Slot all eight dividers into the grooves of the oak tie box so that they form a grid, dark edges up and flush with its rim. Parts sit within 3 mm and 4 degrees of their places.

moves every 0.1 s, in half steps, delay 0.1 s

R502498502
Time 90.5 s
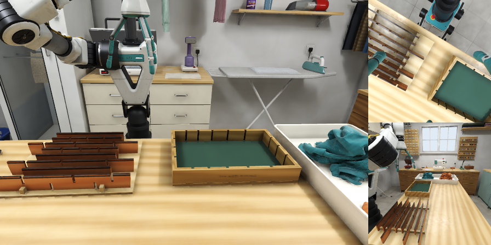C524 R465535435500600500600500506175t500404700i583548700m417548700e387504415

B499503500
B498511500
B496523500
B494535500
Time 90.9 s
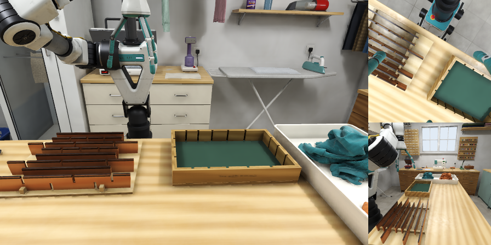C524 R469535436501600500600499506175t500404700i583548700m417548700e391504416

B491546500
B490554501
B488559501
B488563501
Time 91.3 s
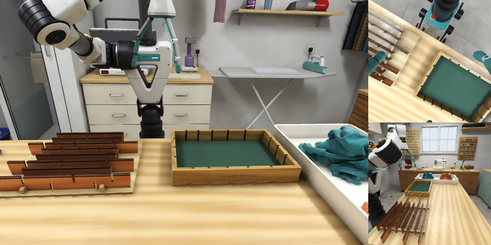C524 R495536442500600500600500507175t500404700i583548700m417548700e415504422

B487566500
B487567500
B487565501
B489561501
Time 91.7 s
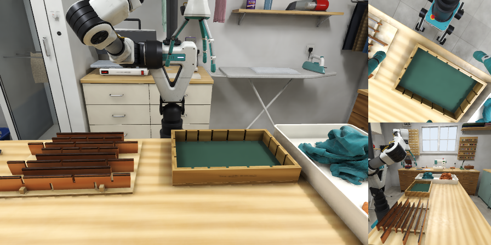C524 R519535449500600500600500507175t500404700i583548700m417548700e441504429

B490555501
B491547500
B492538500
B494528500
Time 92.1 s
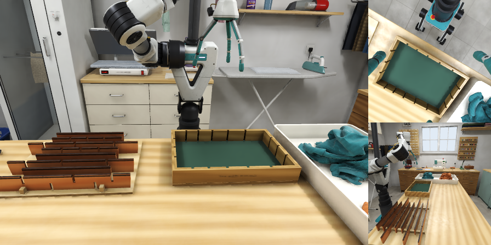C524 R540535454500600500600500507175t500404700i583548700m417548700e460505434

B497516501
hold
hold
hold
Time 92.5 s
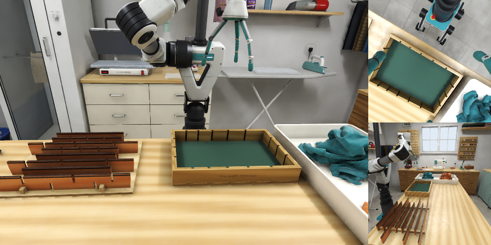C524 R543535455500600500600500507175t500404700i583548700m417548700e463505435

hold
hold
hold
hold
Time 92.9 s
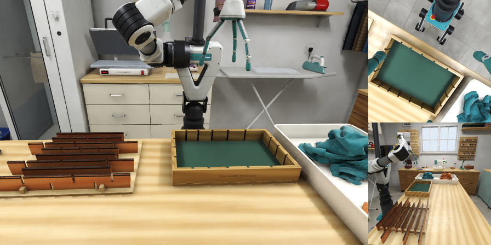C524 R542535455500600500600500507175t500404700i583548700m417548700e464504435

hold
hold
hold
R494500500500504500500e484496503
R484504497500508500500e464488508
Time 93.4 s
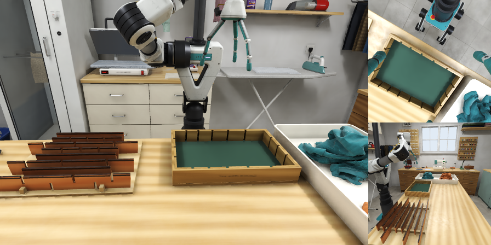C524 R542536455500600500600500506175t500404700i583548700m417548700e464504435

R462508492500518500500e431474518
R443512487500526500500e402462531
R423518484500534500500e379454546
R409520477500540500500e369456557
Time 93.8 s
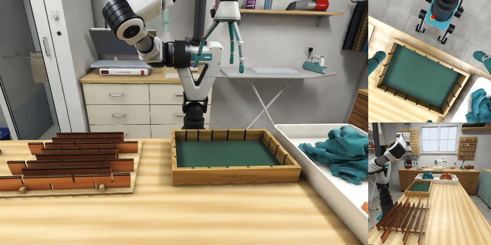C524 R532538453500600500600500491175t500404700i583548700m417548700e450498440

R401520473500544500500e369466563
R399518475500546500500
R399520477500546500500
R399522477500546500500
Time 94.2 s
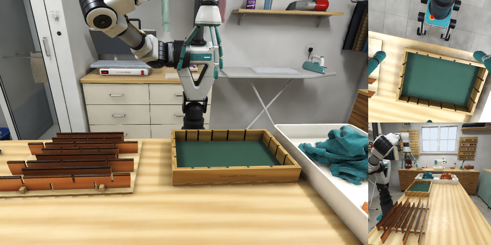C524 R515542448501600500594500466175t500404700i583548700m417548700e430495449

R397524475500546502500
R397524477500544502500e403534549
R405522479500542502500
R419520484500536502500
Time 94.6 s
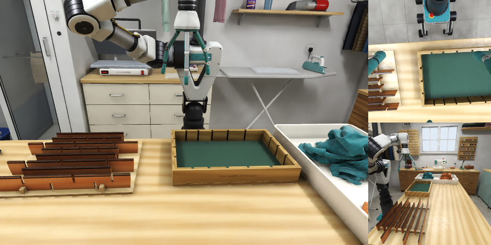C524 R500546444501600501584500445175t500404700i583548700m417548700e414500457

R441516487498528502500
R460512490498520502500
R480504495
hold
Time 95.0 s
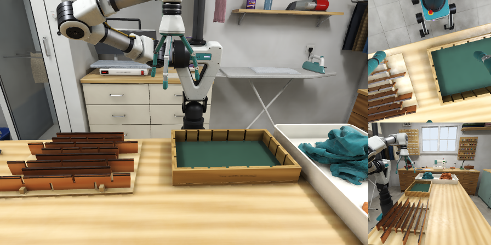C524 R491548442500600500575500434175t500404700i583548700m417548700e407503461

R500498502
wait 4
R506496504
hold
hold
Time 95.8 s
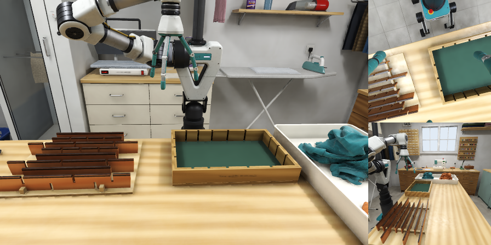C524 R491548442500600500575500434175t500404700i583548700m417548700e407503461

hold
hold
R492500502500504500500
R478504497500508500500
R452512492500518500500
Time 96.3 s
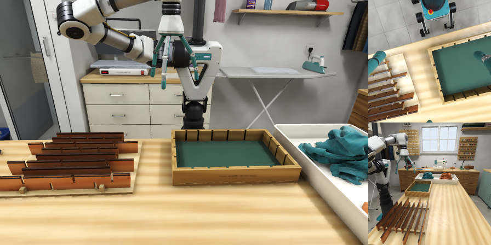C524 R491548442500600500575500433175t500404700i583548700m417548700e406504462

R429520484500526500500
R405528477500534500500
R391534472500540500500
R383538470500544500500e428556574
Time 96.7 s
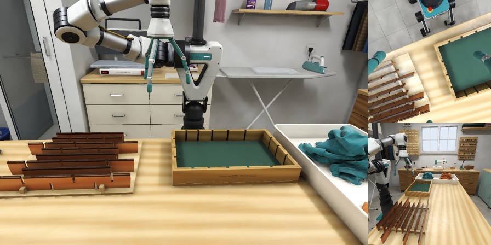C524 R478552439500600500564500423175t500404700i583548700m417548700e396511470

R379538470500546500500
R377538470500546500500
R377536470500546502500
R378534468500544502500
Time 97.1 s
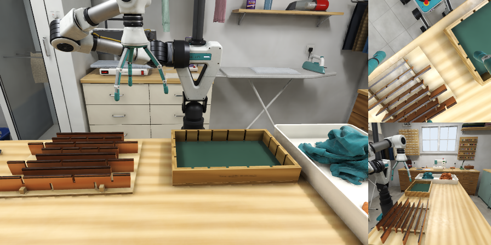C524 R458558433501600501542500409175t500404700i583548700m417548700e386520482

R379532470500544502500
R387532472500542502500
R399530475500538502500
R425524480500528502500
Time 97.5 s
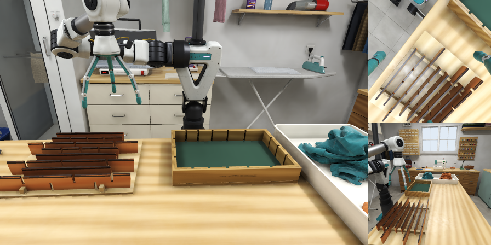C524 R436565428501600501515501401175t500404700i583548700m417548700e381527492

R453514486498518502500
R476506493498510502500
hold
hold
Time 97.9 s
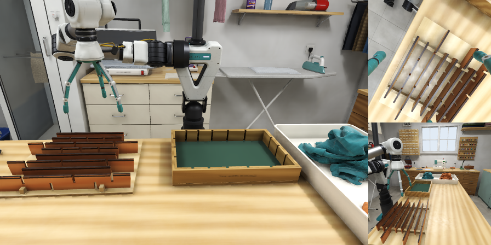C524 R429567425501600500507500400175t500404700i583548700m417548700e379529495

hold
hold
R502500502t500503501i497498501m503498501
R502502500t500509503i489494504m511494504
R500510498t500504500i496498500m504498500
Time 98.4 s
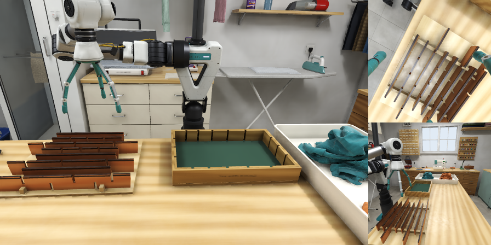C524 R429568425501600500506500400170t500408701i579546701m421546701e379529495

R498516496t500504498i497498498m503498498
R496524494t500507498i496497497m504497497
R492530492t500503501i497498501m503498501
R493534490t500515503i481489504m519489504
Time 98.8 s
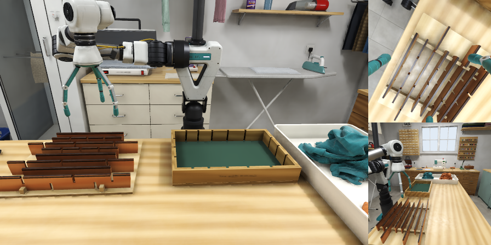C524 R428572424501600500507500400156t500415700i573542700m427542700e379530495

R491538489t500504500i496498500m504498500
R491538487t500506498i496498498m504498498
R491538487t500505498i498499497m502499497
R491538487t500510499i493496499m507496499
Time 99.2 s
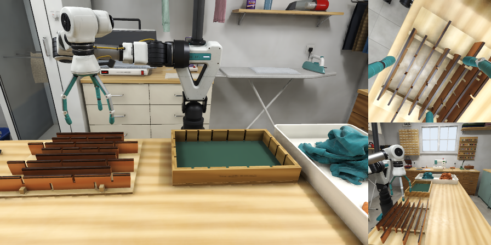C524 R426578422501600501507500400135t500425700i564536700m436536700e379532496

R491540485t500511500i491495500m509495500
R491540487t500512500i490494500m510494500
R491540487t500512500i490494500m510494500
R491540489500498502500t500512500i490494500m510494500
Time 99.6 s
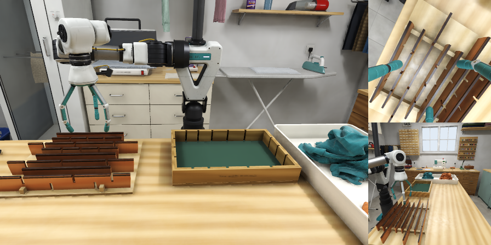C524 R424585419501600501506501400105t500441699i551529700m449529700e379533496

R491540489t500512500i490494500m510494500
R491538487t500512500i490494500m510494500
R491534487t500512500i490494500m510494500e498502504
R491530489t500512500i489494500m511494500
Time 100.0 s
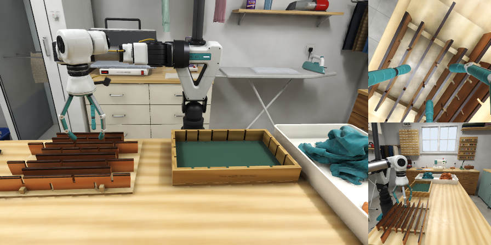C524 R422593416500600501507501400070t500460700i537521700m463521700e379534496

R494524492t500512500i489494500m511494500
R496518494t500512500i489494500m511494500
R498512496t500512500i489494500m511494500
Rt500503499i496498499m504498499
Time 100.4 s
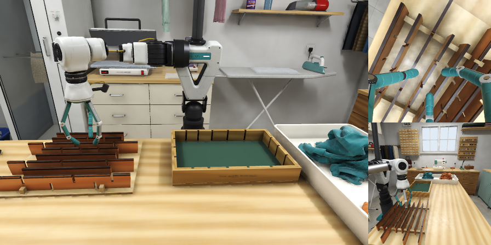C524 R421596415500600501507501400041t500474700i524514700m476514700e379534496

Rt500513496i484491495m516491495
Rt500503500i496498500m504498500
Rt500507499i490494498m510494498
Rt500496502i505503502m495503502
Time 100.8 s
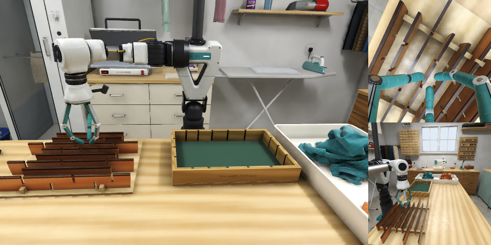C524 R421597415500600501507501400022t500481698i515508698m485508698e379535496

hold
R504500502t500498501i502501501m498501501
R504506502t500505499i492496499m508496499
R504516502t500501500i499500500m501500500
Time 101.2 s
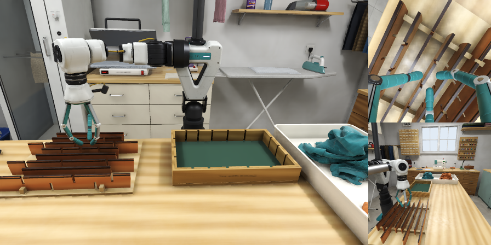C524 R421597415500600501507501400022t500481699i515509698m485509698e379535496

R502524502t500506498i494496498m506496498
R500530502498502500500t500498501i504502501m496502501
R500534502t500498501
R502532502
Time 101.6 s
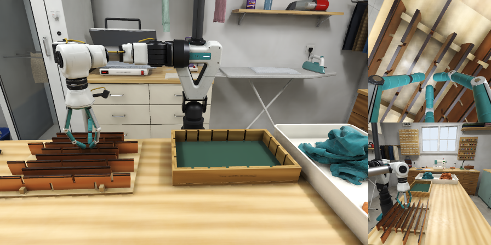C524 R421602415500600500507500400023t500481699i515509699m485509699e378536496

R502526502
R502518502
hold
hold
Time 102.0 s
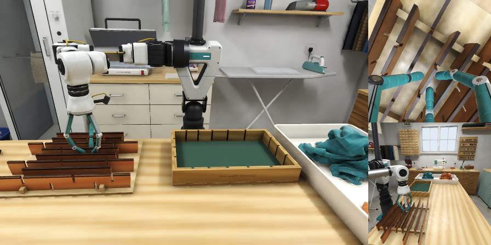C524 R421606415500600500507500400025t500481699i516509699m484509699e378536497

hold
R502498502
hold
Rt500502500i498499500m502499500
R502498502t500504500i496498500m504498500
R502500502t500504500
Rt500504500i496498500m504498500
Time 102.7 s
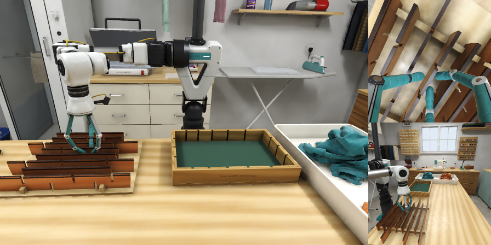C524 R421606415500600500507500400018t500484699i513508699m487508699e378537497

Rt500504500i497498500m503498500
Rt500504500i497498500m503498500
Rt500504500i497498500m503498500
Rt500505500i496498500m504498500
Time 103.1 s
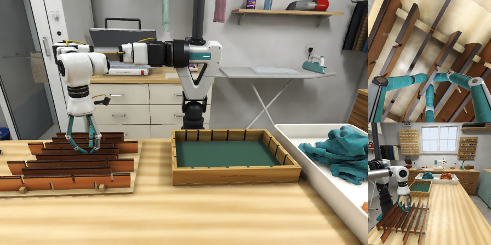C524 R421607415500600500507500400010t500489700i510506699m490506699e378537497

Rt500499500i501500500m504498500
Ri501500500m504497500
Rm504496500
Rm504496500
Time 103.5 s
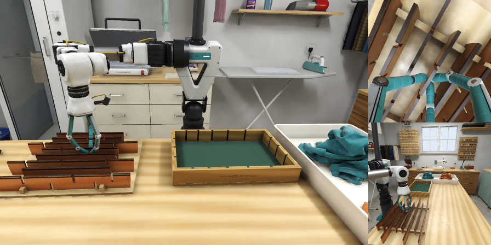C524 R421607415500600500507500400008t500487700i509506699m495504700e378537497

Rt500512496i487492495m512492494
Rt500523491i473484487m525484485
Rt500532485i464479478m535478476
Rt500530486i466480479
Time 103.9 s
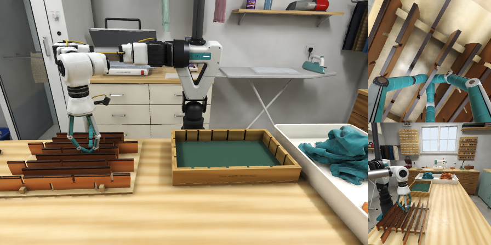C524 R421607415500600500507500400000t500490698i505503698m498503699e378537497

Rt500530486
R502494500
R502490500t500529487
R502482500
R502472502
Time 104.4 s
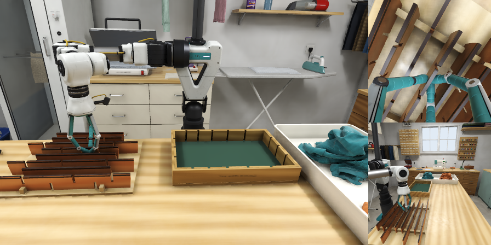C524 R421606415500600500506500400000t500491698i505504698m498504699e378536497

R502464502
R502458502
R502456500
R502454502
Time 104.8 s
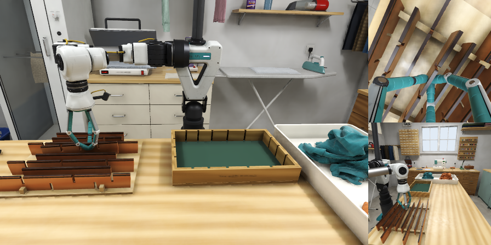C524 R421601415500600500506500400000t500491698i505504698m498504699e378536496

R502454502
R502452502
R502456502
R504456502
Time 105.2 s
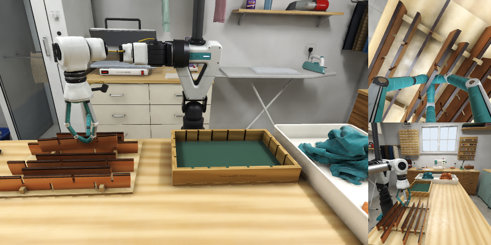C524 R421594415500600500506500400000t500491698i505504698m498504699e379534496

R504462504
R502472504
R502482504
hold
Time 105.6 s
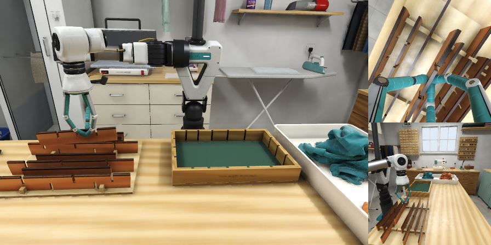C524 R421588415500600500507500400000t500491698i505504698m498504699e379534495

hold
hold
hold
R508494502500498500500
R514492503500496500500
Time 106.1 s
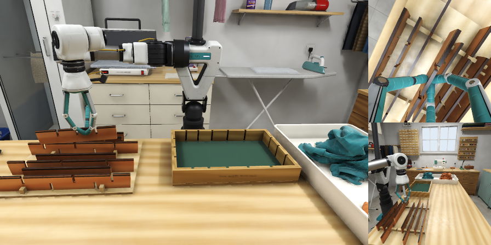C524 R421588415500600500507500400000t500491698i505504698m498504699e379533495

R528490505500492500500
R540490506500488500500e503490488
R560488509498482502500
R576486510498476502500
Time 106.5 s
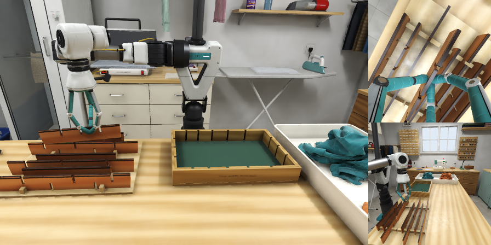C524 R427587416500600500513500401000t500491698i505504698m498504699e380532493

R593486513498470500500
R605488516500464500500
R617490518500460500500e525482447
R625490521500458500500
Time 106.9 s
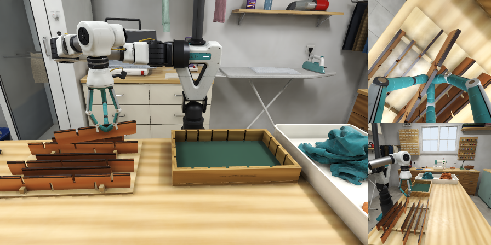C524 R443585417500600499531499405000t500491698i505504698m498504699e383530485

R631492523498458500500
R631494523498456500500
R631496519498456500500e548478428
R631496515498456500500
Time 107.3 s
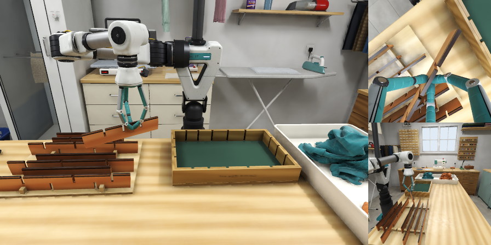C524 R467584420499600498557498418000t500491698i505504698m498504699e390526473

R631496515500456500500
R631498515500456498500
R629500515500456498500
R629500517498456498500e578486428
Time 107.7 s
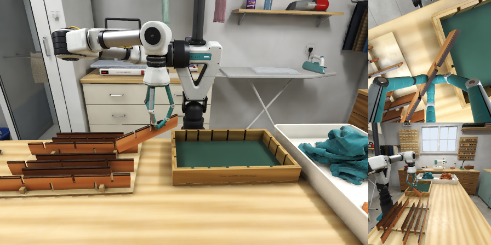C524 R486584422500600498573498432000t500491698i505504698m498504699e402523459

R631500517498456500500
R631500521498456500500
R633502521498456500500
R635504523498456500500
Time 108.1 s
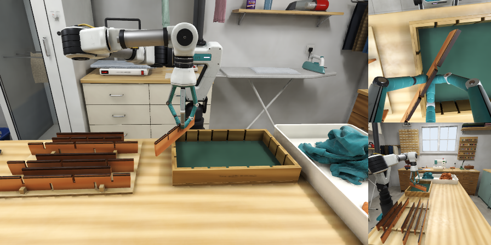C524 R507585425500600497588498453000t500491698i505504698m498504699e418520446

R635508521498456500500e609496442
R635510521498456500500
R629512517498458498500
R623510516498460498500
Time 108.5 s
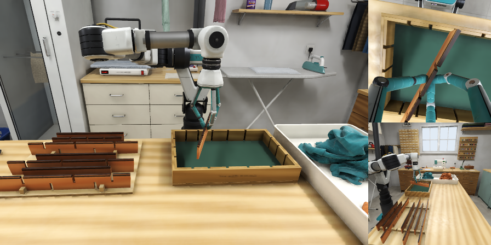C524 R530587427501600496597498477000t500491698i505504698m498504699e438519436

R607510516498464498500
R591508515498470500500
R573508514498476500500
R561510513500480500500e553504491
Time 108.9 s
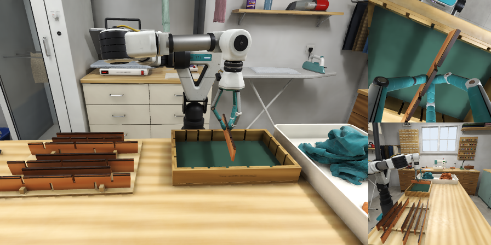C524 R547589430501600496600498496000t500491698i505504698m498504699e454521432

R544508510500486498500
R530504506498490498500
R516502505
hold
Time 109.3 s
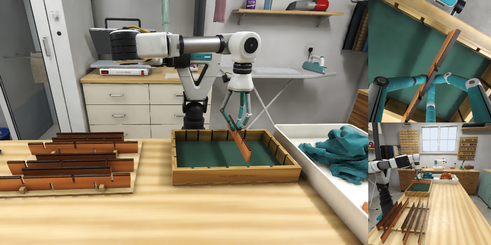C524 R552590430502600496600498502000t500491698i505504698m498504699e459521431

hold
R502498502
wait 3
R502504502
R500510500
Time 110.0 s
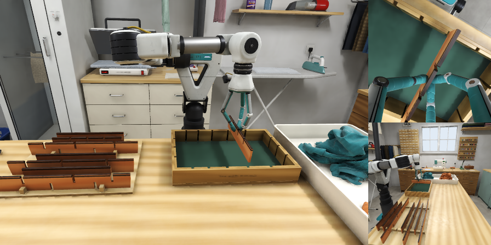C524 R552590430503600495600497502000t500491698i505504698m498504699e459521431

R500514500
R500514500
R500510502500502502500
hold
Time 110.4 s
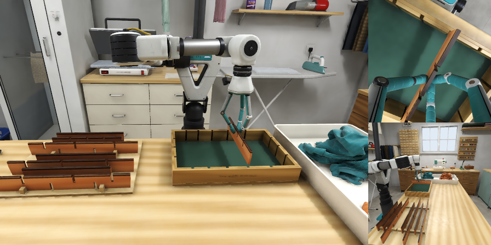C524 R552592430503600495600497502000t500491698i505504698m498504699e458522431

R502500502
R502498502500500500500
hold
hold
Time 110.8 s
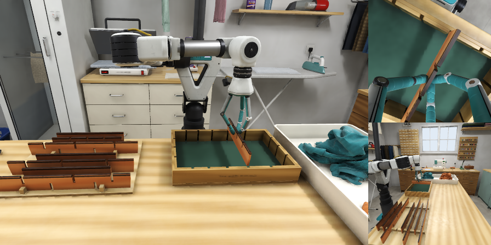C524 R552593430502600496600498501000t500491698i505504698m498504699e459523431

hold
R504500502
R502504502
R502508502
R502510502
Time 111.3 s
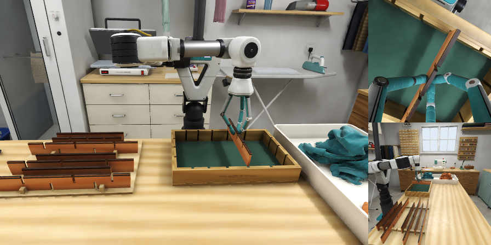C524 R552594430502600496600498502000t500491698i505504698m498504699e459523431

R502508502
R502508502
R502508502
R502508502
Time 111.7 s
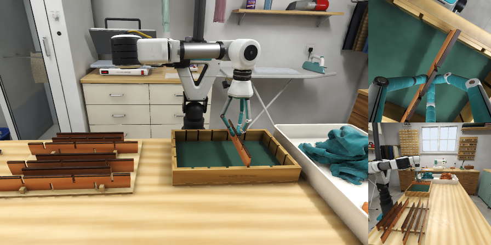C524 R552596430502600496600498502000t500491698i505504698m498504699e459524430

R502508502
hold
hold
hold
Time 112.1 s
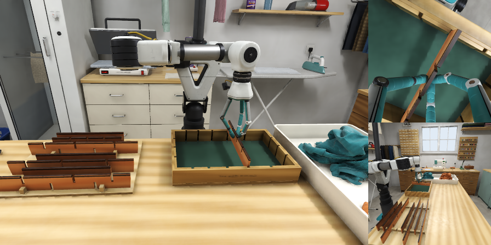C524 R552597430502600496600498502000t500491698i505504698m498504699e459525430

hold
R500502502
R500508502
R500516502
R500522504
R502526504
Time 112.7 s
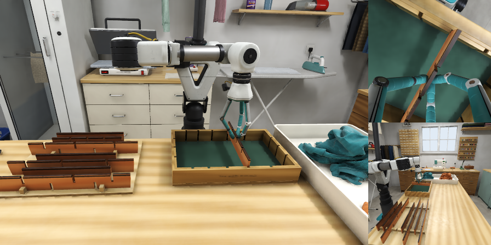C524 R552598430502600496600498502000t500491698i505504698m498504699e459526430

R502528502
R502528502
R502528502
R502522502
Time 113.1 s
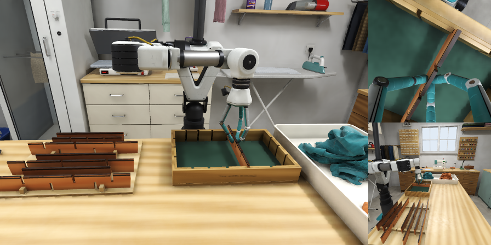C524 R552603430502600496600498501000t500491698i505504698m498504699e459529430

R502516502
R502508502
hold
hold
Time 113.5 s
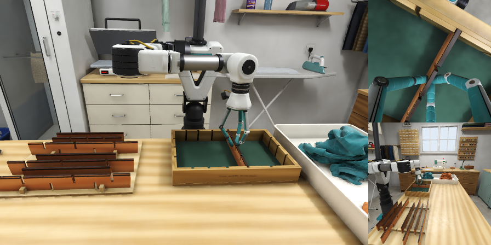C524 R552606430502600496600498501000t500491698i505504698m498504699e459531430

hold
Rt500522491i474484486m526483484
Rt500508497i491494496m509494495
Rt500499500i501500500m499500500
Rt500499500i501500500m499500500
Rt500499500i501500500m499500500
Rt500498500i501500500m499500500
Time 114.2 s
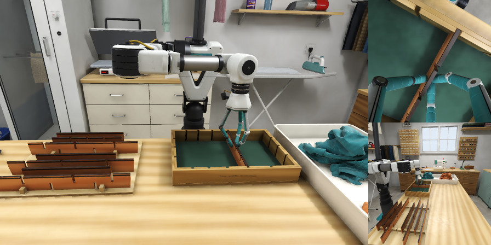C524 R552606430502600496600498502006t500488698i507505698m496506699e459531430

Rt500495500i504502500m495502500
Rt500494501i506502501m490504500
Rt500497501i505502501m490503500
Rt500500501m495501500
hold
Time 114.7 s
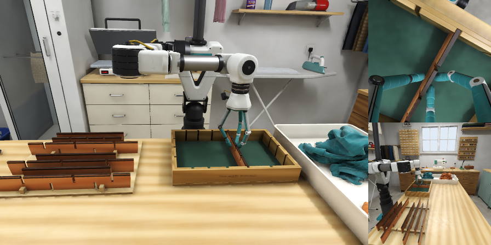C524 R552606430502600496600498502020t500483699i513508699m486509699e459531430

Ri501500500
hold
Rm500499500
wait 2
R502484502
R500470502
R498454502
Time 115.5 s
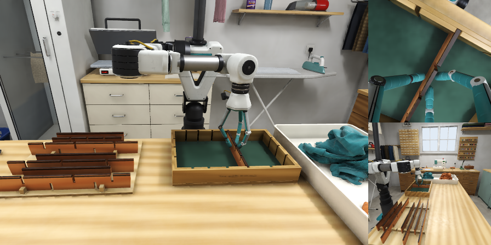C524 R552605430502600496600498502020t500484700i514508699m486508699e459530430

R490446503500502500500e484468505
R468448504500510500500
R444452503500518500500t500499500i501501500
R414460504502528500500
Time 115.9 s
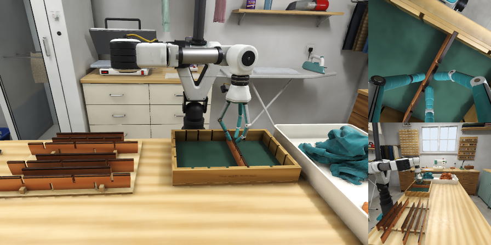C524 R549597430502600495600498499020t500484700i514508699m486508699e454525431

R394466504502534500500m499501500
R380472504502540500500
R372478505502542500500t500499500i501500500e373490547
R370480503502544500500
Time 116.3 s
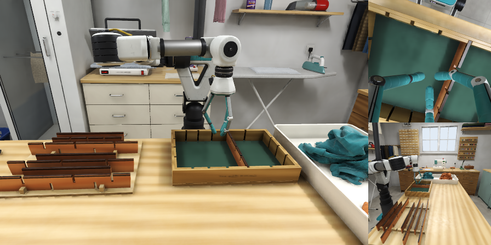C524 R531592431502600495598497479022t500483700i515509699m485509699e435523437

R368482505502544500500
R368486503502544500500
R368490503504544502500t500499500i501501500m499501500
R368492501504544502500e383508586
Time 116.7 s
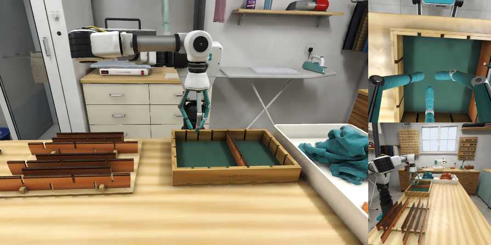C524 R509589431502600496589496455023t500482700i516509699m485509699e414523448

R368494501502544502500m499500500
R366496503502544500500
R364498505502544500500
R364498505502544502500
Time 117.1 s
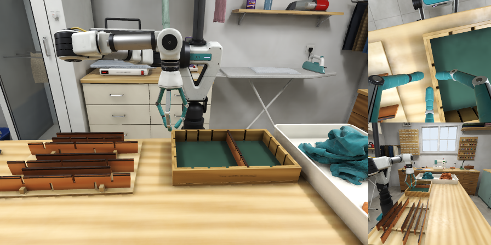C524 R486589431501600497575497434025t500481700i517509699m484509699e397525464

R365498507502544502500
R367498507502544502500
R367500507502542502500
R367502507502542500500
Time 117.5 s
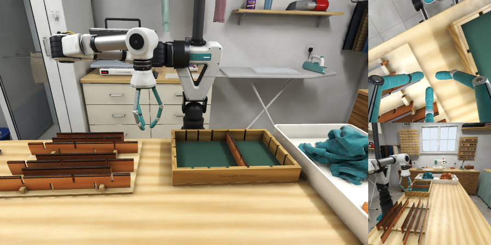C524 R460589432501600498554498416025t500481700i517509699m483509699e384530483

R368506505502544500500
R368510505502544500500
R370514505502544502500
R380518506502540502500
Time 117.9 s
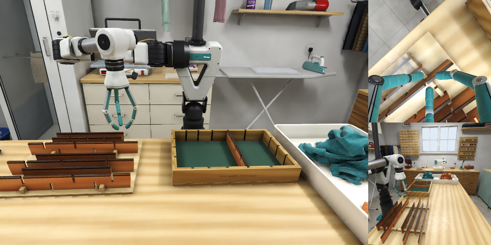C524 R438591433501600499531499405025t500481700i517510699m483509699e377534501

R392518504502536502500
R408520503500530502500
R424522502500524502500
R446524501500518502500
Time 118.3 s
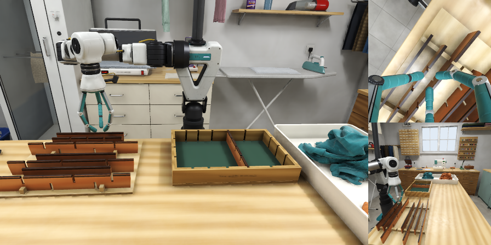C524 R422594433501600500514500401025t500481700i517510699m483509699e375537512

R466524502500512502500
R482516501
hold
hold
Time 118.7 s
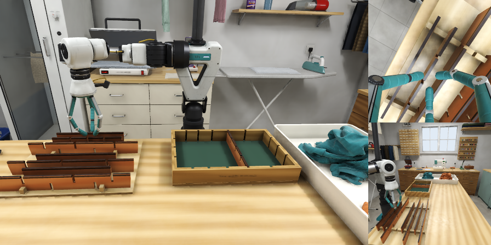C524 R416598433501600500507500400025t500481700i517510699m483509699e375537514

hold
hold
R504504504t500503499i497498499m503499499
R504510506t500507498i492495498m508496498
R504518506500502500500t500502500i498499500m502499500
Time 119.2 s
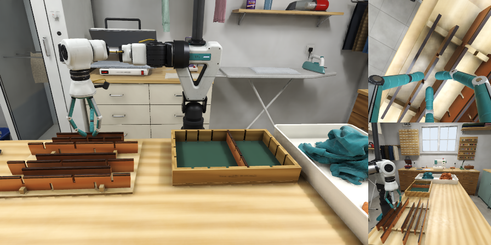C524 R416599433500600500507500400018t500485699i513507698m487508698e375538515

R502522502t500498501i502501501m498501501
R502524500
R502524500
R502524502i501501500
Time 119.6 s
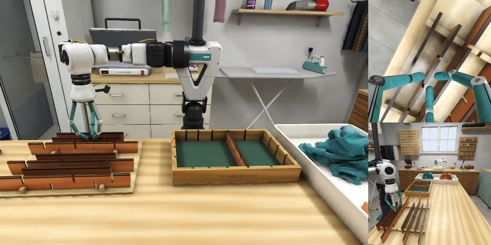C524 R416603433500600500506500400021t500483699i515508699m485509699e375538515

R502520504
R502512502
hold
hold
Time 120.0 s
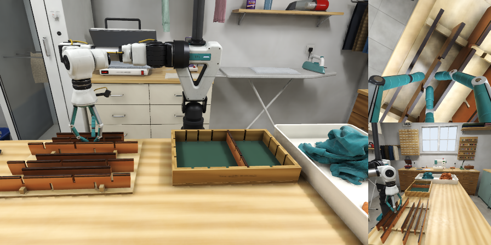C524 R416606433500600500506500400022t500483699i515509699m485509699e374538515

Rt500503500i498499500m502499500
Rt500505500i496498500m504498500
Rt500504500i496498500
Rt500506498i492495498m507496498
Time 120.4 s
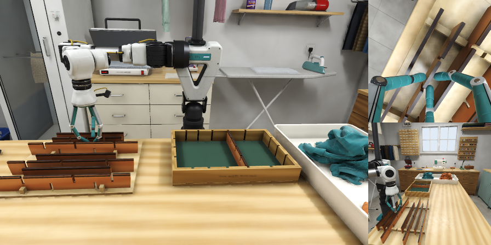C524 R416606433500600500507500400013t500487699i511507699m489507699e374538515

Rt500502500i499499500m501499500
Rt500500501i497498501m503498501
Rt500499501i502501501
Rt500499500m504497500
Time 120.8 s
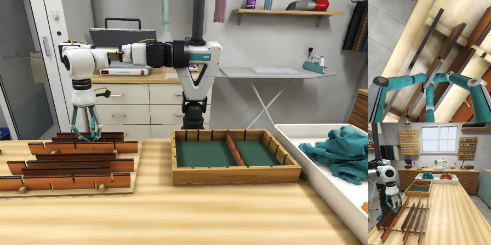C524 R416606433500600500507500400009t500488700i509505700m492505700e374538515

Rm505497500
Rm505497500
Rt500508497i491494496m508495496
Rt500520492i477486489m520487488
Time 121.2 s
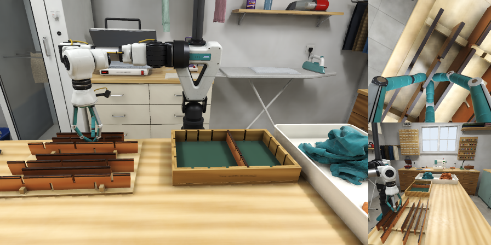C524 R416606433500600500507500400005t500487699i509505699m497503700e374538515

Rt500530487i466480481m532480479
R502498504t500530486i466480480m534479478
Rt500529487
R502498504
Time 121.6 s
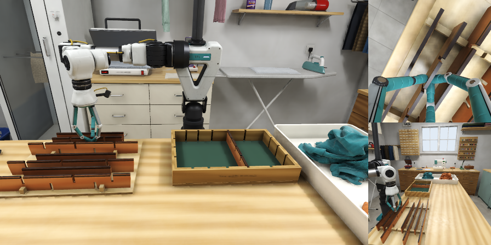C524 R416606434500600500506500400000t500491698i505504697m498503698e374538516

hold
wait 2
R502488504
R502476504
R500460502
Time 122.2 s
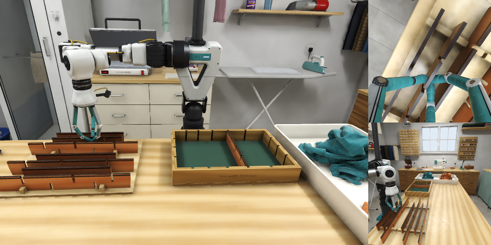C524 R416606434500600500506500400000t500491698i505504697m498503698e374538516

R502450502
R502446500
R502444498
R504446500502498500500
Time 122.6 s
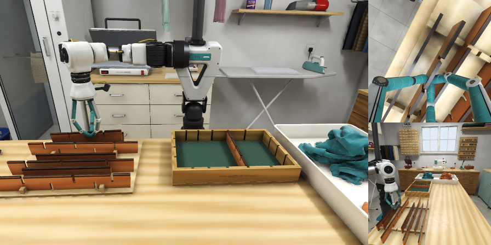C524 R416598434500600500506500400000t500491698i505503697m498503698e375537515

R510446501
R526452501500490500500
R542460498500482500500
R562468497500474500500
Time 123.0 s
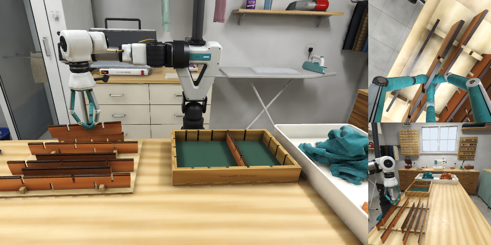C524 R418590433501600500509500400000t500491698i505503697m498503698e375536512

R576474496500468500500
R590478495500464500500
R600480495498460500500
R608484494498456500500
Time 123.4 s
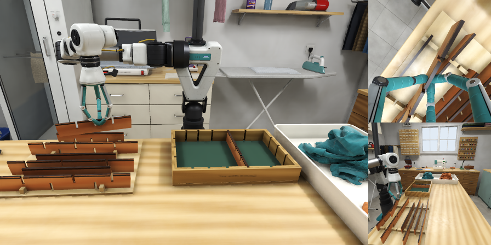C524 R433586432500600500530500405000t500491698i505503697m499503698e377535502

R610486494498454500500
R612488496500454498500
R612490496500454498500e530460427
R612492496500454498500
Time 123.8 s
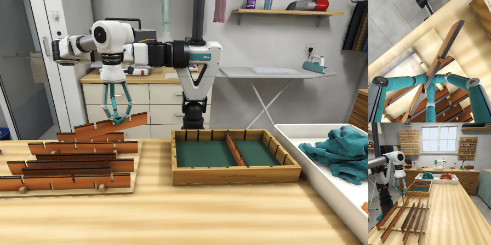C524 R448584431500600499551499414000t500491698i505503697m499503698e382532488

R610490496498454500500
R612492496498454500500
R612496494498454500500e550478421
R612498494498454498500
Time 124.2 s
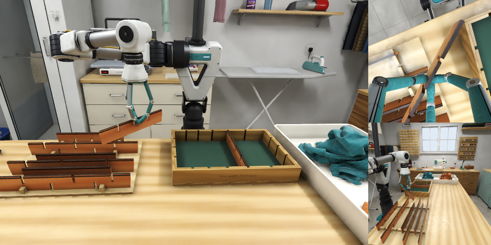C524 R467584429500600499572499431000t500491698i505503697m499503698e390526473

R610498494498454498500
R610498494500454498500
R610498494500454500500
R610498494498454500500e574490428
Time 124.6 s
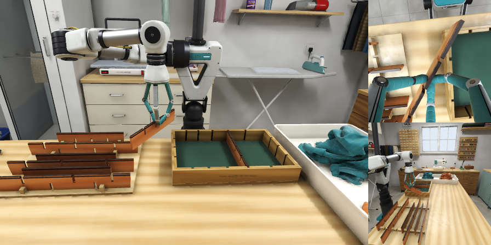C524 R485584428501600499588499452000t500491698i505503697m499503698e402523459

R610500496498454498500
R606502496498456498500
R600504497498458498500
R592506497498462500500e571498452
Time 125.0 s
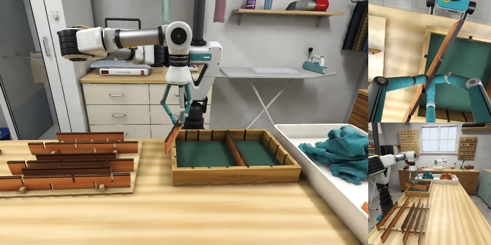C524 R503584426502600499597498477000t500491698i505503697m499503698e416522448

R582508498498466500500
R568510498498470500500
R558512499500476498500
R544514498500482498500
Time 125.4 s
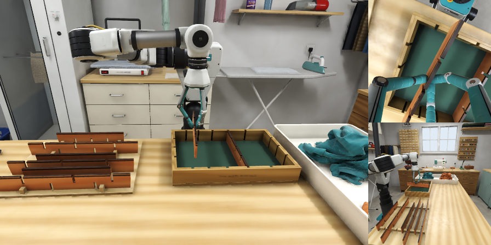C524 R517586426502600499600498498000t500491698i505503697m499504698e426522441

R532516500498488498500
R518512501498492500500
hold
R504500502
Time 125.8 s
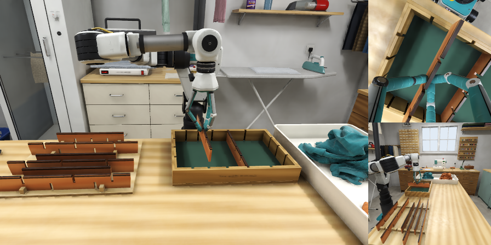C524 R521589425502600498600498504000t500491698i505503697m499503698e429523439

hold
hold
R502506500498502500500
R502514498498504498500
R502520498498506498500
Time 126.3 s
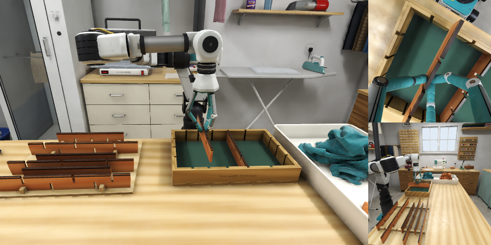C524 R521590425503600498600498503000t500491698i505503697m499503698e429524439

R500520498498506498500
R500514500
hold
R502502502500502500500
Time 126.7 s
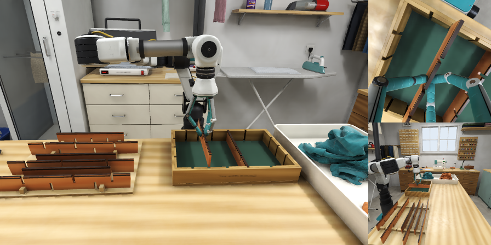C524 R521593424503600497600497501000t500491698i505503697m499503698e428526439

hold
R502498502
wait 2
R504498504
R504502504
R504508504
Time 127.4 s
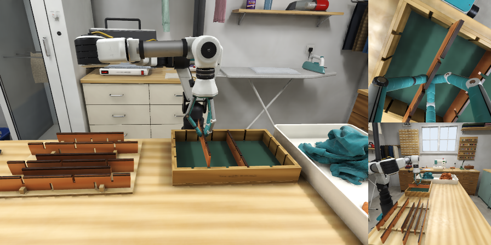C524 R521593424503600497600497500000t500491698i505503697m499503698e429526439

R504512504
R504512504
R502512502
R502514502
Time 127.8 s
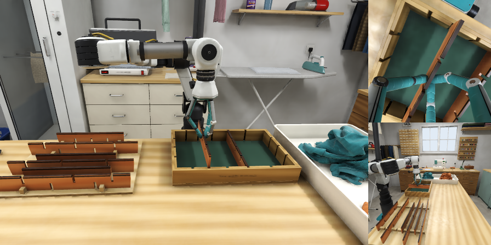C524 R522595425503600497600497500000t500491698i505503697m499503698e429527439

R500516502
R502516502
R502516502
R502514502
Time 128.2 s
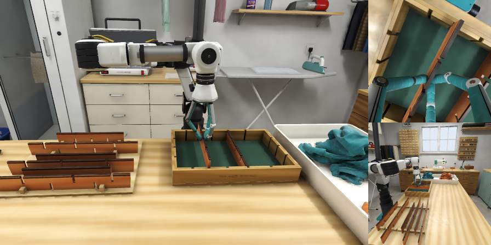C524 R522598425503600497600497500000t500491698i505503697m499504698e428529439

R502512504
hold
hold
hold
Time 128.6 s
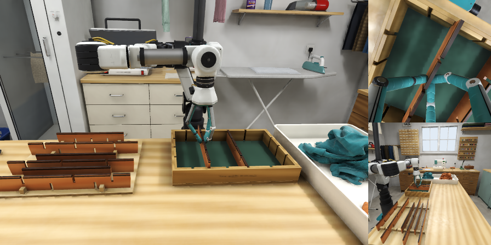C524 R522600425503600497600497500000t500491698i505503697m499504698e428530439

hold
R502502502e498496502
R502506502
R502510500
R502514500
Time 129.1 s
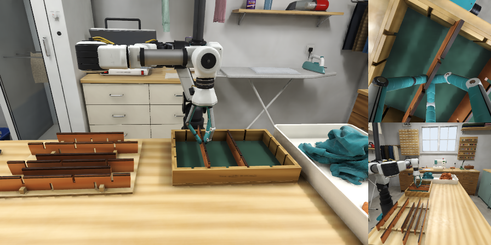C524 R522601425503600497600497500000t500491698i505503697m499504698e428530439

R502518500
R502520500
R502518502
R502514502
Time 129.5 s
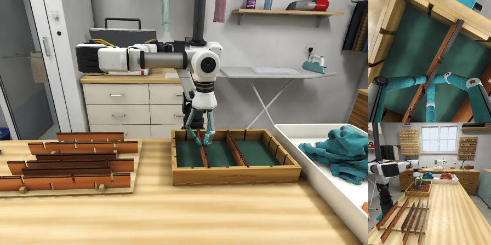C524 R522605425503600497600497500000t500491698i505503697m499504698e428532439

R502508502
hold
hold
hold
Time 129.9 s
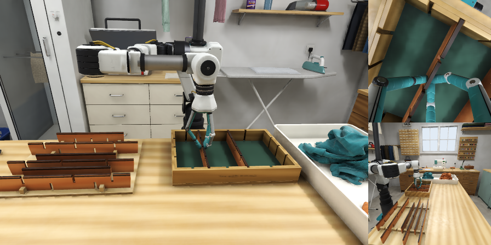C524 R522606425503600497600496500002t500490698i506504698m498504699e428532438

Rt500522491i474485486m525483485
Rt500507498i491495497m509494496
Rt500499500i501500500m499500500
Rt500499500i501500500m499501500
Rt500499500i501500500m499501500
Rt500499499i501500499m499500499
Rt500497499i502501499m498501499
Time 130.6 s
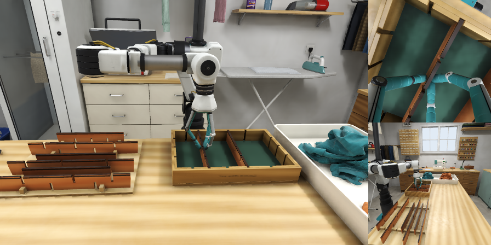C524 R522606424503600497600497500006t500488698i508505698m496505699e428532438

Rm498501500
Rt500499500
Rt500500501i503501501m493502501
Rt500500502i503502502m493502501
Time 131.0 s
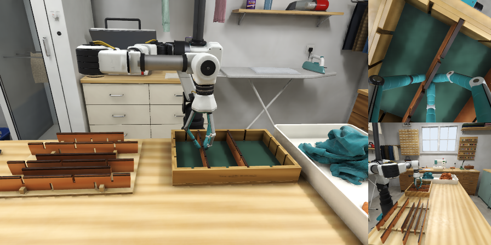C524 R522606425503600497600497500011t500485698i510506697m493507699e428532438

Rt500499502i503502502m494501501
Rt500499501i502501501
Rt500499500m498500500
hold
R502490502
R500478502
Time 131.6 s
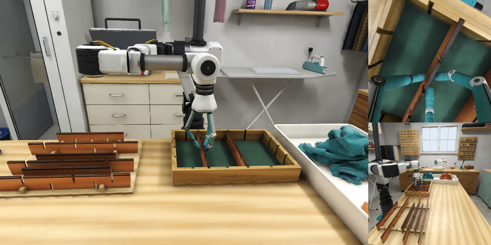C524 R522605425503600497600497500019t500484699i513508699m486508699e428532438

R498462502
R496450502500502502500
R482446503500508502500
R462448504500516500500i501501500
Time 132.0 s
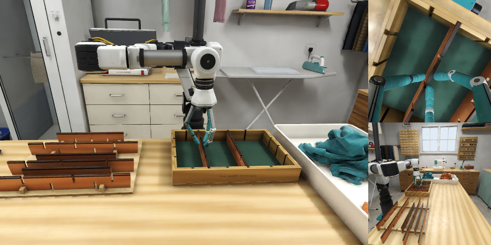C524 R521599424503600497600497499019t500484699i513508699m486508699e428529439

R434454503502526500500t500499500m499501500
R412460501502534500500i501501500
R398466501502540500500t500499500e415486560
R390472500502544502500i501500500
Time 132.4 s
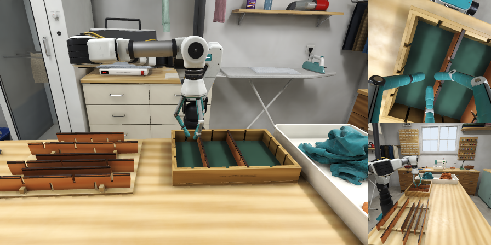C524 R507592424503600497598497481021t500483699i514509699m485509700e416526446

R386476502502546502500t500499500m499500500
R386480502502548502500i501500500
R386484502502548502500t500499500i501501500
R386486500502548502500e424506582
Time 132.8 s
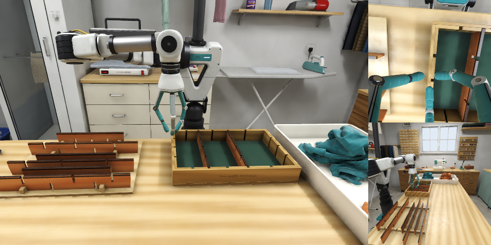C524 R488589424502600497590497456023t500482699i516509699m484509700e402526459

R386490498502546502500t500499500i501501500m499501500
R384492498500546502500
R384496500500546502500
R384496498502546500500
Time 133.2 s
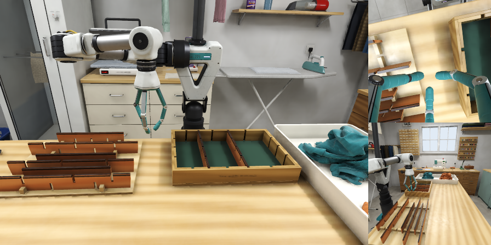C524 R466588424501600498572498431025t500481699i517510699m483510700e390528473

R386496498502546500500
R386498500502546502500
R386502502502548502500
R384506504502548502500
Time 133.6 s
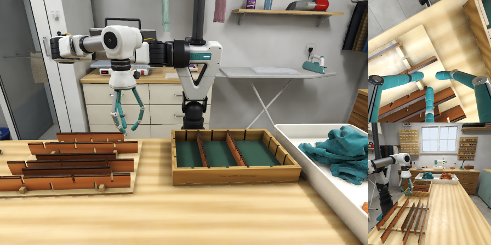C524 R449588424501600499554499416025t500481699i517510699m483510700e382531486

R384510502500546502500
R382512502500546502500
R388514502500544502500
R396516503502542502500
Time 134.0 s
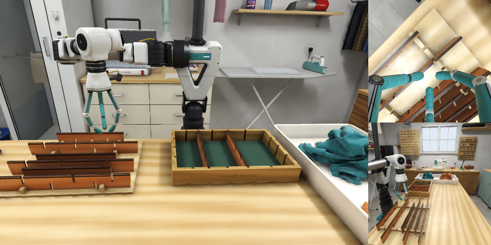C524 R429590424500600499530499405025t500481699i517510699m483510700e378534499

R410520503502536502500
R424522502502530502500
R440524501500524502500
R460524502500516502500
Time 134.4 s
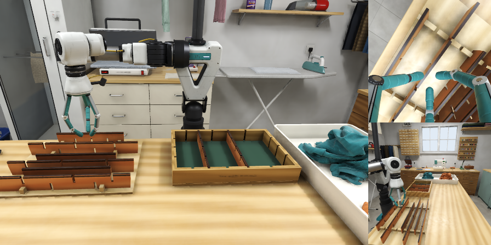C524 R414595424500600501510501401025t500481699i517510699m483510700e376536506

R476520501500510502500
hold
hold
R502498502
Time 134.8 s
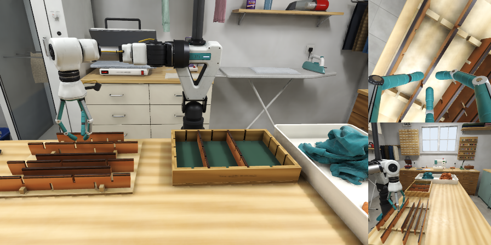C524 R412597424499600501507501400025t500481699i517510699m483510700e376536507

R502498502498500500500
hold
R502496502
R504498502m501499500
R504502502t500505499i494497498m506496498
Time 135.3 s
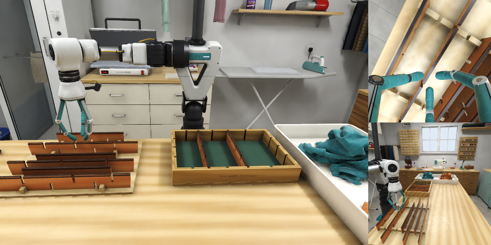C524 R412597424500600500507500400025t500481699i517510699m483510700e376536508

R504510500t500501500i499499500m501499500
R504520500500500498500t500503499i496497499m504498499
R506526500t500498501i502501501m498502501
R506530502
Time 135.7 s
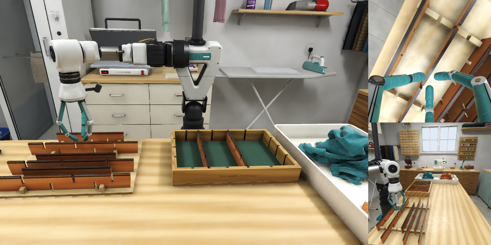C524 R412600424500600500507500400018t500484699i513507699m487507699e376537508

R504530502
R504528502m499500500
R502524504
R502514502
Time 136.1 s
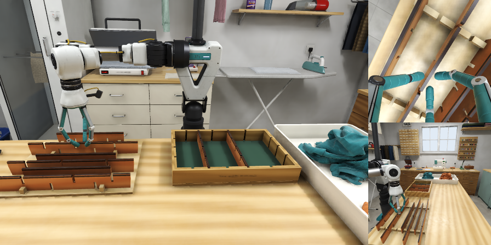C524 R412605424500600500507500400022t500482700i515509699m485509699e376537508

hold
hold
Rt500504500i498499500m502499500
Rt500504499i496498499m504498499
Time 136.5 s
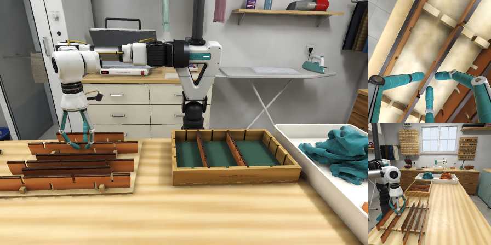C524 R412606424500600500507500400019t500484700i514508699m486508699e376537508

Rt500513495i484491494m516491494
Rt500502500i498499500m502499500
Rt500507498i494496498m507496498
Rt500513496i490492496m510492496
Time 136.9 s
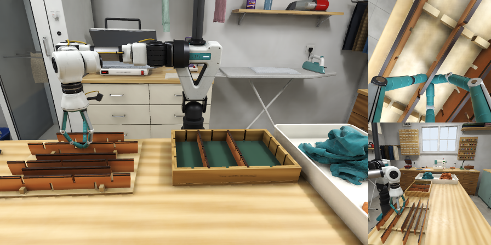C524 R412606424500600500507500400004t500489698i506505697m494505697e376537508

Rt500515494i485490493m515490493
Rt500523489i476484486m524484486
Rt500527487i472482483m528482483
Rt500528488i471481483m529481483
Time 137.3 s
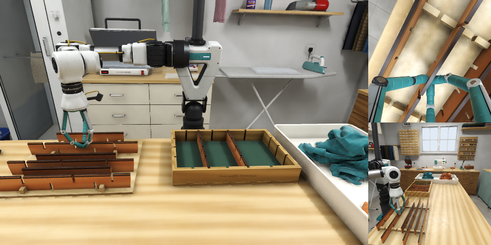C524 R412606424500600500507500400001t500491697i504504696m496504696e376537508

Ri471480483m529480483
Ri471481483
Rm529481482
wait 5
R502496500
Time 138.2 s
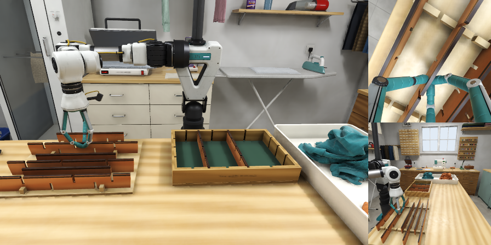C524 R412606424500600500507500400000t500492697i504504696m496504696e376537508

hold
hold
R502486502
R502476504
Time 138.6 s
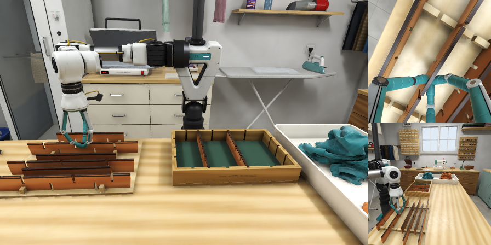C524 R412606424500600500507500400000t500492697i504504696m496504696e376537508

R502462504
R500452502
R500446502
R500442502
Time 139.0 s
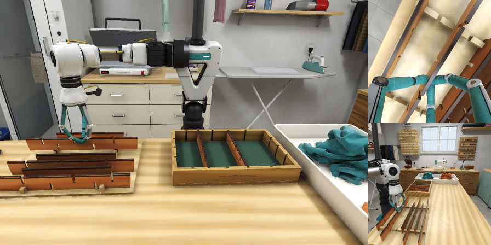C524 R412600424501600500507500400000t500492697i504505696m496505696e376537508

R504442504
R510442505
R530452506
R552460507
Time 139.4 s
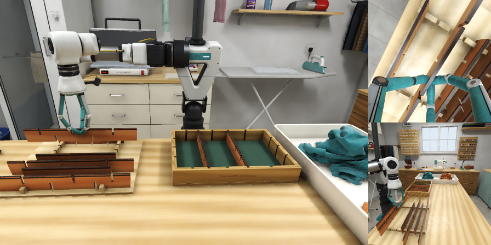C524 R414590424501600500507500400000t500492697i504505696m496505696e376536507

R578470508500502500500
R594476511
R613480514
R625482515
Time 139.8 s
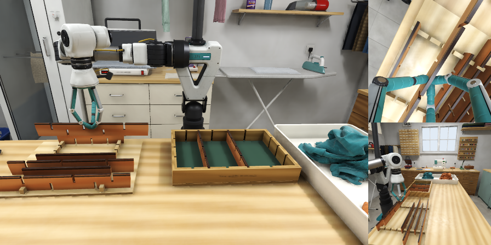C524 R427587425500600500506500400000t500492697i504505696m496505696e377535500

R633482515498500500500e521470435
R635482517
R635482517498502500500
R637484517e542468416
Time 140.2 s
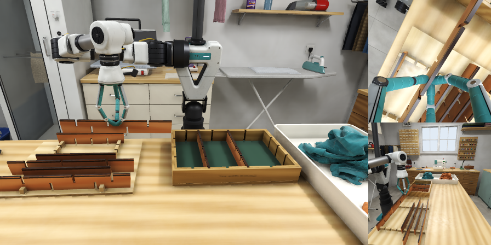C524 R449584427500600499506499400000t500492697i504505696m497505696e382530487

R639488515
R639490517
R637494517
R637498517498502498500e573470412
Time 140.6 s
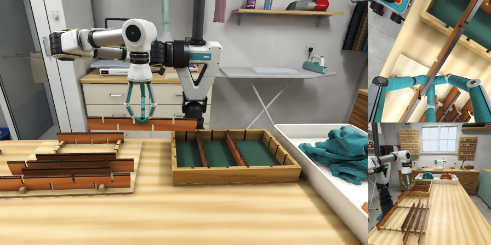C524 R472583429499600499505499400000t500492697i504505696m497505696e392524471

R635502517
R637502517
R635500517
R635500519
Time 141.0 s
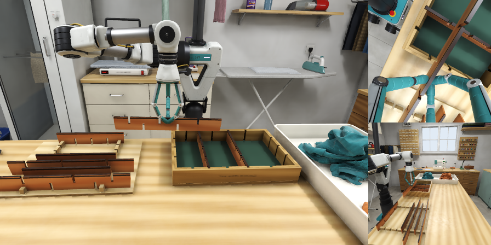C524 R494583432500600498504498400000t500492697i504505696m497505696e407519455

R635500519498500500500e606478425
R635502519498502500500
R631504517
R625506517
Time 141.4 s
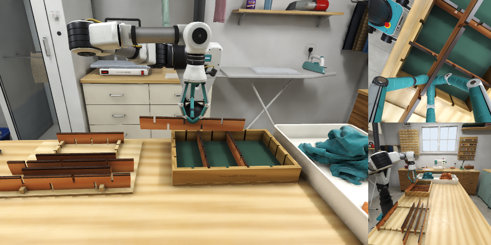C524 R519584434499600497504497400000t500492697i504505696m497505696e427515442

R613508516
R602510511
R586510508
R570512508
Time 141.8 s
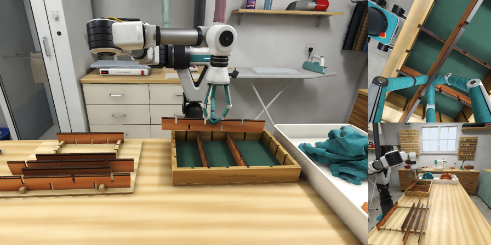C524 R534586436499600497503497400000t500492697i504505696m497505696e444515436

R552514507498500498500e545504488
R538514506
R522510503
hold
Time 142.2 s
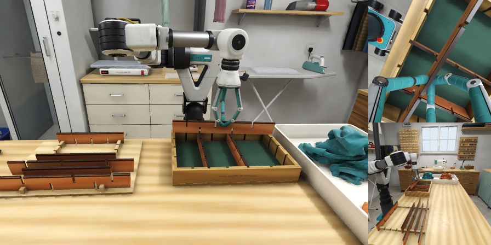C524 R541588436500600497503497400000t500492697i504505696m497505696e451515434

hold
R502498502
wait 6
R502506504
R502512504500498498500
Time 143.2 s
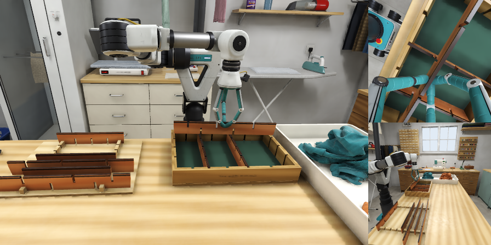C524 R542589436500600497503497400000t500492697i504505696m497505696e451515434

R502518506502496498500
R500518506502496498500
R500514504
R500506504500498500500
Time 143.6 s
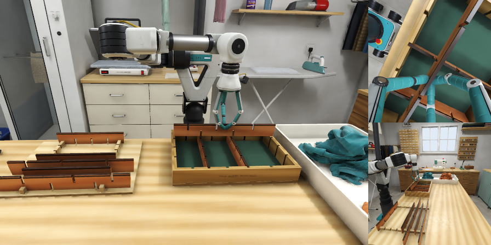C524 R542592437501600498505498400000t500492697i504505696m497505696e450518433

R502500502
hold
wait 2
R504498502500498498500
R504502502
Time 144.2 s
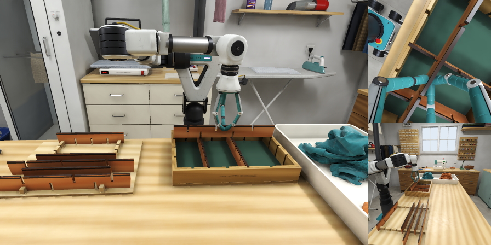C524 R542592437501600498506498400000t500492697i504505696m497505696e450518433

R502508502
R502512502
R502512502
R502512504
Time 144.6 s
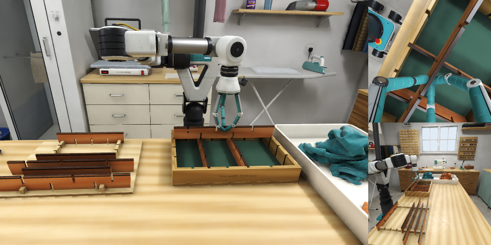C524 R542594437502600498507498400000t500492697i504505696m497505696e449519433

R502512504
R502512504
R502512502
hold
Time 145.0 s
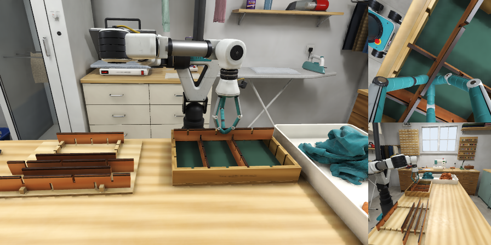C524 R542597437502600498507498400000t500492697i504505696m497505696e449521433

hold
hold
hold
R502502502
R502506500
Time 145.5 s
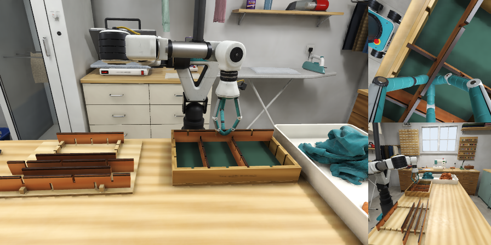C524 R542597437502600498507498400000t500492697i504505696m497505696e449521433

R502508500
R502508500
R502508502
R502510502
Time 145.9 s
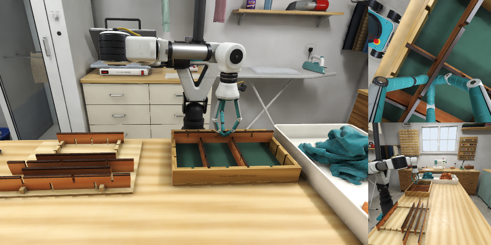C524 R542599437502600498507498400000t500492697i504505696m497505696e449522432

R502510502
R502510500
R500510502
R500510502
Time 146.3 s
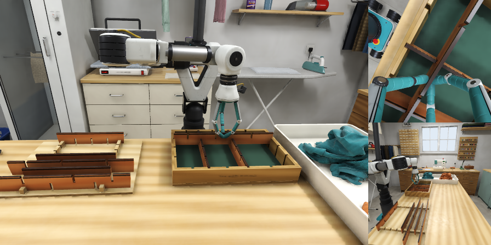C524 R542601437502600498507498400000t500492697i504505696m497505696e449523432

hold
hold
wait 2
R502502502
R502506502
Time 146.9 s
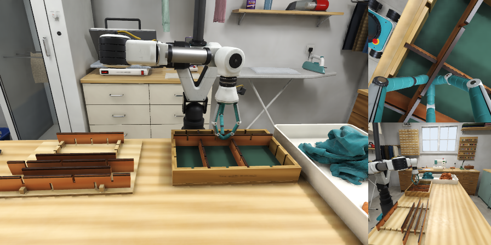C524 R542602437502600498507498400000t500492697i504505696m497505696e449524432

R502512502
R502516502
R502516502
R502514502
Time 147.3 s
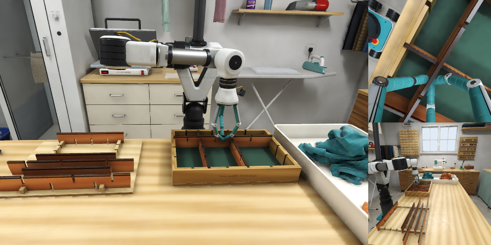C524 R542605437502600498507498400000t500492697i504505696m497505696e449526432

hold
hold
hold
hold
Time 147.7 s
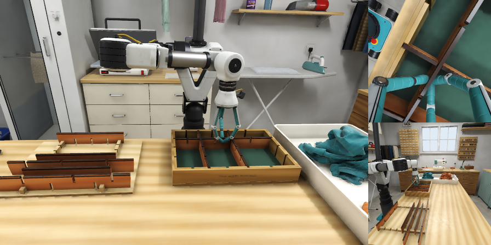C524 R542606437502600498507498400000t500492697i504505696m497505696e449526432

Rt500514495i485490493m515490493
Rt500499500i500500501m500500501
R502498502i501500500m499500500
Ri500500499
Ri499499499m501499499
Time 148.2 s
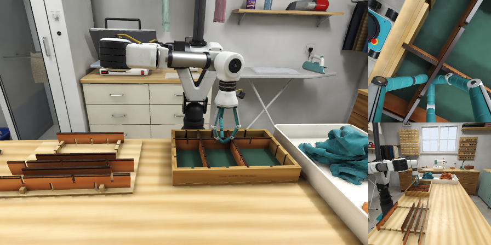C524 R542606437502600498507498400005t500489697i506506697m495506697e449526432

hold
Rt500502499
hold
R502496502t500503499m502499499
R502486502m502498499e496488504
R502472502
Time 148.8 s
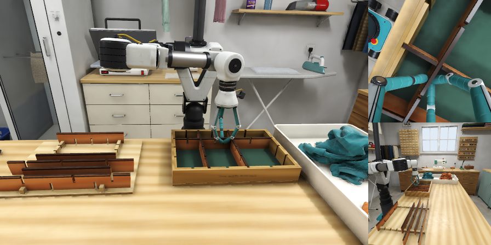C524 R542606437502600498507498400005t500490697i506506697m495506697e449526432

R500456502t500503499i498498499
R492448500
R470446490502500500500
R445450481m501499499
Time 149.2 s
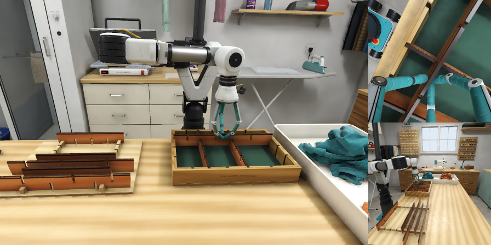C524 R541599437502600498507498400005t500490697i506506697m495506697e448521433

R419458474i499499499
R400466467t500503499i500501500m500501500
R388472464t500499501i503502501m497502501
R380474466t500494502i506503502m494503502e389498554
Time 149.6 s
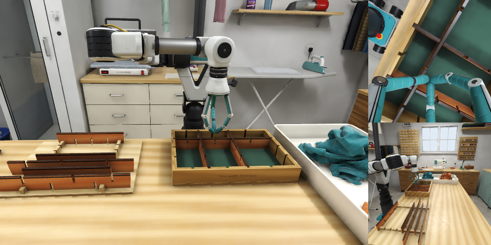C524 R525592431503600499507498400005t500491697i506506697m494506697e432520439

R376480465t500493502i507502502m493502502
R376484463502500504500t500494501i506502501m494502501
R374490463t500496501i504501501m496501501
R374490461t500497501i503501501m497501501
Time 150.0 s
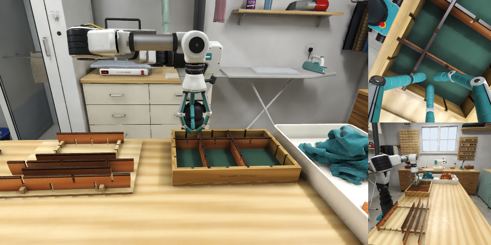C524 R507589426502600499507499400019t500484699i514508699m487509699e414521449

R374490459
R374490459
R376494457e426516570
R376498459
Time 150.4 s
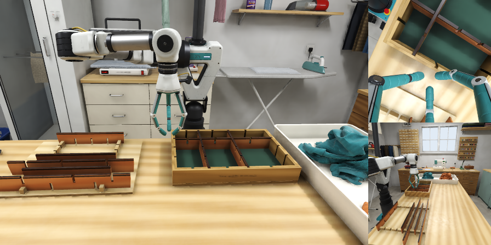C524 R485588419502600500507499400023t500482700i516509700m485509700e401524460

R374498461
R372498465
R370498465
R372502463500500502500
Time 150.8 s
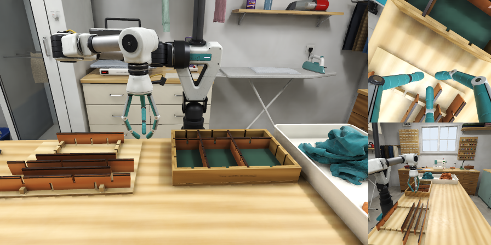C524 R461588412502600500507499400023t500482700i516509700m485509700e391528471

R374506461e467514550
R376508461502502504500
R376510461
R378514460
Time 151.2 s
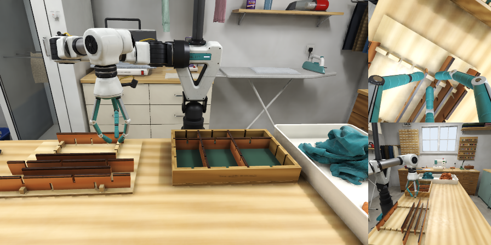C524 R442589406501600500506500400023t500482700i516509700m485509700e386530479

R384518460
R396518463
R413520471
R429522476
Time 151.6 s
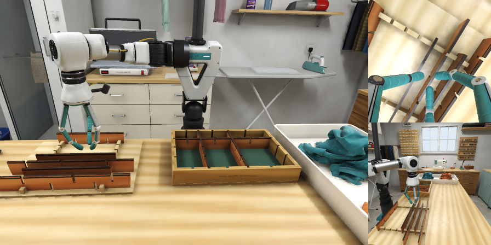C524 R423593399501600501506501400023t500482700i516509700m485509700e385532482

R451522485
R468522492
R486514497
R496506502
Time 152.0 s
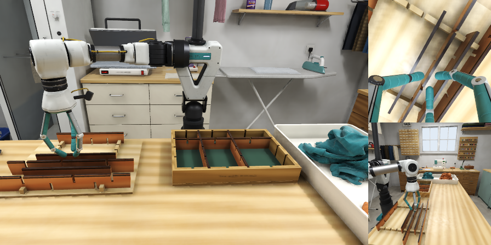C524 R414597396500600501506501400023t500482700i516509700m485509700e384534483

hold
hold
hold
R502504500500498500500t500501500
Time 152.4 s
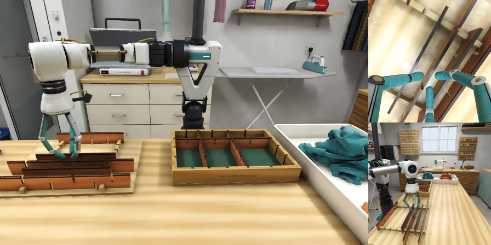C524 R414598396500600500506500400023t500482700i516509700m485509700e384534483

R502512498
R502520498
R502524500e500502500
R502526502
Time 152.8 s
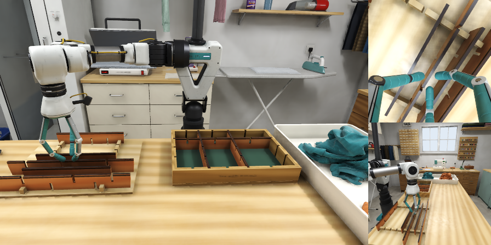C524 R414602396500600501507501400023t500483700i516509700m485509700e384534483

R502526504
R502524502
R502520504
R502512502
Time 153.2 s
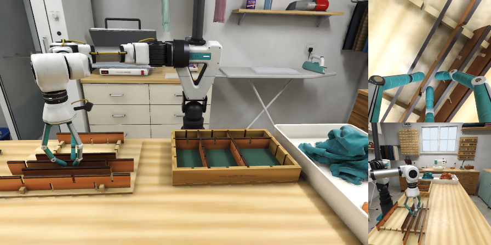C524 R414606396500600501507501400023t500483700i516509700m485509700e384535483

hold
hold
Rt500503500i497498500m503498500
Rt500504499i496497499m504497499
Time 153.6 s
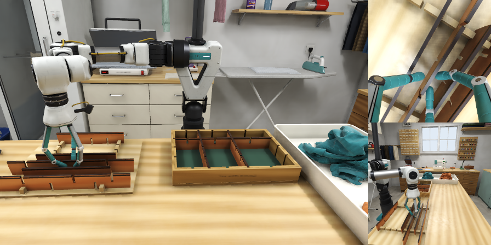C524 R414607396500600501507501400019t500484700i514508700m486508700e384535483

Rt500513496i484491494m516491494
Rt500501500i499500500m501499500
Rt500506499i493496498m507496498
Rt500510497i490493496m510493496
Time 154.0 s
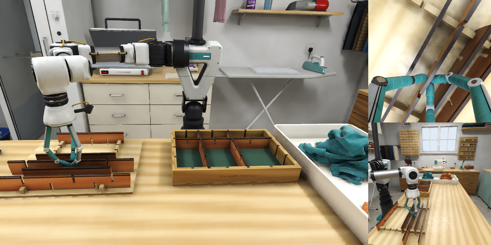C524 R414606396500600501507501400004t500489699i506505697m494505697e384535483

Rt500513495i486491493m514491493
Rt500521490i477485487m523485487
Rt500526487i471482482m529482482
Rt500528487i470481482m530481482
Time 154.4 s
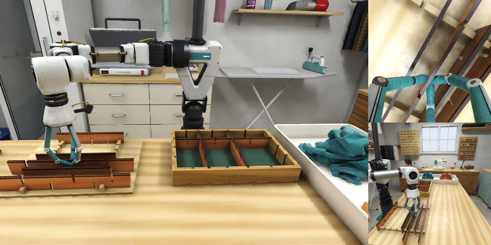C524 R414607396500600501507501400001t500491697i504504696m496504696e384535483

Rt500527488
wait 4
R504486504
R504476504
R502462504
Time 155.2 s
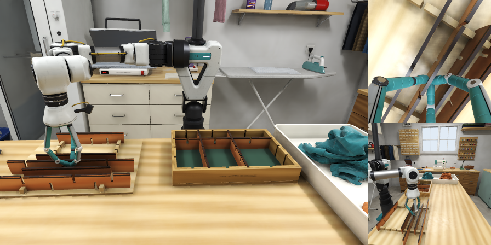C524 R414605396500600501507501400001t500492697i504505696m496505696e384535483

R502452504i470480482
R502446504
R502442502
R506444502
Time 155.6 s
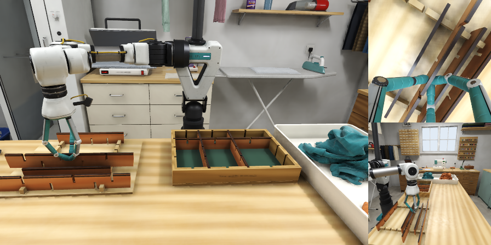C524 R414598396500600500507500400001t500492697i504505696m496505696e384533483

R512446503
R530452508
R551460513e507484488
R575468518
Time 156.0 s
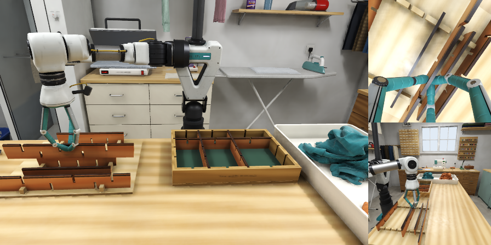C524 R418590397500600500507500400000t500492697i504505696m497505696e385531482

R593472521
R609476524
R621480524
R631484525e526484459
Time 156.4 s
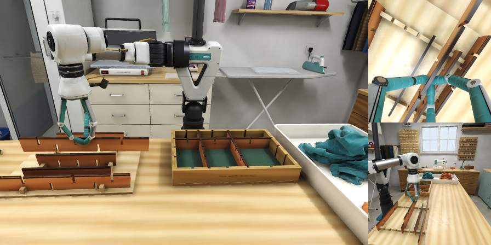C524 R432587400500600500507500400000t500492697i504505696m497505696e387529477

R635486525
R637488527
R635490529498500498500
R635494529e543484448
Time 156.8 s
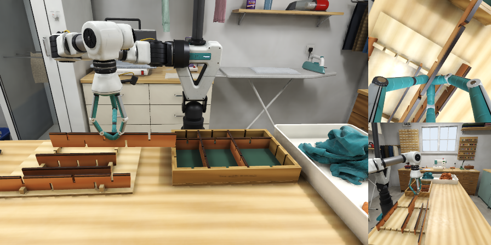C524 R454585403500600500507500400000t500492697i504505696m497505696e393526468

R635494531
R635494531
R637496531
R636498533e569482438
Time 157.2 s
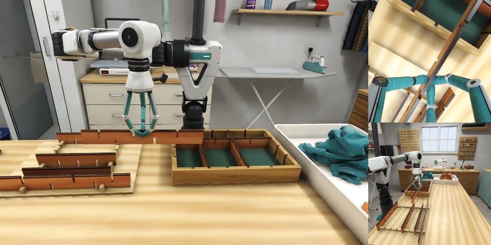C524 R476584408500600499507499400000t500492697i504505696m497505696e403523458

R636498533
R634498533
R634498533
R634500533e587484446
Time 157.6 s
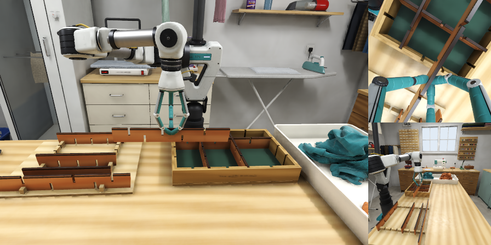C524 R501584413500600500507500400000t500492697i504505696m497505696e417520447

R634502533
R630504533498502498500
R625506531
R613508526
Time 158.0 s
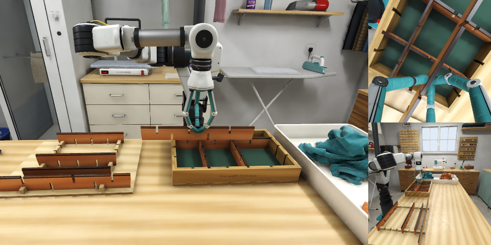C524 R520585417500600499506499400000t500492697i504505696m497505696e434517439

R599508521
R583510518e565498479
R569512518
R551512513
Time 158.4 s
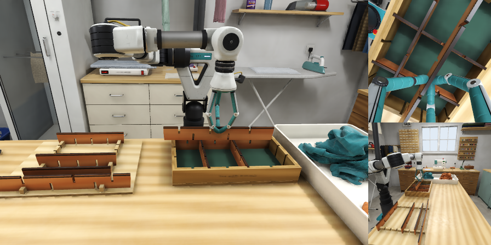C524 R536587421501600499506499400000t500492697i504505696m497505696e447517434

R538512510
R520508505
hold
R504500502
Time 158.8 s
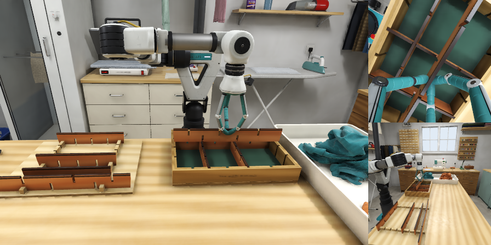C524 R542589422501600499506499400000t500492697i504505696m497505696e451517433

hold
hold
R502500500500500498500
R504504500
R504508500502500498500
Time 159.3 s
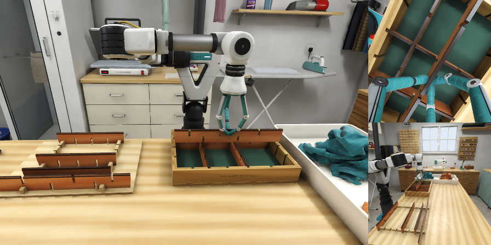C524 R542590422502600499506499400000t500492697i504505696m497505696e450518433

R504510500
R502512500
R502512500
hold
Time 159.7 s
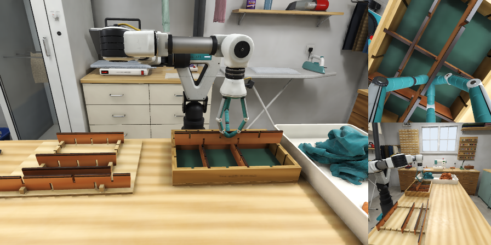C524 R543592421502600500506500400000t500492697i504505696m497505696e450519433

hold
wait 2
R500500504
R500502504
R500506504
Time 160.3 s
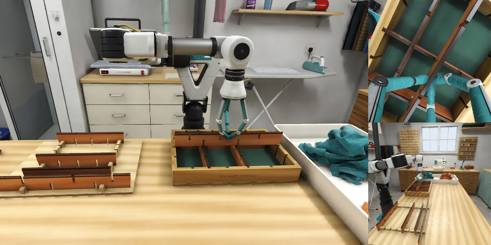C524 R543593421502600500506500400000t500492697i504505696m497505696e450520433

R500508502
R502512502
R502512502
R504514502
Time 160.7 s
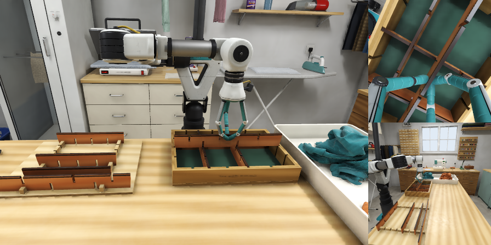C524 R543595422502600500506500400000t500492697i504505696m497505696e450521433

R504514502
R502514502
R502512502
R502508502
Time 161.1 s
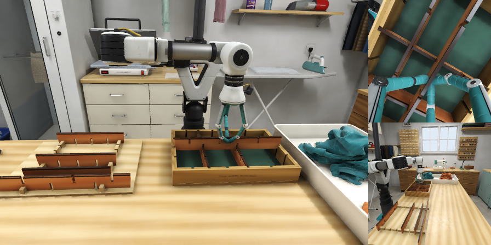C524 R543597421502600500506500400000t500492697i504505696m497505696e450522432

hold
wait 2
R502500502
R502504502
R500508502
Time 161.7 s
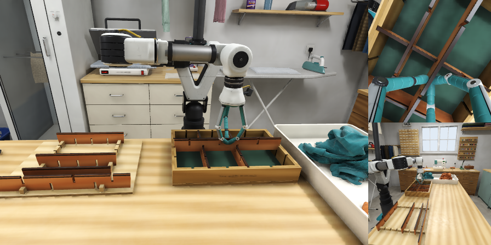C524 R543598421502600500506500400000t500492697i504505696m497505696e450523432

R500512502
R500516502
R500518502
R502518502
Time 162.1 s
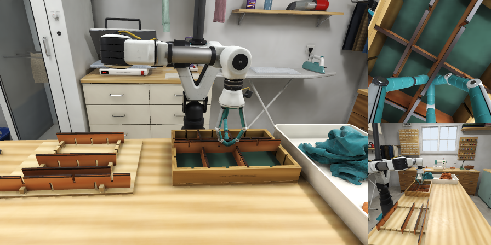C524 R543601421502600500506500400000t500492697i504505696m497505696e450525432

R502518502
R502516502
R502516502
R502512502
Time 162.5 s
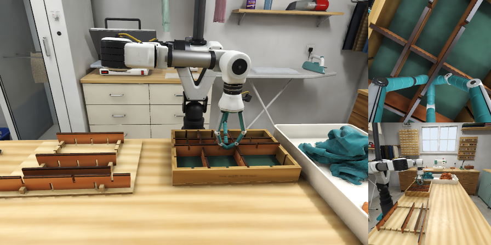C524 R543604421502600500506500400000t500492697i504505696m497505696e450527432

R502510502
hold
hold
hold
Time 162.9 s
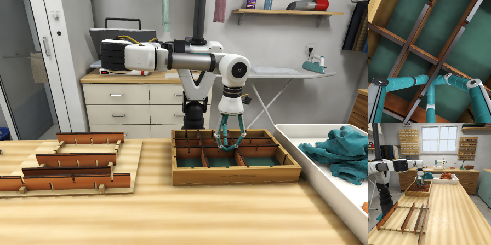C524 R543606421502600500506500400000t500492697i504505696m497505696e450527432

Rt500520492i477485488m523485488
Rt500507498i492495497m508495497
Rt500499500i501500500m499500500
Rt500499500i501500500m499500500
hold
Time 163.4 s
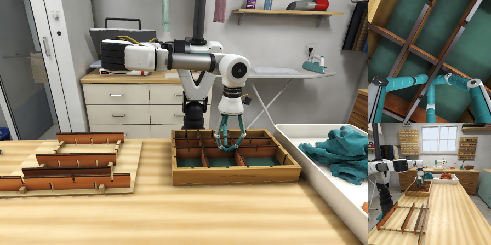C524 R543606421502600500506500400004t500490698i505506697m495506697e450527432

Ri500500499m500500499
Rt500501499
hold
Ri499499500m501499500
Rt500502499
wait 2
R502486502
R502472502i498498500
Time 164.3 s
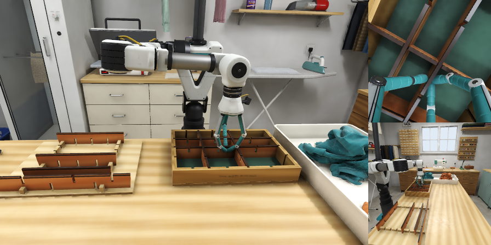C524 R543606421502600500506500400006t500489697i506506697m494506697e450527432

R500456500i498498499m502498499e494474504
R494446500
R474446491t500502500
R451448483t500501500i499499499m501499499
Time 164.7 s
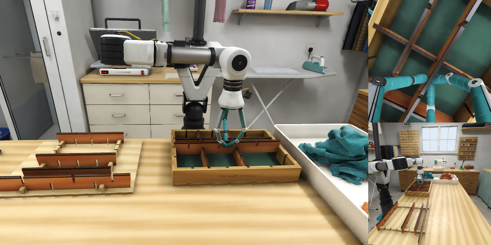C524 R541598421502600500506500400005t500489697i506506697m494506697e449523432

R423456474
R402462465i501501500m499501500
R388472460t500499500i503502501m497502501e406496535
R382476458t500496502i506503502m494503502
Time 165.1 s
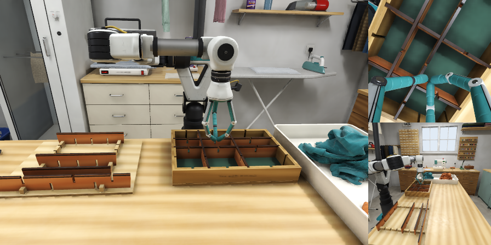C524 R527592415503600500506500400006t500490697i507506697m493506696e436521437

R378480458t500494502i507503502m493503502
R376484455t500495502i506502502m494502502
R378488458502498502500i504501501m496501501
R380490458t500498501i503501501m497501501e425508546
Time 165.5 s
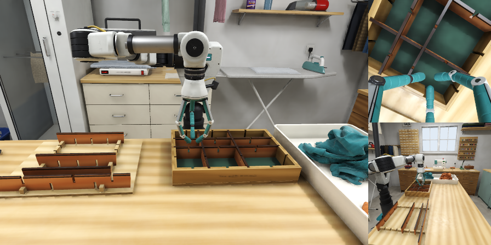C524 R506589408503600500506500400021t500483699i514509699m486509699e420522444

R380492460t500498500
R378492460
R374494461
R374496459
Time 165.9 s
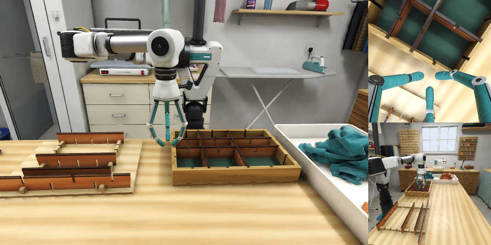C524 R483588400502600501507501400024t500481699i516509700m484510699e409524453

R376498457e448512545
R376500457498500504500
R376502457
R374502457
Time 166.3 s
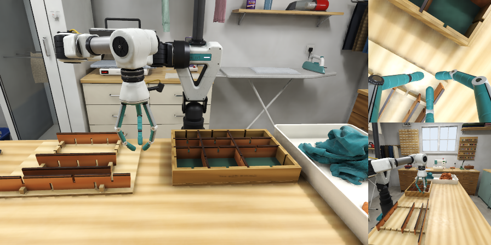C524 R464589394502600501507500400024t500481699i516509700m484510699e400526460

R374504455e470514530
R372508453
R376512456500500502500
R378516458e485510517
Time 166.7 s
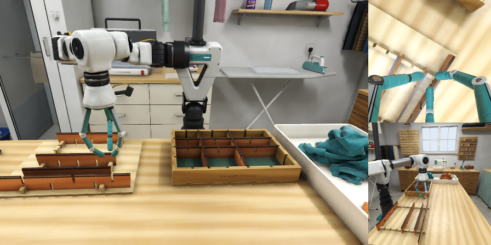C524 R440591385501600501507501400024t500481699i516509700m484510699e396528465

R390518462
R400518467
R415520474
R431522478
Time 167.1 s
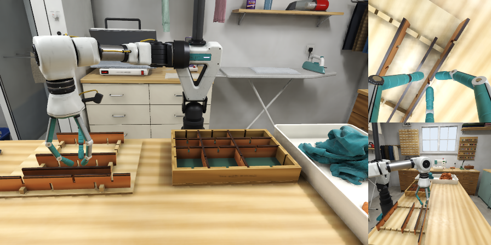C524 R423594379501600501507501400024t500481699i516509700m484510699e394530466

R451522485
R468522490
R484516497
hold
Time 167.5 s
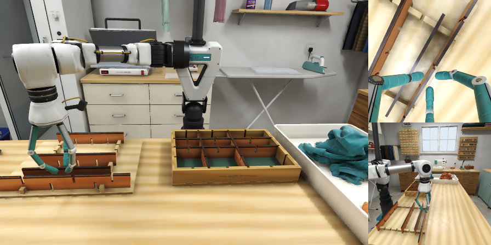C524 R418598377501600501507501400024t500481699i516509700m484510699e394531467

R500500502
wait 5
R504496502
hold
hold
R502502502t500502499i497498499m503498499
R502508500500500502500t500507498i492495497m508495497
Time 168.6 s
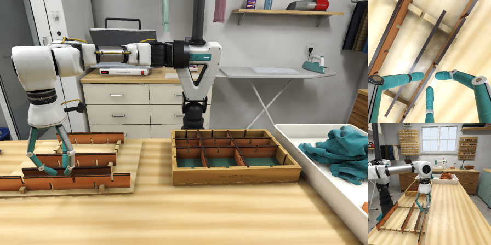C524 R418598377501600500507500400023t500482699i515509699m485509699e394532467

R500518500t500501500i498498500m502499500
R502522500t500498501i503502501m497501501
R502526502
R502524502
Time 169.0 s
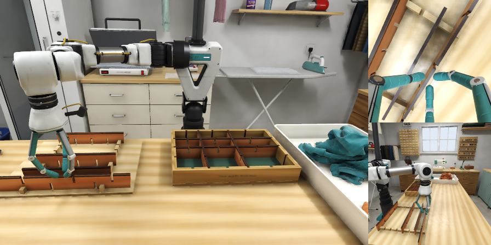C524 R418602377500600501507501400021t500483699i514509699m486508699e394533466

R502522504
R502518504
R502512504e500500500
hold
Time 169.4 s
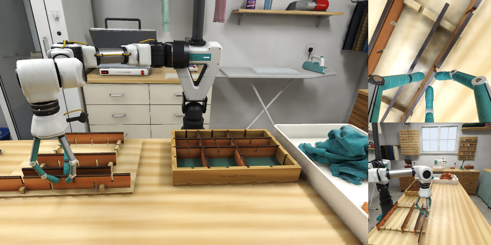C524 R417606377500600501507501400022t500482699i515509699m485508699e394534466

hold
Rt500502500i498499500m502499500
Rt500504500i496498500m504498500
Rt500504500i496498500
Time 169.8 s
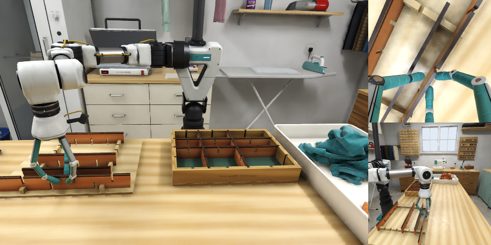C524 R417606377500600500507501400018t500485699i513508699m487507699e394534467

Rt500504499i496497499m504498499
Rt500510496i488492495m512493495
Rt500502499i498498499m503499499
Rt500508498i492494497m508494497
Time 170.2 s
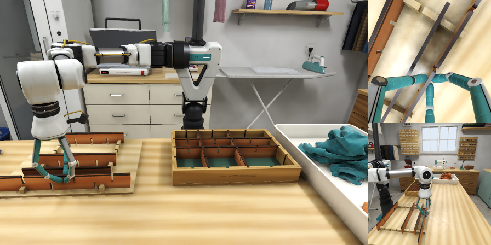C524 R417606377500600500507500400005t500489698i506505697m494505697e394534467

R502496502t500519493i479487490m521487490
Rt500528487i468480481m532480481
Rm530481482
Rt500528488i469480482m530480482
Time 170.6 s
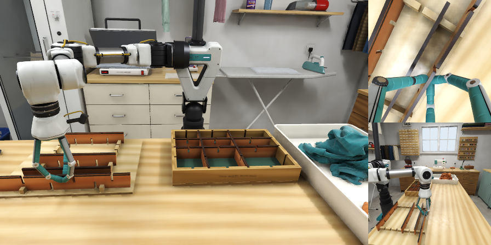C524 R417606377500600501507501400000t500491697i504504697m497504697e394534467

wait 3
R502486502
R504474500
R504458500
R504446502
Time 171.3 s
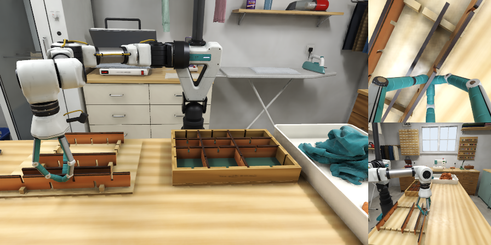C524 R417604377500600500507500400000t500491697i504504697m496504697e394533466

R504440504
R504438504
R508440504500496500500
R514446505500490500500
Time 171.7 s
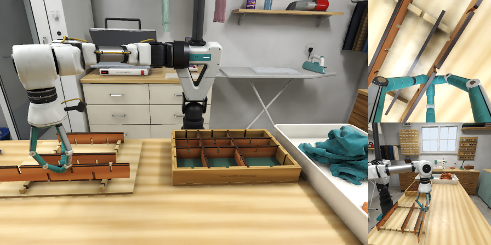C524 R418595377500600500507500400000t500491697i504504697m496504697e395530466

R528456507500480500500
R541468514500472500500
R555478517500462500500e506490494
R565482519500456500500
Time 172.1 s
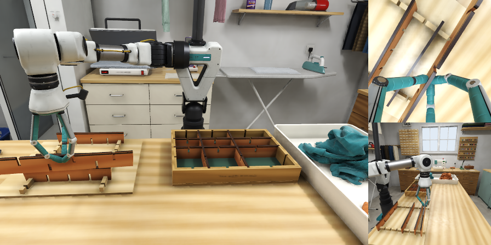C524 R422589378500600500519500402000t500491697i504504697m497504697e395528466

R569482520500452500500
R571486520500452500500
R571486520500450500500
R571486520500450500500
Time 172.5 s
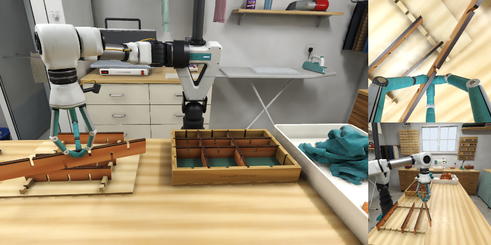C524 R435586381500600500547500412000t500491697i504504697m496504697e397527464

R571488518500450500500
R569490518500450498500
R569492518500450498500e515494485
R571492520500450498500
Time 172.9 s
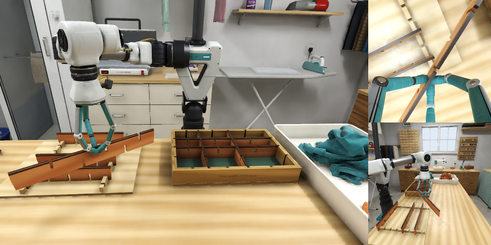C524 R445585383500600500568500427000t500491697i504504697m497504697e399527462

R571490520500450500500
R571492520500450500500
R571492518500450500500
R573492518500450500500
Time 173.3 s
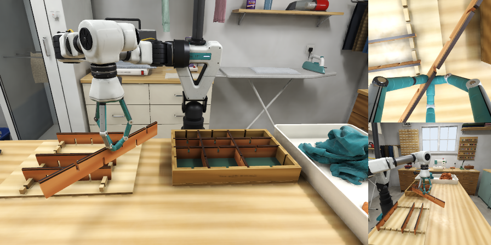C524 R456584386500600500586500449000t500491697i504504697m497504697e402526459

R573492520500450500500e523494477
R573492520500450500500
R571494520500450500500
R571494520500450500500
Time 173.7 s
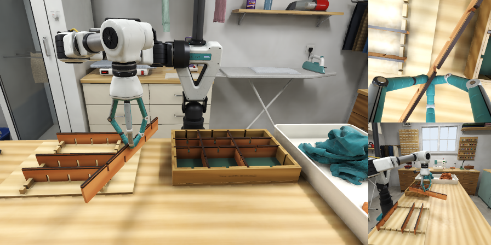C524 R468584389500600500597500476000t500491697i504504697m497504697e406524455

R571494520500450498500
R573496520500450498500
R571496518500450498500
R571496518500450500500e533496476
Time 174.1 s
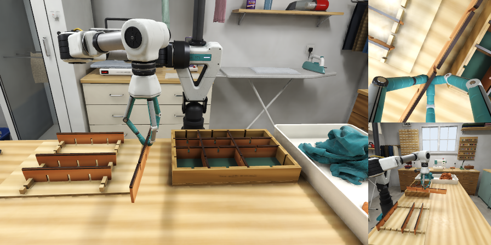C524 R480583391501600500600499505000t500491697i504504697m497504697e411524450

R571494518500450500500
R571494520500450500500
R571494520500450500500
R571496520498450500500
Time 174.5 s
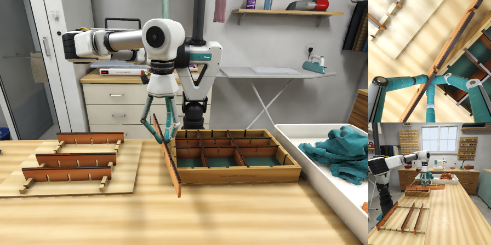C524 R493583395500600501593499537000t500491697i504504697m497504697e418523446

R571496520498450500500
R571498522498450500500e539498478
R571500522500450500500
R571500520500450498500
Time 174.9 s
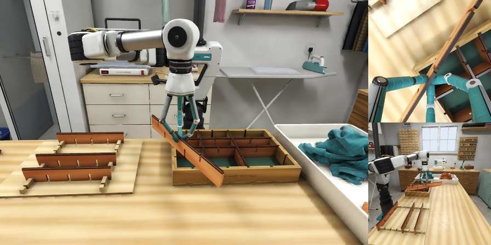C524 R503583397500600500581500559000t500491697i504504697m497504697e425523442

R573502520500450498500
R573502518500450498500
R573502518500450500500
R571500520500450500500
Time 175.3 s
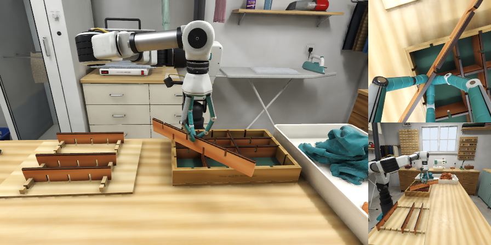C524 R515583400501600500560499580000t500491697i504504697m497504697e433524438

R571500520498450500500e551500481
R571502522498450500500
R573502522498450500500
R573502522500450500500
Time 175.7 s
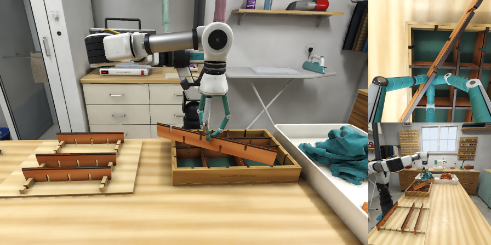C524 R528584403500600500531500595000t500491697i504504697m497504697e442524434

R569504520500454498500
R563508517500458498500
R553510515500464498500
R543508512498470500500
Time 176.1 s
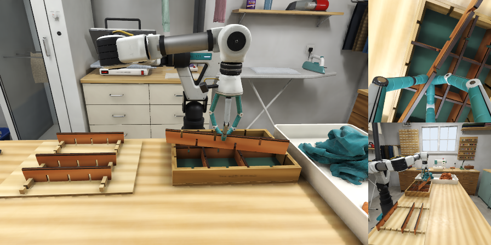C524 R539585406501600501507499600000t500491697i504504697m497504697e451525432

R534508510498476500500
R524508509498482500500
R514508505500490500500
hold
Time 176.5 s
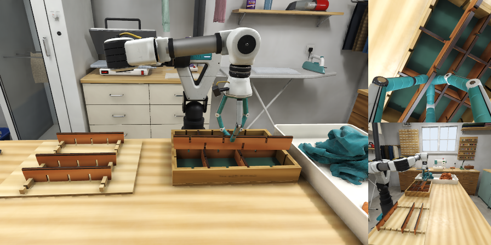C524 R543587407501600500495500600000t500491697i504504697m497504697e454527431

hold
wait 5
R500498504
hold
hold
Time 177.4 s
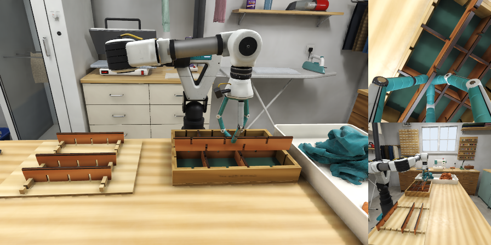C524 R543588407501600500495500600000t500491697i504504697m497504697e454527431

R502498502
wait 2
R502500502
R502504502500498500500e498498500
R502510504
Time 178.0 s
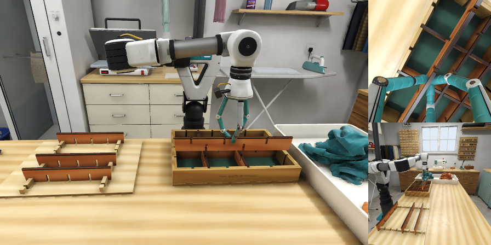C524 R543588407501600500494500600000t500491697i504504697m497504697e454527431

R500516504
R500518504
R500518502
R500512502
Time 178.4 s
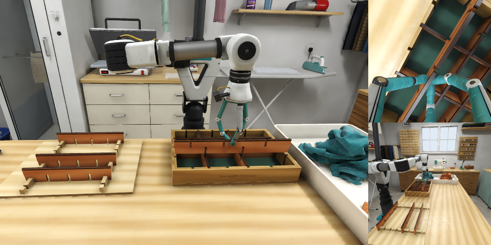C524 R543591407501600500494500600000t500491697i504504697m497504697e454528431

R502506502
hold
hold
R502498502
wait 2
R502498504498500500500
R502502504
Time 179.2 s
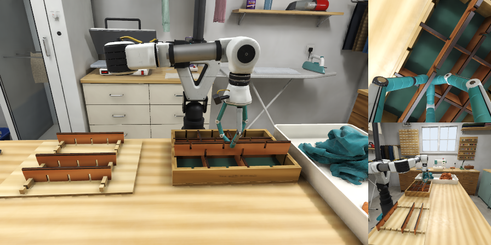C524 R543592407501600500494500600000t500491697i504504697m497504697e454529431

R504508504
R502512502
R504514502
R502514502
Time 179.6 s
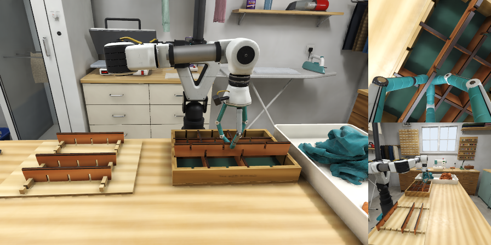C524 R543594407501600500494500600000t500491697i504504697m497504697e454530431

R502514502
R502514502
R502514502
R502510502
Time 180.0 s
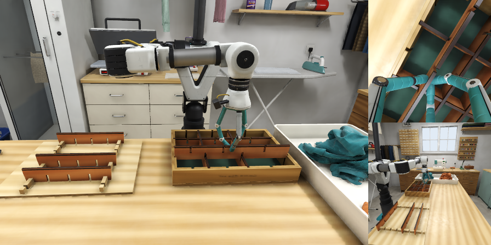C524 R543597407501600500494500600000t500491697i504504697m497504697e453531431

hold
hold
hold
R502500502
R502504502
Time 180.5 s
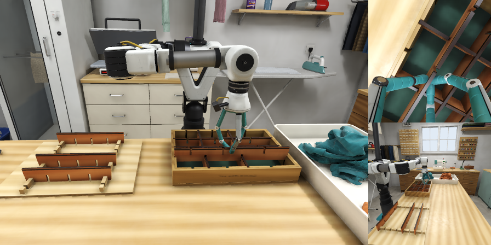C524 R543598407501600500494500600000t500491697i504504697m497504697e453532431

R500508502
R500512502
R500514502
R500516502
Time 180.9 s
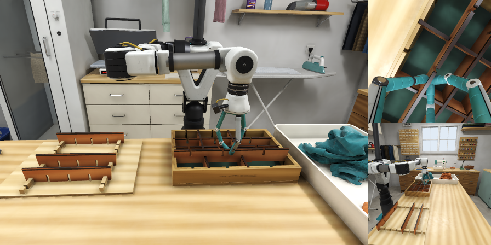C524 R543600407501600500494500600000t500491697i503504697m496504697e453533430

R502518502
R500520502
R502520502
R502518502
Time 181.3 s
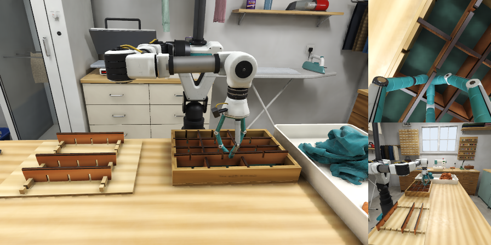C524 R543604407501600500494500600000t500491697i503504697m496504697e453535430

R502514502
R502508502
hold
hold
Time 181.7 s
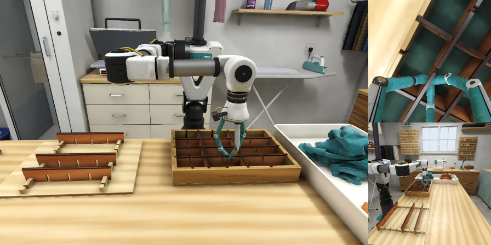C524 R543605407501600500494500600000t500491697i503504697m496504697e453536430

hold
Rt500521491i477485487m523485487
Rt500507498i492495497m508495497
Rt500499500i501500500m499500500
Rt500499500i501500500m499500500
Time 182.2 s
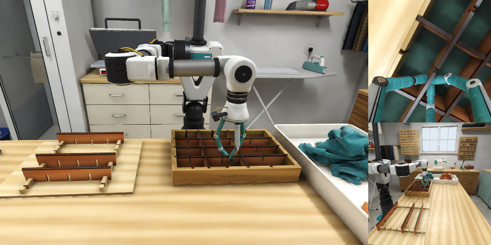C524 R543605407501600500494500600004t500489698i505505698m495505697e453536430

Rt500499500i501500500m499500500
hold
Rt500500499
Ri500500499m500500499
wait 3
R504484502i500499500m500499500
R504470500
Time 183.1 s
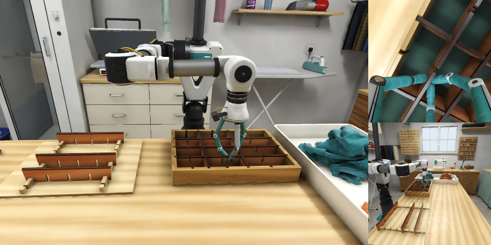C524 R543604407501600500494500600007t500488697i506506697m494506697e453536430

R500456500500502500500i499499500m501499500e500474500
R494450500500506500500
R482452497500514500500t500501501i500499500m500499500
R470458496500522500500t500498501i505502501m495502501
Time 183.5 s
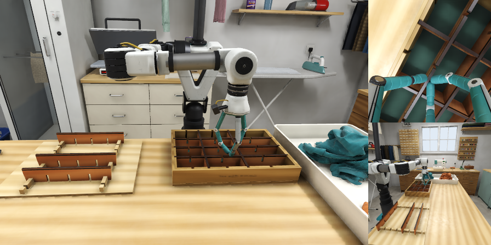C524 R542598407501600500497500600005t500489697i506505697m494505697e452532431

R458466496500532500500t500497502i506502502m494502502
R448472495500538500500t500496501i506502502m494502502
R444476493500542500500t500498501
R440480491500544500500t500498501i502501501m498501501
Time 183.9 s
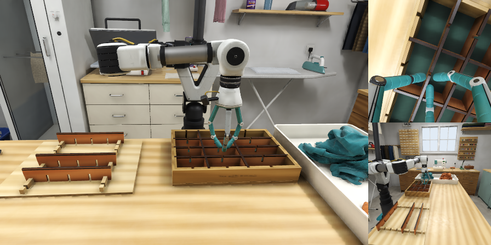C524 R533593405502600499520501598017t500485699i513508699m487508699e445529432

R440482491502546502500i502501500
R440486489502548502500t500499500m499501500e453488518
R442486491502548502500i501500500
R442488491500546500500t500499500i501500500m499500500
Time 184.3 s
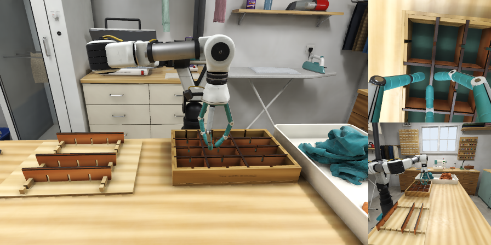C524 R524591403501600500543500590020t500484699i514508699m486508699e437527435

R442492493500546500500m499500500
R440494491500546500500
R440492491500546500500
R440490493500546500500t500499500m499501500
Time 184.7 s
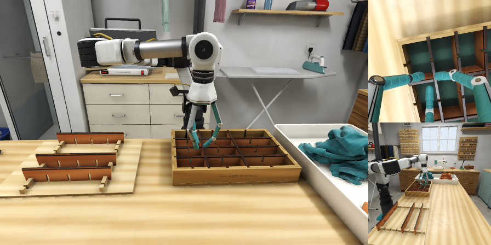C524 R514590402501600499565500576021t500483700i515508699m485508699e429527439

R440492493500546500500
R438492491500548502500
R440494491500546502500e459494524
R440494493500546500500i501501500
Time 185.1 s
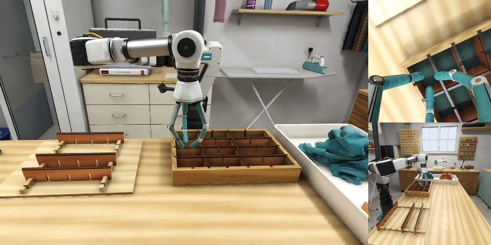C524 R503589400501600499583500556023t500482700i515508699m485509699e422527443

R440494493500546500500
R440494493500546500500
R440496493502546500500
R438498493502546500500t500499500i501500500m499500500
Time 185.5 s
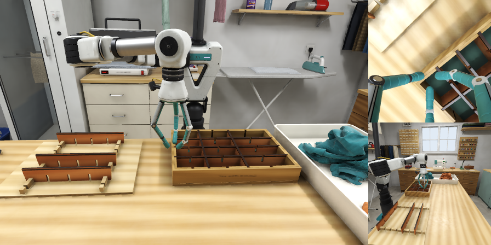C524 R493588398501600499595499532023t500482700i516509699m485509699e415527447

R438496493500548500500
R440496493500548502500
R440496493500546502500
R442498491500546500500e466500528
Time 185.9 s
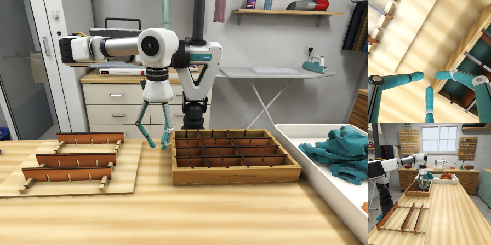C524 R481588397501600499600499502025t500481700i517509699m484509699e409527452

R440500491500546500500
R440500491500546500500
R440500493500546500500
R440500491500546500500
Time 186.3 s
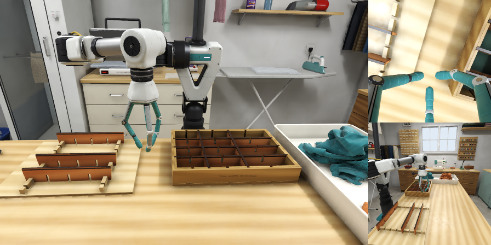C524 R472588395501600499598499479025t500481700i517509699m484509699e404527457

R438500491500548500500
R438500489500548502500
R440500491500546502500
R440500491500546502500e479502523
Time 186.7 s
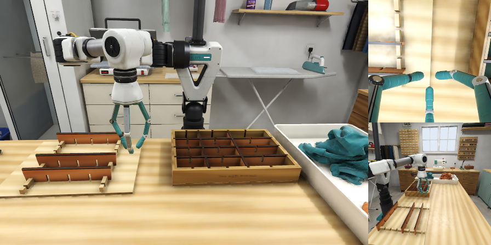C524 R461589393500600499587499450025t500481700i517509699m484509699e399529461

R440500491500546500500
R440502493500546500500
R440504493500546500500
R440504493500546500500
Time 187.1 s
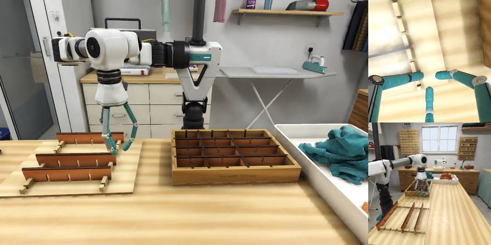C524 R451590391500600499573499432025t500481700i517509699m484509699e396529465

R440504493500546500500
R440504493500546500500
R442504491500546500500e487502517
R442506491500548500500
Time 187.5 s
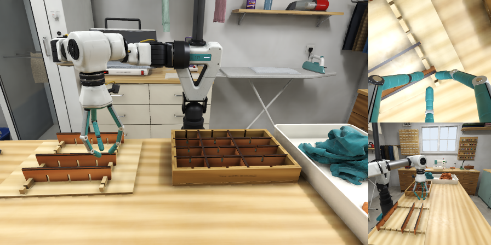C524 R441591390501600500552499415025t500481700i517509699m484509699e393530468

R442508491500546502500
R442510493500546502500
R446512491500542502500
R450512493500540500500
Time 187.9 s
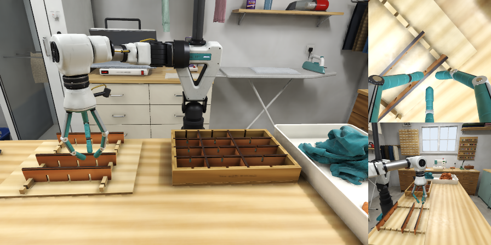C524 R430593388500600500525500403025t500481700i517509699m484509699e391531471

R458512494500534500500
R466514494500528500500
R476516497500520500500
R484518497500514502500
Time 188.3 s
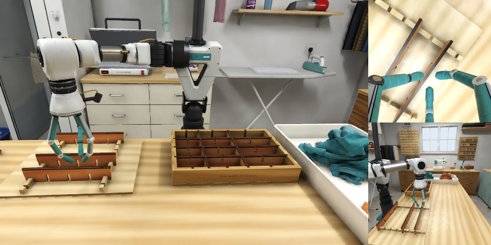C524 R425596387500600500511500401025t500481700i517509699m484509699e390532472

R492512500
R498506502498504500500
R500500502498502500500
hold
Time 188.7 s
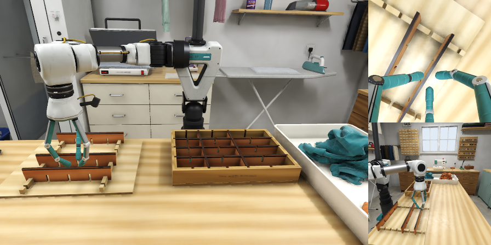C524 R423598386500600500507500400025t500481700i517509699m484509699e390533473

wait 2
R502504504t500503499i497499499m503498499
R502510506502500500500t500507497i492496497m508495497
R502520506t500502500i498499500m502499500
R500524504t500498501i502501501m497502501
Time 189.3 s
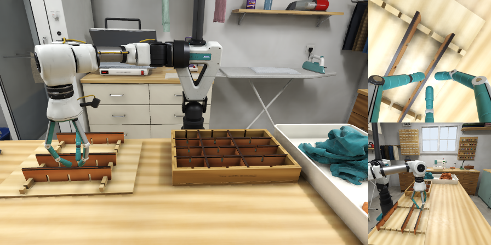C524 R423599387500600500507500400014t500486698i512507698m489506698e390533473

R500528502i504502502m496503502
R500528502e500504500
R502526502
R502520502
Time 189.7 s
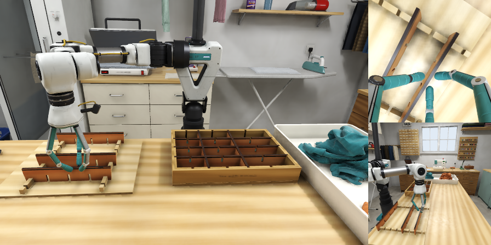C524 R423605387500600501507501400022t500483699i515509700m485509700e390534473

hold
hold
hold
Rt500502500i497499500m503498500
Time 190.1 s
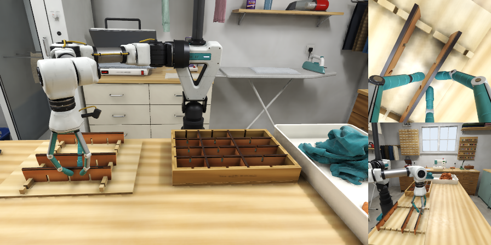C524 R423606387500600500507500400022t500483699i515509700m485509700e390535473

R502498502t500504500i496498500m504497500
Rt500501500i499499500m501499500
Rt500507498i491495497m509495497
Rt500501500i498499500m502499500
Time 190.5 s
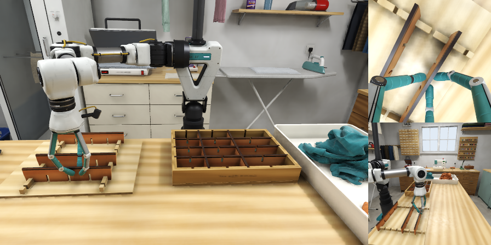C524 R423607387500600500507500400008t500488698i508505698m492505698e389535473

Rt500503501i497498501m503498501
Rt500497501i498498501m502498501
Ri496497500m504497500
Ri495497500m505497500
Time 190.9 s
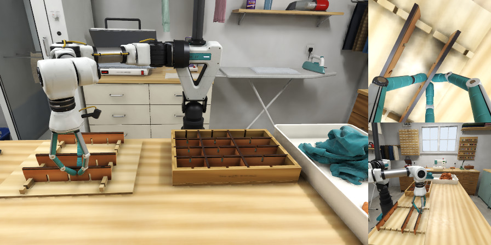C524 R423607387500600500507500400007t500485699i506504700m494504700e390535473

Ri496497500m505497500
Rt500508498i491494496m509494496
Rt500520492i477486487m523486487
Rt500530487i464479477m536479477
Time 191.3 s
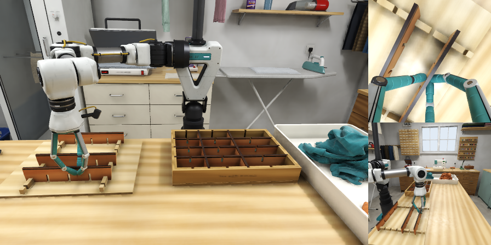C524 R423607387500600500507500400001t500489698i504503699m496503699e390535473

Rt500530486i463478476m537478476
Rt500529487
hold
hold
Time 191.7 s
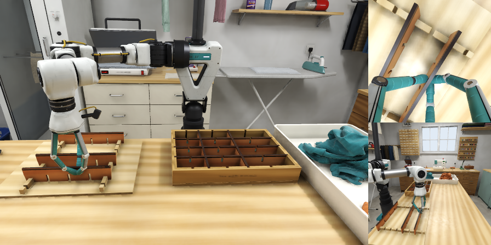C524 R423607387500600500507500400000t500490697i504503699m497503699e389535473

R502486502
R502474502
R504460502
R504450504
R504446502
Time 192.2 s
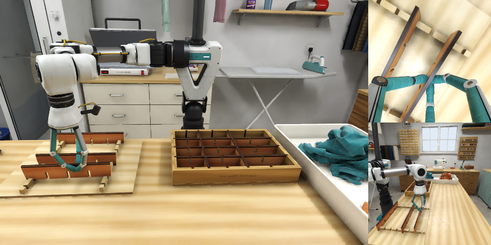C524 R423602387500600500507500400000t500490697i504503699m497503699e390533473

R502446502
R504446502
R510446505500498500500
R530452510500492500500
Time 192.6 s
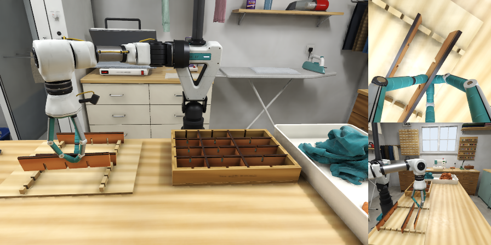C524 R424592387500600500507500400000t500490697i504503699m497503699e390531472

R549460517500486500500
R575470524500478502500e509488488
R591476529500474502500
R604480533500468502500
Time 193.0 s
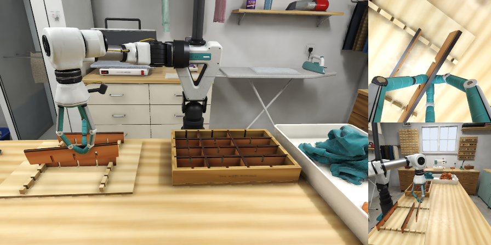C524 R433588390500600500517500402000t500491697i504503699m497503699e391529471

R614482536500464500500
R624484541498462500500e524488471
R632486543498462500500
R632488543500462500500
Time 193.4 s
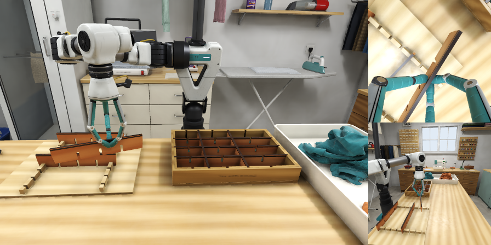C524 R453586395499600499537499407000t500491697i504503699m497503699e395527466

R632490545500460500500
R630492543500460498500e542486456
R632490543500460498500
R634490545500460500500
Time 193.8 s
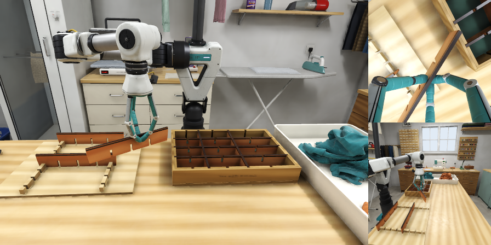C524 R475585402499600498557499418000t500491697i504503699m497503699e403524458

R636494547500460500500
R634496545498460500500
R630496543498462498500e571490450
R630498543500462500500
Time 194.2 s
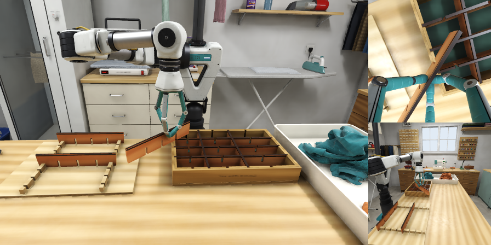C524 R497584409499600498575499433000t500491697i504503699m497503699e415522448

R630498543500460500500
R634498543500460500500
R634498543498460498500e596492455
R634498545498460498500
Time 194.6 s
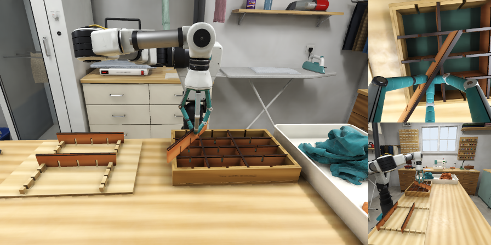C524 R519584415500600498588499452000t500491697i504503699m497503699e431520439

R632500547498460500500
R632502545498462500500
R630502543498462500500e612498472
R626504543500462500500
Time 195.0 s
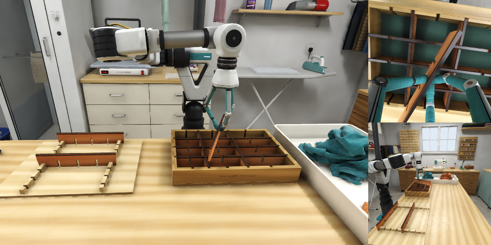C524 R543585423500600497597499476000t500491697i504503699m497503699e450519433

R620504542500464500500
R610508538500466500500
R601508531498470498500
R583508526498476498500e572504498
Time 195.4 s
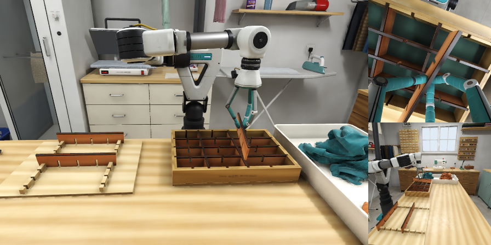C524 R559586428500600497600500493000t500491697i504503699m497503699e468520431

R569508524498480498500
R549512519498486500500
R535512514498488500500
R522510509
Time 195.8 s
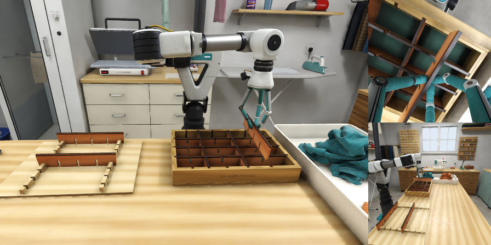C524 R569588431501600496600499503000t500491697i504503699m497503699e477520431

hold
R504500504500500498500
hold
hold
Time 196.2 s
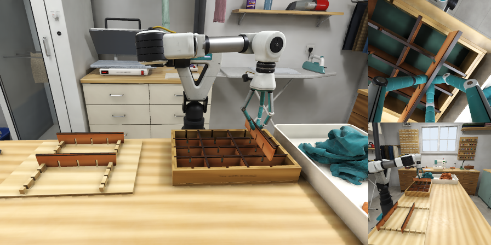C524 R570589432502600496600499504000t500491697i504503699m497503699e477521431

R502498502
R502500500500498498500
R504502500500498494500
R502506498500498492500
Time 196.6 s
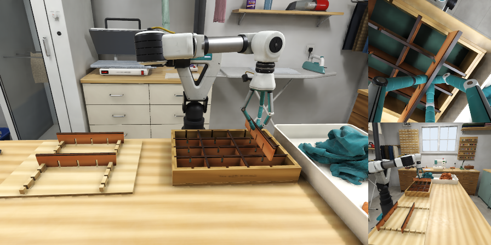C524 R570589432503600496600497504000t500491697i504503699m497503699e477521430

R502510498500498492500
R502514500500498494500
R502516502
R502514502500500498500
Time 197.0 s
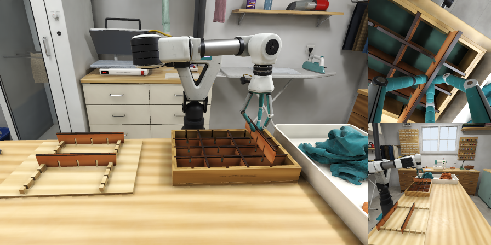C524 R571592431507600497600493506000t500491697i504503699m497503699e474524430

hold
hold
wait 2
R502500502
R502502502
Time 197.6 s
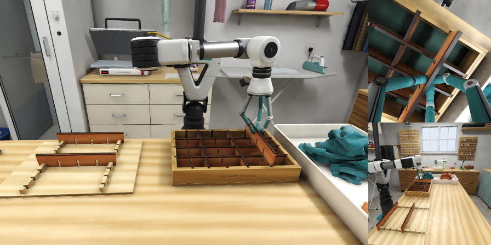C524 R571592431507600497600493505000t500491697i504503699m497503699e474525430

R502506502
R502510502
R502512502
R502514502
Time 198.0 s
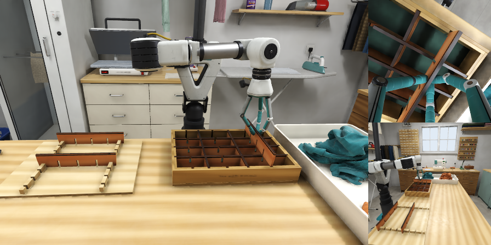C524 R571594431507600497600493505000t500491697i504503699m497503699e474526430

R502514502
R502514502
R502514502
R500512502
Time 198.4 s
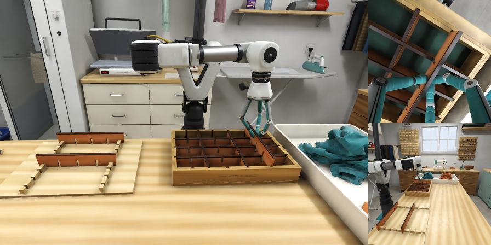C524 R571597431507600497600493505000t500491697i504503699m497503699e474527429

R500508502
hold
R502500502
hold
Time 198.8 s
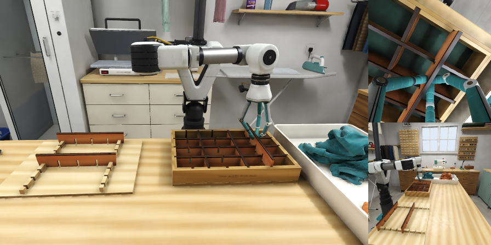C524 R571598431507600497600493505000t500491697i504503699m497503699e474528429

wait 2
R500500504
R500504504
R502508504
R502510502
R502510502
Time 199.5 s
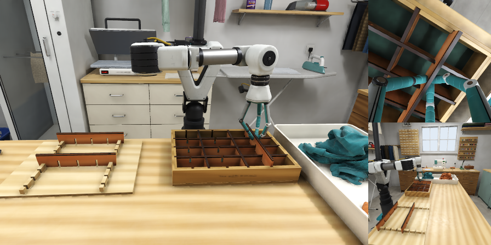C524 R571599431507600497600493505000t500491697i504503699m497503699e474529429

R502510502
R502510504498500498500
R502510504
R502510504
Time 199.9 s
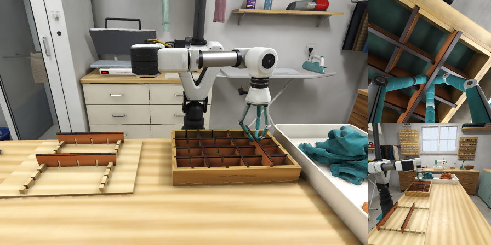C524 R571601431508600496600492505000t500491697i504503699m497503699e473530429

R502508502500500500500
R502508500
R502506500
hold
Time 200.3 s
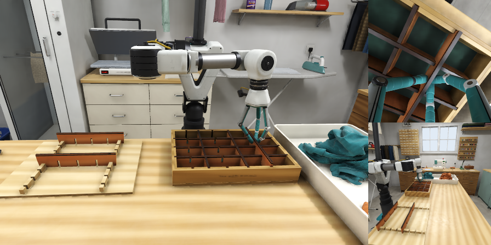C524 R571603431508600497600492505000t500491697i504503699m497503699e473531429

hold
hold
R502502502
R502508502
R502512502
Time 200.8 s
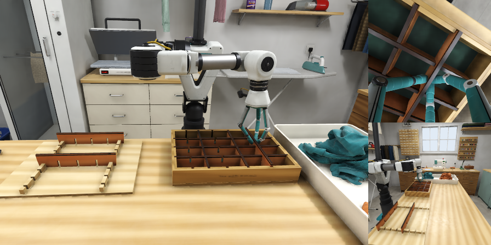C524 R571604431508600497600492505000t500491697i504503699m497503699e473532429

R502514502
hold
hold
hold
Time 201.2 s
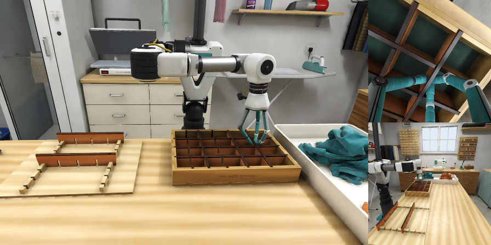C524 R571606431508600497600492505000t500491697i504503699m497503699e473533429

hold
Rt500514495i481488490m519488490
Rt500501500i500500501m500500501
Rt500499500i501500500m499500500
Rt500499500i501500500m499500500
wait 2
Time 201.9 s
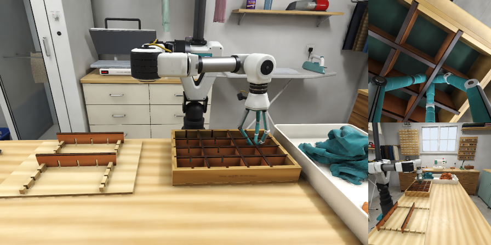C524 R571606431508600497600492505005t500488698i506505700m494505700e473533429

Rt500500499i500500499m500500499
R500494500
R502490500t500498499i502501499m498501499e498490500
R502486502
R502486504t500499500
R502490504t500500501i504502500m496501500
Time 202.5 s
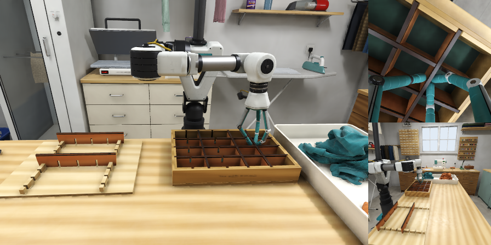C524 R571604431508600496600492505009t500486697i508506699m493506699e473531429

Rt500500502i505502501m495502501
hold
Rt500500501
Rm499500500
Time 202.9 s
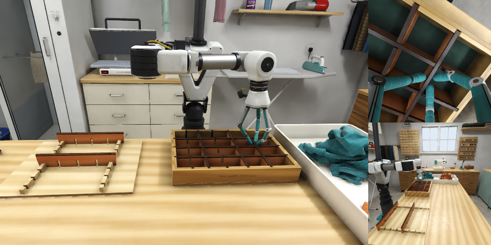C524 R571603431508600497600492505016t500485699i512508700m488508700e473531429

R502496502
R502484502
R500472502
R488458499500504500500
R472452497500508500500t500499501i501500500m499500500
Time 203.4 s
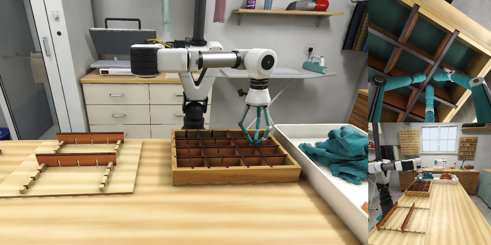C524 R570599431508600496600492504016t500485699i512508700m488507700e473529429

R446454491502516502500
R423460486502524502500t500499500m499501500
R401466483502530502500
R385472480502536502500t500499500i501501500m499501500e389484514
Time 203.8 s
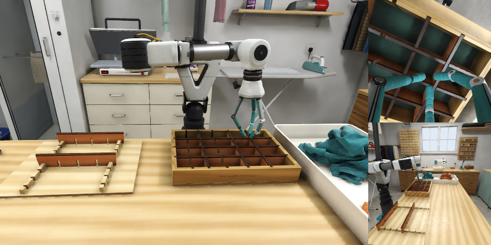C524 R557593428507600496599492491018t500484699i513508700m486508700e462525430

R375478481502538502500t500499500
R371482481502540502500t500499500i502501500m499500500
R367484481502540502500t500499500
R367486483504540502500t500499500m499501500e376496544
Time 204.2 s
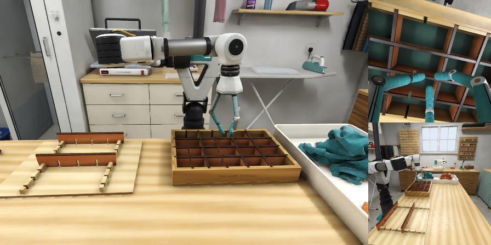C524 R534590425506600496595493468021t500483700i515509700m485508700e442524434

R367488481504540502500t500499500
R369490481504540502500t500499500m499501500
R371492481502540502500t500499500
R371492481502540502500t500499500i501501500m499500500
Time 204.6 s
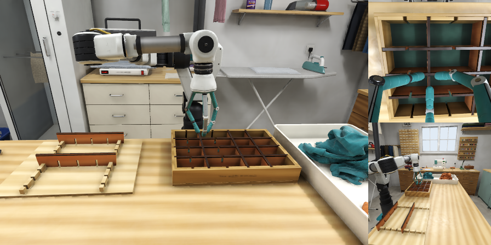C524 R512589421505600496585494447023t500482700i515509700m484509700e422524443

R371494481502540502500e400508569
R371496481504540502500
R371498479504540502500
R373498477502540502500
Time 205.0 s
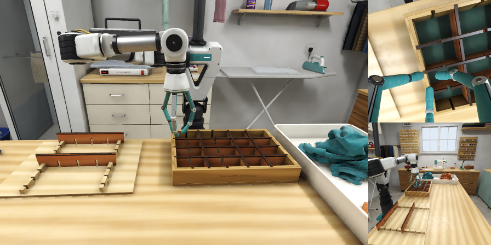C524 R493588418504600497572495431025t500481700i516510700m484509700e406526455

R373496477502540504500e426512574
R373494477502540504500
R373496479502540502500
R371502479502540502500
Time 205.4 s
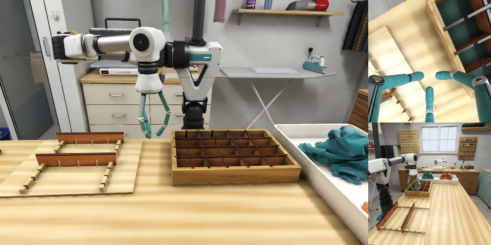C524 R471588414502600498555497416025t500481700i516510700m484509700e394528467

R369506477502540502500e450516572
R369510477502540502500
R369512479502540504500
R369516479502540504500
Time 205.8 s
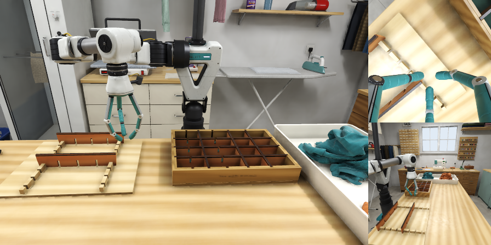C524 R449590411502600498534498406025t500481700i516510700m484509700e386530479

R379516478502536502500
R391518478502532502500
R411518483502528502500
R427522488500522502500
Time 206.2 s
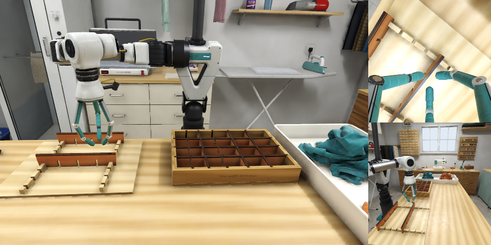C524 R430593407501600500515500401025t500481700i516510700m484509700e383533486

R448522493500516502500
R466520496500510502500
R484512499500506502500
R494506500
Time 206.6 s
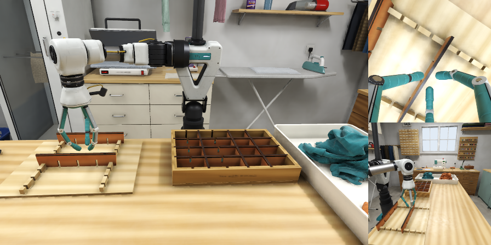C524 R422597406500600500507500400025t500481700i516510700m484509700e382534488

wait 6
R504496502
hold
hold
R502504502t500501500i499499500m501499500
R502512502
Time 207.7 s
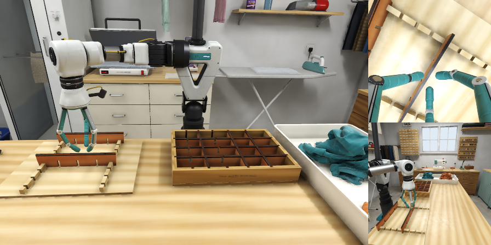C524 R422597406500600500507500400024t500481700i516510700m484509700e382535488

R502522502
R502526502
R502528502
R502528502
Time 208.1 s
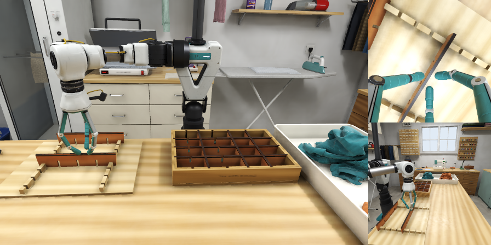C524 R422601406500600500507500400023t500482700i515509700m485509700e382536488

R500526502
R500520502
R500512502
R502506502
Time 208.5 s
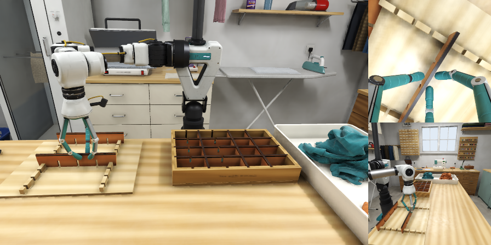C524 R422606406500600500507500400022t500482700i515509700m485508700e381537488

R502500502
Rt500503500i497498500m504498500
Rt500503499i495497498m505497498
Rt500513496i484491494m516491494
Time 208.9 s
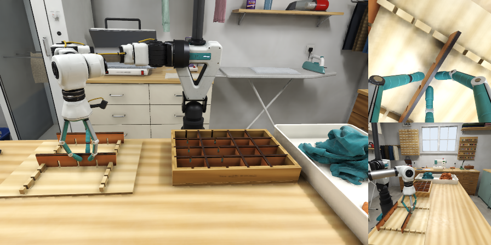C524 R422606406500600500507500400018t500484700i514508700m487507700e381537488

Rt500501500i499500500m501500500
Rt500506498i493496498m508495497
Rt500509497i493494497m508493497
Rt500511496i488492494m513492494
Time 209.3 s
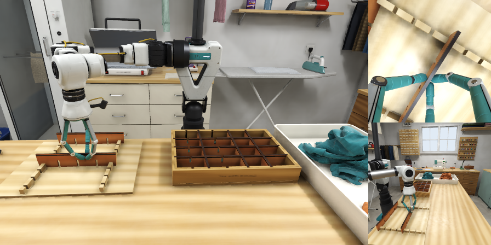C524 R422606406500600500507500400004t500489698i506504697m495504697e381537488

Rt500520492i478487489m522486489
Rt500526488i471482483m529482483
Rt500526488i471482483m529482482
Rt500527488i470481482m531481481
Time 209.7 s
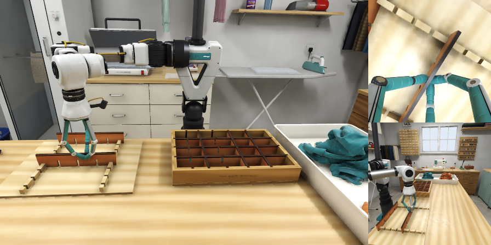C524 R422606406500600500507500400000t500491697i504504696m497504697e381537488

Rt500526489
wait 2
R502488502
R502476502
R502462504e498486504
R504454504
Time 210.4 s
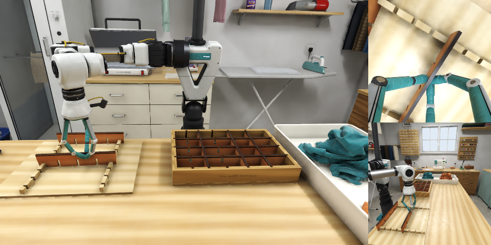C524 R422604406500600500507500400000t500491697i504504696m497504697e381536488

R504448504
R504444504
R506444504
R510444503500498500500
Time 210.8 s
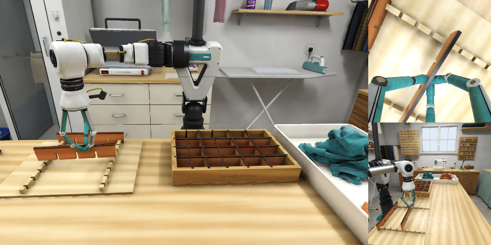C524 R422595406500600500507500400000t500491697i504504696m497504697e382533488

R528452505500490500500
R546458510500482500500
R567466514500474500500
R581472518500468500500
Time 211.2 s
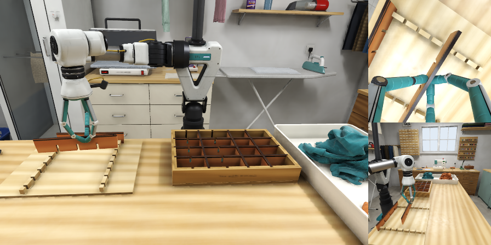C524 R428588407500600500515500401000t500491697i504504696m497504697e383532486

R595476519498462500500
R605480521498458500500e520482465
R613482524498456500500
R617484526500454500500
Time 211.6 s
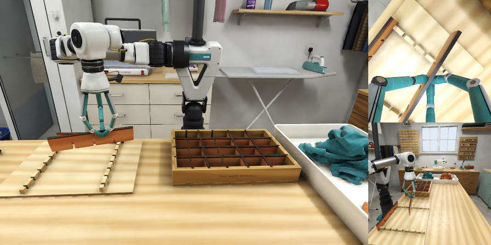C524 R442585409500600499534499406000t500491697i504504696m497504697e386529479

R619490530500454500500
R621494530500454500500
R621496530498454500500
R621496528498454500500e543488442
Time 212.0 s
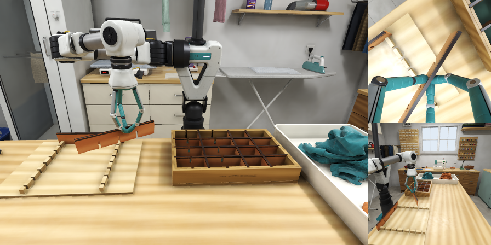C524 R461584414500600499557499418000t500491697i504504696m497504697e392527470

R621494528498454500500
R623492528500454500500
R623492528500454500500
R623494528500454498500e565484439
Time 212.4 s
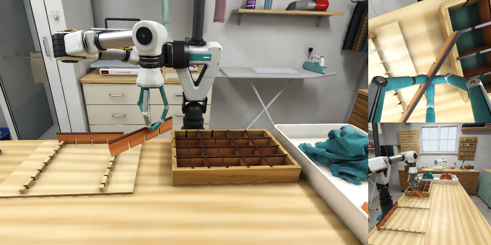C524 R481583418500600498577499436000t500491697i504504696m497504697e402524458

R621496528498454498500
R621496528498452498500
R621500530498452500500
R619502528498454500500
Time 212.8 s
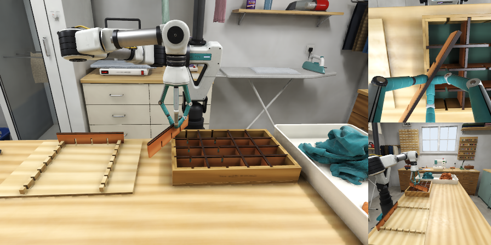C524 R504583422501600497593498463000t500491697i504504696m497504697e416522447

R613504528498456500500e583494450
R605504525498458500500
R595506523500462500500
R587506521500466500500
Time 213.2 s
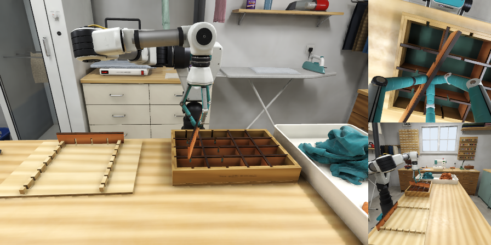C524 R520584426501600497599499484000t500491697i504504696m497504697e431520439

R575508518498470498500
R563512515498476498500
R547514512498482498500
R536514510500488500500
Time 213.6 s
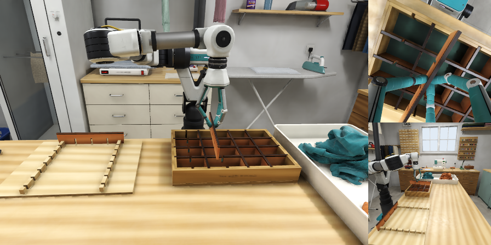C524 R532586428502600496600498500000t500491697i504504696m497504697e440522435

R522510507500492500500
hold
hold
hold
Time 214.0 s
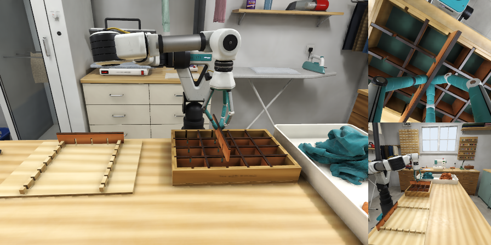C524 R535588429502600497600498505000t500491697i504504696m497504697e443523434

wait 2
R502500502
R502504500498500502500
R502510500
R504514500
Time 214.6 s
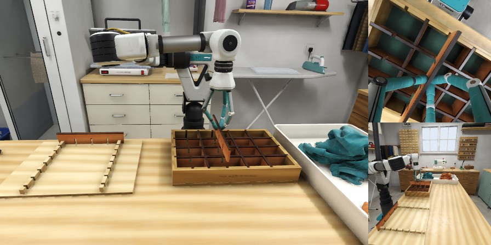C524 R535589429502600496600499505000t500491697i504504696m497504697e443523434

R504518502
R502518502
hold
hold
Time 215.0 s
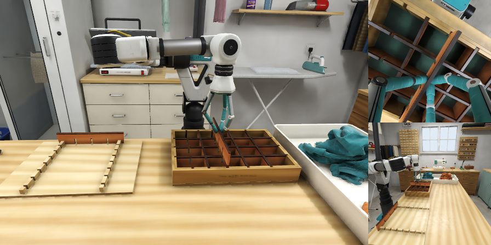C524 R536592429501600496600499505000t500491697i504504696m497504697e443525434

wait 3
R502500502500500502500
R502504504
R502510504
R502512504
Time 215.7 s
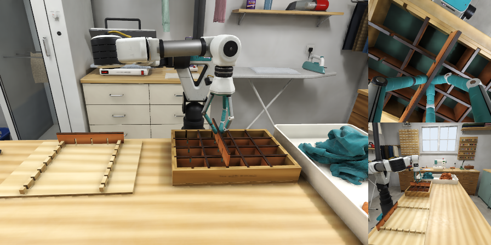C524 R535593429501600496600500505000t500491697i504504696m497504697e444525433

R502514502
R502512502
R502514502
R502514502
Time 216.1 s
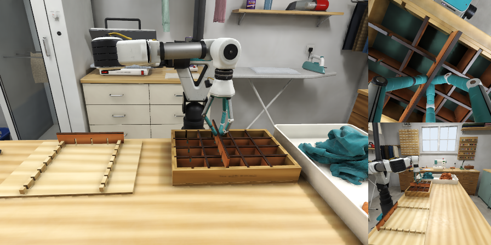C524 R536595429501600496600500505000t500491697i504504696m497504697e444527433

R502514502
hold
hold
hold
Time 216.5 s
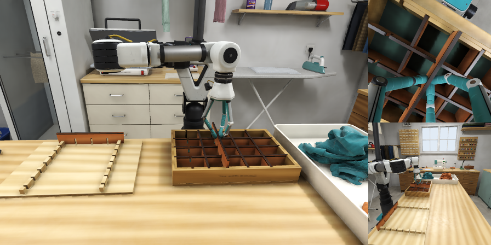C524 R536597429501600496600500505000t500491697i504504696m497504697e444528433

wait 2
R502500502498500500500
R502502504
R502504504e494498504
R502508504498500500500
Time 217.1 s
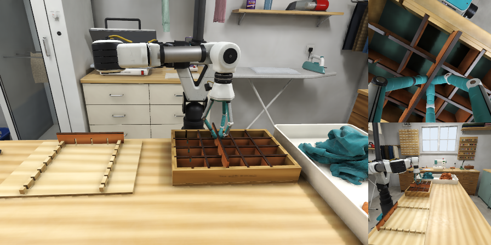C524 R536598429501600495600499505000t500491697i504504696m497504697e444528433

R502510502
R502512502
R502512502
R502510502
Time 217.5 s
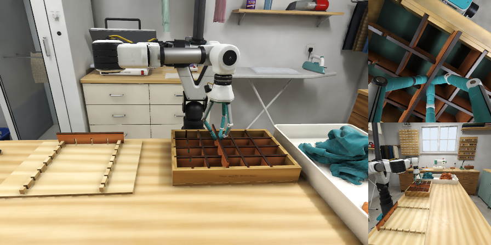C524 R536600429501600495600499505000t500491697i504504696m497504697e443528433

R502510502
R500510502
R500510502
R500510502
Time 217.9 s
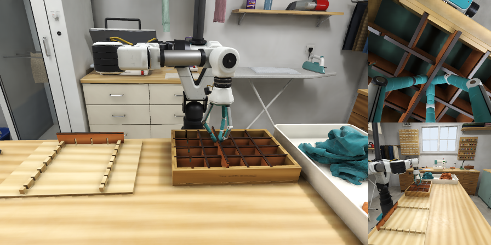C524 R536602429501600495600499505000t500491697i504504696m497504697e443530433

hold
hold
hold
hold
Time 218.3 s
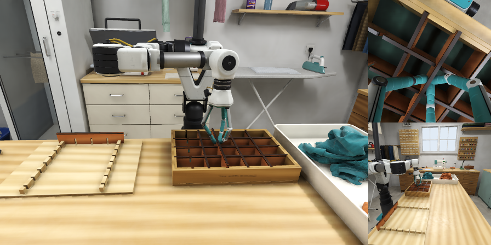C524 R535603429501600495600499505000t500491697i504504696m497504697e443530433

hold
hold
R500500502
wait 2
R500502502
R500506500
R500510502
R500512502502500500500
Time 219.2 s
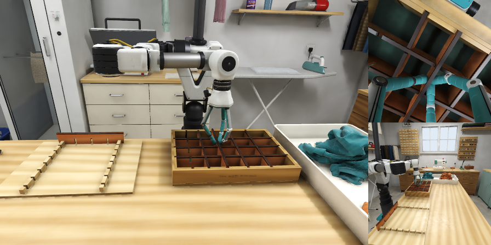C524 R535604429501600495600499505000t500491697i504504696m497504697e443531433

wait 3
R500500502
hold
hold
Rt500513495i484490492m516489492
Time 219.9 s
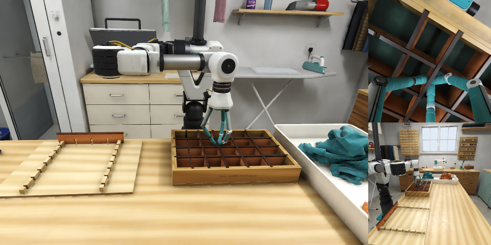C524 R535605429501600496600499505002t500491697i505505697m496505697e443532433

Rt500499500i500500501m500500501
Ri501500500m499500500
Rt500499500i501500500m499500500
Ri500499499m500499499
hold
hold
Ri499498499m501498499
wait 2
R502486502i499497499m501497499
R502472502
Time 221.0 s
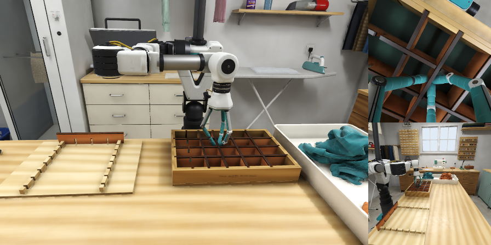C524 R535605429501600496600499505006t500489697i506506697m495506697e443532433

R500454502i498497499
R494446502500504500500i498497499m501497499
R474444505500510500500
R452448507500520500500t500498501i503502501m496502501
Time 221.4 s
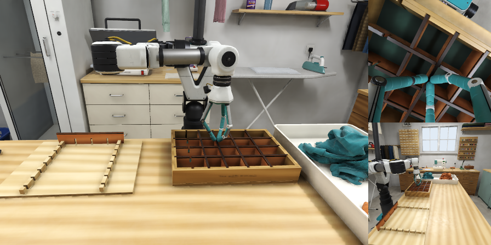C524 R533597429501600496600499502003t500490697i506504696m494504697e441528434

R425458510500528500500t500497502i506504502m494504502
R407466511500536500500t500495502i507504502m493504502e410480539
R395476515502540500500t500496501i505502502m495502502
R389480518502542500500t500497501i504501501m496501501
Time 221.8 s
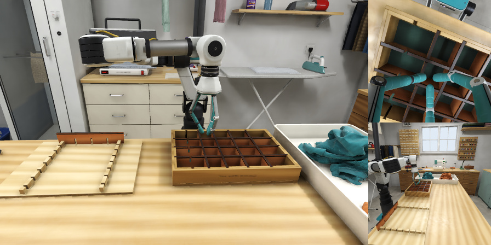C524 R517591431501600496598498482018t500484699i513508699m487508699e428524440

R387482520502544500500
R385484518502544500500t500498500i502501500m498501500
R385488516502546500500
R385490514502546500500i501501500m499501500e399504587
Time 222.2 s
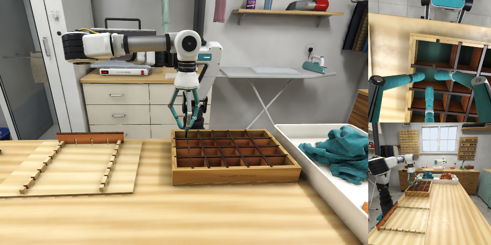C524 R500589433501600496592498460023t500482699i515509699m485509699e410524451

R387492516502546502500t500499500
R387492518502544502500
R387494518502544500500
R389496516502542500500
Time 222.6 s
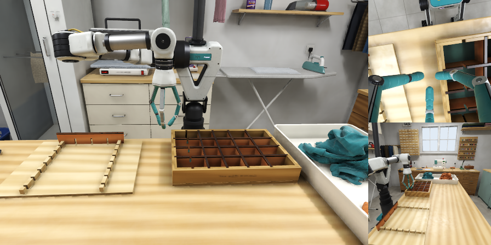C524 R481588436500600497578498438024t500481699i516509699m484509699e395526467

R413496512502534500500
R441496509502524502500
R464498506502516502500e476504539
R472498505500512502500e482492535
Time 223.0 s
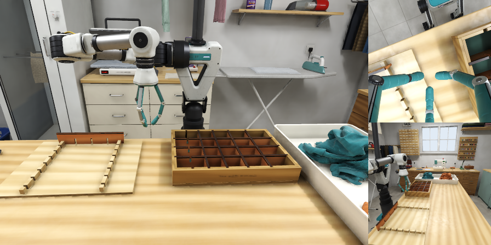C524 R468588437500600498566499425024t500481699i516509699m484509699e387528478

R474498505500510502500
R474498505500510500500
R474498505500512500500
R466500506500514500500
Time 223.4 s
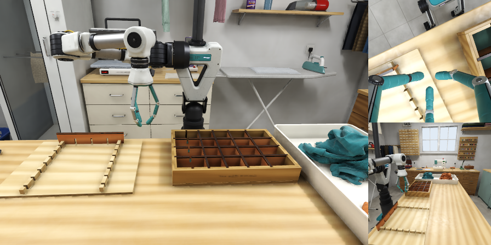C524 R464588438500600498562499422024t500481699i516509699m484509699e384527483

R439500509500524500500
R413502512500534500500
R393504514502542500500
R389506514502544500500
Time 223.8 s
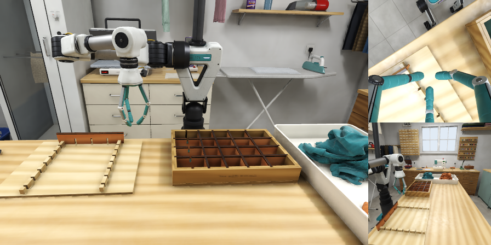C524 R449589440500600499545499411024t500481699i516509699m484509699e379532495

R389510514502544500500e470526607
R391512512500544500500
R397516515500540502500
R407518515500536502500
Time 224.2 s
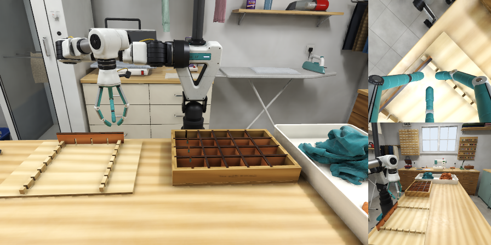C524 R432591441500600499525499403024t500481699i516509699m484509699e375536511

R421522514502530502500
R437522511500526502500
R457524510500518502500
R474522507500512500500
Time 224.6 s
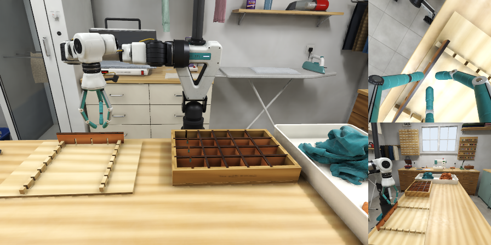C524 R421595443500600500509500400024t500481699i516509699m484509699e374538521

R488514503
hold
hold
hold
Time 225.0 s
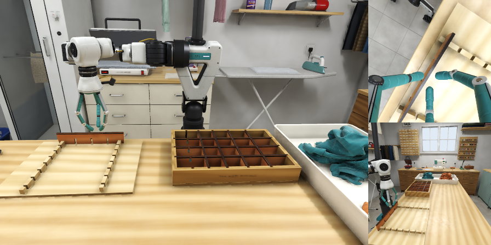C524 R419598443500600500507500400024t500481699i516509699m484509699e374539522

hold
hold
R504496502
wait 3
R502504502m501499500
R502512502t500505499i494497498m506496498
R502520502t500501500i499499500m501500500
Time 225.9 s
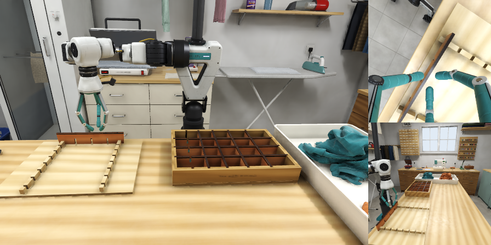C524 R419599443500600500507500400017t500484699i513508698m487507698e374539522

R502524504t500503499i496498499m504498499
R502528502t500498501i503501501m497502501
R504528504i502501501
R502526502
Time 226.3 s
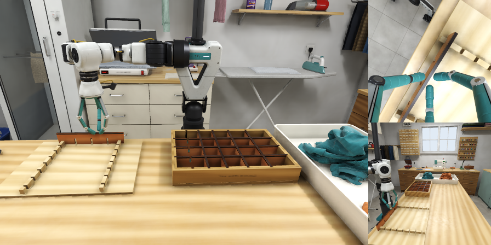C524 R419604444500600500507500400022t500482700i515508699m485509699e374539523

R502520502
R502512502
R502506502
hold
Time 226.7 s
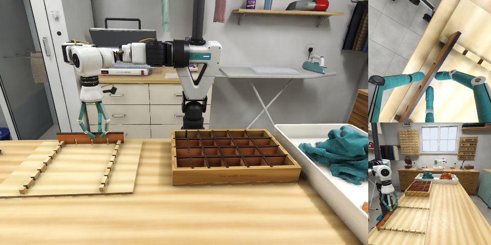C524 R419606444500600500507500400022t500482700i515509699m485509699e374539523

R502498502t500503500i498499500m502499500
Rt500505500i496498500m504498500
Rt500501500i499500500m500499500
Rt500507497i492495497m508495497
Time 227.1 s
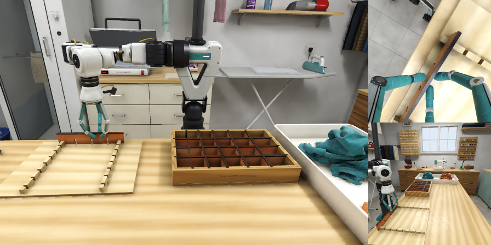C524 R419606444500600500507500400016t500486700i512507699m487507699e374539524

Rt500503500i498499500m502499500
Rt500503501i497498501m503499501
Rt500503499i496497499m503498499
Rt500514493i481489491m518489491
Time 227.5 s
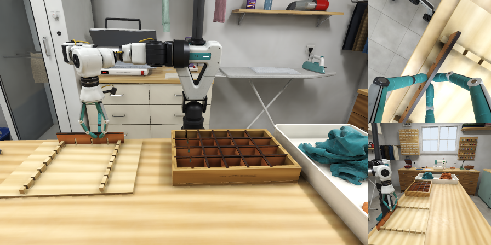C524 R419606444500600500507500400008t500489700i508505699m491506699e374539524

Rt500525488i469482482m530482483
Rt500528487i471480482m529481483
Rt500528488m531480482
Rt500526488i470480481
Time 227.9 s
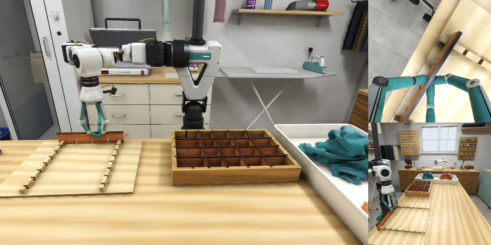C524 R419606444500600500507500400000t500491697i503504697m496504696e374539524

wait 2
R502488502
R502476502
R502462500
R502452500
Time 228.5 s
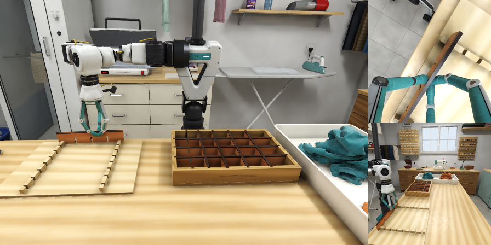C524 R419604444500600500507500400000t500491697i503504697m496504696e374539523

R502446502
R502444502
R504444502
R508446500500498502500
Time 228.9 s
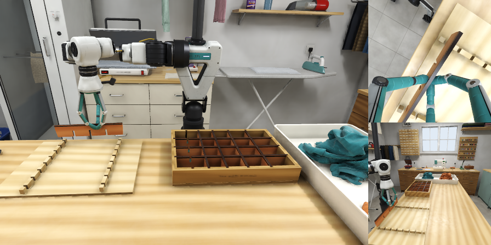C524 R419595444500600500507500400000t500492697i503504697m496504696e374538522

R520452499500490502500
R536460496500482502500
R552470495500474500500
R567476491500468500500
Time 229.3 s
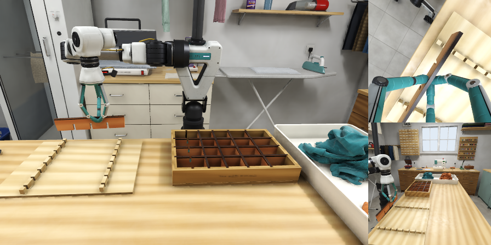C524 R425588442500600500517500401000t500492697i503504697m496504696e374537517

R579478490500462500500
R587480489500458500500
R593482487500456500500
R595486485500456500500
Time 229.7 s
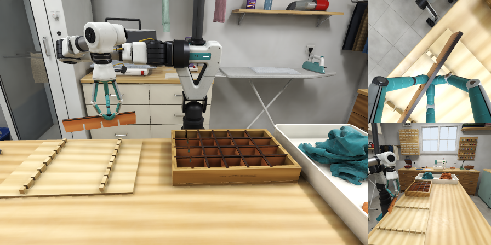C524 R437585440499600499537500407000t500492697i503504697m496504696e376534505

R595488483498454500500e522476423
R595490483498454500500
R593490485498454500500
R595492487498454500500e532478424
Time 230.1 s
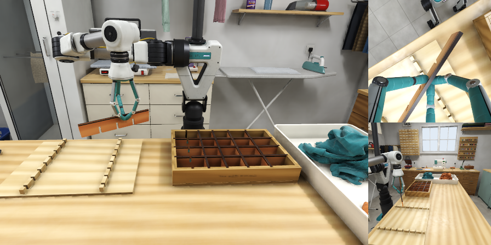C524 R452584437499600499560499420000t500492697i503504697m496504696e381530491

R595494487498454500500
R597494487498454500500
R595494487500454500500
R593494487500454500500
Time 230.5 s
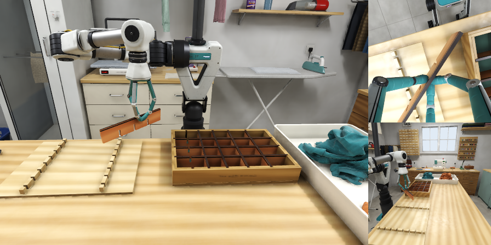C524 R468583434499600498579499439000t500492697i503504697m496504696e388526477

R593498487500452500500e552482429
R595500487498452500500
R597500489498454500500
R597502489498454500500
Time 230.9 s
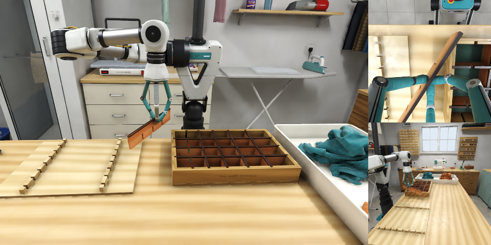C524 R485584431499600497594500465000t500492697i503504697m496504696e398523463

R593504487498456500500
R589506487498458500500
R579508488498462500500
R569508490498466500500
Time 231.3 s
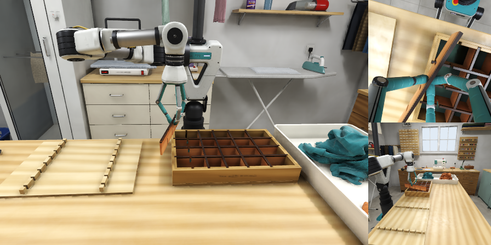C524 R498585429500600497599500486000t500492697i503504697m496504696e410522452

R558510493498470498500
R548512495498476498500e533504476
R538514496498482500500
R528516497498486500500
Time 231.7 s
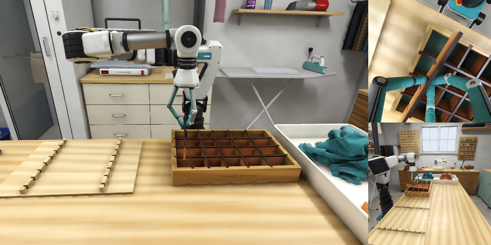C524 R506587427500600496600500501000t500492697i503504697m496504696e417523447

hold
R510504503
hold
hold
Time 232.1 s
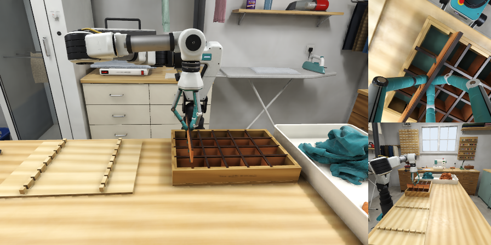C524 R509589427501600496600499505000t500492697i503504697m496504696e418524446

hold
R502500502502498500500
R502504504
R502510504502498502500
R502512504500498502500
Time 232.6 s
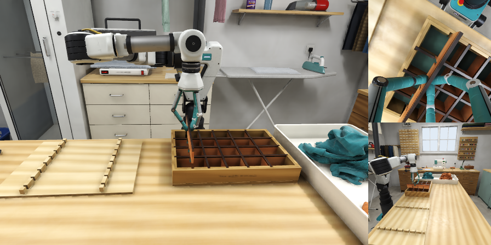C524 R509590427501600497600499506000t500492697i503504697m496504696e418524445

R502514504
R502514502
R502510502
hold
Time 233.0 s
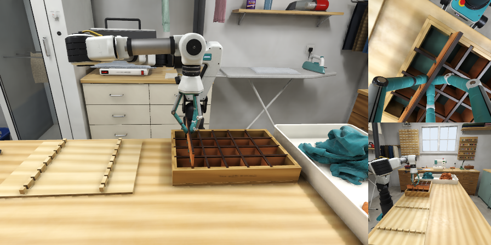C524 R508592427500600497600500507000t500492697i503504697m496504696e418526445

R502500502
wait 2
R502500502
hold
R502506502
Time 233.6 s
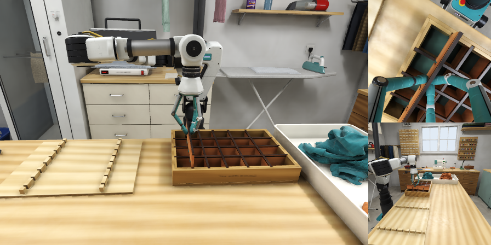C524 R508593427500600497600500507000t500492697i503504697m496504696e418526445

R502510502
R502512502
R502512502
R502512502
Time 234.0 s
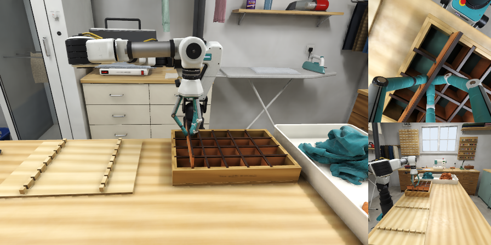C524 R508595427500600497600500507000t500492697i503504697m496504696e418527445

R502514502
R502514502
R504514502
hold
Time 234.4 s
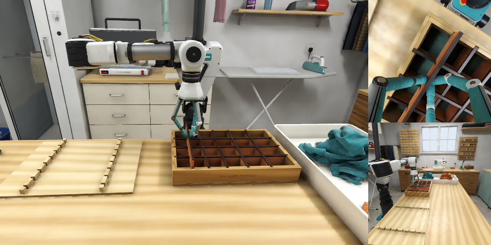C524 R509598427500600497600500507000t500492697i503504697m496504696e418529445

hold
R502498502
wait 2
R502500502
R502502502
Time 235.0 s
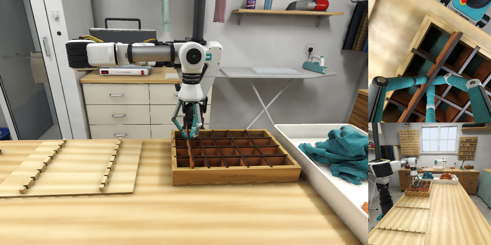C524 R509598427500600497600500507000t500492697i503504697m496504696e418529445

R500508502
R500512502
R500514502
R502516502
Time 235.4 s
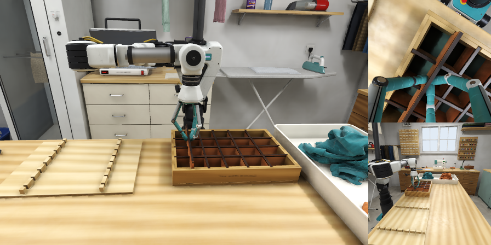C524 R508600427500600497600500507000t500492697i503504697m496504696e418530445

R502518502
R500520502
R500518502
R500516502
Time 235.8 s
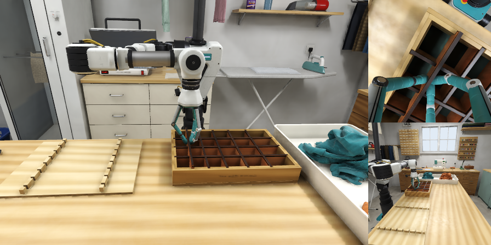C524 R508603427500600497600500507000t500492697i503505697m496505696e418532445

R502512502
R502510502
hold
hold
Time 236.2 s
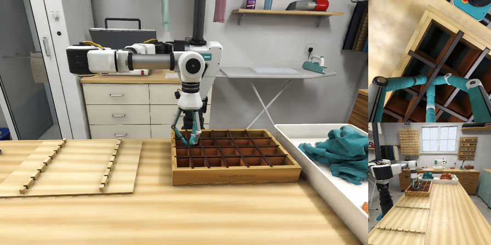C524 R508606427500600497600500507000t500492697i503505697m496505696e418534444

hold
hold
Rt500513495i484489492m516490492
Rt500501500i500500501m500500501
Rt500499500i501500500m499500500
Rt500499500i501500500m499500500
hold
hold
Rt500500499i500499499m500499499
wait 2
Ri499499499
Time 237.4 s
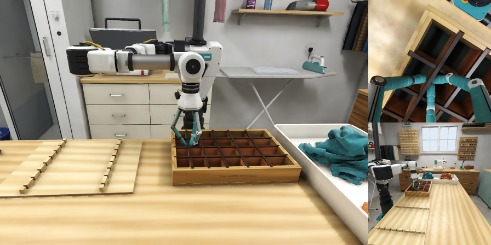C524 R508606427500600497600500507006t500489697i506506697m494506696e418534444

hold
Rm501498499
Ri499498499
hold
R502496502
R500484504
R500470504
R500456502i499498500e494474508
R500448502t500497500i503500500m497500500
R498438506t500488502i513505502m487505502
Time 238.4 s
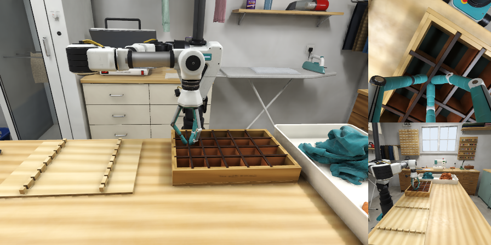C524 R508601427500600496600500507005t500489697i506505697m494505696e418530445

R497432516t500493502i509504502m492504502
R491418528t500491502i510505502m490505502
R484406541502498500500
R479398553t500490501i509505501m491505501e474442529
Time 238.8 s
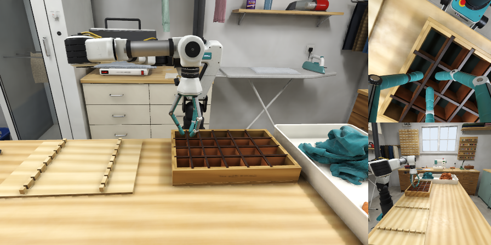C524 R507588431501600496600500507033t500476699i519511699m481511699e416523447

R477396559504500500500t500497500i504502500m496502500
R477400557t500493500i507503500m494503500
R479408551504500500500t500497500i503502500m497502500
R486420543t500492500i507504500m493504501
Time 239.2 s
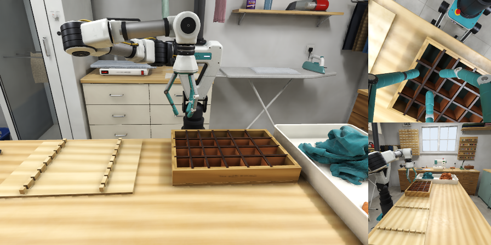C524 R503573439501600497600499507047t500469700i526515699m475515699e413514452

R490430534504500502500t500497500i503502500m497502500
R493444524t500493500i507504500m493504500
R495456514t500489500i509505500m490505500
R500472508t500485500i513508500m487508500
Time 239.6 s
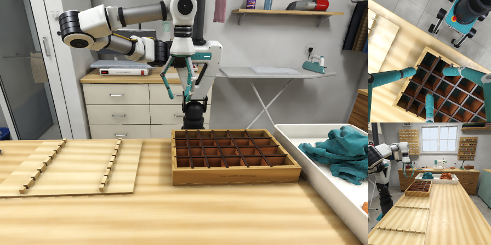C524 R501562444500600499600500507063t500461700i532519699m468519699e412509454

Rt500484500i514508500m486508500
Rt500484500i515509500m485509500
Rt500484500i515509500m485509500
R502498502t500484500i515508500m485508500
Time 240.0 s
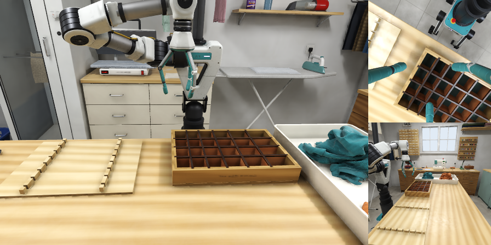C524 R501560445500600499600500507106t500439700i551530700m449530700e413508454

Rt500484500i515508500m486508500
Rt500484500i515508500m486508500
Rt500484500i514509500m486508500
Rt500484500i514508500m485509500
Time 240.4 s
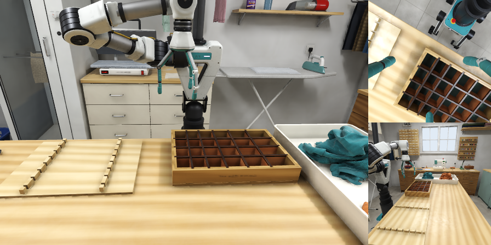C524 R501560444500600499600500507151t500417700i571541700m430541700e413508454

Ri510506500
Rm495503500
hold
hold
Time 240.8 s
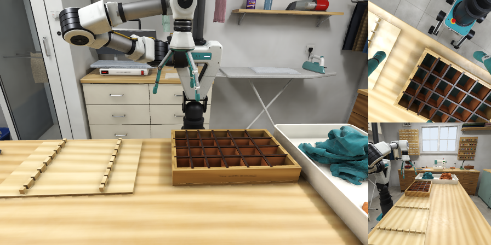C524 R501560444500600499600500507175t500404700i584548700m416548700e413508454

hold
hold
hold
hold
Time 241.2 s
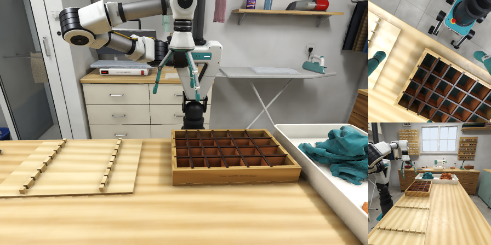C524 R501560444500600499600500507175t500404700i584548700m416548700e413508454

hold
hold
hold
hold
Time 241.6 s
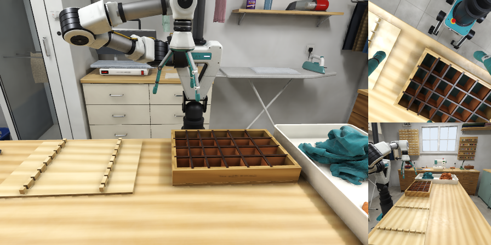C524 R501560444500600499600500507175t500404700i584548700m416548700e413508454

done
